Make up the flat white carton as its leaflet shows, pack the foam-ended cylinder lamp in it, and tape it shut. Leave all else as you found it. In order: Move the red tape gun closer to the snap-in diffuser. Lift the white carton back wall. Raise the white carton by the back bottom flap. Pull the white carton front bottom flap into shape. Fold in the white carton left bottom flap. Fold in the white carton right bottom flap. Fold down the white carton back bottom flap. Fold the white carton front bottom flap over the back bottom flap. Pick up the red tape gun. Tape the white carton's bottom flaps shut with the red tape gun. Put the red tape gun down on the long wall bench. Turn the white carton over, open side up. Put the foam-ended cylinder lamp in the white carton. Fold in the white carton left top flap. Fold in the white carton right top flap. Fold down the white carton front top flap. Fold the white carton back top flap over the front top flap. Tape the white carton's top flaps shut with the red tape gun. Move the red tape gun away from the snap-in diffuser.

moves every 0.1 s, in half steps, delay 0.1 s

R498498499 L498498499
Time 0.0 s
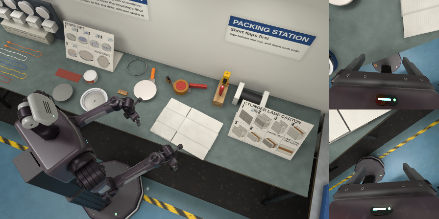C564 R489897350500600500565500424110e411843304 L432895422500600500565500424110e350843390

L500498500
L505496503502504496500
L517490506505508494500
L533482510509512491500
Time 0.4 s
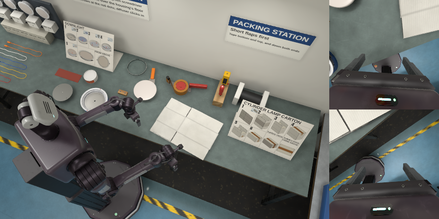C564 R489897350500600500565500424110e411843304 L433894422501600501564500423110e350843391

L546476512511516488500
L555470515514520485500
L562464514518526482500
L570460513520532479500
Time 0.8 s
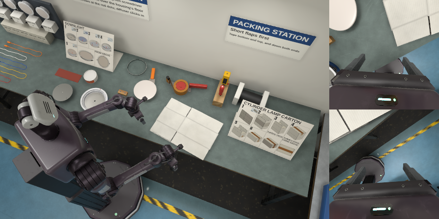C564 R489897350500600500565500424110e411843304 L444889425512599510553502415110e352842398

L570458513522536480500
L568456512523538482500e525474574
L564458510523540482500e527468579
L559464512523544485500e522462581
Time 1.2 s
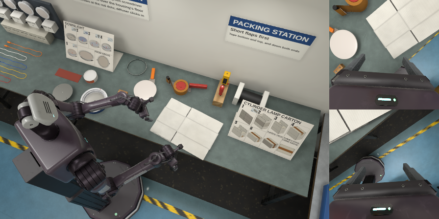C564 R489897350500600500565500424110e411843304 L460880428530593521528512405110e356838411

L546472515525546490500e519454582
L531480523525546495500e517444585
L516490535522546500500e513438585
L497498550521544506500e507430582
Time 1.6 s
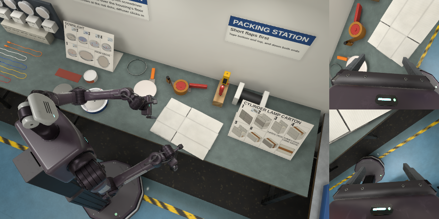C564 R489897350500600500565500424110e411843304 L470875432543587525495529405110e361828430

L478504565521540511500e502422580
L459510585519534516500e496416574
L440510604516526522500e491412567
L421506619513520527500e483410559
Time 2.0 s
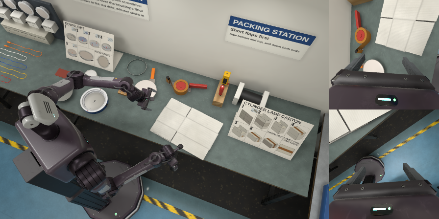C564 R489897350500600500565500424110e411844304 L464877449542587526466541416110e360811447

L402500630510514530500e476410551
L386490635505506530500e468410544
L370482636502498528500e464416535
L359472630500490527500e461418527
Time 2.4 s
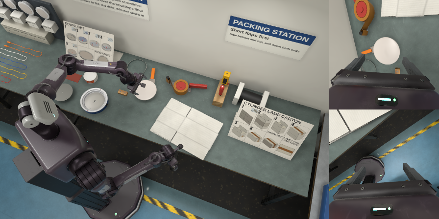C564 R489897350500600500565500424110e411843304 L442876478524593529450537422110e354791459

L352466618496486525500e459426519
L349462602493482523500e455432513
L349460585490478520500e458444508
L355458568487476516500e455452504
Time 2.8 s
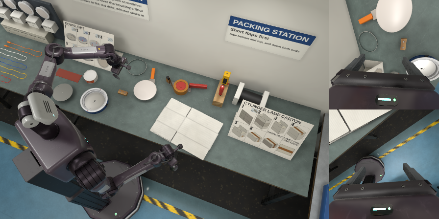C564 R489897350500600500565500424110e411843304 L409869504504596526454525415110e343774464

Re507498504 L363462549486476511500e456456498
L374468532487474509500e462464496
L387470519486476506500e462472494
L402474508485478503500e465480493
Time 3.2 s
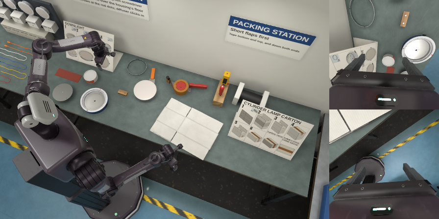C564 R489897350500600500565500424110e411843304 L380862514493599515470512405110e331764464

L414480501487480503500e470486493
L430484496488482501500e480486494
L446486492489484499500e487486495
L457490492491488500500
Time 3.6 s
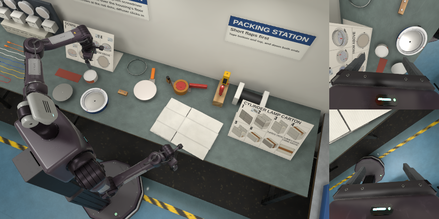C564 R489897350500600500565500424110e411843304 L362858515491600504484502401110e322760463

L471494492496492500500
L483496494498496499500
hold
hold
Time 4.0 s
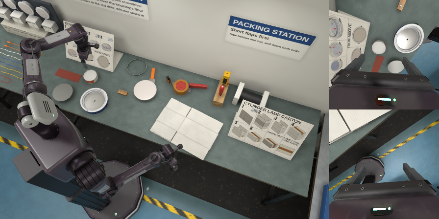C564 R489897350500600500565500424110e411844304 L357857514492600500489499401110e318760461

hold
hold
hold
L498496495
L499494493
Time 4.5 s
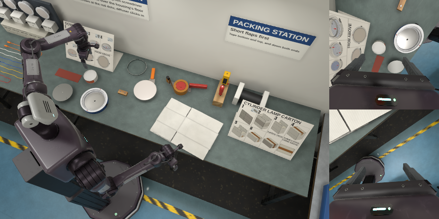C564 R489897350500600500565500424110e411844304 L357857514491600500489499401110e318760461

L500496496500498500500
hold
L500498496
hold
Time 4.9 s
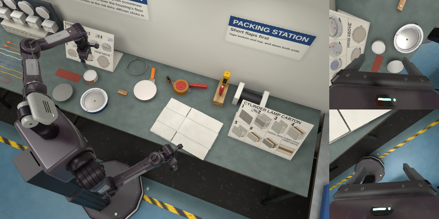C564 R489897350500600500565500424110e411844304 L357857514491600500490499401110e318760461

R500498500
R504492506502498496500
R510482516501496494500
R515472528503494490500
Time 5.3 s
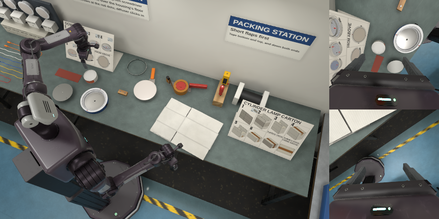C564 R490896352501600500566499425110e411844304 L357857514491600500490499401110e318760461

R521460538503494486500
R522452549504492484500
R522442558506490480500
R518432565507486477500
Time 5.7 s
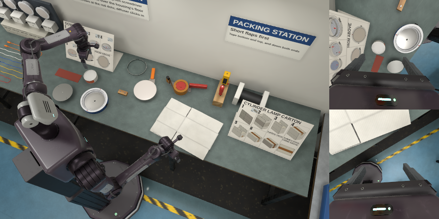C564 R494887362512599503570493429110e416843303 L357857514491600500490499401110e318760461

R513426572508484475500
R506418577509484473500e546492506
R495414580508482471500e551490506
R481414580510480471500
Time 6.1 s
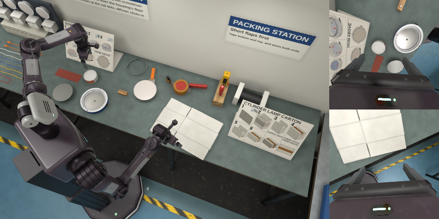C564 R497870379531594511575482437110e425842303 L357857514491600500490499401110e318760461

R469416578510478471500
R456422574511476470500
R442430565512474472500e560476497
R431440552511472474500e555476501
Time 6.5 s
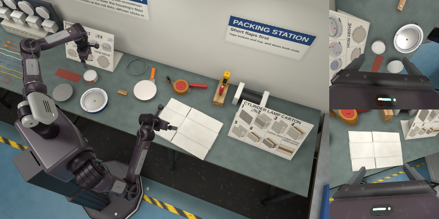C564 R489852396549584524580468449110e439838301 L357857514491600499490499401110e318760461

R419454540508472475500e560470497
R413472525506470479500e562466493
R411488511505470482500e558462492
R412502496503468486500e557460489
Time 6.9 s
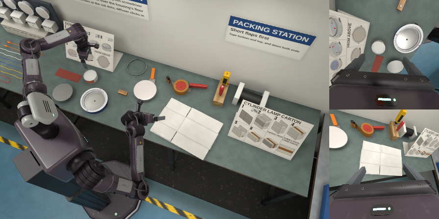C564 R471844405557572540582455464110e453831299 L357857514491600499490499401110e318760461

R418516485499466488500e556454491
R424530481496462491500e555450497
R437542483489458495500e555444503
R452550489485454499500e550442508
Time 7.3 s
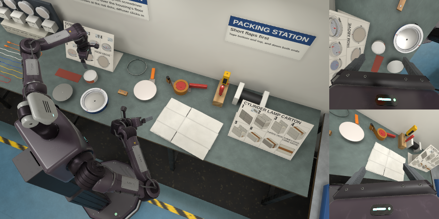C564 R453848402550568553584447488110e466820297 L357857514491600500490499401110e318760461

R469552491482456500500e546438510
R486552488479458501500e539438511
R499550484477462502500e537436515
R512548477476466503500e532436512
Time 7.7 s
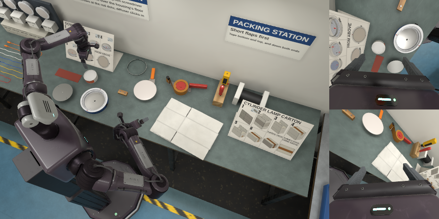C564 R448860400533576556582448523110e477806299 L357857514491600500490499401110e318760461

R523542469475470505500e529434508
R532536460475474505500e524432506
R539532455475480505500e518436505
R543526450475484505500e516440499
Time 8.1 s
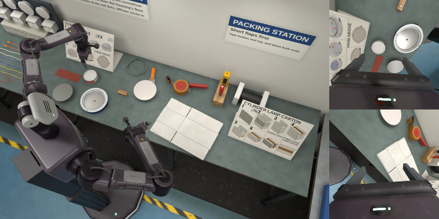C564 R453869393519586547576457549110e484791300 L357857514491600500490499401110e318760461

R544520448477488506500e512444499
R545512447477490506500e511446497
R547506448479494505500e508444497
R544502448481496506500e505452494
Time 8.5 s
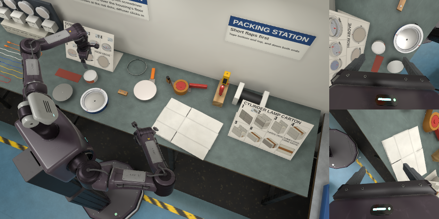C564 R463873382511594532573470562110e486779298 L357857514491600500490499401110e318760461

R541500451483498507500e504460493
R537496454485500508500e503462495
R533492458487502507500e500466496
R528492463490502506500e499468497
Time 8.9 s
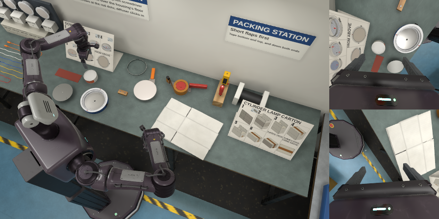C564 R472873372506598520573482566110e487769296 L357856514491600500490499401110e318760461

R524492467491502504500e499478497
R519492472493502505500e498482495
R515494476494502504500e499486502
R511494483496502503500e499490502
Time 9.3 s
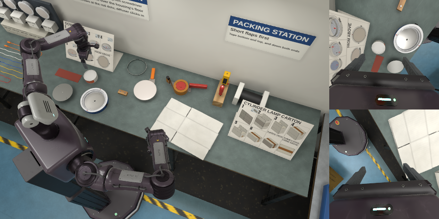C564 R477871366502599514575489565110e487763294 L357857514491600499490499401110e318760461

R507496490e500492504
R502500492499500502500e500496504
Re501500507
R499498497
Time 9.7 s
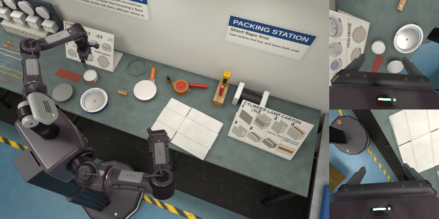C564 R478871364501599512575491565110e486761293 L357857514491600500490499401110e318760461

hold
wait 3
R498498495
hold
hold
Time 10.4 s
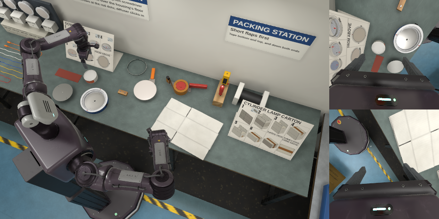C564 R478871364501599512575491565110e486761293 L357857514491600500490499401110e318760461

hold
B501498500
B505493500
B510485499
R505502494500500500500 B515478499
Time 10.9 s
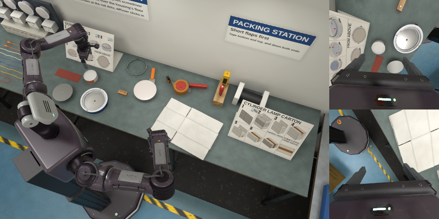C564 R479870364501599512575491565110e488761292 L357857514492600499490499401110e319760461

B519471499
B523464498
B526458498
B529454498
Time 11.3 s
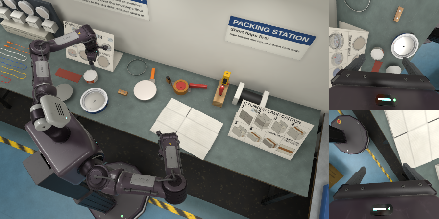C564 R494871359501599512576491565110e502761288 L373857510491600499490499401110e335759457

B532451498
R498498499 B535447498
B537444498
B537443497
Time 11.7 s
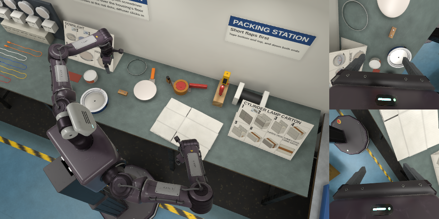C564 R519870351501599512576491564110e526761280 L399856502492600500489499401110e360759450

L502496496 B537443497
B537443497
B536444497
B534447498
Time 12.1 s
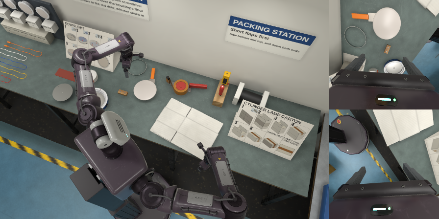C564 R548871341501599512577491564110e555761270 L430856493491600500488499401110e390759442

B532450498
B530454498
B527459498
B523465498
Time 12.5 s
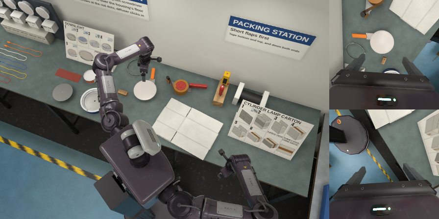C564 R574871332501599512577491563110e580761261 L457856485491600500487499401110e416759434

B519471499
B515478499
B510485499
B505492500
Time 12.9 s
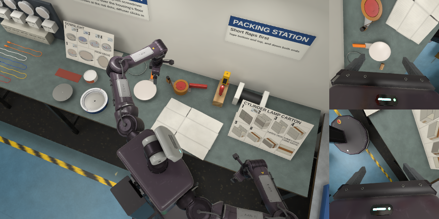C564 R590871327501599512577491563110e595761256 L473856480491600500487499401110e432759429

B503497500
B507497500
B514494500
B522490500
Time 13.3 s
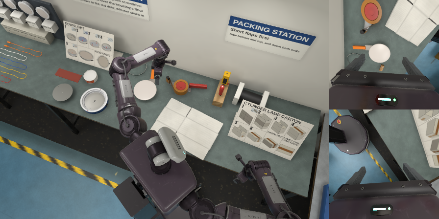C564 R592870326502599512577491563110e599761255 L475856480492600500487499401110e435760429

B530487499
B536484498
B540482499
B542481499
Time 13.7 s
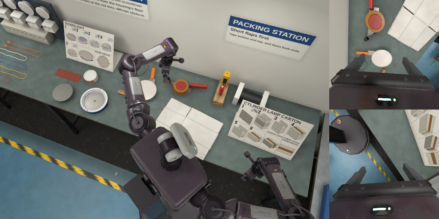C564 R606871330501599512578491563110e611761259 L490856484491600500487499401110e450759433

B544481499
B545481499
B545481499
B543482499
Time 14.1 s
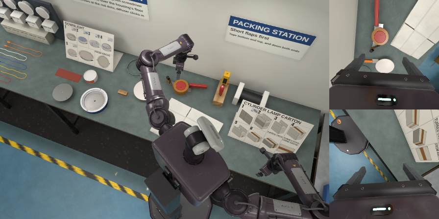C564 R626870335501599512578491562110e632761264 L510856489491600500486499401110e470760438

B539483499
B534485499
B528487499
B522491499
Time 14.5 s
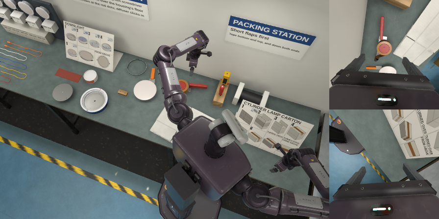C564 R645871340501599512578492562110e650761268 L530857495491600500486498401110e488759443

B515494500
B507497500
hold
hold
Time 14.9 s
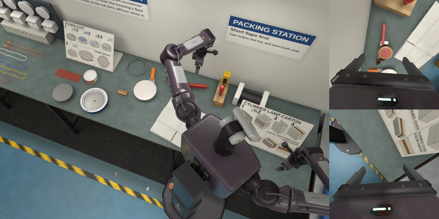C564 R653871342501599512578491562110e657761270 L537856497491600500486499401110e495760445

hold
hold
hold
hold
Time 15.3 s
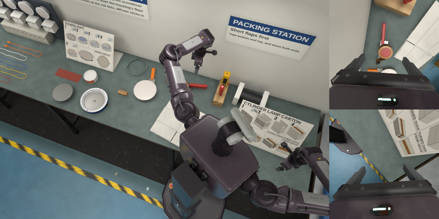C564 R652870342502599512578491562110e657761270 L536856496491600500486499401110e496760445

hold
hold
hold
R499504497 L500502496
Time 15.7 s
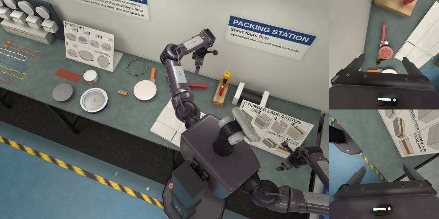C564 R652871342501599512578491562110e657761270 L537857497491600500486499401110e496760446

R501516498e502516505 L502514496e510516502
R501530498e500530504 L501528498e510530502
R499540497e500542504 L499540497e508542502
R499548497e500548504 L499546497e508546502
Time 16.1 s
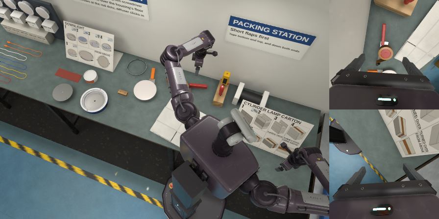C564 R652874342501599512578491562110e657765271 L537860496491600500486499401110e497763446

R499552497e502550505 L497552497e510548502
R499548497e502548505 L498546495e508546502
R499544497e500546504 L500540496e508544502
R500542496e500544504 L499540497e508544502
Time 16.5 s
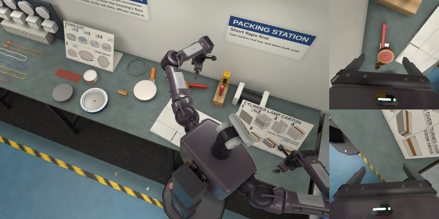C564 R652886342501599512578491562110e657775271 L537872496491600500486499401110e497773446

R500544496e500544504 L499542497e510546502
R501542498e500544504 L500542496e508546502
R499544497e500546504 L500542496e508546502
R499542497e501546503 L499540497e508544502
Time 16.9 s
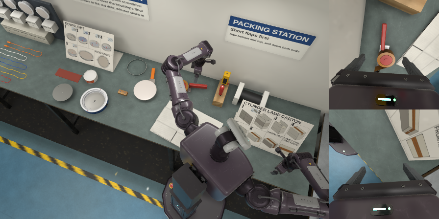C564 R652896342501599512578491562110e657785271 L537881496491600500486499401110e497783446

R499538497e501544503 L499536497e508542502
R499526497e500536500 L499526497e506536501
R499512497 L499512497e508520502
Le508504502
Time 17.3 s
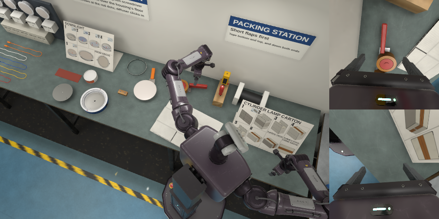C564 R652904342501599512578491562110e657794270 L537890497491600500486499401110e496792446

hold
hold
hold
L499502497501500503460
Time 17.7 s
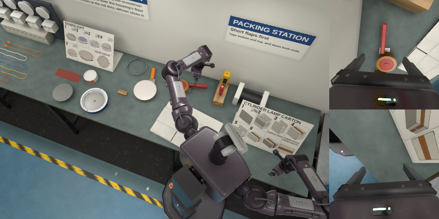C564 R652904342501599512578491562110e657795270 L537890497491600500486499401110e496793446

L494514499502500510500e523510506
L486530502503500521460e543522511
L479552503505500531460e573526514
L478568505506500534469
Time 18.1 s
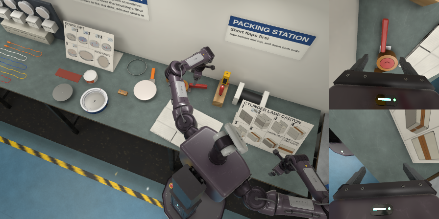C564 R652904342501599512578491562110e657795270 L535895497480598502486499401084e501795447

L485570504507500523500
L494568499504502511500e546550501
L495568496
L495566496
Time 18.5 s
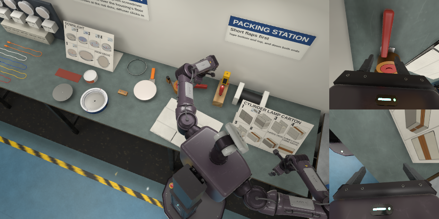C564 R652904342501599512578491562110e657795270 L532911498466594505486500401061e514803448

L498550499e524548496
L501534498
L499518497
hold
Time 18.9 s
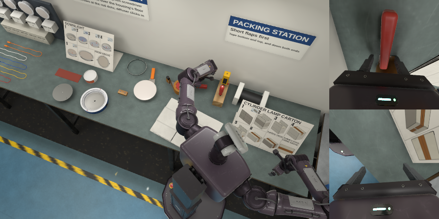C564 R652904342501599512578491562110e657795270 L532922498466594505485500401061e518813447

R499500497
hold
hold
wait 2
L500500496500498500500
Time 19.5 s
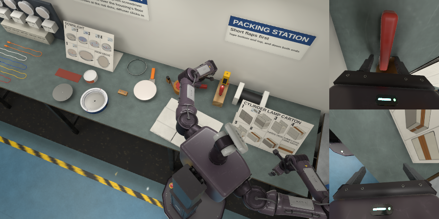C564 R652904342501599512578491562110e657795270 L532922498466594505485500401061e519813447

L500502496
L499502497
hold
hold
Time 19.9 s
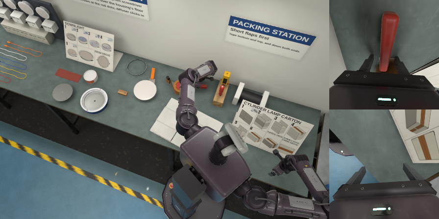C564 R652904342501599512578491562110e657795270 L532923498466594505486500401061e519814447

L499498497500500500460
L499498497500500500460
L498498495500500500460
hold
L499498497500500500460
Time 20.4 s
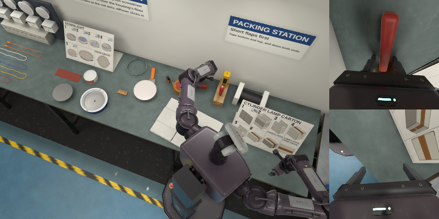C564 R652904342501599512578491562110e657795270 L532923498466594504486500401041e519814447

L499498497500500500467
hold
hold
L499496497
L499484497
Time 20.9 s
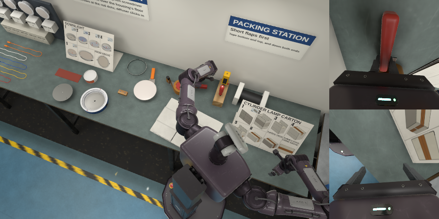C564 R652904342501599512578491562110e657795270 L532923498466594505486500401022e519814447

L500466496
L497440497
L498420495
L497412497
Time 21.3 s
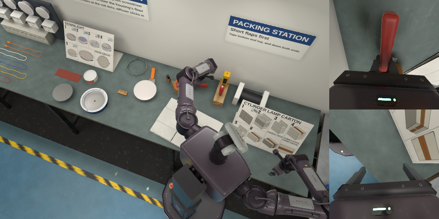C564 R652904342501599512578491562110e657795270 L532917499467594505486500401022e515810448

L497418497
L500438496
L500458496
L499476497
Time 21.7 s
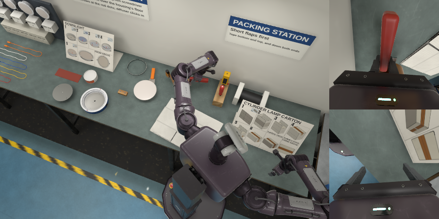C564 R652904342501599512578491562110e657795270 L532901498467594505486500401022e509802448

hold
hold
hold
hold
R500498496 L498494495e514492502
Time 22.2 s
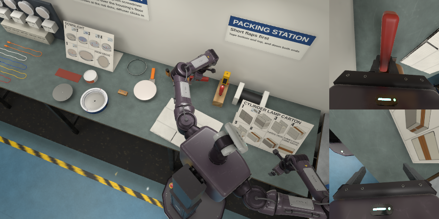C564 R652904342501599512578491562110e657795270 L532898499467594504486500401022e508801448

R500490496e502490505 L498484495e513484501
R499474497e502476505 L502468496e513474501
R499458497e502462505 L499454497500500504500e513462501
R500450496e500454504 L499444497e511456501
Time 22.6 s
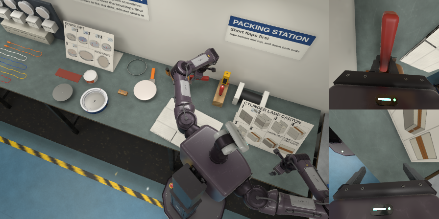C564 R652900342501599512578491562110e657792270 L532894498467594505486500401022e508797448

R500452496e499458502 L498448495e508458502
R499462497e501468503 L498460495e509468500
R499468497e502472505 L500464496e511472501
R501474498e503470508 L499468497e513470501
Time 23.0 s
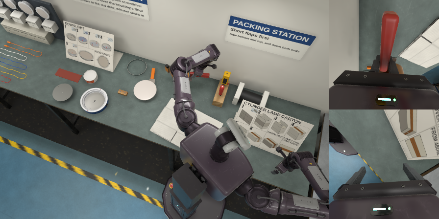C564 R652891342501599512578491562110e657783270 L532885498466594505486500401022e508788448

R501484498e504478511 L499480497e515476500
Re502492510 Le515492505
R500500496
hold
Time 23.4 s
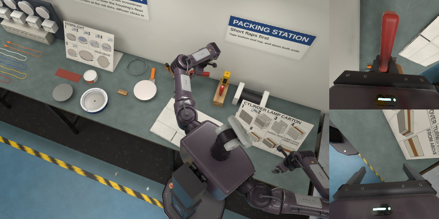C564 R652888342501599512578491562110e657779270 L532882498466594505486500401022e509784448

hold
hold
B495502502
B484506507
B470512512
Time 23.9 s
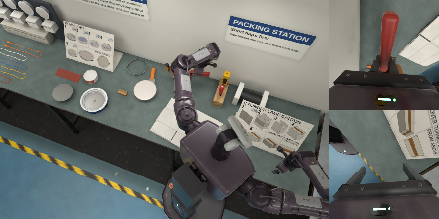C564 R652888342501599512578492562110e656779270 L531882498466594504486500401022e508784448

B458516517
B450519521
B446520523
B445520523
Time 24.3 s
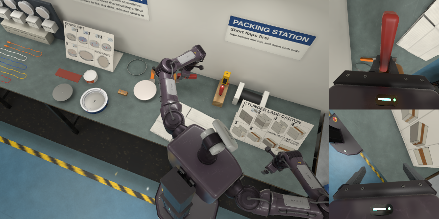C564 R633888342501599512575491566110e641779270 L505882492466594503491500400022e483784440

B448519522
B455517519
L507494497 B465514515
B476509511
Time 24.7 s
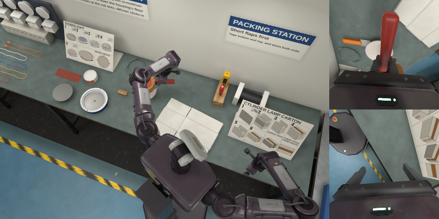C564 R608888340500599512570491571110e621779270 L470882482466594501498500400022e454784429

B489504505
B495505504
B494514508
B488526515
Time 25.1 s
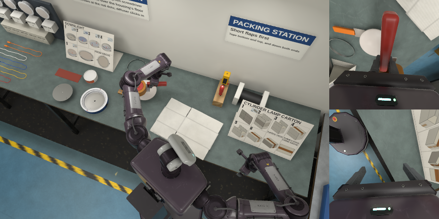C564 R600888340500599512568491572110e615779270 L459882478466594500500500400022e444784426

B482536521
B477544526
B474550529
B472553531
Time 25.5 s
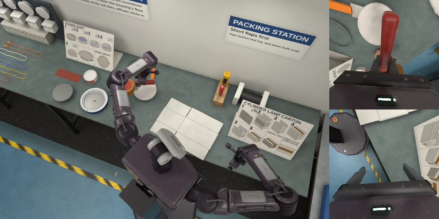C564 R582888352499599512564491576110e601779282 L433882481466594498506500400022e420784427

B472552531
B474549529
B478544526
B482537522
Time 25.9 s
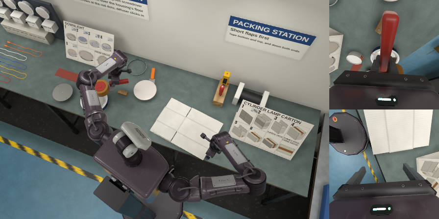C564 R551888367498599512557491582110e577779300 L391882482466594494516500401022e384784427

B486527517
B491516510
hold
hold
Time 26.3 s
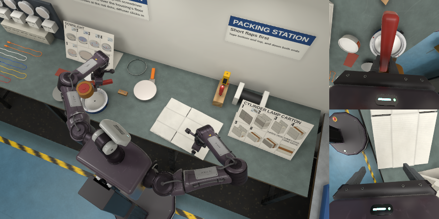C564 R533888374498599512552491585110e563779308 L367882480467594493521500402022e364784425

hold
hold
hold
hold
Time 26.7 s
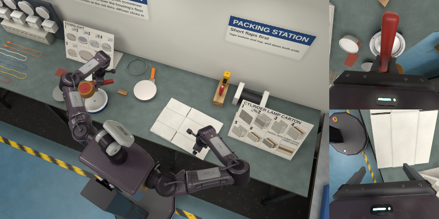C564 R536889374497599512552492585110e564779308 L370882480466594493521500402022e364784425

hold
hold
hold
hold
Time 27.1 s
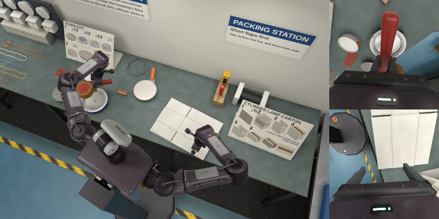C564 R534888374497599512552491585110e563779308 L367882480467594493521500402022e364784425

E504496
E521480
E544460
E557448
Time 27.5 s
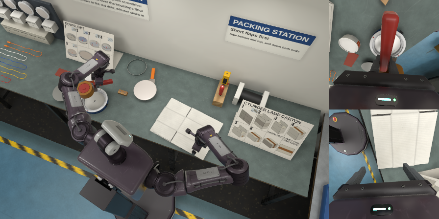C564 R534888374497599512552491585110e563779308 L368882480466594493521500402022e364784425

E549456
hold
hold
hold
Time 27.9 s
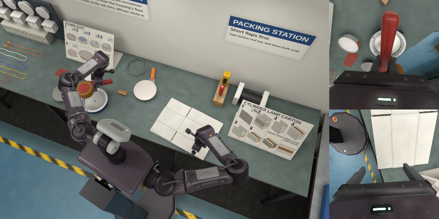C564 R534888374497599512552491585110e563779308 L368882480467594493521500402022e364784425

hold
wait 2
L501496495
L514496489499502503500
L531498481499506503500
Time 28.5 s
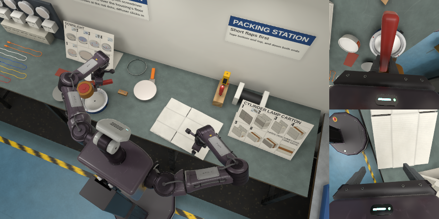C564 R534888374497599512552491585110e563779308 L368882480467594493521500402022e364784425

L557500467500512500500
L581504456500516500500
L594506450498518501500
L597508448498518501500
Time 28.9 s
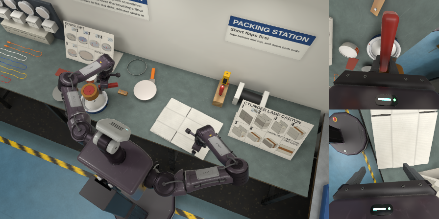C564 R534888374497599512552491585110e563779308 L380883474467594496513500401022e364784425

L600508449498520501500e544498518
L597508448499520503500e552500520
L597508448499520503500e564496520
L597510448499520503500e577490519
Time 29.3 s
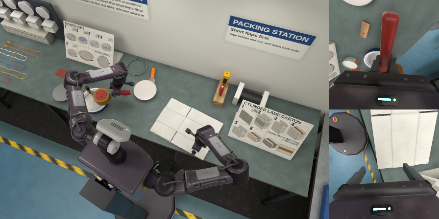C564 R534888374497599512552491585110e563779308 L402886464466594501498500400022e372784428

L595514449499518503500e585500516
L590522452499516503500e578514513
R499498498 L576540459499514503500e575528508
Re500498507 L556562466499510503500e572542503
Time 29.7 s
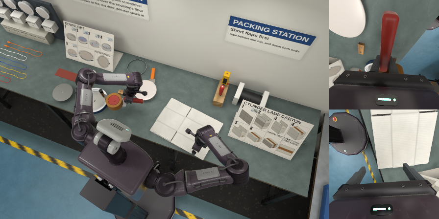C564 R535888374497599512552491585110e563779308 L423891453466594505484500401022e387785431

L541576475e567548495
L529584482e557558489
L516580488
L508564493
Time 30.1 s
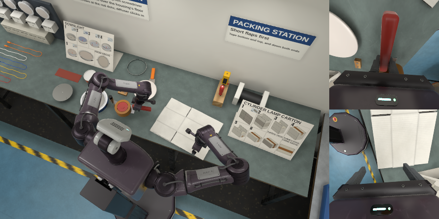C564 R535888374497599512552491585110e563778309 L433907447466594506480499402022e401796430

L501548497
L496538498
L497524499
L497516499502500499533
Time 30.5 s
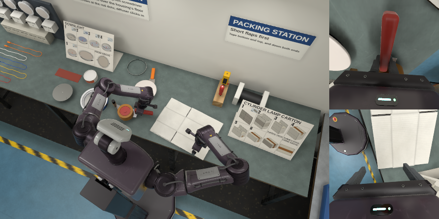C564 R535888374497599512552491585110e563778309 L434920447466594506480499402022e405804428

L496508498
L496500498
hold
hold
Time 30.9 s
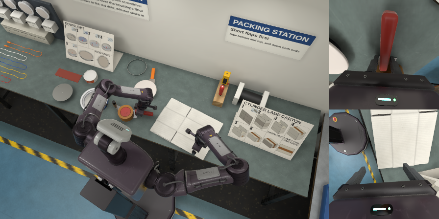C564 R535888374497599512552491585110e563778309 L434923447467594507480500402040e406806428

hold
hold
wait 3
L495498499
hold
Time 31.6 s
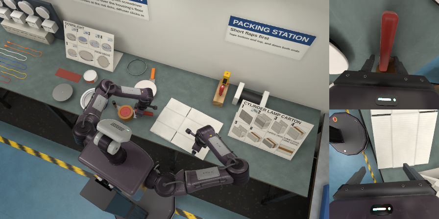C564 R535888374497599512552491585110e563778309 L434923447467594507480500402055e406806427

L496500500
hold
hold
L499482498
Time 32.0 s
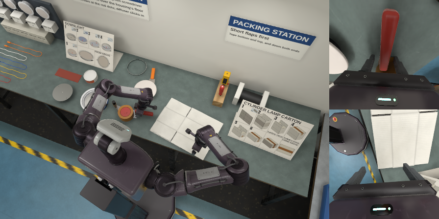C564 R535888374497599512552491585110e563778309 L434923447467594507480500402055e406806427

R499498498500500500497 L499460498
Re502508499 L501434497
R497500499500500500487 L507416496500500500503
Re501514502 L526416489497502495500
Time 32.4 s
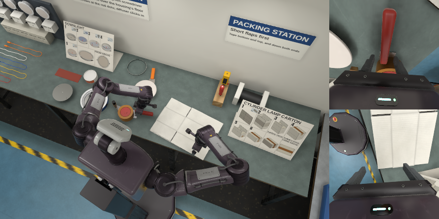C564 R535888374497599512552491585110e564779308 L434915447467594507480500402055e403801429

R499500498502500499477 L548432478494504490505
R499502498 L576452468491508485500
R498504501500500500490 L597470460489510481507
R501504502 L607482456487510478500e539498495
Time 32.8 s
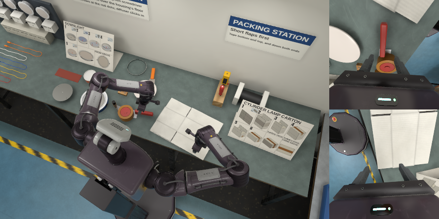C564 R534888374497599512552491585086e564781307 L445900443474597504476498403060e401793430

R501504502500500500490 L609488455488510477500e545500494
R498502501 L611490456488510477500e548508490
R498502501500500500489 L611490456490510476504e544512487
R498504501 L609492455489512474500e541512487
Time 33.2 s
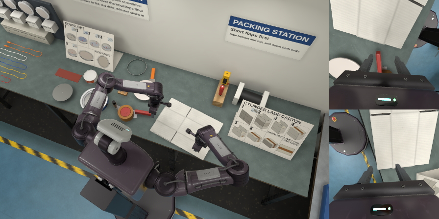C564 R535890375497599512552491585066e564782308 L469897433491600497468494405063e410793429

R498504501500500500490 L607494456489512474500e545514485
R497504499 L608492458492510475500e550516482
R496504500500500500489 L610490457493510474505e549516480
R497504502 L610492457493510474500e551518476
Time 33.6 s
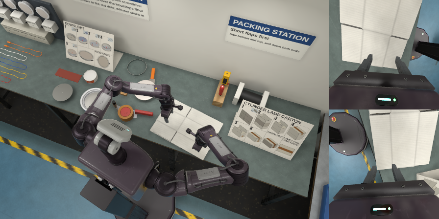C564 R535891375497599512552491585045e564782309 L494895424509599489459493409067e420796426

R498502501502500499496 L608492458493510474500e553520472
R498502501 L602492459493510474500e552522471
R498502501 L590494464494508478500e548518467
R498502501 L568494473496506481500
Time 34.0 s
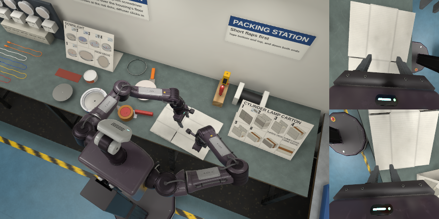C564 R535892375497599513552491585030e564783310 L518894414526595482451497413072e431800420

L541496482497504488500
L516496492499502494500
R496498500
L497498499
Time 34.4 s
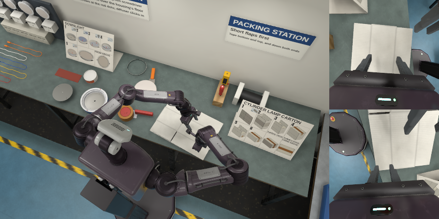C564 R535893376497599513552491585030e563783310 L530893410534592478448499415072e436802416

hold
L496500498
hold
hold
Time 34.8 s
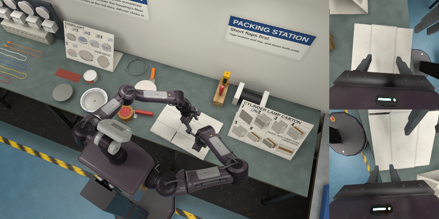C564 R535893376497599513552491585030e563783310 L530893410534591478448500415072e436802416

R496498500 L495498499
R494496501 L493498500
hold
hold
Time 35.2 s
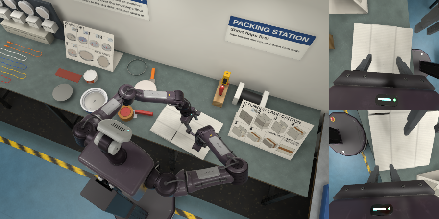C564 R535892376497599513552491585030e563783310 L529893410534591478448500415072e436802416

hold
R492512495509502492500 L495512499
R484528489520502483500e504530479 L493528500
R472542482531502474500e505552466 L493542500
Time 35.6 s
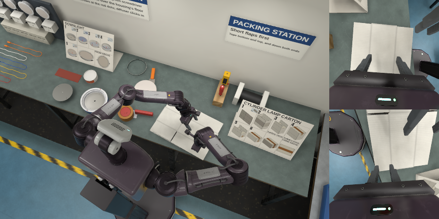C564 R534894376501598517552484584030e564784310 L529896410534592478448499415072e436803416

R470548481540502469500e501570452 L493550500
R474540481536502474500e497564453 L490546499502500499500
R481528484527502479500e497546464 L493530500
R481524488524502481500 L493526500
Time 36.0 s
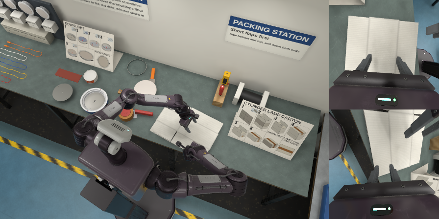C564 R529904372520589541548454575030e564796301 L528906410534592479447500415072e437808413

R482522490522502482500 L492526502
R485526490520502483500 L491530501
R488534491520502483500e481542572 L493534500
R489540493523500484500e470566563 L495536499
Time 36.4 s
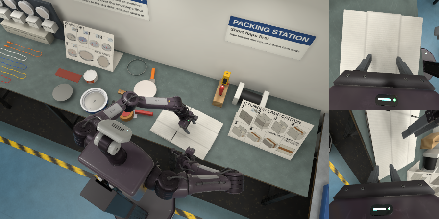C564 R526910370532578553542438566030e562803303 L527912411534592479447500415072e438812411

R495542499516500488500e470570528 L495536499
R500544504e479554496 L495534499
R501534509e489532486 L498524497
R501518506e494518487 L496516498
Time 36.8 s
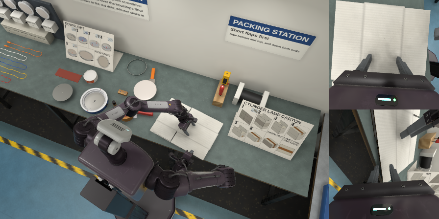C564 R525919370538571559538430560030e557816311 L527921411534591479447500415072e440816406

R500506504e499506491 L496506500
R498502501e500502496
Re501498497
hold
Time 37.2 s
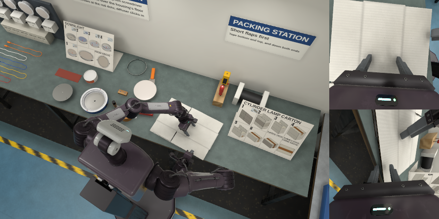C564 R526921371538571559538430560030e556819309 L527921410535591479447500415072e442817404

L496504500
R498498504 L496506500
R501498509502500499500e500504488 L496508500
R506498513e500506484 L495510499
R509498515502498499500e501504486 L495512499
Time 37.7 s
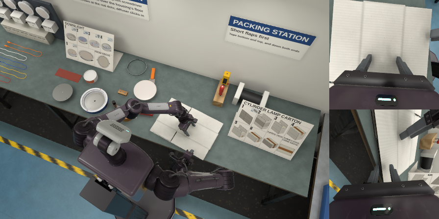C564 R526921372538571560538429560030e556819308 L527922410535591479447500415072e442817404

R508490516505498497500e500504493
R506480513510500494500e497508499
R507466519520500490500e490518506
R510456524527500486497e484526508
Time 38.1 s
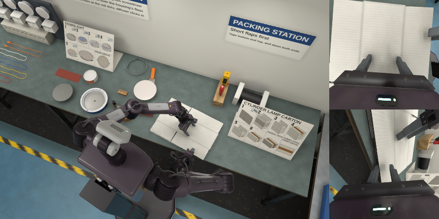C564 R527919374539568562535427558031e555820306 L527922410535591479447500415072e442818403

R513458529529494487507e486524497
R516468537531486493490e492514484
R512486539525476503500e506494468 L492512495
R508502537516470514500e516478460
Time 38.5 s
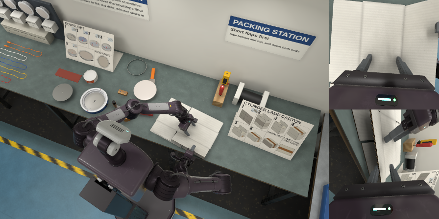C564 R529912378539553576527415545030e553824305 L527921411535591479448500415071e443818403

R506508525505476516481e517476466
R501502518496488512478e513480478
R500496512494496509500e510482485
R500492512494500509500e506484487
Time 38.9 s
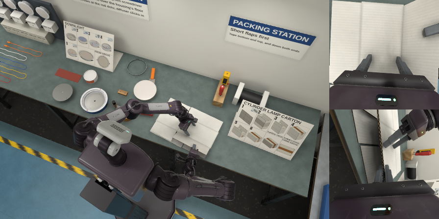C564 R530915382521554582528417548003e556820297 L528922411535591479448500415071e442818404

R499494510495500508500e504490488
R498496508496500505500e502496492
R498496508e501498495
hold
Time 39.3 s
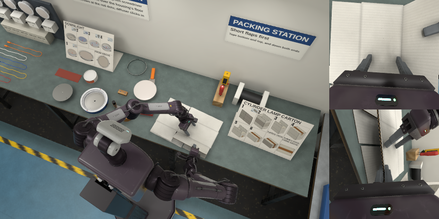C564 R531915382519559578531421552003e557818294 L528922411535591479448500415071e443818403

R499496510499502505500
R500494512492502510500
R499492514482500513500
R500490516477500516500
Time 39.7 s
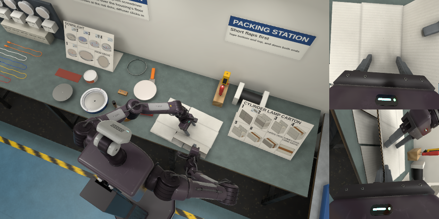C564 R531914382517563576533424555003e558816293 L528922411535591479448500415071e443818403

R499492514479502515500
R500494512486502511500
R498496508492502507500
hold
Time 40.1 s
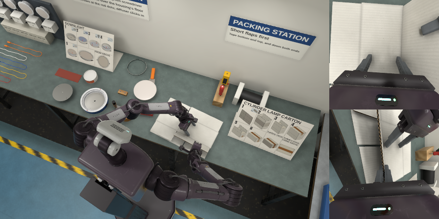C564 R532913384510575565540437566003e560810292 L528922411535591479448500415071e443818403

hold
R497490507499502505500 L488498496500502500480
R498476508494502509500 L485478498500502500460
R500452512489502509500 L483442506500500500460
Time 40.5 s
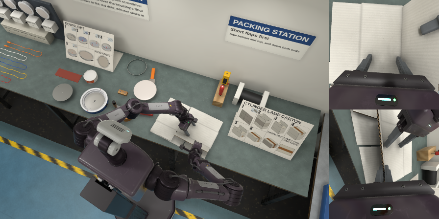C564 R532912384509577564541439568003e561809292 L527921411535591478447500415071e442817404

R500434512484502512500 L478412511500500500460
R501426509479500515500 L476394510499500498460e455440557
R502422508477500516500 L475388508
R503422510477500516500e508460525 L476384507
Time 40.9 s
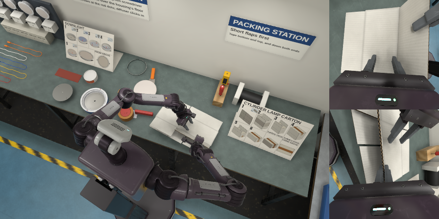C564 R533899387503584555546450573003e563802291 L524905413536591478448500415039e431808417

R506426510475500517500 L477384505
R505428511474500516500 L476384503
R503428510474502516500 L477384500
R505432511474502516500 L479384496
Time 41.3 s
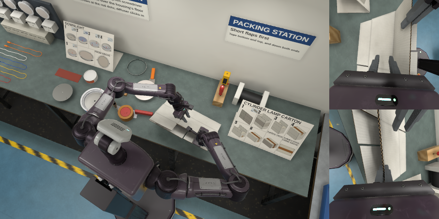C564 R535883390493592540551469581003e564794296 L519879415536591478448500415028e422795425

R506436513473500517500 L482386494e484444508
R506440513471500518500e496470566 L487394489e490444506
R507442515471500518500e491466573 L489406486e492456502
R508448516468500520500e484460582 L490428480e497470502
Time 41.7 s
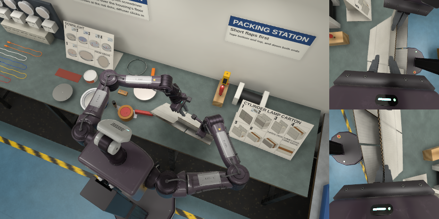C564 R537870392482596520553492584003e564788307 L515855414536591478448500415028e416783428

R506458517467500522500e472454597 L493452474e499478498
R506468517468502520500e461456601 L497476472
R507474515471502518500e452464599 L498494471
R505484511478500513500e455478584 L499502475
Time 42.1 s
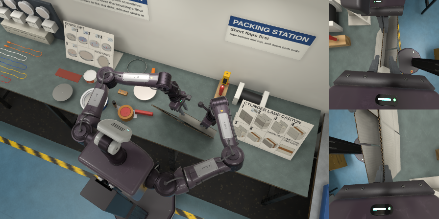C564 R539860396467594497552521583003e559778326 L515844409536591478448500415028e415777428

R502490508486500508500e464488560 L497504483
Re477492535 L495502489
R496496498
L498498497501500497500
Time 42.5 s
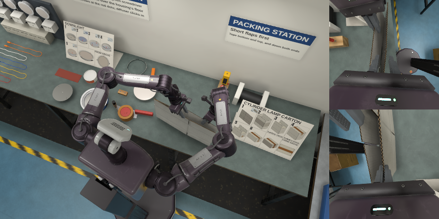C564 R540858399460591486550535579003e552774337 L515845405535591478447500415028e416778428

hold
L497500499500500500500
hold
L497498499
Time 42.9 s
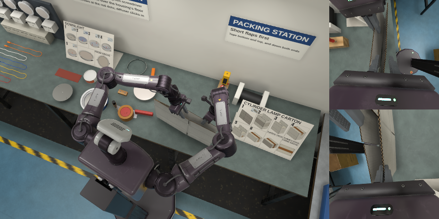C564 R540858398461591486550534579003e552774337 L515845405536591478447500415028e415778428

hold
R495498496
hold
hold
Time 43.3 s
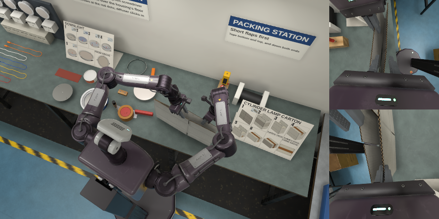C564 R540858398461591486550534579003e552774337 L515844405536591478447500415028e415778428

hold
L495506499503500498500
L492516495507500496500
L492528495507500496500
L493536500505500497500
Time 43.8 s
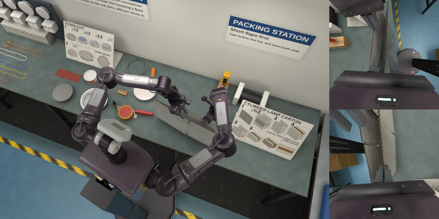C564 R540858398461591486550534579003e552774337 L514846405537591480447503415028e415779428

L496540500502500496500
L498540501
L498532501
L497522499
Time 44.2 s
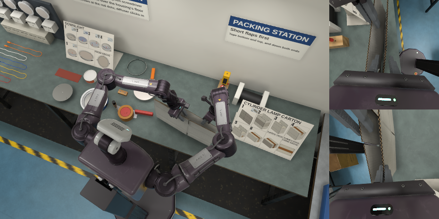C564 R540858398461591486550534579003e552774337 L514855405539590482447506415028e414784429

L497510499
hold
hold
L497498499500500500473
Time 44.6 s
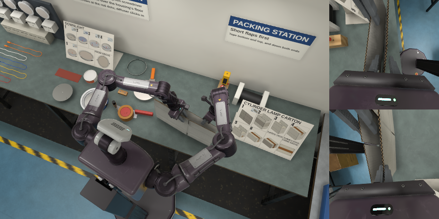C564 R540858398461591486550534579003e552774337 L514858405539590482448506415028e414786429

hold
hold
hold
hold
hold
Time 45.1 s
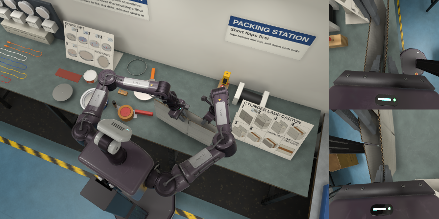C564 R540858398461591486550534579003e552774337 L514858405539590482448506415013e414785429

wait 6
L499498498
hold
hold
hold
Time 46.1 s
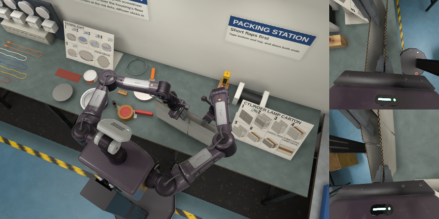C564 R540858398461591486550534580003e552774337 L514858405539590482447506415003e414785428

R496496509503502501500 L492498495498498501500
R497496523504502500500 L487498489495498503500
R496496544511502495500e479488527 L479498477498498501500
R491494566516502492500e474480530 L477500465505498497500
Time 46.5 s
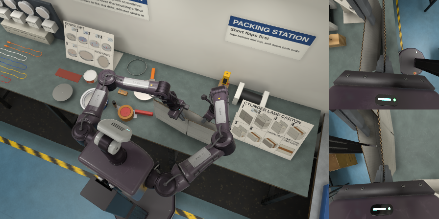C564 R541858402462591487550532580003e551774339 L513858404537591481447504415003e414785429

R478492576519502489500e471490534 L478496448513500490500
R462494577519502489500e475502532 L482496436518500487500
R447498567516504492500 L491496431519502486500
R438500559513504494500 L500496430519502486500
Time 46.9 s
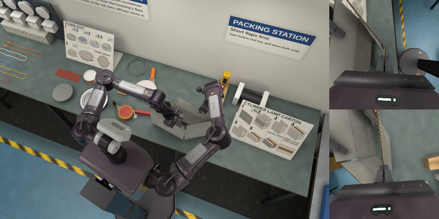C564 R536857418469595499551517584003e546771344 L508859393543590490449515415003e411786429

R433502552510504497500 L513496441516502488500
R433502548 L525496452514502489500e545494489
R441502538501502502500 L542494461513502490500
R448502527498502504500 L556494466509500492500
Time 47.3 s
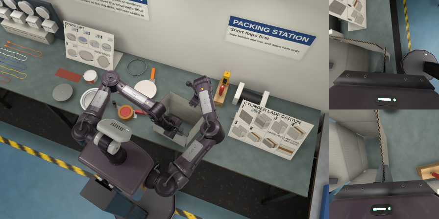C564 R524857429472596504552512585003e540772351 L511859381548588499450526418003e418786427

R453502512496504505500 L569494472508500493500
R454502497494504506500 L577496477
R452502478494504506500 L580496482507500496500
R449502463495504508500 L576496487e559496462
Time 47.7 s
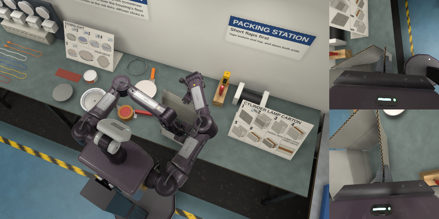C564 R514857432470596500551516584003e533773357 L527859375550587500450529418003e432787420

R456502459 L560496491507500496500e545494470
R464502468499504505500 L537494496e528492481
R480500491 L509494499e505496497
R500500516502506503500 L483494506501504497500
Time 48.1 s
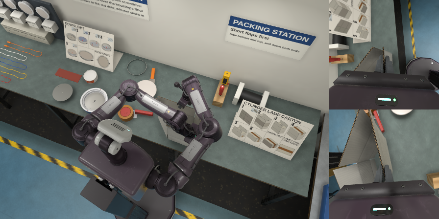C564 R508857425470595497551518584006e538773354 L538859374550586503452531418006e442786413

R520502537507506500500 L457494514498504501500
R536502544511504498500 L442496524498504504500
R543500532512504493500 L436498534495502508500
R545500520515504491500 L435498539490502511500
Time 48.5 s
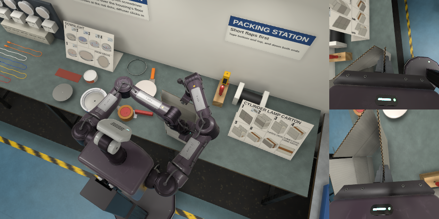C564 R514857433471596503551513585003e535774356 L529859377550587498450526417003e435787419

R543502509514504492500 L440498543489502513500
R540504504510502494500 L450500544488500514500
R531506500506502494500 L462504537490500511500e469492514
R519506500 L474502527494500509500e484494508
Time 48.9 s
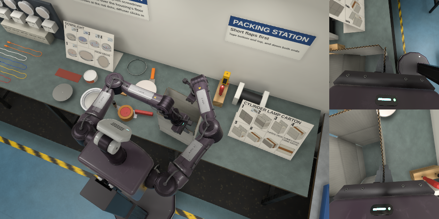C564 R523857436475596513552502585003e539774353 L519859386543589487448512415003e423788425

R508502498 L485500514e494496501
hold
L495500499
hold
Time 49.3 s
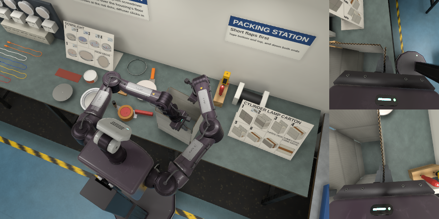C564 R525858437476596514553501585003e539774352 L517859389541590484448509415003e419787427

hold
R499498498
hold
hold
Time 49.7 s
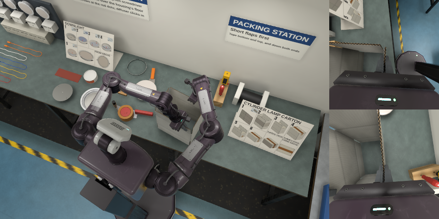C564 R525858437476596514553501585003e539774352 L517859389541590484448509415003e419788427

L497498499
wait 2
R500502496 L497500502500500504500
L497502502
R501504497497500495500 L497502502501500506500
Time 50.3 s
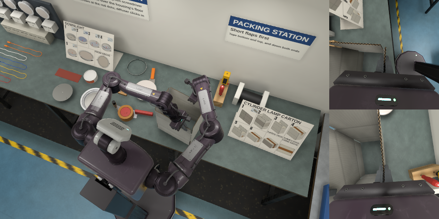C564 R525858437476596514553501585003e539774352 L516859389541590483448508415003e419788427

R501504497496500493521 L498502501501500506522
hold
hold
hold
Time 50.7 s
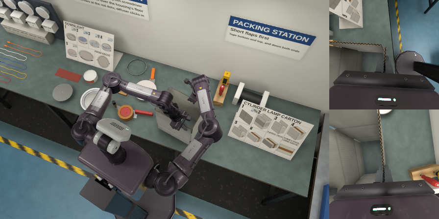C564 R525859437477596513553501585007e538774353 L516860390540590482448507415003e420788426

hold
hold
L496498498
hold
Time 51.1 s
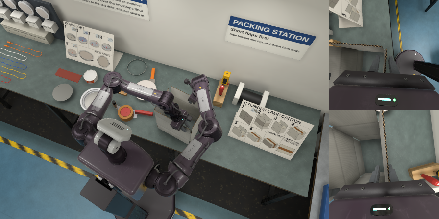C564 R526859437478597512553501585024e538774354 L517860390538591483447507415025e421787426

R497496495 L496496498
R498482497 L497484499
R498464497500502500512 L496466500500500500496
R502442492498504501500 L489444505499500498500
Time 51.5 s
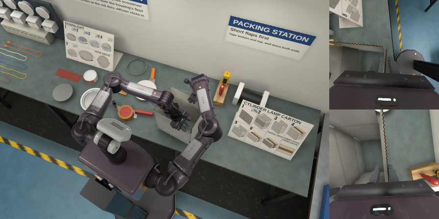C564 R526857437479597512553501585024e538773354 L516858390538591484447507415025e421787426

R508430483499506503527 L477432509498500497491
R522440470498516504500 L456446527494500494500
R536462455494524506521e527480467 L433468543489500493495
R546478444492528507500e533482459 L418484557486500492500
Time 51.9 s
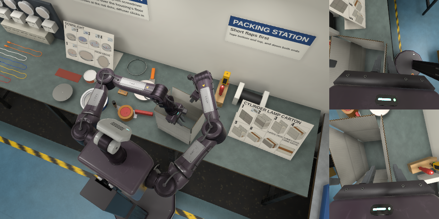C564 R530844432478597513561504579058e541767349 L509846395541589481448506415011e413783429

R548486440491532508512e533484454 L412494560487500489500
R539490441489538509500e531494455 L416500558487502489500
R524490443490540511511e531502455 L427500556488502488497
R501490448490544511500e527498456 L443500556489500486505
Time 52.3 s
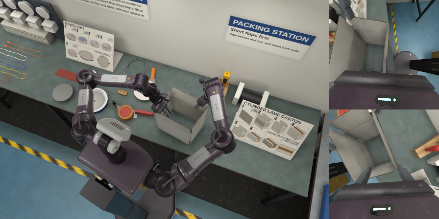C564 R539841420475596512579513560084e550764337 L491844408548583472448501415006e387786431

R483494452488550512511e523502458 L455502557489500486500
R471496457487552513500 L463502558489500486500
R466498460487554513510 L466502556490500483494
R466498460487554513500 L465500554490500483500
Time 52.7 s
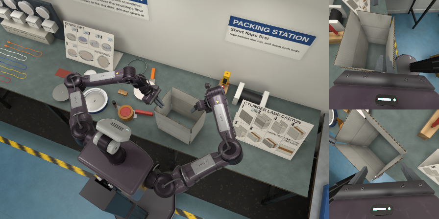C564 R535840410471595515594525525106e556765326 L482845421557574465448500415006e370789427

R466498460487552513500 L464500552491500485500
R467504464488546512500 L471508548492500486500
R469514472492538510500 L479520543492500486500
R472532482495524508500e506518491 L493534535493500488500e508514502
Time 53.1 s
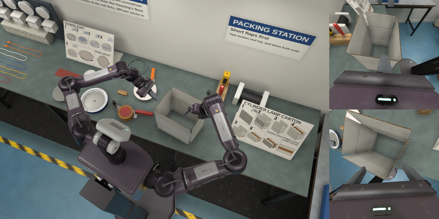C564 R528841402469594517593533487109e560770317 L475846433565565460447500415000e363791424

R479546492498512504500 L503546524495500491500e519512507
R486542497 L508540514497500495500e521512508
R492528498 L506528506498498497500e515514505
R495512496500500500500 L502512499
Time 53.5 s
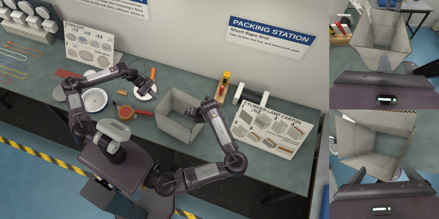C564 R524849401469593518591535478109e562774315 L476855438569559457447500415000e365794425

hold
hold
hold
hold
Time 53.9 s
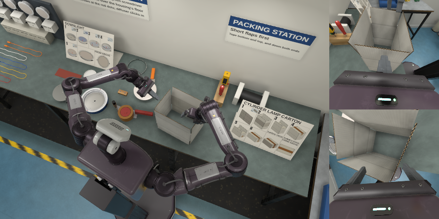C564 R523850401469593518591535478109e562775316 L476856438569559458448500415000e365795425

hold
R502500499 L501500497
R503500498 L502498496
L502498496
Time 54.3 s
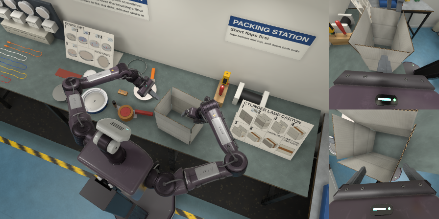C564 R524851401469593518591535478109e562775316 L476856438569559458448500415000e365795425

hold
hold
R503498505 L496498486499502498500
R506498513501500502500 L495496473
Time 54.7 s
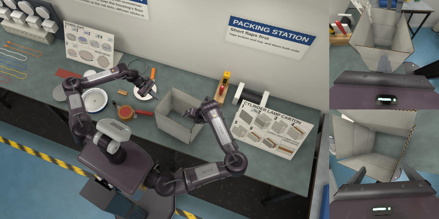C564 R524851401469593518591535478109e562775316 L476856438569559458448500415000e365795425

R498498520 L502498461499500498500
R488498526502500499500 L514498457
R473504528 L530502461
R460510527 L542508465
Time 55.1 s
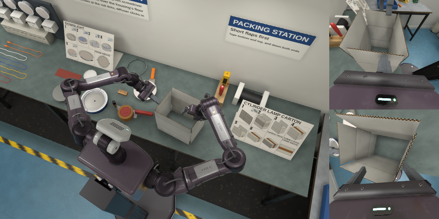C564 R523850407468593519591535478109e560775320 L478856430570558457448500415000e363796424

R454520525499500498500 L544516469
R455526525 L542522472
R456534520e483510538 L537528480
R460538510500500500500 L532530488
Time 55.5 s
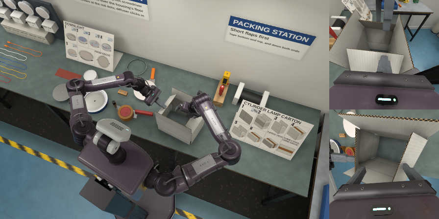C564 R514855413470594518591534477110e557776329 L487860424569557457447499415000e369799425

R466538502499500498500 L529530494
R472538496497498495500 L526528501
R478538490494498490500 L520526506502500499500
R482536490490500483500 L516522507
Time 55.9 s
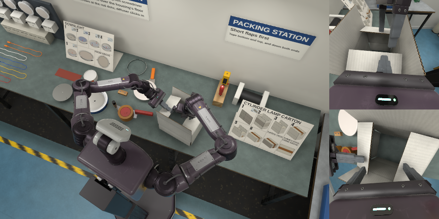C564 R508864414474595516593529477109e554779335 L493866424569557456447500415000e375803427

R485536490484500474500 L512520504
R487538489480500470500 L509516504
R489534493483500475500 L505512504
R492524495488500484500 L500510500
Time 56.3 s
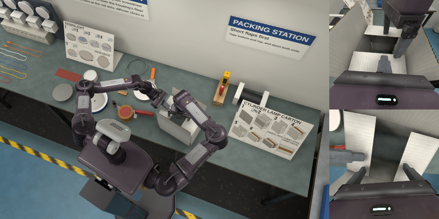C564 R505870412495600504597506475109e545778347 L495869425570557457447500415000e379805427

R497512495493500492500
hold
hold
hold
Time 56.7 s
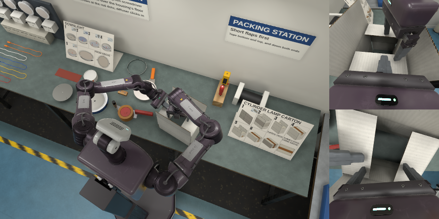C564 R505872413501600500597499475109e540778353 L495870425570557457447500415000e379805427

R500502496
hold
L499486503498502497500
L496464512495504491500
L498436524493504488500
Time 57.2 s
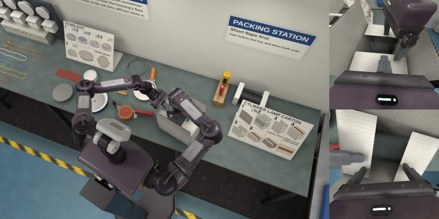C564 R505872413500600500597500475109e540778352 L495869426570556456447500415000e379805427

L508410540488504484500e512474509
L522402552487504482500
L532410560490502483500
L545434566492502486500
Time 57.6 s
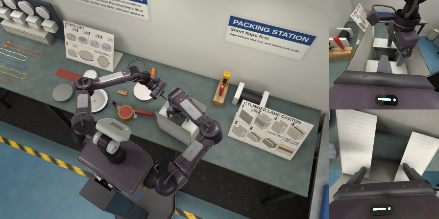C564 R505872413500600500597500475109e540778352 L497852435574544450444500417000e380800428

L559464579
L560496571499500498500
L546522552
L523544526
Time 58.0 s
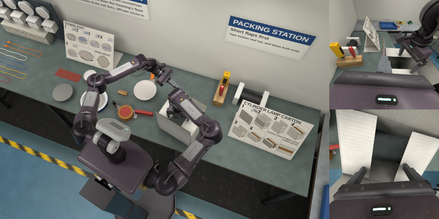C564 R505872413500600500597500475109e540778352 L508844451576537447443499418000e400796430

L503554498
L487546475
L475522459
L465506451
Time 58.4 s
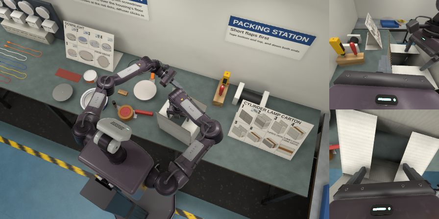C564 R505872413500600500597500475109e540778352 L511854453576537447443500418000e407799429

L462508446
L467522450
L473536456
R502498496500502500492 L479548466
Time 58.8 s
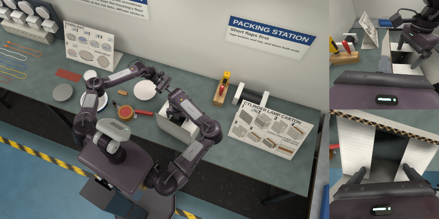C564 R505872412500600500597500475109e540778352 L504856443577538448444500417000e392804429

R500492493e501484497 L485562476
R500474488503500501462e507472489 L492564486
R501448490509498499500 L497556495e521512496
R498428492521494499460 L499538498
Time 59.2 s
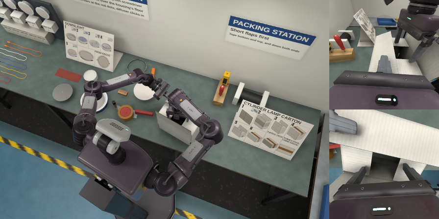C564 R505870411500600501597500475109e541775351 L501866438577536447444500417000e389809427

R496416493534490498460
R492416491544484495460 L500510496
R487428487548478494460
R482442483551474495460e546490421
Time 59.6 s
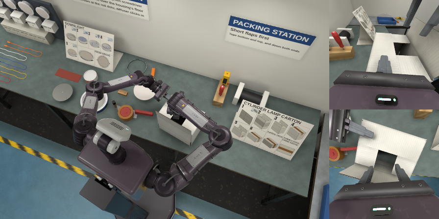C564 R503853410502597524598503483056e549767339 L501870438577537447444500417000e390810427

R480452479552474494471
R472466477555476497481
R461488474555478502500
R458500474550482505494
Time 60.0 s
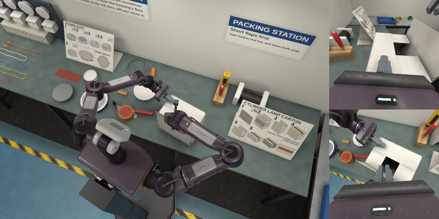C564 R499842406497580560600501503006e559768321 L501870438577537448444500417000e391809427

R465502477541488506500
R470504481534490505500e518574426
R472506482530490503500e506584429
R478518483528492504500e499586437
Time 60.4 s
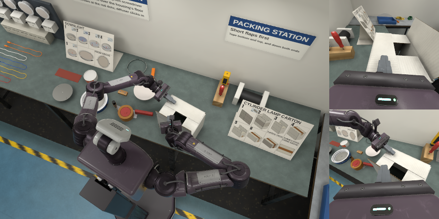C564 R490842401487556582599502514000e564783304 L501870438577537448444500417000e391809427

R485532486528494504500e491584461
R491540489525496503500e489570481
R496540493519498500500e488556496
R498534497512498500500e491536501
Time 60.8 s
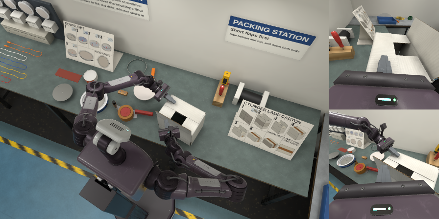C564 R487848398482540590598501519000e563800295 L501870438577537448444500417000e391810427

Re496516505
R496504498503500501500
hold
hold
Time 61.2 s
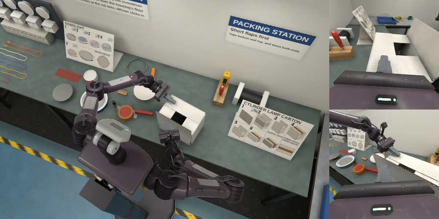C564 R487852398482535592598500519000e562805295 L501870438577537448444500417000e391810427

R505500509 L497510499
R515498521 L497514499
R523498535502506499500 L496520498
R528500546502514499500 L496522498
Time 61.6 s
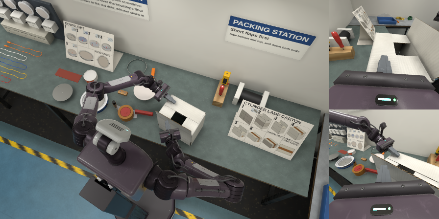C564 R488852400482534592598500519000e562804295 L501870438577536448443501417000e391810427

R528506551503522501500e492520549
R531516551504528500500e484534559
R532528549504532500500e475548562
R529536543504534500500e466558563
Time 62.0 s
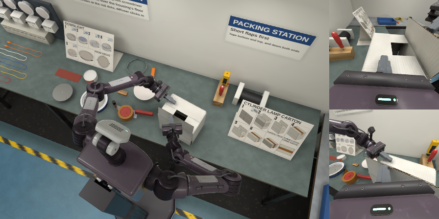C564 R495853410496532595600500504000e560809305 L501870438577536447444501417000e392810427

R525544537504534500500e457564564 L496518498
R524552532502534499500e447566560
R522552529502534499500e443562556
R520548525502530499500e445552548
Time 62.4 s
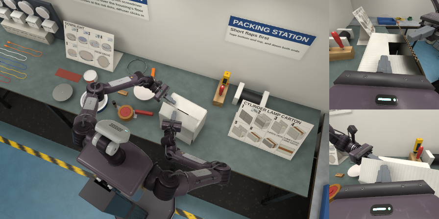C564 R500860419520527594598500479000e551822318 L501871438577536447444501417000e392810427

R521534527500520500500e464528529
R524518532500512500500e486508516
R520512525
R516508518
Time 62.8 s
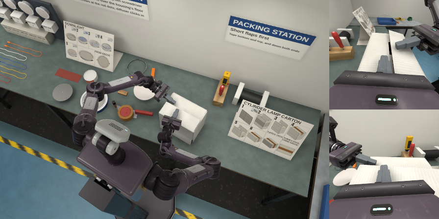C564 R505867425535525590593500463000e543829326 L501871438577535447443501418000e392810427

R510504508
hold
hold
hold
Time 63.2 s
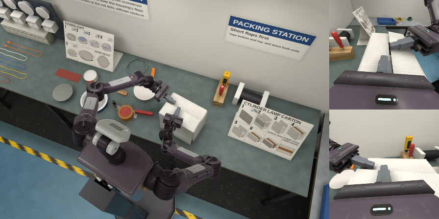C564 R507868428536525590593500463000e543829326 L501871438577535447443501418000e392810427

R502504503
R505504509
R510504513498502501500
R514504515
R511506514
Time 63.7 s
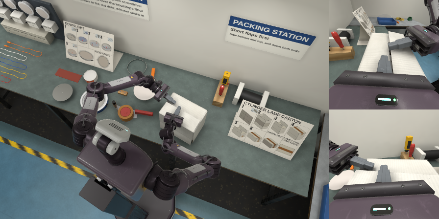C564 R508868430536526589593501462000e543829326 L501871438577536447443501418000e392810427

R509506511
R505506504497500499500
R502508499
R502514499
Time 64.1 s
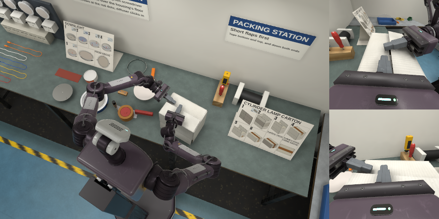C564 R510869433537526589592500462000e543829326 L501871438577536447443501418000e392810427

R501518497
R501516497
R501512497500500500500e498500504
R501512497e500498504
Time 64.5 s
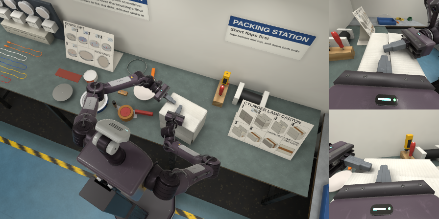C564 R510871433537526589592500462000e542829326 L501871438577536447443501418000e392810427

hold
hold
hold
L493506504
L483492510501498506514
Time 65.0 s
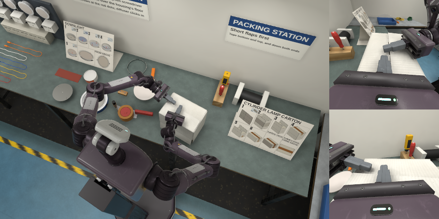C564 R510871433537525589592501461000e542829327 L501871438577536447443501418000e392810427

L466472521501498506509
L448454529503500510524
L430464531507500524500
L421482524511498538531
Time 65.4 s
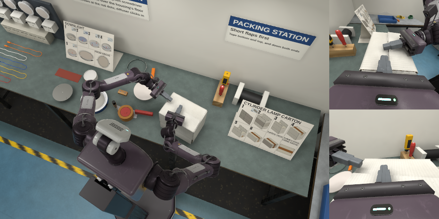C564 R510871433537525589592501461000e542829327 L493866442576540449444499417005e385806428

L419498517515496552500
L417510513520496563539
L414514512522494566500
L414512512523492565514e514440508
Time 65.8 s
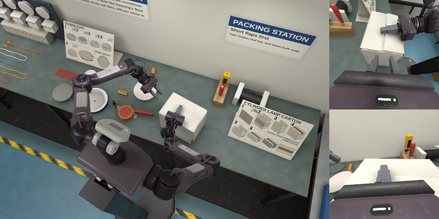C564 R510871433537525589592501461000e542829327 L476864447557570457449489415038e379792429

L416518511525490564500
L419528509526490562504
L425552503526490554500
L433574498527490549503e538498505
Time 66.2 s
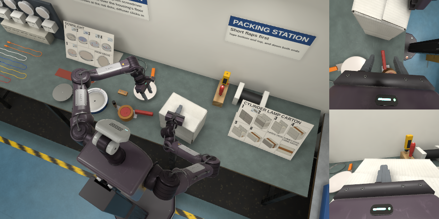C564 R510871433537525589592501461000e542829327 L457869450520595475463484409056e381782430

L437590492525490546500e546508507
L441594491525490541500
L442592489524492539500
L447582490522492536500
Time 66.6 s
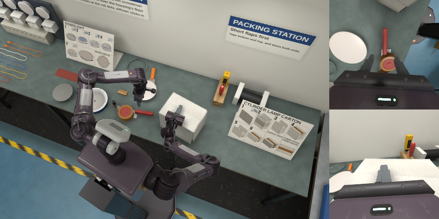C564 R510871433537525589592501461000e542829327 L442887449488599495474492404059e389785431

L461560493517494527500
L476538496510496517504
L489518497
L496506498503500501500
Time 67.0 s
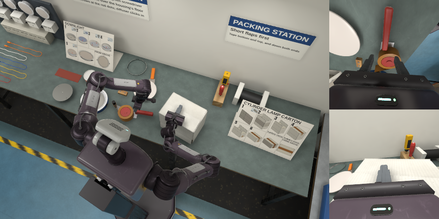C564 R510871433537525589592501461000e542829327 L434901447467594506480499402059e399792431

L499500498
L499498498500500500504
hold
L502500499
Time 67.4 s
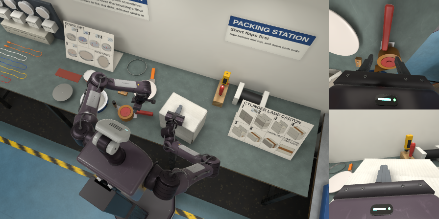C564 R510871433537525589592501461000e542829327 L433902447467594507480500402063e399793431

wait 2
L500498500500500500503
L500500500
L501512497
L502528496
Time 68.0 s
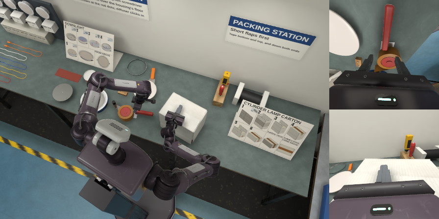C564 R510871433537525589592501461000e542829327 L433902447467594507480500402063e399793431

L502546496501502502494
L502558496
L504564495e533536489
L502564496500500500504
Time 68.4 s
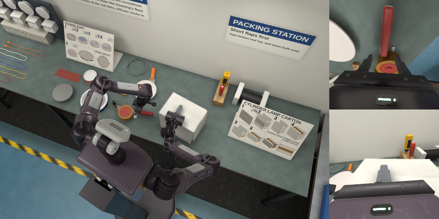C564 R510871433537525589592501461000e542829327 L433912447466594507479500402066e403799429

L502550496
L501534497
L502516499
hold
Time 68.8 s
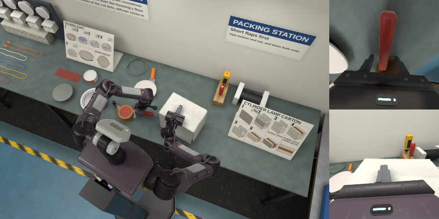C564 R510871433537525589592501461000e542829327 L434923446466594507480500402060e408805427

hold
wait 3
L499500498500500500460
L499500498500500500460
L499500498500500500460
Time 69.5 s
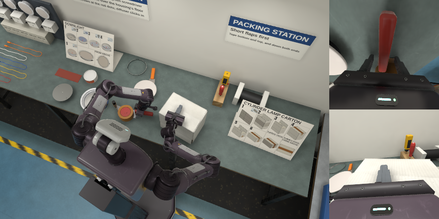C564 R510871433537525589592501461000e542829327 L434924446466594507479500402060e408806427

L500498500
L500498500500500500460
L500498500500500500461
L499500498
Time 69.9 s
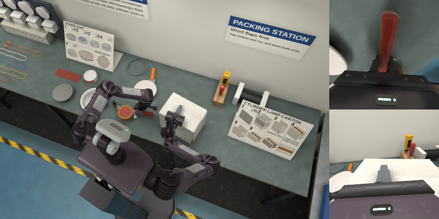C564 R510871433537525589592501461000e542829327 L434923446466594507479500402022e408806427

hold
hold
hold
L499490498
L499476498
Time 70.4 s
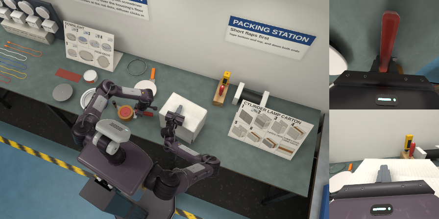C564 R510871433537525589592501461000e542829327 L434923446466594507479500402022e408806427

L505448504503498498500
L515420505509492495500
L526406512517484485500
L537406519524476474500e449442512
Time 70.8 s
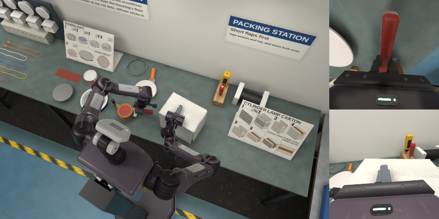C564 R510871433537525589592501461000e542829327 L436913447470595509482504402022e402799429

L545404524531470467500
L552404527537466464500
L552406527534464460500
L552406527531466458500
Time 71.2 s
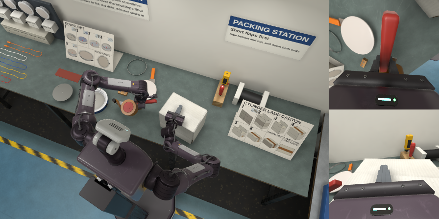C564 R510871433537525589592501461000e542829327 L445893452490596527508528404022e389788431

L548406525529468455500
L543408521525468452500e453480489
L539410518521470450500e453484491
L539408518520472448500e454488486
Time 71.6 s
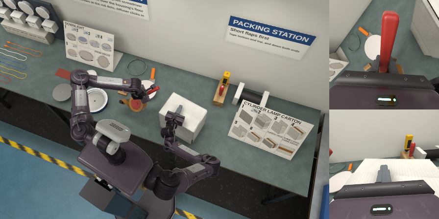C564 R510871433537525589592501461000e542829327 L456872458514587548544538419022e377783429

L538408517516474446500e452496487
L538406517514476442500e451500481
L537406515511480442500e451502481
L537406515508484439500e452504478
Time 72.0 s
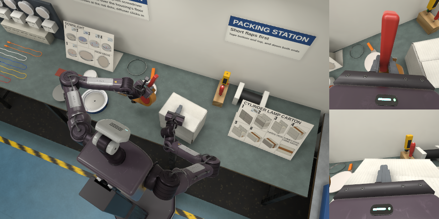C564 R510871433537525589592501461000e542829327 L464852462536568564573521435022e366782426

L539406514505486439500e461506482
L541404510505488443500e478506487
L549410500505492455500e504500502
L561422484505494469500e535496519
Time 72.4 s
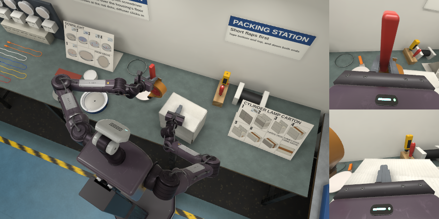C564 R510871433537525589592501461000e542829327 L472831465554544572583488445022e357783422

L575434469504496484500e567494530
L587444459502500496500e596490538
L594454450504500502500e620496535
L595464445505500504500e630506529
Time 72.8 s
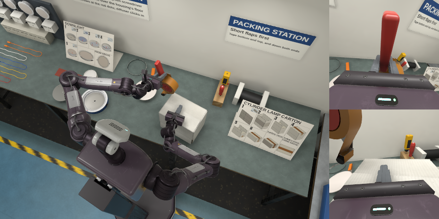C564 R510871433537525589592501461000e542829327 L488817460558534574582478447022e371782428

L595478440503500505500
L595486437502500503500e634556501
L596490435502500503500e630590482
L593494434502500503500e617594466
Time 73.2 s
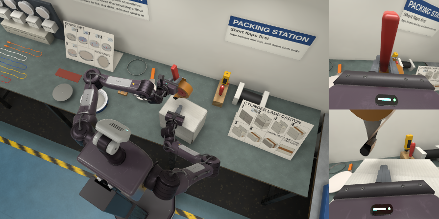C564 R510871433537525589592501461000e542829327 L509811447556533576583483446022e400788431

L590496432502500503500e608560458
L587498428502500503500e604522456
L584500423505502504500
L582506420505502504500
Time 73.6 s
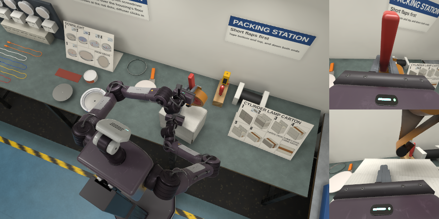C564 R510871433537525589592501461000e542829327 L530812433554535577584487447022e426803421

L578510420504500502500
L573512420502500503500
L563522427502502503500
L548536436503502501500
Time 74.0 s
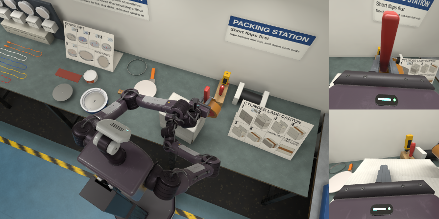C564 R510871433537525589592501462000e542829327 L547815416552535578584492447022e444802409

L527542456503502501500
L509536473
L500524488
hold
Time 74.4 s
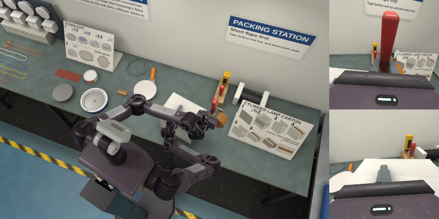C564 R510871433537525590592501462000e542829327 L555823405553534578584494446022e451801401

L497500499
hold
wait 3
L494496501
hold
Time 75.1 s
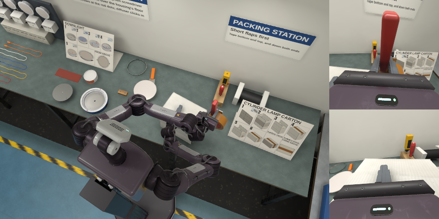C564 R510871433537525590592501462000e542829327 L555825404553534578584494446022e451801401

L497498502499500498500
hold
hold
L495508499
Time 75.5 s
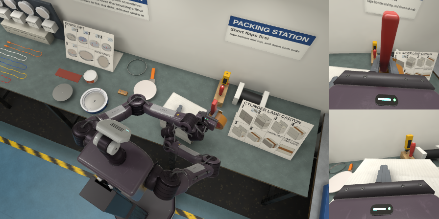C564 R510871433537525590592501462000e542829327 L555825405553534578584493446022e451801401

L492524498
L489542497
L486552499
L482548501
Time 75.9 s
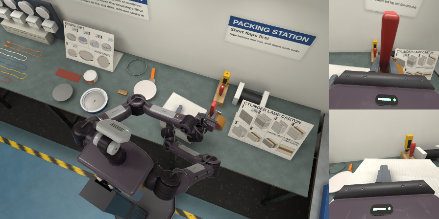C564 R510871433537525590592501462000e542829327 L554830404553534578584493446022e450802402

L478536506
L473518509
L472504515501500497500
L477498512
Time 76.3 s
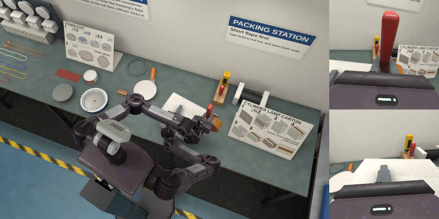C564 R510871433537525590592501462000e542829327 L549839406553534578584493446022e447805405

L481498511
hold
hold
hold
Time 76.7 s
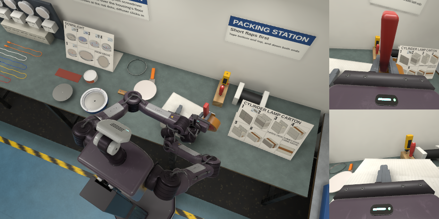C564 R510871433537525590592501462000e542829327 L547839407555533577583489446022e444805408

L491486505
L489472505
L490462506
L490456506
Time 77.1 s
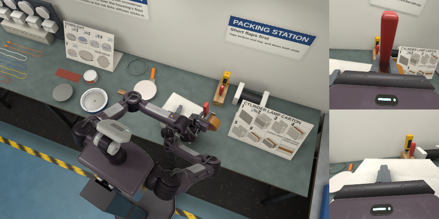C564 R510871433537525590592501462000e542829327 L546836407555534577583489446022e444805408

L488458507
L489466509503500505500
L489470509
L487474510505500504500
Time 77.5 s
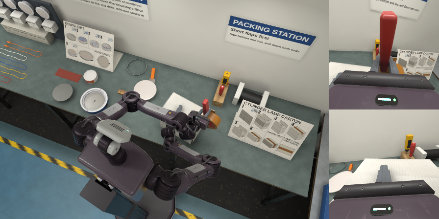C564 R510871433537525590592501462000e542829327 L545828407555534576583488446022e442807409

L485478509504500502500
L485482509
L486486511500498500500
L484494512500498500500
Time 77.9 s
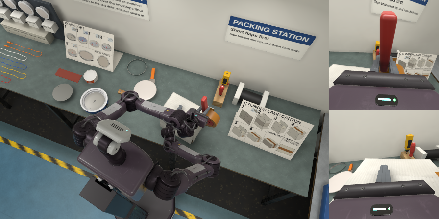C564 R510871433537525590592501462000e542829327 L543824409556534576583487445022e440808410

L485502509499500498500
L483508510
L483510510500500500500
L482510513
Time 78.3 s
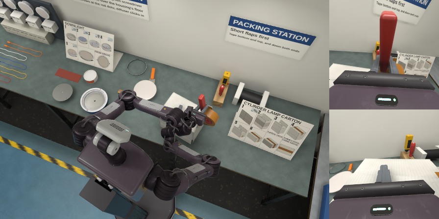C564 R510871433537525590592501462000e542829327 L541823410557533575582483446022e437808413

L479508512501500502500
R495510496 L476508515501500502500
R495506496 L470508520500500500500
R495502496 L463508525500500500500e474496518
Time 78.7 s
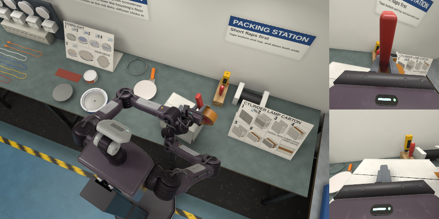C564 R511871433537525589592501461000e542829327 L538824412558533574581477447022e433808416

R496498498 L458508528499500498500
R495492496 L457508529498500497500
R486492485 L454512528494500494500
R479492473500498500500 L450512530492500491500
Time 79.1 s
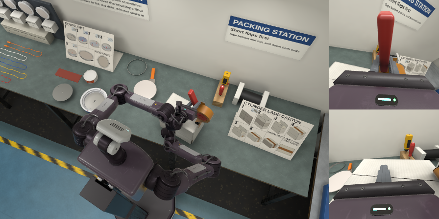C564 R510870433537526589592500462000e543829327 L530824417560532573580469448023e425806421

R473496460 L445514533494500490500e425464534
R468498451500498500500 L444514534494500490500e419458528
R464500452500498500500e488518488 L442514535493500488500e421452524
R467502457e485528479 L442512535493500488500
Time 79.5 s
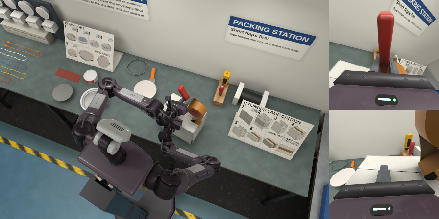C564 R505869425536527590593500463000e542830325 L519826424564530571575457451023e409799428

R481508472e485526479 L444514534493500488500e435434512
R493512488502500499500e491518485 L445516533491500489500e439438504
R498514497e494514487 L443518533490500487500e448434499
R499520498e495512484 L444518534493500488500e453446496
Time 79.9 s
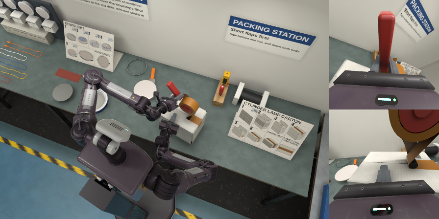C564 R500870419535526590593500464000e539835322 L507828432567528568569444455023e394784431

Re495510484 L445522536492500486500e456470494
R500522496 L444526539490500487500e451496492
L442528540490498487500e444524489
L442528540492498486500e434544491
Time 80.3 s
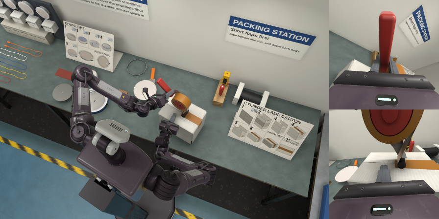C564 R500870419535523591593501464000e538837319 L495832440571525566561431460023e383775430

L444526539492500486500e423552481
L443526537493500488500e420550476
L445526536493500488500e427544472
L445528536492500486500e434538468
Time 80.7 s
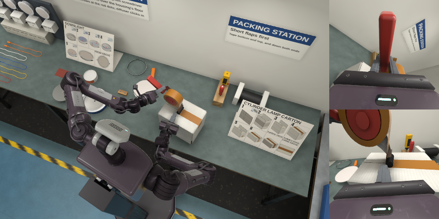C564 R500870419535523591593501464000e538837319 L483837448574520564550420467023e366786426

L446532535490500487500e443534467
L448534534489498486500e453532468
L448534534491498485500e462524472
L448534534492500486500
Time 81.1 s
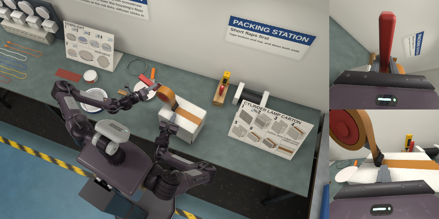C564 R500870419535523591593501464000e538837319 L471843456577515562538411475023e353793419

L450534533490500487500
L451534532490500487500
L458530528494500490500
L467526522495498491500e492514491
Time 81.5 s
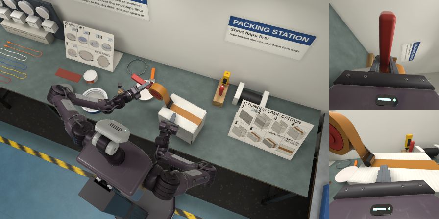C564 R500870419535523591593501464000e538837319 L459850463579509561523404484023e348796415

L472524519494498494500
L473524517495500496500
L478522513498500497500
L483522510498498497500
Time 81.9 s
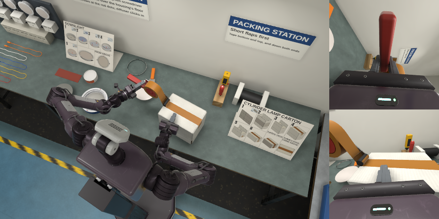C564 R500870419535523591593501464000e538837319 L452856468580505560514401491023e347799413

L486520511496500498500
L489516509497502495500
L488512507496500493500
L488508507494498490500
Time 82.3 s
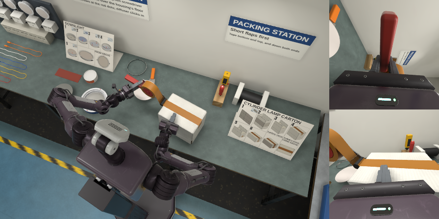C564 R500870419535523591593501464000e538837319 L447861471580504560510401494022e348801413

L495508503495500491500
L502510499498500492500
hold
hold
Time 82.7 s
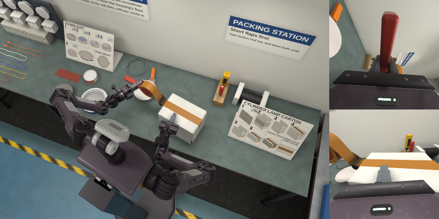C564 R500870419535523591593501464000e538837319 L446864472580502560505400497022e349803414

L502496499
hold
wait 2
L503498498
L505498497
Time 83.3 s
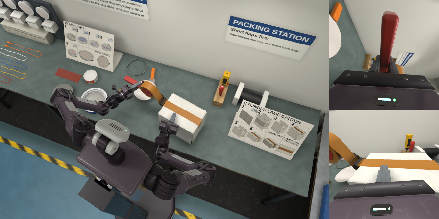C564 R500870419535523591593501464000e538837319 L446864472580501560504400497022e349804414

hold
hold
hold
L508496493
L513496490
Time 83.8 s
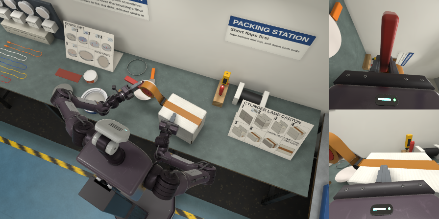C564 R500870419535523591593501464000e538837319 L447864472580501561504400497022e350804414

L516498488496500498500
L518498487496502498500
L518496487
hold
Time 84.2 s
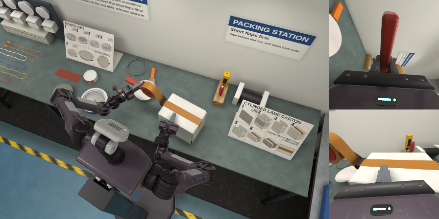C564 R500870420535523591593501464000e538837319 L447864471579503561505400497022e350804414

hold
L514502489
L514508489
L516516488499502498500e521512511
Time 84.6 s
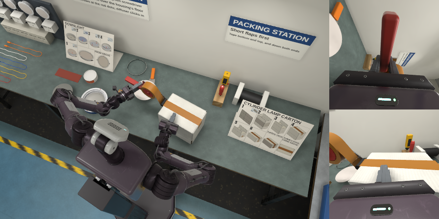C564 R500870420535523591593501464000e538837319 L447865471579503561506400497022e350804414

L516522488500502500500
L519522489500504500500
L519514486501504502500
L528486481507502512500
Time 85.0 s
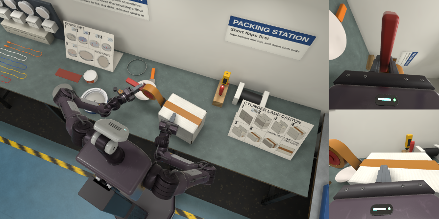C564 R500870419535523591593501464000e538837319 L448870471579504561509401494022e353806416

L540456473515502524500
L549432468519504531500
L553422463523504535500
L554422462525504537500
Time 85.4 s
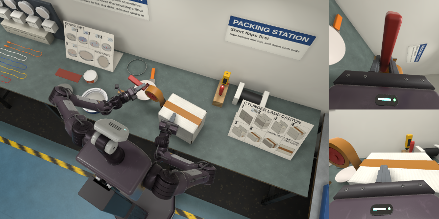C564 R500870419535523591593501464000e538837319 L454861467576514563533408480023e349800415

L556426461523504535500
L561436461524504535500e514478515
L566446458524504535500
L562454460521504531500
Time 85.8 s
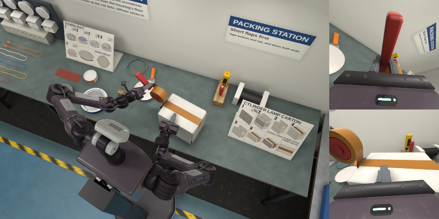C564 R500870419535523591593501464000e538837319 L465847460570525567561430462023e348793415

L553462463516502526500
L536474474507502512500
hold
hold
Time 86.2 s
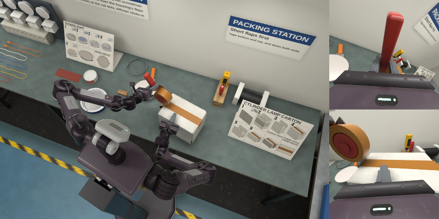C564 R500870419535523591593501464000e538837319 L473841455564530570573449455023e355792420

hold
R499510491e502504487 L501484502498502497500
R501498490491498501514e505502481 L492474514501504502500
R508478483494494501510 L476472526507504515500
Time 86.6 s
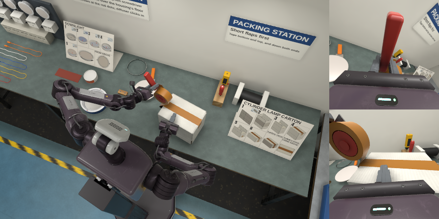C564 R500870419535525590593500464000e538838318 L473839456565530569573449454023e354791420

R518460475497488502521 L464482529510504529500
R539456460498478501500 L464508517509508541500
R558464446499468498532e598388399 L469540503503510552500
R570472434497462499500e588360379 L474560492501512556500
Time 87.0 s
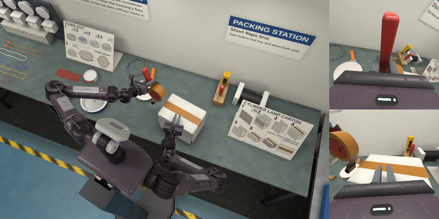C564 R506863413523527593597499476021e548830308 L465840461560543568580473447022e347787415

R573478432497458502519e556360368 L476570487499512557500
R572486438497456502500 L473578486498514558500
R571494443496452500516 L469578488496518559500e560490536
R569504460495450499500 L467580485490524557500e567490537
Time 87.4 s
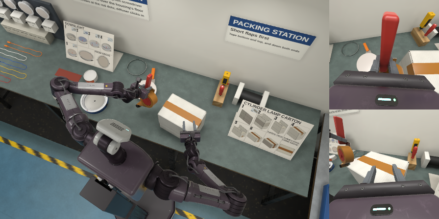C564 R522858399494529596600499507054e561802281 L460856459542566562578508438022e354785420

R568514477493446500516e496466474 L467580485488526557500e566492532
R570520488493444500500e507478519 L467580485486528558500e568500531
R570522492495446499500e506490522 L471580483484530554500e579502529
R558526491495452499500e515510556 L467582480481532554500
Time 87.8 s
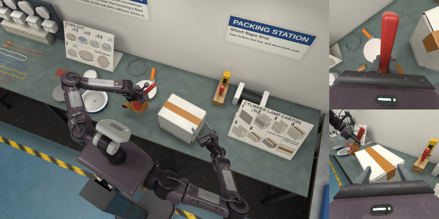C564 R537861395457533584589499546077e560792272 L453874456520585548554531422022e367783426

R547514493497462499500 L464574480479534550500
R529502494499476498500 L460574477472536547500
R509502495498488501500 L457576475469536545500
R499500498500496500500 L455574476468538543500
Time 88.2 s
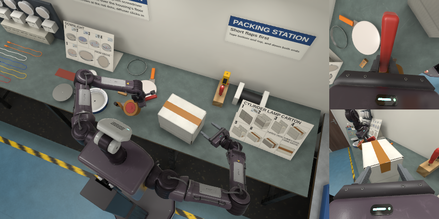C564 R546865393438535571575500566077e562794281 L446892453497595530519530406022e382786430

L455574476467538541500
L460568480471532536500
L466564483475526532500
R499498498 L476556487483518522500
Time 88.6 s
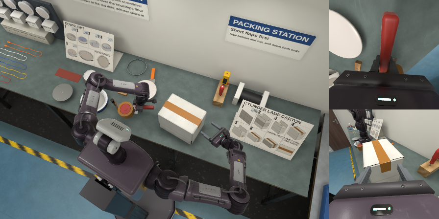C564 R546865394438535570575500566077e562794282 L436908448474596511487507401022e396794431

L486550492493510511500e549536489
L492544495
L496538498
L497526499e520534490
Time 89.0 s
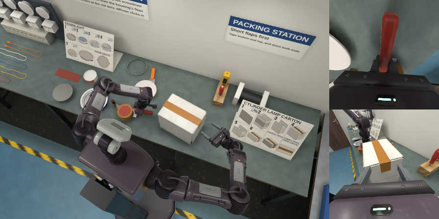C564 R547865393438535570575500566077e562794282 L434920447468595507480501402022e405801428

L496518498500500504533e514530489
L496508498e512518493
hold
hold
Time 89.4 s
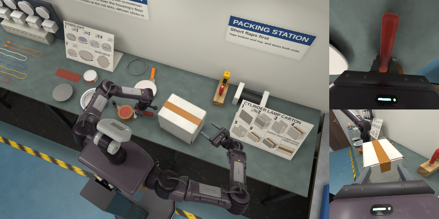C564 R547865393438535570575500566077e562794282 L434923447466594507480500402022e407806427

hold
hold
hold
hold
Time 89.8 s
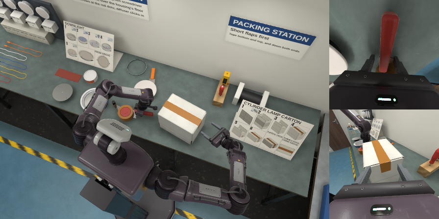C564 R547865393438535570575500566077e562794282 L434924447466594507480500402055e407806427

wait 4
R495498499 L496500500
R493498500 L493500500
hold
L497498499
hold
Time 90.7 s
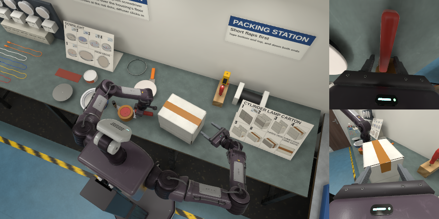C564 R546865394438535570575500566077e562794282 L434924447466594507480500402055e406806427

hold
L497486499
R497498499500500500505 L497468499500500500504
L499442498499500498500
R496500498500498500500 L503420498497500495511
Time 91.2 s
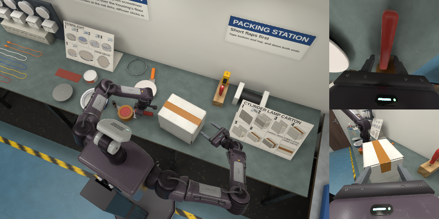C564 R546865394438535570575500566077e562794282 L434920447466594507480500402055e405804428

R497502499500496500500 L515420498491504482500
R499508503500494500504 L529432498486506466519
R499512505500492500500 L546448498480508451500
R497514507499490498504 L560460499474512441507
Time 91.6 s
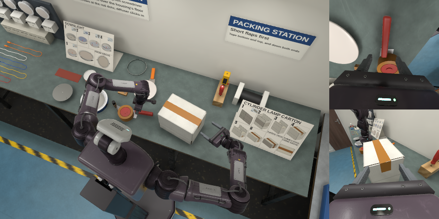C564 R546866394436534568573500569086e563795284 L438904447480598503477498403074e392794431

R499516505499488498500 L566462497473514437500e431494490
R501518506500488500503 L568460496474514434508
R501518506502488499500 L568456496474512434500
R500518504502490499504 L565456496474512434507
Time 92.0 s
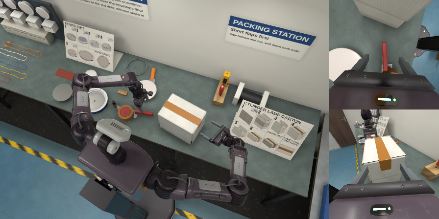C564 R547870395430535562567500575093e563797291 L452895446525595483465492407089e376792429

R500516504500490500500 L563454497474512434500
R500516504500488500500 L561452496474512434503
R503514505500488500500 L557452498475512436500
R502514503500490500500 L553454498475512440500
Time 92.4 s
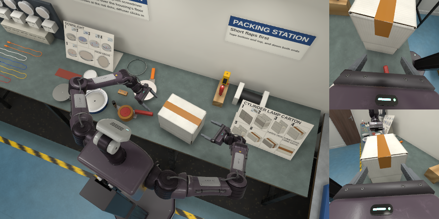C564 R547874397425534556560500580097e563799298 L467885445563568462453494412099e371798426

R499512503500492500500 L540464497481510453500
R498506501500494500505 L526476496487506468500
R499502498 L511486495492502484500
hold
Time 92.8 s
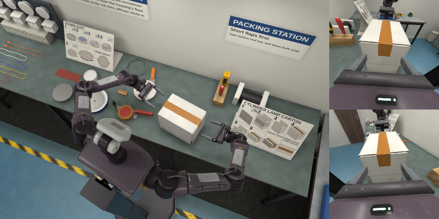C564 R548877398421534551554500584097e562801304 L476877446578536449445500416099e376807426

hold
R497498499500500500497
hold
hold
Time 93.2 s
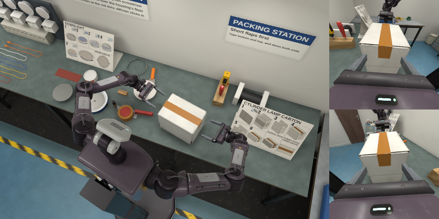C564 R548877398421534551554500584102e562801305 L476876445579534448445500416099e377807426

R499498498500500500507
hold
hold
hold
hold
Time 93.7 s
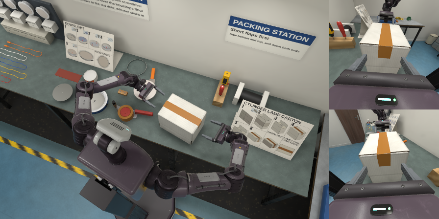C564 R548877398421534551554500584099e562801305 L476877445579534449445499416099e377807426

hold
R499498498
hold
R498498497
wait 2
R499500498 L499502498
R499510498e499516505 L499512498e508512502
R497528499e499532505 L498528497e507530503
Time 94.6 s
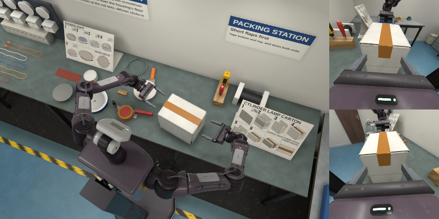C564 R548877398421534551554500584099e562801305 L476877445579534448445500416099e377808426

R497542499e499546505 L499542498e508544502
R497550499e498552508 L499550498e513550502
R499550498e496552509 L499550498e513550502
R499544498e497548507 L497544499e510546501
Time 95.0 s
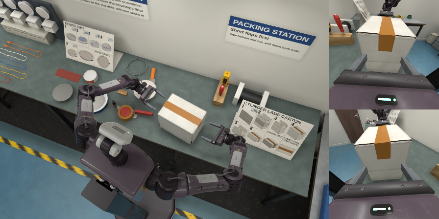C564 R548888398421534551554500584099e562810305 L476887445579534448445499416099e377816426

R497538499e498544504 L496538498e507544500
R496530498e501538502 L496530498e504538502
R498514497e502524499 L499516498e504524502
L499502498
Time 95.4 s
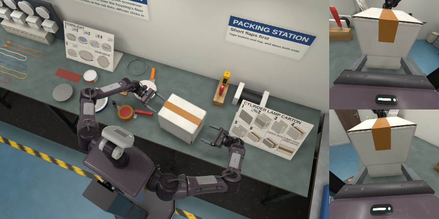C564 R548896398421534551554500584099e562819305 L476896445579534448445499416099e377825426

hold
hold
hold
R486498508 L508498490
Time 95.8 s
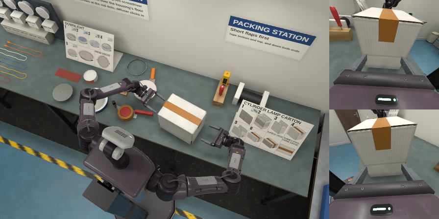C564 R548896398421534551554500584099e562820305 L476895445579534449445500416099e376826426

R473496517500502500500 L522496482
R461494524 L532496476
R459496525 L535496472502500499500
R468498520 L529496478
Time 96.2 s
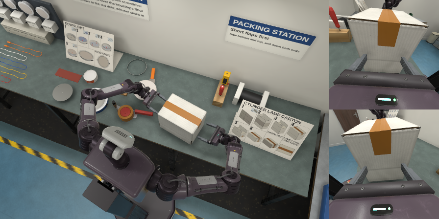C564 R542895402421534552555500584099e562820305 L482895441579534448445499416099e377827426

R480498510 L517498485
R490498503
hold
hold
R490486503503502498500 L506488491502502499500
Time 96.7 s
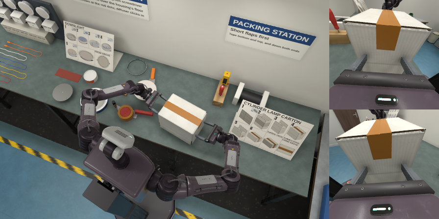C564 R539895404421534551555500584099e562820307 L484895440579534449446500416099e378827426

R490474503507502496500 L506476491506502494500
R490460503517500490500 L505460490515500486500
R489452502528500485500 L504452488525500480500
R489454502540500481500 L504456491534502475500
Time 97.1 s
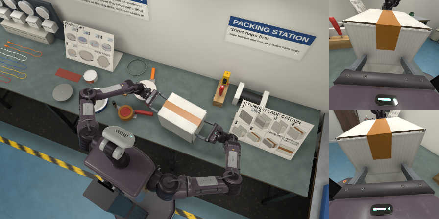C564 R539890404423534554555490583099e563818303 L484889440581533452446510417099e375826425

R490466503547498476500 L506466491539504467500
R491478505549496477500 L508478493541504463500
R491484505550496479500 L508486493541506463500
R489488505550494479500 L506490491541508463500
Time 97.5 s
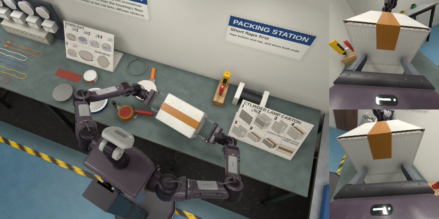C564 R539884404428527564549454574099e564816296 L485883440587527459451546426099e368825423

R488488503549492477500 L505492490541508463500
R488490503549490477500 L504492488541512463500
R488494503549486477500 L505494490539516464500
R488498503548484478500 L507498489540516466500
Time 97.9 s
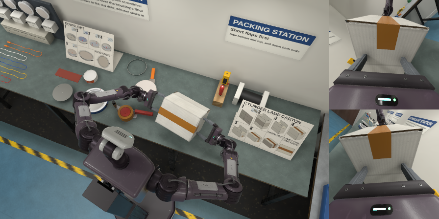C564 R539882404428515568534423553099e563820295 L485882440591514460465577448099e366828422

R488498503548482478500 L508500490541518468500
R488498503547482476500 L507500489541518468500
R488500503546482475500 L507500489541518468500
R485500502546482475500 L505500490542518470500
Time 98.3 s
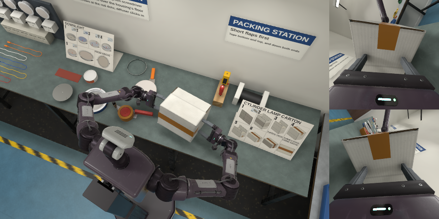C564 R539882404422504563515404525099e561827300 L485882440588504453483596477099e371831422

R486498504546482472500 L505498490542518470500
R488498503543482471500 L505500490544518473500
R491498501541482468500e487512548 L506500491547518476500
R489498502540484466500 L505500492548516478500
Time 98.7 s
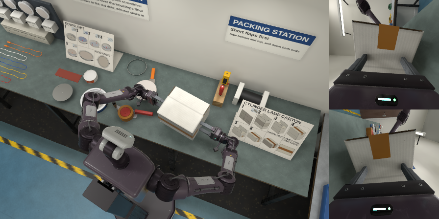C564 R539883404415501553494400492099e558832306 L485882440582501443505599509099e379833424

R489498502539484464500 L504500491549516480500
R489500502539482464500 L504500491549518480500
R489500502539482464500 L505500492550516479500
R490502503538486463500 L505502492551514481500
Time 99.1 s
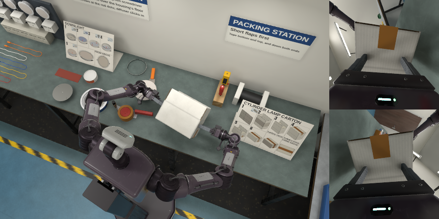C564 R539883404410508544473412461099e557833313 L485883440576508435526588540099e385830426

R492504502538486463500 L506506494550512482500
R491508501539488464500 L505510492550510482500
R489514502541492463500 L505518492551508481500
R489518502541494463500 L506520494550506479500
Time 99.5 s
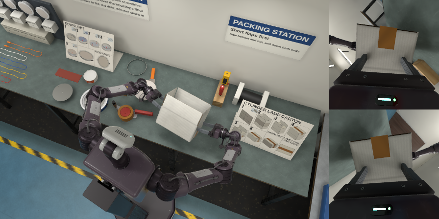C564 R539885404410520540457437435099e557829319 L484885440572520434543562565099e388824428

R489522502541494463500e500466531 L506522494550504479500
R489526502541494463500e501464525 L505526492550502479500
R489530502542496465500e507464508 L505532492549502477500
R488536500538498470500e505480497 L505538492543502479500e504506500
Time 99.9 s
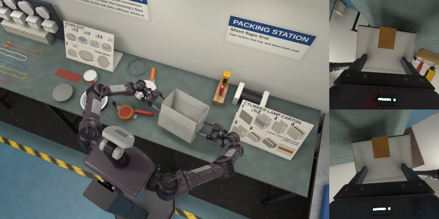C564 R539891404416531545447473420099e557822324 L484891440574531441553526581099e390817430

R488540500532498476500e501502497 L506538491535500481500e500518496
R489538502522498482500e496520498 L505536492522500487500e504526495
R489534502513498490500e493528500 L506532494512500493500e506532494
R489522502e493526500 L508524493505500497500e506528494
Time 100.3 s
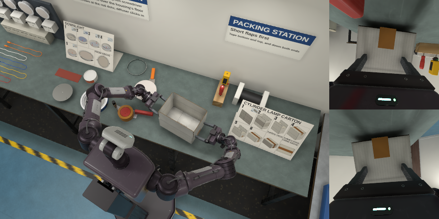C564 R539900404421534551445498416099e559820322 L484900440578534448555501583099e390819430

R489514502 L505514492
R495504499 L501502495
R499498494 L495498499
R509496488e503506486 L487496506
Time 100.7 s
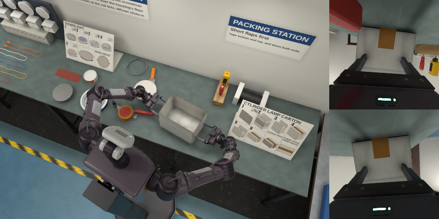C564 R539903404421534551445500416099e558823321 L484903440578534448555500584099e389822429

R518496484e505506478 L477496512
R518496484 L478496511
R512496488 L484496508
R504496495
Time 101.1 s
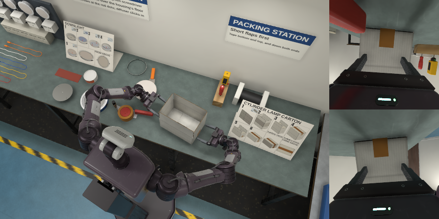C564 R543902401421534551446500416099e559823317 L481902442578534448555500584099e388822429

hold
hold
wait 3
R496496498 L498496497
hold
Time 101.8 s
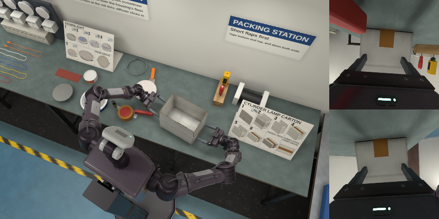C564 R543902401421534551446500416099e559823317 L480902442578534448555500583099e387822429

hold
L499498498
hold
R499496498498502501503 L498496497500498500503
R505484492491504501500 L495490496496496505500
R513468487482510501507e516452481 L491480496493494511495e480478502
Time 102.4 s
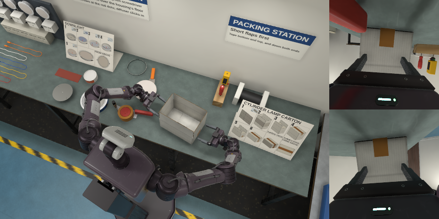C564 R543902401421534551445498417099e559823317 L480902442579535449554501584099e387822429

R529444478465518505500e523418460 L484464496486488520500e464458503
R539422467453524507510e522400444 L478450495480484529489e456446501
R545408463444528508500e513400436 L474446492477482535500e454446497
R547408462441530510500e502416438 L473444491475480536482e454454493
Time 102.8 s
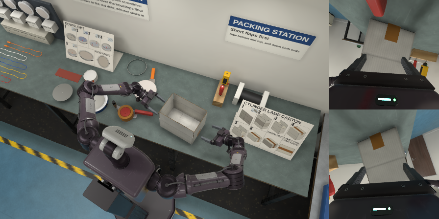C564 R551888396427546551434473430109e564805308 L477894442577542452544520588101e379812429

R546412465441532510500e496436451 L474444492472480535500e461464489
R543422467440534509500e494452466 L476448496470478535491e469472491
R539442476441540507500e494472483 L481458500467474534500
R536458483444546508500e497490495 L487466501462472534492
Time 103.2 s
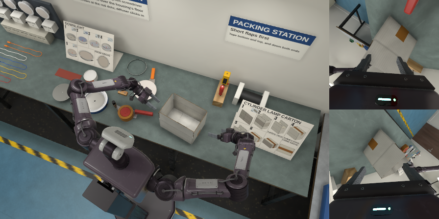C564 R561871388436562545423444468109e563790295 L472882441572552455519548586075e368803427

R533472485444550508500e500502504 L490472503460468534500
R531480486445552505500e503508512 L491476505459466532491
R530482484445554505500e504510521 L490478503458466530500
R530482484447554504500e501496532 L492476502458466530490
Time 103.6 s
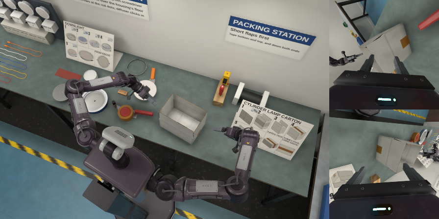C564 R568865385448576539425438524109e563790292 L470876442570556455484573567058e365801426

R528482485451556504500e497482534 L492476502457464533500
R529480487454558502500 L492476502457460533489
R531482486458562497500 L492474502455458534500
R531482486463564492500 L489474502454456535490
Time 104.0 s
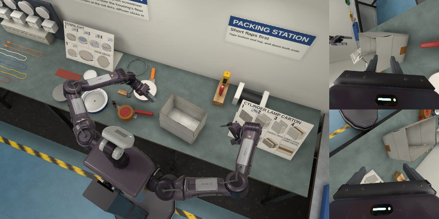C564 R575861382461588528449454573109e563788296 L468871443568559456450581530037e363800425

R533482485463564492500 L489474502452456536500
R532482483463564492500 L490474503452456536493
R528480485467566492500e490472534 L489476509454456535500
R527480486471568492500e488468531 L487478513457456533492
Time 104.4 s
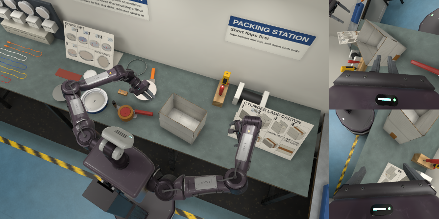C564 R583857379478596517491480598109e562785300 L466865444566562457427565481020e361800424

R525476487477570493500e488468526 L482478516460458531500
R522476487481570493500e489474521 L478480522462462530495
R521476488484572493500e491480520 L476484526463464527500
R521478488486572492500e488478523 L477486528466464525495
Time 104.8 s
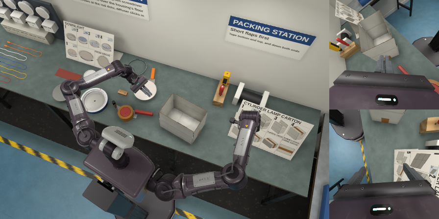C564 R589852376490599509543496590109e560778304 L462861449564565458427535442004e361800424

R521476488486570492500e488480526 L477486528469464526500
R516476488487564494500e486480532 L478486525471466525500
R511482491490548495500e488484531 L483490518476476519500
R506490494492532495500e489488525 L489494509486486511500
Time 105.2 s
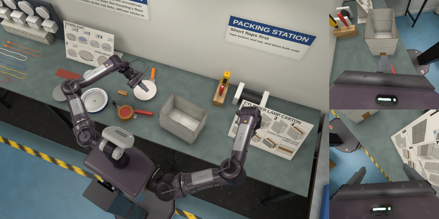C564 R593848374498600502581500558109e558773307 L458859455563567460441506419000e362799424

R502496496496516498500e492492517 L495496503493492504500
R500498496500504500500
R498498497 L498498497500500500500
hold
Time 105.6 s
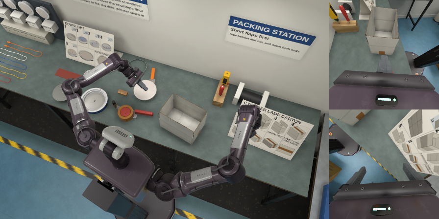C564 R594847374500600500587500549109e556771309 L457858456562567459445500416000e363799425

B500499501
B501494506
B504484515
B507472526
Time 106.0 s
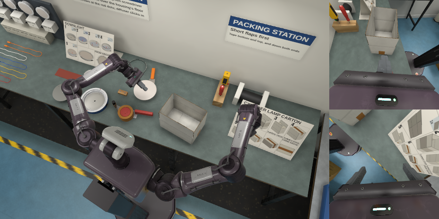C564 R594847375500600500586500551109e557771310 L456858456563567460446500416000e363798424

B510462536
B513453543
B515447549
B516444553
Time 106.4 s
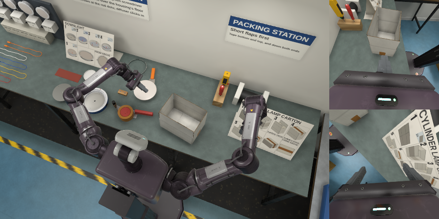C564 R604847388500600500580500560109e572772318 L458858453567567468456500410000e368798412

B516443554
B516444553
B514448549
B513454544
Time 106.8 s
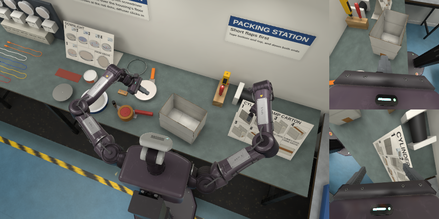C564 R615847409500600500569500573109e595771335 L460858449571567479472500404000e378798394

B510462536
B507472527
B504483516
B502492507
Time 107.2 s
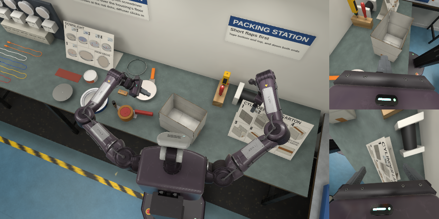C564 R620847423500600500561501579109e608771348 L462858446573567486482500402000e386798382

B504491507
B509480516
B516466527
B521455534
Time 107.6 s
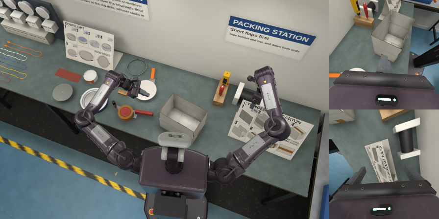C564 R619846429501600500558499582109e613771354 L460858446574566489486500401000e389798380

B524449538
B524448539
B523451538
B520459533
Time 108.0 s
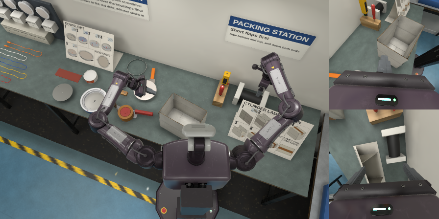C564 R630848451499600500548501588109e629772374 L471858450574567498497500400000e404798375

B514469525
B508482514
hold
hold
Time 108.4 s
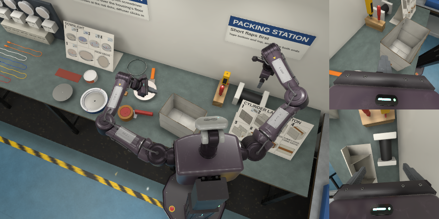C564 R632847464500600500542501591109e638771388 L473858452574567503504500400000e414798371

hold
hold
hold
hold
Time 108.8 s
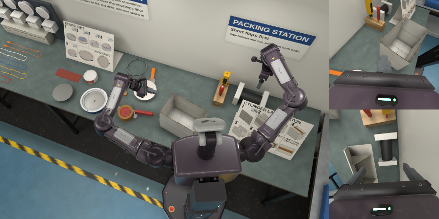C564 R631847462500600500542500591109e638771388 L471858451574567503503500400000e413798372

hold
hold
hold
hold
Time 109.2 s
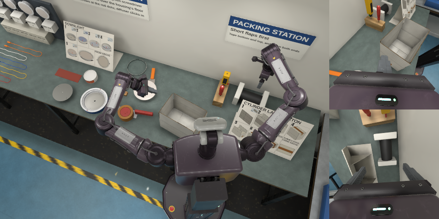C564 R632847463500600500542500591109e638771388 L472858451574567502503500400000e414798372

R500520500
R502546502
R502574504
R502594506
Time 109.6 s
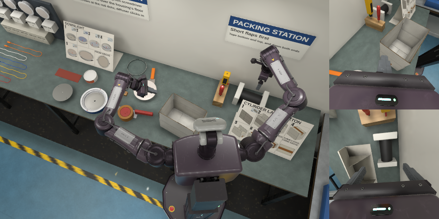C564 R632854463500600500542500591109e639773389 L472858451574567502503500400000e414798372

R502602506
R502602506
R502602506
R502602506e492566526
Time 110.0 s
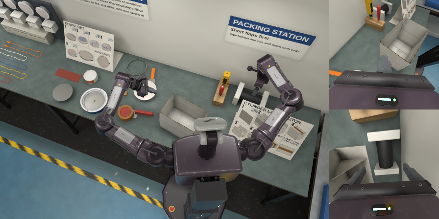C564 R632877465500600499542501591109e639783393 L472858451574567502503500400000e414798372

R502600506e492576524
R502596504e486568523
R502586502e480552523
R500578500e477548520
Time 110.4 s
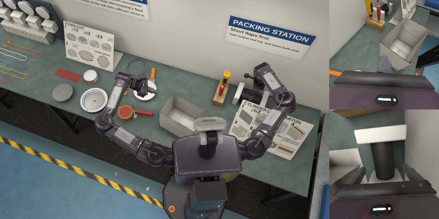C564 R632899467500600499542501591109e638798398 L472858451574567503503500400000e414798372

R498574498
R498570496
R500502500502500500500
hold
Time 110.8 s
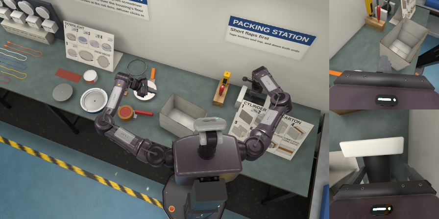C564 R632907467499600499542501591110e636804400 L472858451574567503503500400000e414798372

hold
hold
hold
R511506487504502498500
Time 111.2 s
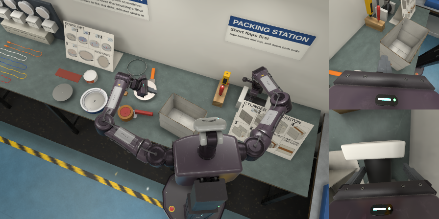C564 R632908466499600498542502591110e635804400 L472858451574567502503500400000e414798372

R522516471504504498500
R531536462504504498500
R531550464504504498500
R524552476
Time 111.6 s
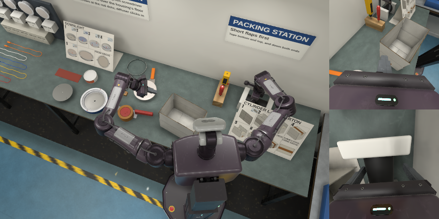C564 R636913460500600500544500590109e640805396 L472858451574567503503500400000e414798372

R507536492
R498516498
hold
hold
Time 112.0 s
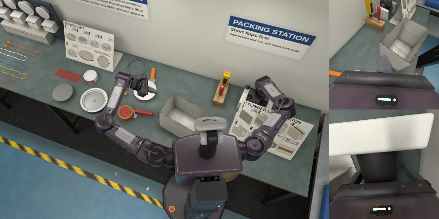C564 R638920459500600500545500589109e641809395 L472858452574567502503500400000e414798372

hold
hold
hold
R500500498
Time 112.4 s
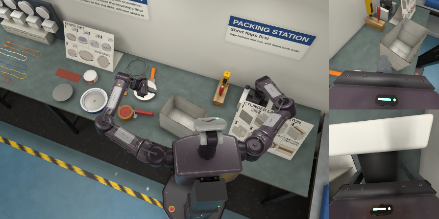C564 R638919459500600501545499589109e641809395 L472858451574567502503500400000e414798372

R502500498
hold
hold
hold
R499498492
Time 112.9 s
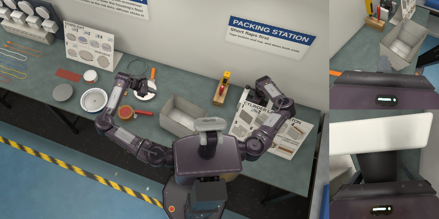C564 R639920459500600501545499589109e641809395 L472858451574567502503500400000e414798372

R501498486
R503498484
R501498486
hold
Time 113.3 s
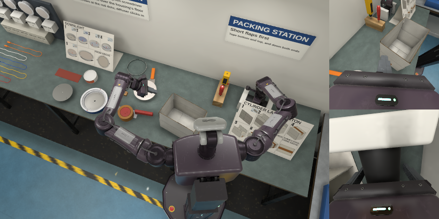C564 R639920457500600500545499589109e643808394 L472858451574567502503500400000e414798372

hold
hold
R500498496500500500460
R500498496500502500460
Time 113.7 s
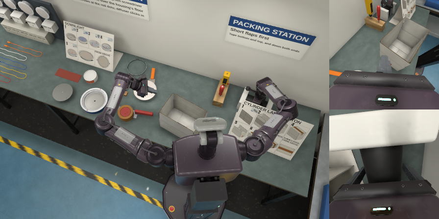C564 R639920457500600501545499589109e643808393 L472858451574567502503500400000e414798372

R500498498500500500460
hold
R498498496500500500460
R498498496500500500460
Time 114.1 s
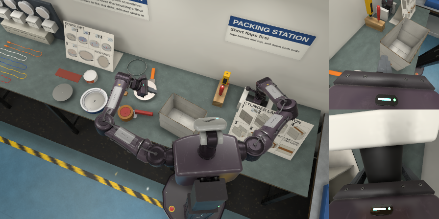C564 R639920456500600500545500589086e643808393 L472858451574567502503500400000e414798372

R500498498500500500490
R500498498500500500490
R500490498500500500490
R500474498
R500446500
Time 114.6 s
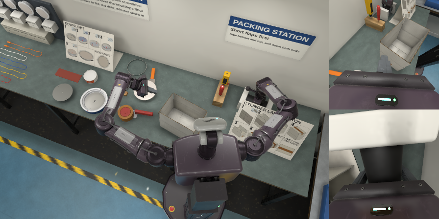C564 R639919456500600500545500589085e644808393 L472858451574567502503500400000e414798372

R498420498
R498400496e511454487
R498392496e509454487
R498388498e505458490
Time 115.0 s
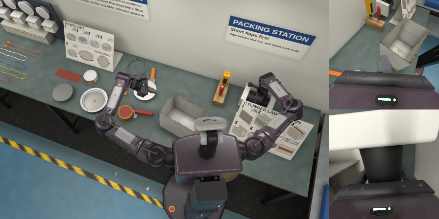C564 R639904456500600501545499589085e647801389 L472858451574567502503500400000e414798372

R500388498e500460494
R498388500e496460498
R498392496e496464496
R498390496e492458497
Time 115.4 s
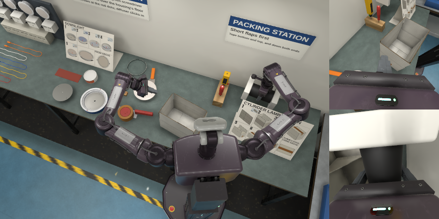C564 R639881457500600500545500589085e649792385 L472858451574567502503500400000e414798372

R498388496e482442501
R496388496e472424502
R498386496e462414499
R498400496e458422501
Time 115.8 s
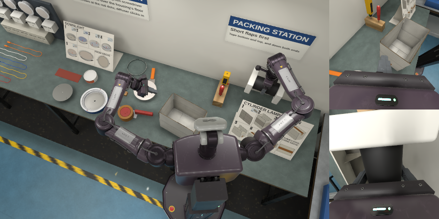C564 R639857456500600500545500589085e648780383 L472858451574567502503500400000e414798372

R498424498e462442503
R500452500e471466508
Re483486509
hold
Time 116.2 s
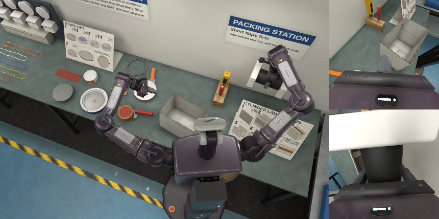C564 R639841456500600500545500589085e641767381 L472858451574567502503500400000e414798372

R500498496
hold
hold
R496494496
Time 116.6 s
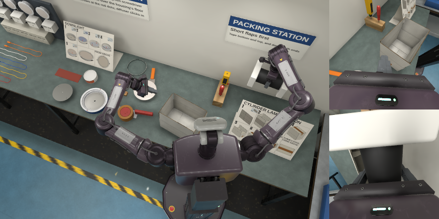C564 R639841457500600500545500589085e641766381 L472858451574567502503500400000e414798372

R496494494
R496494494
hold
hold
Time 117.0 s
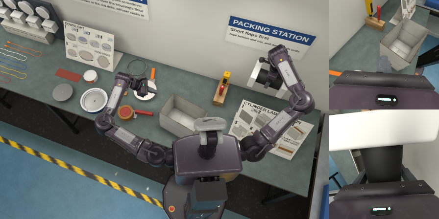C564 R639841456500600500545500589085e641766381 L472858451574567502503500400000e414798372

B500501499
B497507494
R498496496 B492519485
B487532475
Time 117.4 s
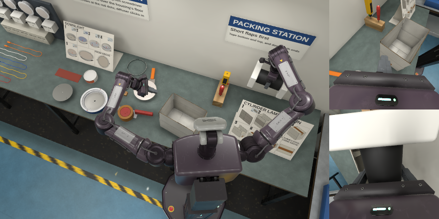C564 R639841454500600500546500589085e641766380 L473858452574567501502500400000e413798372

B483543466
B480550460
B479554457
B480554457
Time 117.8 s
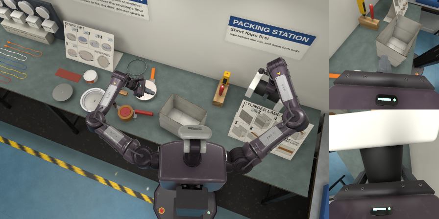C564 R633840433500600500556499583085e629766361 L467858448574567494491500400000e401798376

B481551459
B483544465
B487533473
B492521482
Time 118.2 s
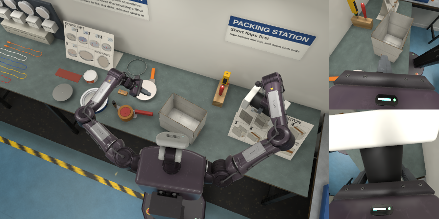C564 R624840412501600500565500576085e611766340 L462858447573567485480500402000e388798383

B496509492
B498507493
B498516485
B497529472
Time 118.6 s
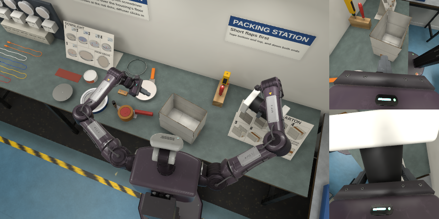C564 R624841407500600500568500574085e606766335 L462858447572567482476500403000e384798386

B496540462
B496548455
B495554450
B495558446
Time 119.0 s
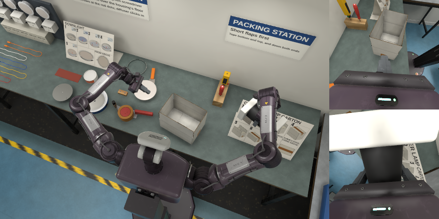C564 R616840392501600500576499565085e593766323 L460858451570567474465500406000e377798398

B495558445
B496555447
B496549452
B496542459
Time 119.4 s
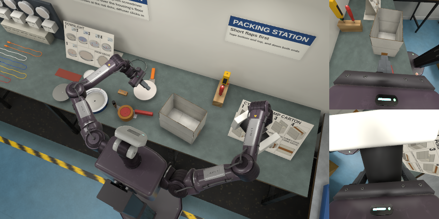C564 R604841374500600500586500552085e569766310 L461858458564567462450500414000e370798420

B497532468
B498522479
B499510491
hold
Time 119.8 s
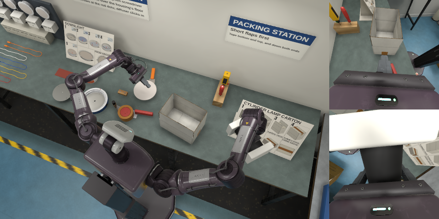C564 R596840365501600500590499544085e555766303 L461858461561567457442500418000e367798433

hold
hold
hold
hold
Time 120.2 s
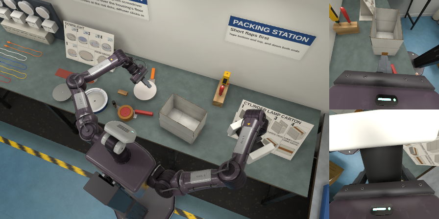C564 R598841364500600500590500544085e554766303 L462858461561567457442500418000e367798433

hold
hold
hold
hold
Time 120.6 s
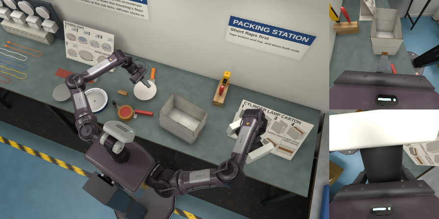C564 R597841365500600500590500544085e554766303 L461858461561567457443500418000e367798433

R483498506500498500500
R464502519500494500500
R439506538500488500500
R417510552500484500500
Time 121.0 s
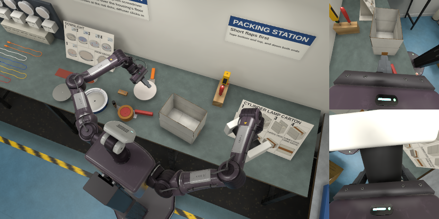C564 R593842368500600500588500547085e554766303 L462858461561567457442500418000e367798433

R406512561500482500500e494494535
R403514563500482500500e491492544
R400516563500480500500e490494550
R400518563501480502500e488496555
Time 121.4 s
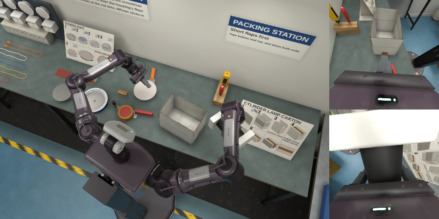C564 R572846382501600500581500558085e553765309 L462858461561567457442500418000e367798433

R402518562501482502500e484498560
R402516562501482502500e482500567
R401516560501480502500e477500570
R399516561500480500500e470500575
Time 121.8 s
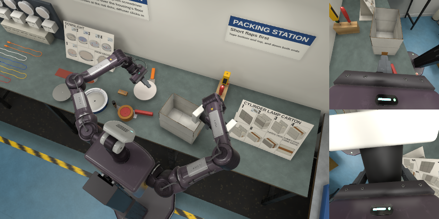C564 R551850396500600500572500570085e550765321 L462858461561567457442500418000e367798433

R401516560500480500500e465504578
R403514561501482502500e459506577
R406516561503482501500e455510577
R413516557502484499500e451514575
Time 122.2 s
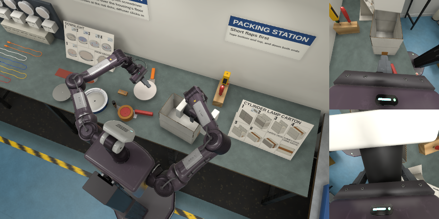C564 R529855411500600499561500579085e543765336 L461858461561567457442500418000e367798433

R427520553500488500500e452518569
R443522544501492502500e458520556
R465518530e470516539
R483510514
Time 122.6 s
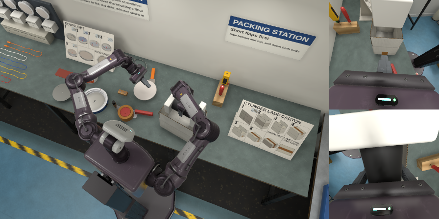C564 R514860422500600499554501584085e534768351 L461858461561567457443500418000e367798433

R495500503
hold
hold
hold
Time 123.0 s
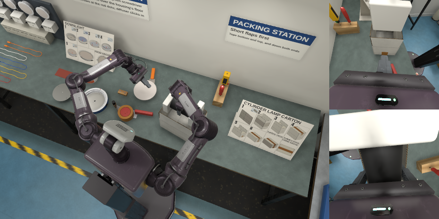C564 R513862424500600500554500584085e532770353 L461858461561567457442500418000e367798433

hold
hold
R504496495
R506496494
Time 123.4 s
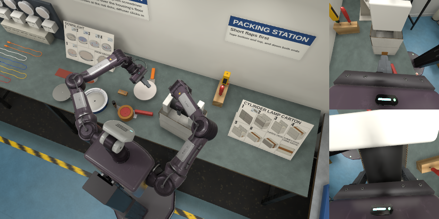C564 R513862424500600500554500584085e532770353 L461858461561567457443500418000e367798433

hold
R502496496
hold
hold
R499508496
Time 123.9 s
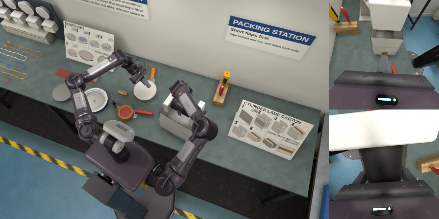C564 R513862424500600500554500584085e532770353 L461858461561567457442500418000e367798433

R501522494
R501538494
R501554494
R498568494
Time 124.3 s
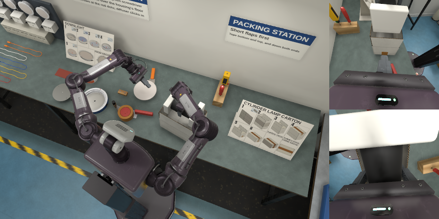C564 R514867424500600500554500584085e533773354 L461858461561567457442500418000e367798433

R498576494
R498580494502500499500e494544523
R500582493e493544522
R498582494
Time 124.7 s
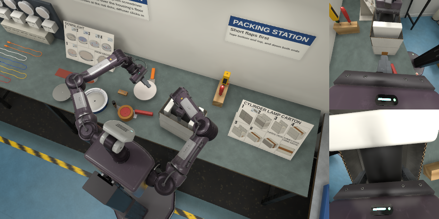C564 R513885423500600500554500584085e534782358 L461858461561567457442500418000e367798433

R498582494
R499582496
R499578496e489568517
R498564494e490558511
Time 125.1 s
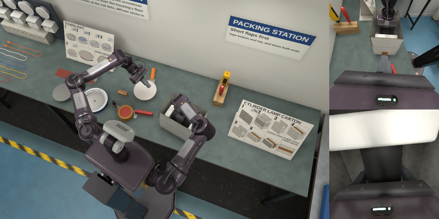C564 R513904423500600500554500584085e533794362 L461858461561567457443500418000e367798433

R497548492e489546509 Le509502503
R497528495e494532506
R497516492e493526504 Le509504503
R499504496
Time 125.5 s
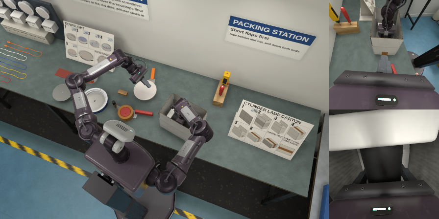C564 R512916422500600500554500584085e532804363 L461858461561567457443500418000e367799433

hold
R501496497
hold
R499498496500500500520
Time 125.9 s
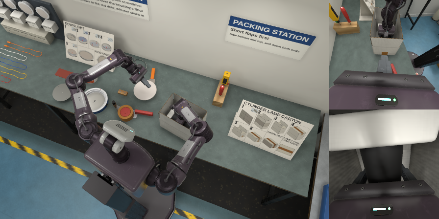C564 R512918422500600500554500584085e532805363 L461858461561567457442500418000e367799433

hold
hold
hold
hold
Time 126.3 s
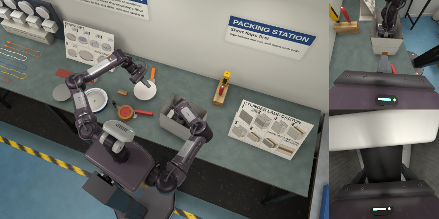C564 R512917422500600500554499584100e532805363 L461858461561567457442500418000e367799433

hold
R502498496 L504498495
R502488496 L522500486501500502500
R501474497 L546502472503498505500
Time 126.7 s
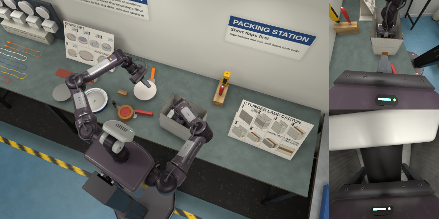C564 R513917422500600500554500584105e532805363 L462858461561567457443500418000e367799433

R501460497 L574504456504496507500e532502513
R502448496 L595506448505496508500e548500519
R504440495 L601510446508498509500
R504432495 L602512448507498507500
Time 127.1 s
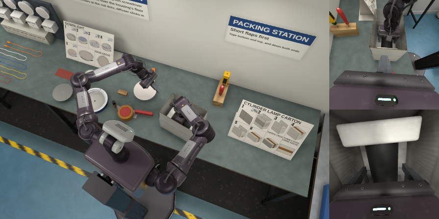C564 R513908422500600501554499584105e534800361 L479860452558572461444499417000e373799435

R503414493 L599516454503498505500
R502400489e506442484 L593524463501498502500
R502398489e502442484 L590530470
R502408489e501448483 L585536476
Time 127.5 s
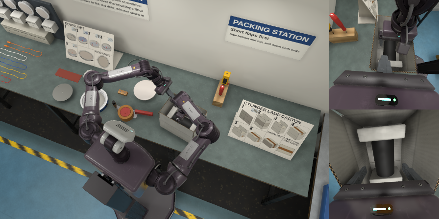C564 R514888421500600501554499584105e537789357 L501865443556574463445499416000e390802438

R500440488e499470491 L571544487
R497474488 L555548500
R489494479 L540536517
R483498470 L527518527
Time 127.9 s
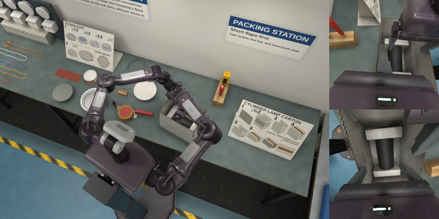C564 R513878419500600501554499584104e538781353 L516875442556574463445499417000e406806438

R482500469 L516506525
R485500477 L511502517
R496500493 L502498503
R505498508498500501500 L493496490
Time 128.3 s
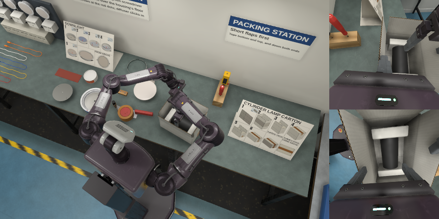C564 R510878414501600501555499584104e541781351 L519876446556574463445499417000e414807436

R510498515 L489494483
R510498515 L488492482
R505498508 L492494488
R501498502 L496496493
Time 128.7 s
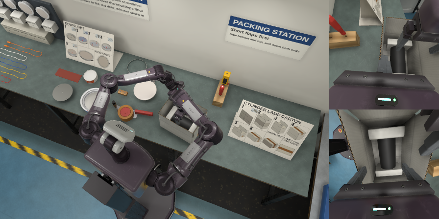C564 R512877417500600500555500584105e539781352 L517875443556574463445500416000e410807437

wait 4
R499500498
hold
R499498498
R499498498
hold
hold
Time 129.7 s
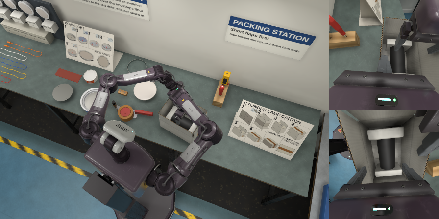C564 R512877418500600500555500584105e539781353 L517875443556574463445500416000e409807437

R505488497 L486488497
R512476497 L471476495499500498500
R520460494500504500500 L451460494497500495500
R526450488499508503505 L434450491496500493500
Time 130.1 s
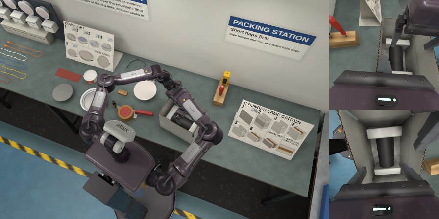C564 R514874418500600500555500584105e539780352 L513872443557573463445500416000e405806438

R527452480500522507500 L429454494496500493500e426484503
R529460471499540513504e525488462 L433468496496500493500
R531470463498556518500e530486451 L441484498496500493500
R530478459498566523500e542498439 L448492501496502493500
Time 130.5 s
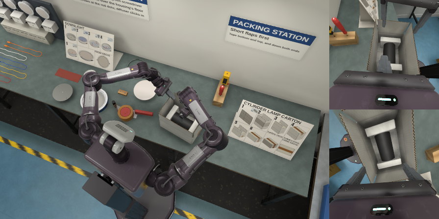C564 R520864414493600501572505569110e544776344 L498863442561569461446500416000e387804438

R530482454498568523500e549520432 L446498502496502493500
R529482457498570523500e548530428 L447500499496500493500
R526486459498570523500e543532427 L448502498494500494500
R521492467498566523500e534532432 L451506498495500492500
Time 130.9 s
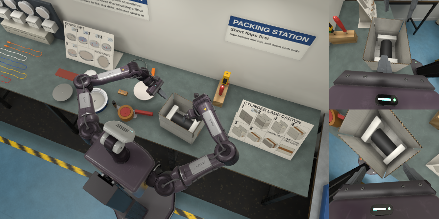C564 R527860404478597507595520523109e554779328 L486863443564565459446500416000e375805436

R510512479499560520500 L461520495495500492500
R499532491499552517500 L472534490495502492500
R494544502499536513500 L489546490496500493500
R492548505500520507500 L502554489
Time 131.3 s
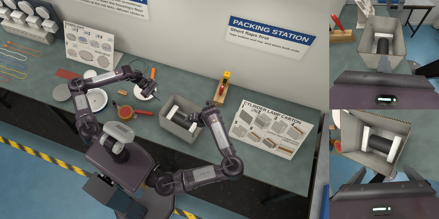C564 R529865401469593518592534481109e561787315 L479869442568559456445500416000e367808433

R493536504499508503500 L508544487499500498500
R496520501500502500500 L508528490
R496508498 L503510493
L499500496
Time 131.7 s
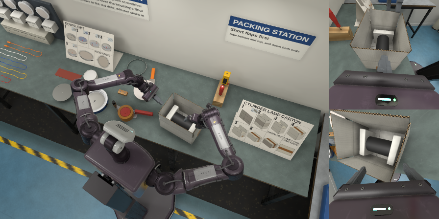C564 R528872402469593520590536475109e562791315 L481878440569557455445500416000e368812433

hold
hold
hold
hold
L501500497
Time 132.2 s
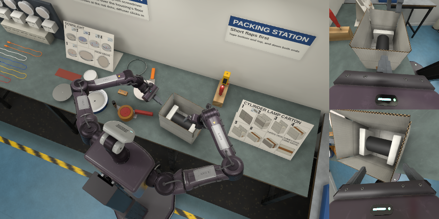C564 R527872402469593520590536476109e562792315 L480877440569558456446500416000e368812433

hold
L501498497
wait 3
R489500505 L509500492
R479500511 L520500487
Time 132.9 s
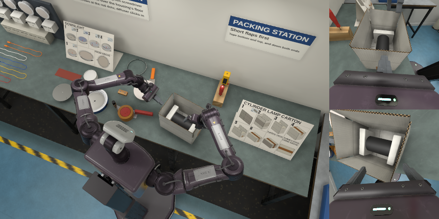C564 R527872402469593520590536476109e562792315 L481877440569558456446500416000e368813433

R477498515 L523500485500502500500
R478498514 L519500485
R484498508 L512498490
R494498502
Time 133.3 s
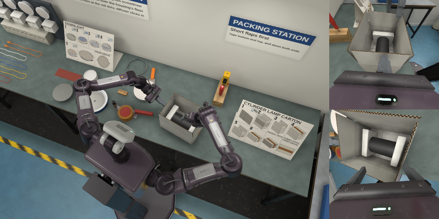C564 R523872405469593520590535475109e561792320 L485878438568558455445500417000e371814434

hold
hold
R489502505e498498511 L511500491
R479506511502500499500e494496520 L522504483
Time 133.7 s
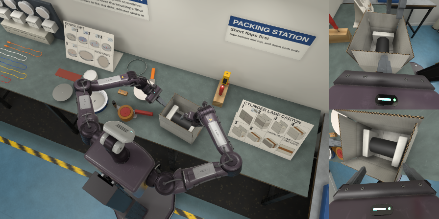C564 R522872406469593520590535475109e561792320 L486878437568558455445500417000e372814434

R467514519 L533512474499500498500
R459524525502498499500 L540520469
R459534525502498499500 L538526470
R464540521499500498500 L533528474
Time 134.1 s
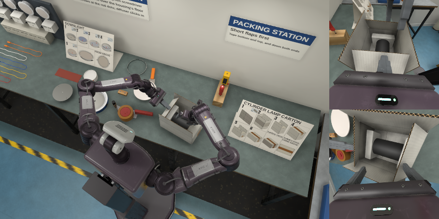C564 R515876410471593520591534476109e559792326 L493881433569557455445500416000e376816435

R472542516499500498500 L527530480
R480542510498498497500 L521530484
R486540507493498490500 L516526487
R489538505488500482500e464496562 L511524488
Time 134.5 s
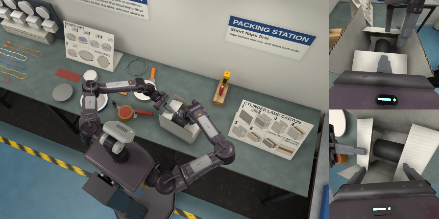C564 R510885414474595517592530475108e556796334 L498887430568557455445500416000e381820435

R492538503485500474500 L506522491
R494536502483500470500 L503518493
R497526499484500475500 L501512494
R499518498488500482500 L502508496
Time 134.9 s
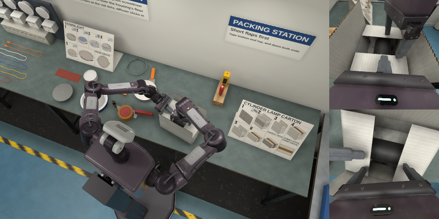C564 R508892415494600505596507472109e546795349 L499891429569557455445500417000e383822435

R501508497495500492500 L501506497
R501504497
hold
hold
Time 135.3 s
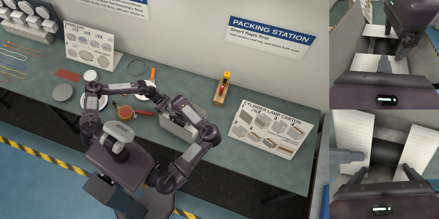C564 R508894415500600501596500472109e541795355 L499892428569557455445500417000e384823435

hold
hold
L494478509498500497500
L491454520495500492500
L499426534491500487500e489476502
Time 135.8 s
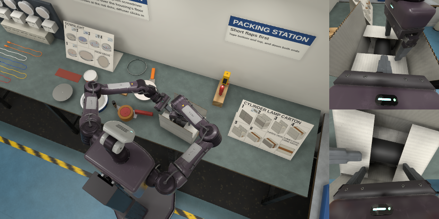C564 R508894415500600501596500472109e541795355 L498889430570555454445500416000e383822435

L509410547489500483500
L522406555488500482500
L534414559489500483500
L547442568493500490500
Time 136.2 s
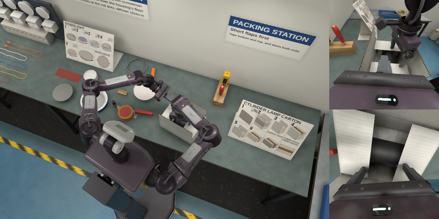C564 R508894415500600501596500472109e541795355 L501870441576542450445500416000e382818436

L554474572497500495500
L548506559
L532532539
L513546513
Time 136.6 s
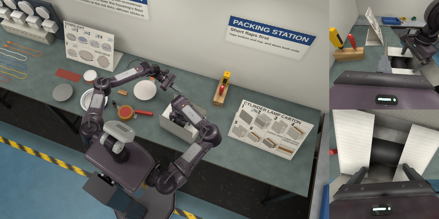C564 R508894415500600501596500472109e541795355 L512867456577538449445499417000e398816437

L497550488
L483536466
L473518455
L468514451
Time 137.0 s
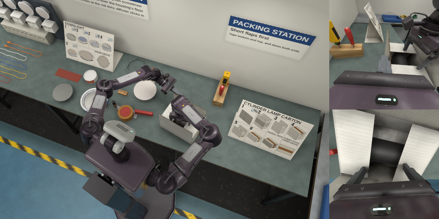C564 R508894415500600501596500472109e541795355 L511876453577538449445500416000e400820436

L468524451
L473540458
R501498497500500500486 L478554467
R501490497 L486562478
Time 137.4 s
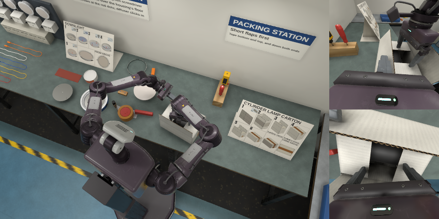C564 R508894415500600501596500472109e541795355 L505881444578537449445501416000e390824436

R501478497503498501460 L493562490
R503450501512494500460 L497550499
R501428502519490497460e523458466 L499536503
R498420497531484496460e533454448 L500522500
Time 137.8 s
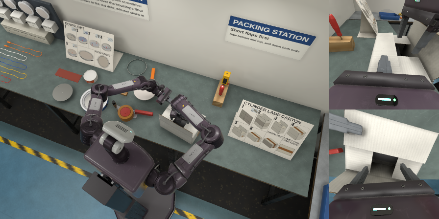C564 R508886415501600507597501475087e543792352 L504890443578537449445500417000e391828434

R490422492540478495460
R488430486547476495460
R486440483549476494460
R481452482550476496460
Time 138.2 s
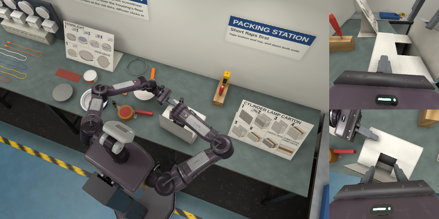C564 R506870413501593538600502492049e552784337 L504891443578537449445501416000e392829434

R475464480551478498466
R466482477552480502500e538542408
R458498472552480507487
R458504472548484507500
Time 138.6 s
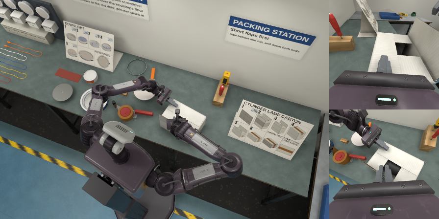C564 R499864409492571570600501510000e561789318 L504891442578537449445501417000e392829434

R464506474542488506500e514592415 Le509502499
R469512478537488505500e502598427 Le508494502
R479528483534490504500e493592452
R488542489531494504500
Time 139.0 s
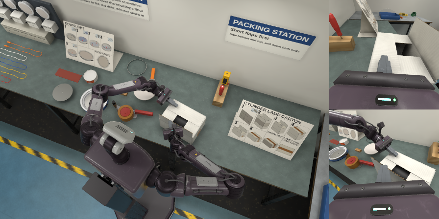C564 R492866404483547586598501519000e564808299 L504891442578537449445501416000e392829434

R495544492523498502500
R495536496513500501500
R496520498
hold
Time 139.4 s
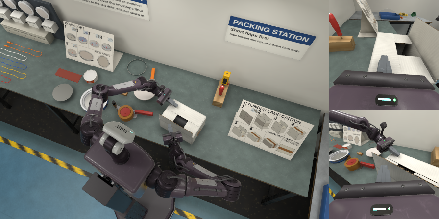C564 R491874402481535592598500520000e562820298 L504891442578537449445500416000e392828434

hold
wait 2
R498500501
R497500502
R498500501
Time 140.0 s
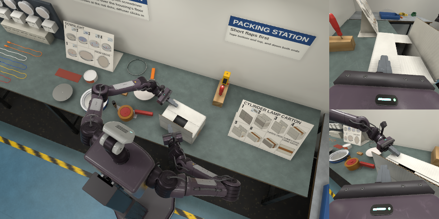C564 R491874402481535592598500520000e562821298 L504891443578537449445501416000e392828434

hold
hold
R504498509501500502500
R510498522501502502500 L497514499
R519498536503510501500 L497516499
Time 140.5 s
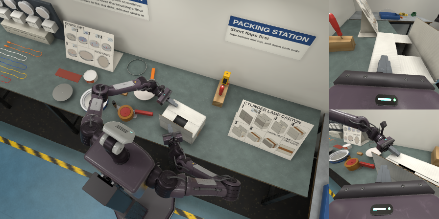C564 R491874403481534592598500520000e562821299 L504891442578537449445501416000e392828434

R525502546503518501500
R529510548503524501500e491524552
R529516548504530499500e483538559
R530526545504532499500e474550560
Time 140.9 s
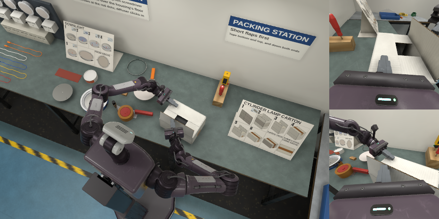C564 R496875412492532594600500509000e561824306 L504891443578537449445501416000e392828434

R528536544504532499500e467556560
R527544537504532499500e458560561
R522546531504532499500
R519542528504530499500
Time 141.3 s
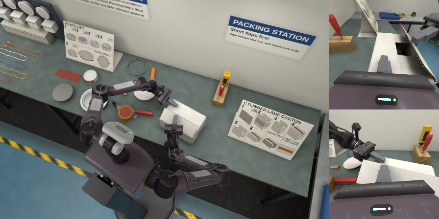C564 R502881421515528595599500484000e554836319 L504891443578536449445501417000e392828434

R519536528503528498500
R520526530502518499500
R521516529500510500500
R520510523e499496510
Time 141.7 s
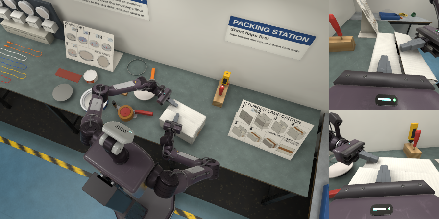C564 R506888428533525591594500466000e544846328 L504891443578536449445501417000e392828434

R514506517
R508504509
R502508503
R500514500
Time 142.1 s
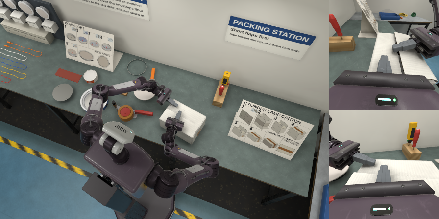C564 R509890432535525590593500464000e544846329 L504891443578536449445501416000e392829434

R500516500
R500514500
R499516498 L496516498
hold
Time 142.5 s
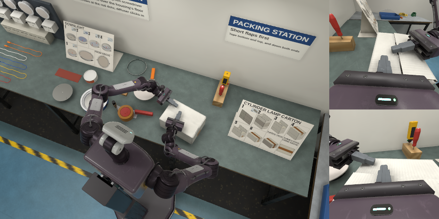C564 R509891432535525590593501464000e543847329 L504891443578536449445501416000e392829434

hold
L491504504
L482490509501500504514
L465470520502500506509
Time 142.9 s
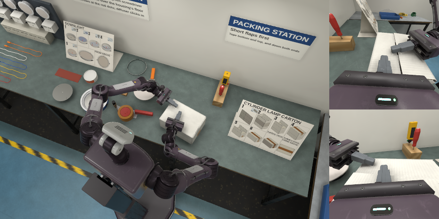C564 R509891432535524591593501464000e543847329 L503891443578537449445500416000e392828434

L446454528502500511524
L428464528505498523500
L418482520511498538528
L413500514515498552500
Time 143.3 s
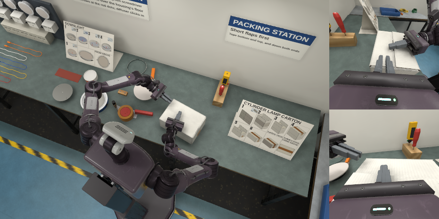C564 R509891432535524591593501464000e543847329 L492884448574545451446497416008e383820436

L413510509519496562537
L412512508521494565500e502434503
L410512509524492566514e510440505
L410516504527490566500e518450505
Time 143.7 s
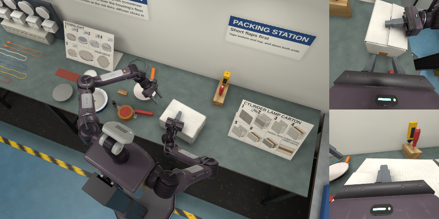C564 R509891432535524591593501464000e543847329 L473885451549578462453487413048e378806437

L409522500527488566505
L409534495530488564500
L409548488533488562500e551472505
L414554485534488559500e565468505
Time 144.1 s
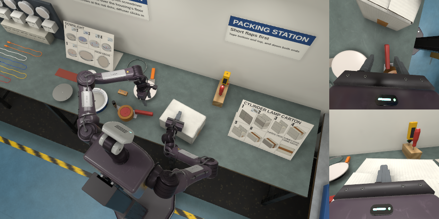C564 R509891432535524591593501464000e543847329 L453890451508598483468486406059e382798437

L421550485532490553500e574482504
L439536487523492540500
L458522491515494526505
L480512494506498513500
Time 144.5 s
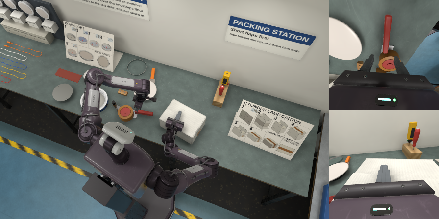C564 R509891432535524591593501464000e543847330 L436900448472596504479498402059e395794438

L496504498502500503500
L500500500
L500500500500500500497
hold
hold
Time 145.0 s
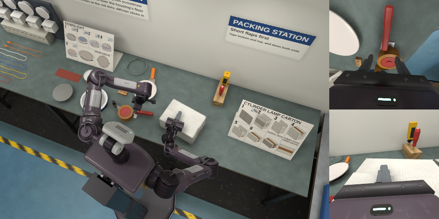C564 R509891432535524591593501464000e543847329 L433902447466594507480500402064e397795438

hold
hold
L500502500
hold
hold
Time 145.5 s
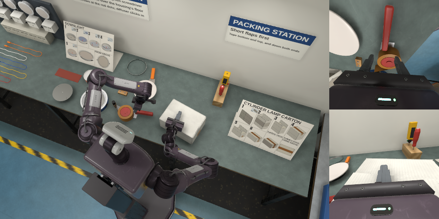C564 R509891432535524591593501464000e543847329 L433902447466594507480500402061e397795438

hold
L502508499
L502516499
L500526500
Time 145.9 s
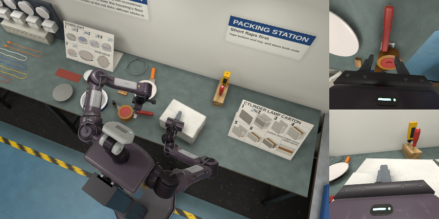C564 R509891432535524591593501464000e543847329 L433903447466594507480500402061e397796438

L502534499
L502540499
L500540500
L502538499
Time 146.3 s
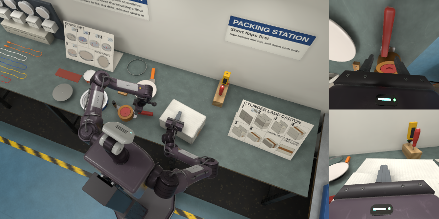C564 R509891432535524591593501464000e543847329 L434911447466594507480500402061e400800438

L502538499500502500500
L501540497
L501538497
L502528499e518514498
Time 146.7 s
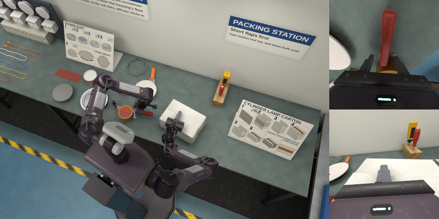C564 R509891432535524591593501464000e543847329 L434920447466594507479500402061e402806438

L502520499
hold
L499504498
L500500500
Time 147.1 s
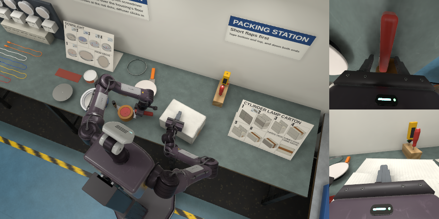C564 R509891432535524591593501464000e543847330 L434924447466594507479500402061e405808438

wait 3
L500500500500500500460
L500500500500500500460
L500500500500500500460
hold
hold
L499500498500500500460
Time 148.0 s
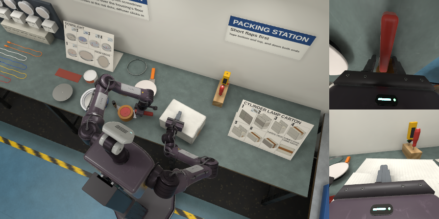C564 R509891432535524591593501464000e543847329 L434924447466594507479500402039e405808438

L499500498500500500468
hold
hold
hold
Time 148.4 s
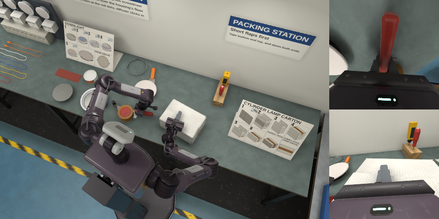C564 R509891432535524591593501464000e543847329 L434924447466594507479500402022e405808438

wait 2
L500492500
L500476500
L504452502502498499500
L512428507507492493500
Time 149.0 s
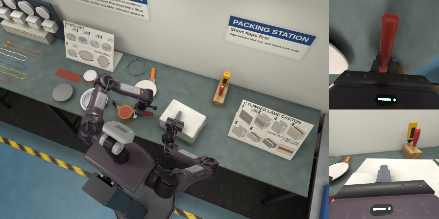C564 R509891432535524591593501464000e543847329 L434922447467594507479500402022e403807438

L525418512516484485500
L538424518524476475500
L549430523531470468500e457468497
L552432528535466463500e463472495
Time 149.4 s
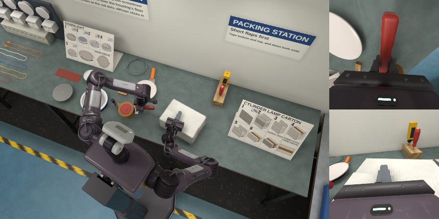C564 R509891432535524591593501464000e543847329 L439906449479597515492514401022e394798438

L552434528534464461500e468476495
L550432525533466459500e472482494
L548430522528468455500e464486492
L544430519523468451500e456492491
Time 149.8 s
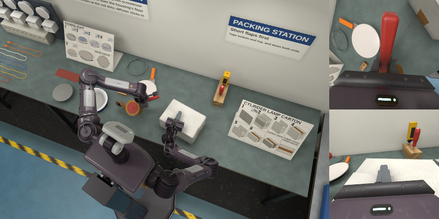C564 R509891432535524591593501464000e543847329 L451891455502592538526536411022e385793437

L539428520521470448500e453500490
L538428518520472446500e451500487
L535428518517474446500
L537426516513476444500
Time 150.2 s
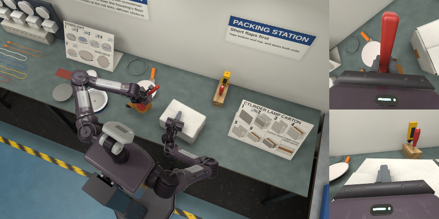C564 R509891432535524591593501464000e543847329 L460876460526578556560532427022e374792435

L539426515509480441500
L539424515507484441500
L539424513506486439500e456514481
L542426509505488442500e473510484
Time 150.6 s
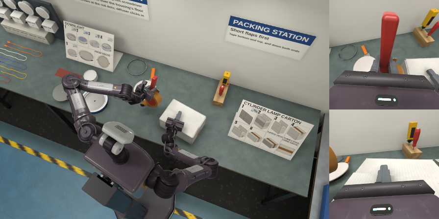C564 R509891432535524591593501464000e543847329 L468860463547556568580505440022e362796431

L548428500505492453500e501504502
L561432484505496471500e538496521
L577440469503498486500e577490533
L588448459502500496500e606494541
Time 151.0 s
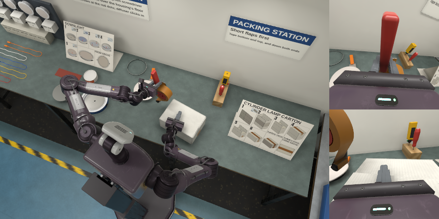C564 R509891432535524590593501464000e543847329 L479844463558535574582479446022e363797431

L593456451504500502500
L591466445503500505500e639548526
L592476440502500503500e641588511
L594486439502498503500e645618489
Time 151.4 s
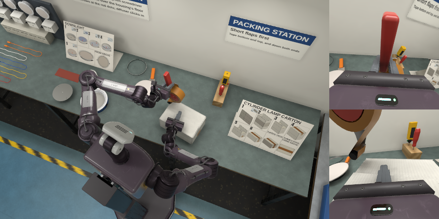C564 R509891432535524591593501464000e543847330 L498835453557534575582481445022e389800438

L596492435504500502500e635628462
L595496433504500502500e615608446
L589498432502500503500e596568447
L586498427502500503500e584526453
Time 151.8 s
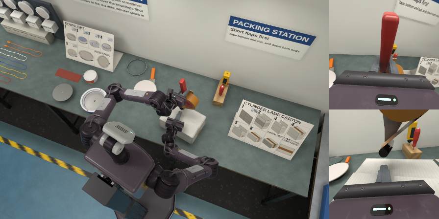C564 R509891432535524591593501464000e543847330 L519833440556534576583485446022e419827431

L584502424503502505500e581496459
L580508421503502505500e583480455
L576510422503502505500e581474452
L573514421503502505500
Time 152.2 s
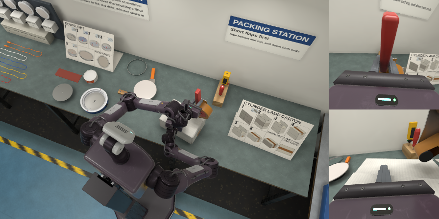C564 R509891432535524591593501464000e543847330 L538834423554534577583489446022e438829419

L563524428
L545538437503502501500
L526544452
L510538472501500502500
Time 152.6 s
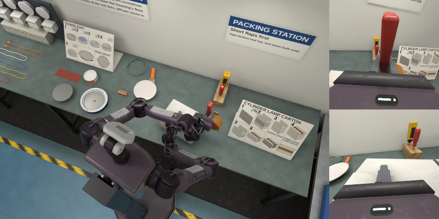C564 R509891432535524591593501464000e543847330 L552840407554534577583493445022e451825408

L502526489
L498512497
hold
hold
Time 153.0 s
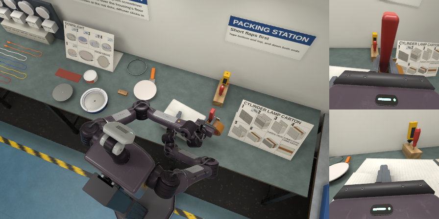C564 R509891432535524591593501464000e543847330 L554846403553534577584494445022e454825405

hold
L498496501501500497500
L498500501
L497514502
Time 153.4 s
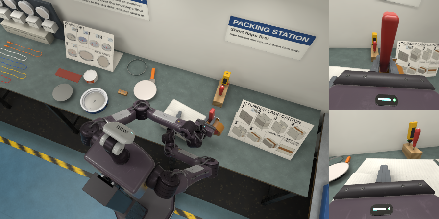C564 R509891432535524591593501464000e543847330 L554846403553534577583493445022e454825405

L494530502499500498500
L489546505
L484554505
L474538512
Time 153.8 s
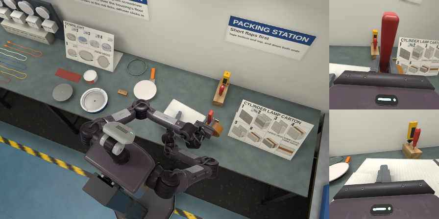C564 R509891432535524591593501464000e543847330 L553855404554534577583493445022e453825406

L469514515499500498500
L472502516
L482498512
L488498508
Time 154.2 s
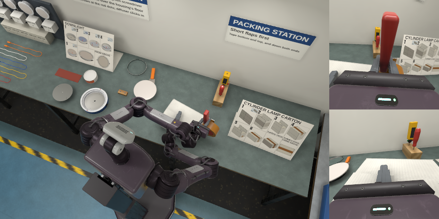C564 R509891432535524591593501464000e543847330 L548858406555534577583490445022e448827411

hold
L494498506503500505500
hold
hold
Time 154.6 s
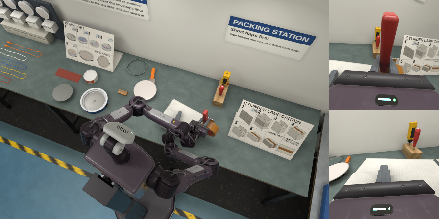C564 R509891432535524591593501464000e543847330 L548858407555534576583489445022e447827412

L491488504
L489474505
L490464507
L491458508
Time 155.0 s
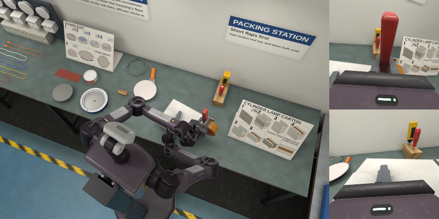C564 R509891432535524591593501464000e543847330 L547855407555534576583488445022e446827413

L489460509
L489464509505500504500
L489470509
L489474509504498502500
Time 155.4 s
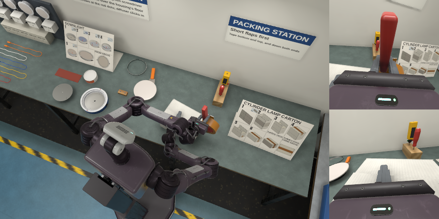C564 R509891432535524591593501464000e543847330 L546847407556534576582487445022e445829413

L487480509501498502500
L488482508500500500500
L487488509499500498500
L487494509498500497500
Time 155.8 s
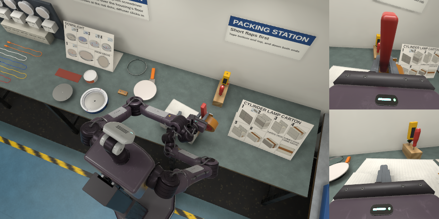C564 R509891432535524591593501464000e543847330 L544843409555533576583488445022e444830414

L486502507498500497500
L484506508498500497500
L485510510
R498516497 L483510511497500499500
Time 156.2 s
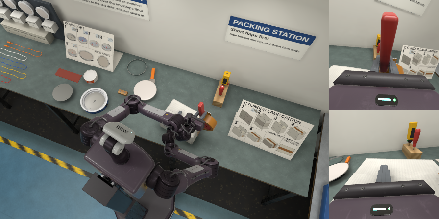C564 R509891432535523591593501464000e543847330 L541843410557533575582483446022e441830417

L482506512498500497500
L482506512497500495500
R497512495 L475506516496500493500
R497506495 L468506521495500492500
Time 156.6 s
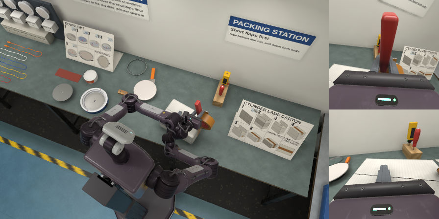C564 R509891432535523591593501464000e543847330 L538844413558533575581479446022e437831419

R498500497 L461506525493500490500
R494496494 L459508525493500490500
R486494483 L454510528493500490500
R479494468 L449510531492500488500
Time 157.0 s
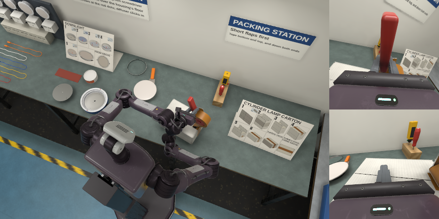C564 R509891432535525590593500464000e544847329 L530844418561532572579468447022e428830426

R472496456 L445512533492500488500
R467496453e486526483 L442514536492498488500e426450536
R470498455e481536472 L440514537491498487500e421440533
R477502460e482536469 L440514537492500488500e427426526
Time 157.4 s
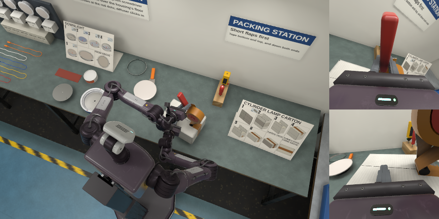C564 R503890422534526590593500464000e542850327 L518846426565530570574454451022e413821434

R484508475e486526475 L445516536492502488500e435412518
R493510490e489516483 L445518533492500488500
R499512498e493510486 L444518534492500488500e461404499
R501516497e494510487 L446518535492500488500
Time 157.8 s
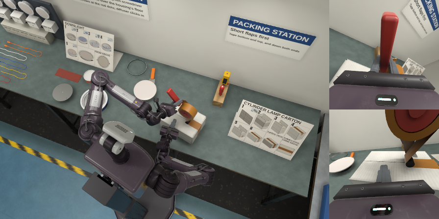C564 R500891418535525590593501464000e539856321 L506849433569527567567441455022e399801438

R501518497e497510488 L450520533493500490500
Re498508489 L456520528495500492500e498454489
L458522527493498493500e470522505
L450526533492498491500e438572512
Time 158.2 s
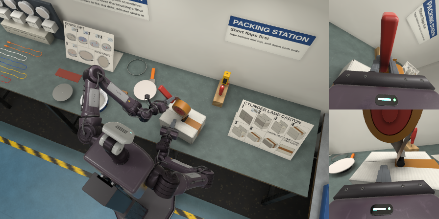C564 R500891418535523591593501464000e537858319 L497852440572524565560431460022e396782436

L442528540492498488500e422578508
L436528542494498487500e418564499
L441526538494500487500e413554488
L445528536492500488500e411548477
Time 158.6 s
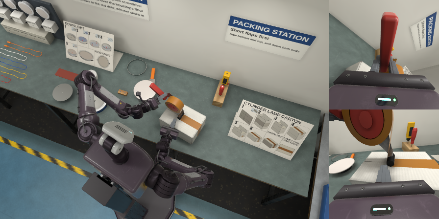C564 R500891419535523591593501464000e537858319 L484857448575520563550420467022e381797437

Re502500499 L444530534492498488500e417544471
L445532533491498487500e427544469
L446534535491500487500e435536466
L448536534491500487500e445530467
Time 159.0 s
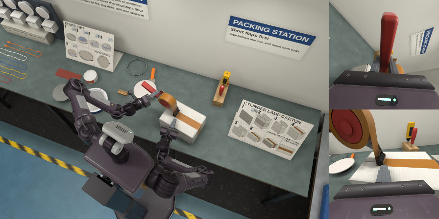C564 R500891419535523591593501464000e537858319 L473863456577515562537411475022e363807431

L447536532491500487500e453526469
L448536534491500487500e464520474
L451534532492498488500e469522475
L458530527495498492500e478516481
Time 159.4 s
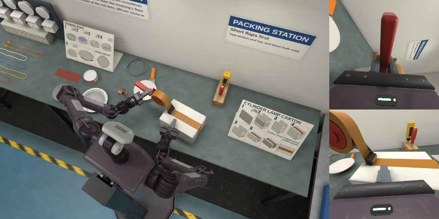C564 R500891419535523591593501464000e537858319 L461870463579509560523404484022e352813424

L465528523494500494500e486514485
L472528519497500495500e496514493
L475526516497498495500e499516496
R501518494 L478524514496498498500e499514496
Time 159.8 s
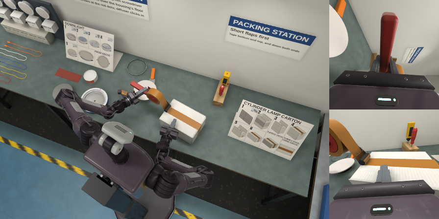C564 R500891419535523591593501464000e537858319 L454876468580505560513401491022e349817421

L482522512499500498500e499514496
L483520511499500498500
L487518509498500497500
L491514508497500495500
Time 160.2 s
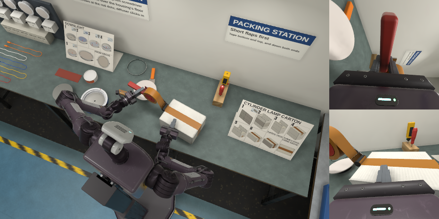C564 R500891419535523591593501464000e537858319 L449881471580503560508400495022e349820420

L493508507497500492500
L495508503495500492500
L499510498496500493500
L503504498
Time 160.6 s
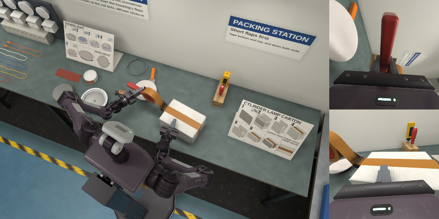C564 R500891419535523591593501464000e538858319 L447884473580502560505400497022e350822421

hold
hold
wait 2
L501496497498500497500
hold
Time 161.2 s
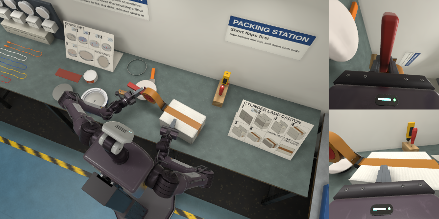C564 R500891419535523591593501464000e538858319 L447885473580502560504400497022e351823421

hold
L502496496
L507496493
L510498489502500499500
L513498487
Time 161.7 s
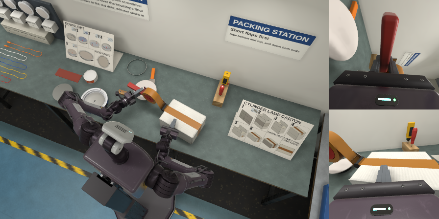C564 R500891419535523591593501464000e537858319 L448885472580502560504400498022e351823421

L515498486500500500500
L516496487
hold
hold
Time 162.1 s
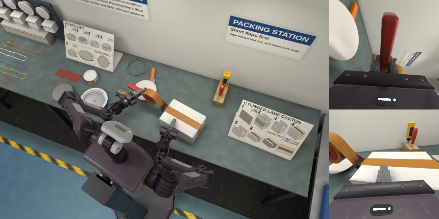C564 R500891419535523591593501464000e538858319 L448885471579502561506400496022e351823421

L512502490
L512510490
L512518490498502497500
L514520488500502500500
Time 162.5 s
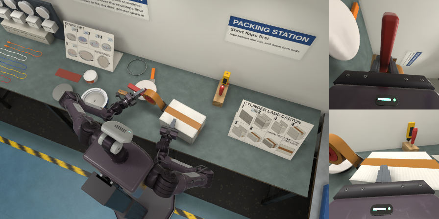C564 R500891419535523591593501464000e538858319 L448887471579502561506400496022e352824421

L516520487501502502500
L518514488502502503500
L527486483508502512500
L537454476514502522500
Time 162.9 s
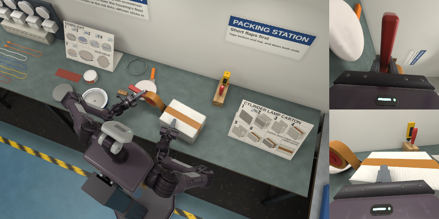C564 R500891419535523591593501464000e538858318 L449891471579505561513401491022e354826422

L547432469520502530500
L552422463523502535500e479454497
L554420462524502537500
L554426462524504537500
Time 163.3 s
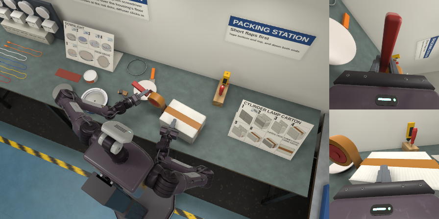C564 R500891419535523591593501464000e538858318 L457877466575516564541413473023e349818421

L559436459523504535500
L564444458523502535500
L564452458521502532500
L556460461516504525500e544500531
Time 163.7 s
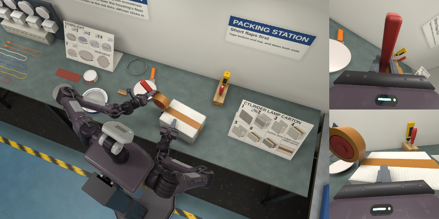C564 R500891418535523591593501464000e538858318 L468865458568527568566438458023e350814423

L536476471508504512500
L516488485
hold
L506494491
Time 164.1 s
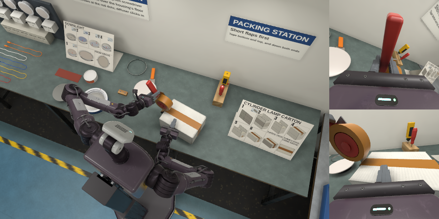C564 R500891419535523591593501464000e537858319 L473861455565529570573450453023e357814427

R500516493 L506492491
R500510493e500506488 L503484501499502496500
R501498490494500502514e500508481 L494474513501502502500
R499480484494498502508e507502474 L478466531505502511500
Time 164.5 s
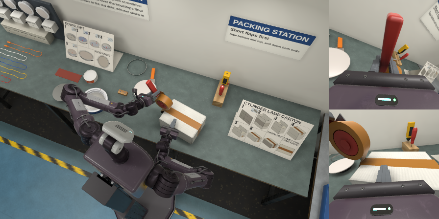C564 R500891418535524591593500464000e537858318 L473859456566529569572450453023e356814427

R503460479496494501515e516492466 L459462543506504524500
R512456468497490499500 L441482541502506537500
R523458454498486501510 L430506532497508543500
R533462445497482502500 L422528527492510550500
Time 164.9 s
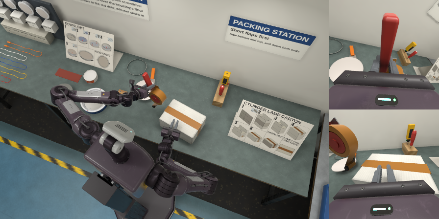C564 R502884413530527592595500469010e541856310 L463855465561542567579468448022e345807419

R541466438497478502522 L414540525489510557500
R548468435496474501500 L407546522488512558500
R554468433496470501512 L408548520485516558500
R558470436497468499500 L411546517482520553500
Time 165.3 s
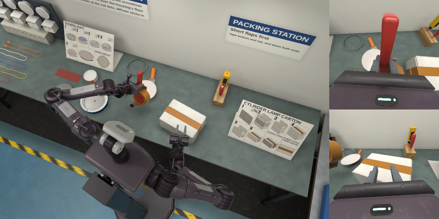C564 R512876400513530594599499486043e555836290 L444864471543570558581499442022e340804415

R562474438498464501507 L416542514480520549500
R567476437497462502500 L414542515478522548500
R571476437496462501500 L413544516477524549500e531490530
R564478444496466501500 L409546519476526547500e534488530
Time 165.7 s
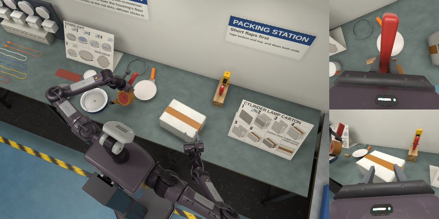C564 R525870386488532594599500513055e553807263 L425874475521589540568517428022e342803417

R549484458496474501500 L408546520475526542500
R531490475498484501500 L402548519472526537500
L398546519470524534500
R503498498502498499500 L397544522470522531500
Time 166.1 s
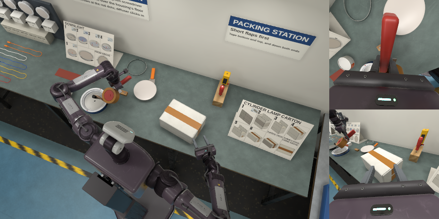C564 R534867378473534590596501529055e546798253 L404884479498598519546518413022e347802422

Re502504503 L397544522471522529500e549500535
L401542520471522529500e557496537
L405534519474522529500e565498537
L423526514479518523500e558502534
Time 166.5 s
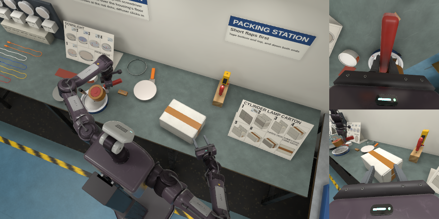C564 R534866379473534590596500529055e546798253 L381894485479598500528506404022e356802427

Re499508498 L449516510485512517500e554502527
L472508504493506512500e537502516
Le521502510
L498494497499502503500
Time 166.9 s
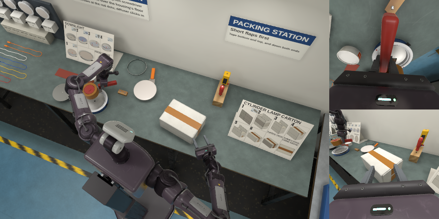C564 R534867379473534590596500529055e546799253 L372898488469595493520499402022e364802432

L499498496498502504500
L499498496499500506500
R501500497
hold
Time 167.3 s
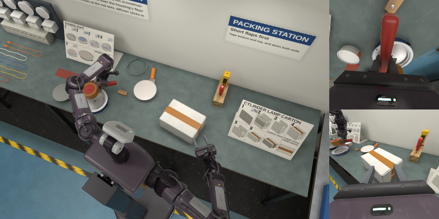C564 R534867379473534590596500529055e546799253 L372898487468594493520499402022e365802432

hold
L499494496499500503500
R501498494 L498494494
hold
R501498494
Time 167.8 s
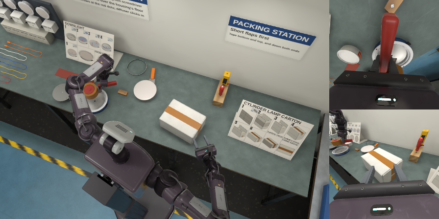C564 R534866378473534590596500529055e546798253 L371898487467594493520500402022e365802432

hold
hold
B500499500
B503492496
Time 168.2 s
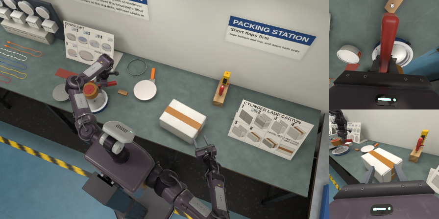C564 R535866378473534590596500529055e546798252 L371898487467594493520500402022e365802432

B508481489
B513468481
B517457475
B520449471
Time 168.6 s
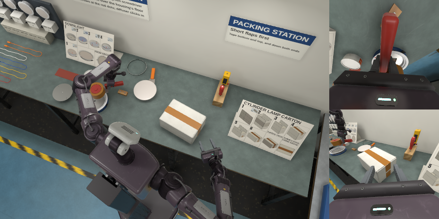C564 R547866372477534591597500525055e552798247 L388899487468594494516499401022e376802433

B521445469
B521444468
L489498496 B521445469
B519450472
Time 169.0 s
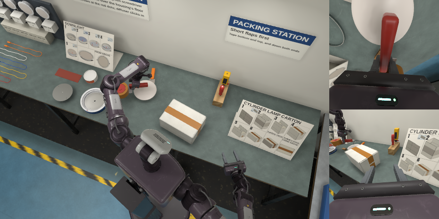C564 R578867354485534593599500516055e569798230 L431898484466594498506500400022e412802431

B516458476
B513468481
B509479488
B504492495
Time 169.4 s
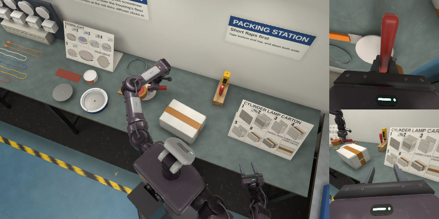C564 R599867339491534594600500509055e582798216 L461898479466594500499500400022e441802428

B506498497
B514496494
B524491489
B534486485
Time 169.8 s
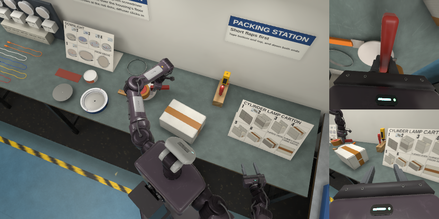C564 R601865340493534594600499507055e586798214 L466899482467595500498500400022e447802429

B541483482
L508492497 B546481480
B547480480
B546481480
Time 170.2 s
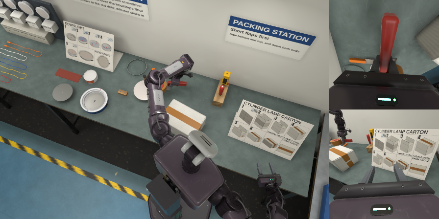C564 R625867340499534594600500501055e598798216 L498898490466594502492500400022e472802438

B543483481
B539485483
B531488487
B522491490
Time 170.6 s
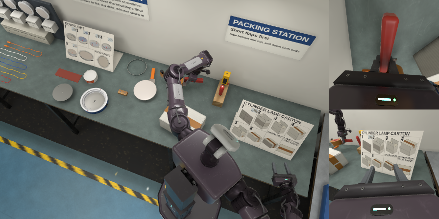C564 R644866340504534594600500496055e612798217 L526898497467594504487500401022e499802446

B512495494
hold
hold
hold
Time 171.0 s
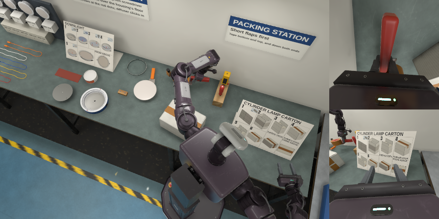C564 R649866339505534594600500495055e616798217 L533898498467594505485500401022e507802448

hold
hold
hold
hold
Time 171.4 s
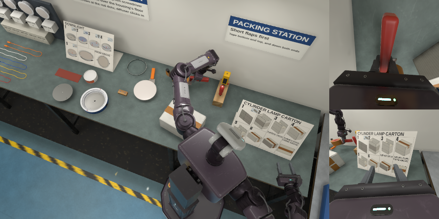C564 R649867340505534594600500495055e617798218 L533899498467594505485500401022e508802448

hold
hold
hold
L500510497
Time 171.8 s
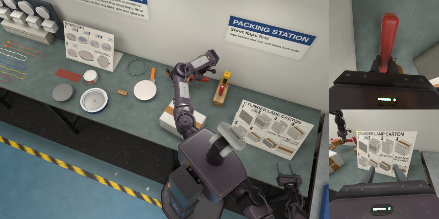C564 R649866340505534594600500495055e617798218 L533898498467594505485500401022e508802448

L500528497
L498550499
L498564499502500504500
L498564499
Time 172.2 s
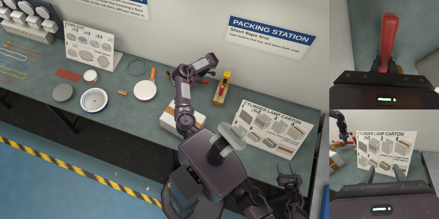C564 R649866340505534594600500495055e617798218 L533908498467594505485500401022e510805449

L498554499500498503500
L498544496
L498536496
L500524497
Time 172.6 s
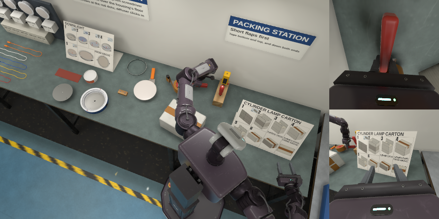C564 R649866340505534594600500495055e617798218 L533920498466594505486500401022e516813448

L500514497500500500533
L498504496
hold
hold
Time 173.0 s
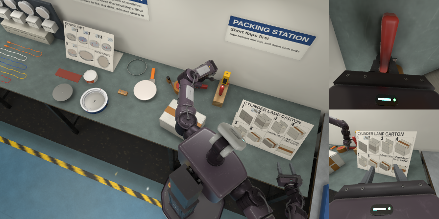C564 R649866339505534594600500495055e617798218 L533923498466594505486500401025e518815448

hold
hold
hold
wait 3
L500498500
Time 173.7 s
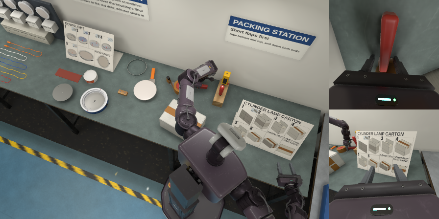C564 R649866340505534594600500495055e617798218 L532923498466594504486500401055e518816447

hold
L501498498
hold
hold
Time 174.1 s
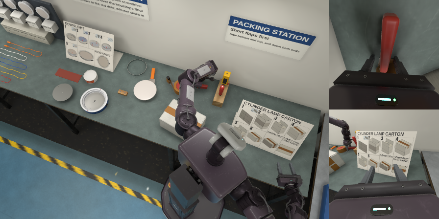C564 R649866340505534594600500495055e617798218 L533923498466594504486500401055e519816447

L498486499
L498470499
L498446496
L495426494
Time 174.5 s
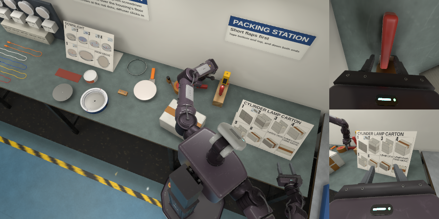C564 R649866340505534594600500495055e617798218 L533919498466594505486500401055e518814448

L486414489e458450503
L478412483e450450500
L471418478500500500500
L466428475e444466491
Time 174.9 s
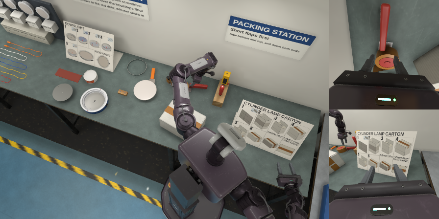C564 R649866339505534594600500495055e617798218 L530901496466594505486500401055e507803448

L473450480e468470493
L484470485e484478495
L492486491e497484498
Le503494500
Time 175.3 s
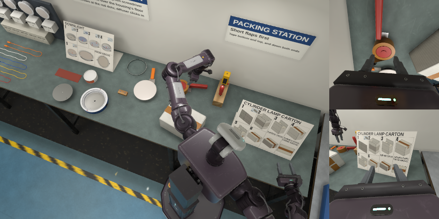C564 R649866339505534594600500495055e617798218 L525891492467594505486500401055e497797447

hold
hold
hold
hold
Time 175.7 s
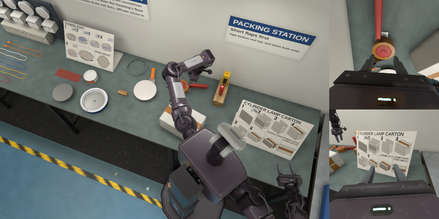C564 R649866340505534594600500495055e617798218 L525891492466594505486500401055e497797447

hold
hold
hold
hold
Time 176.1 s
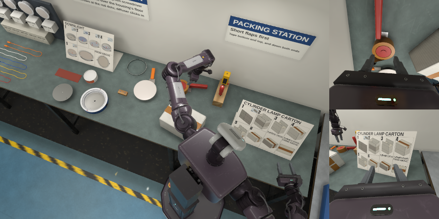C564 R649866340505534594600500495055e617798218 L525891492466594505486500401055e497797447

hold
hold
hold
hold
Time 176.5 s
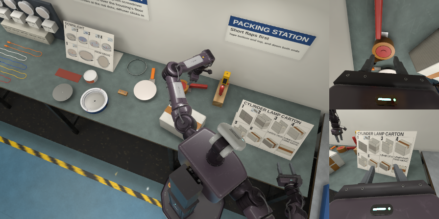C564 R649866340505534594600500495055e617798218 L525891492466594505486500401055e497797447

done
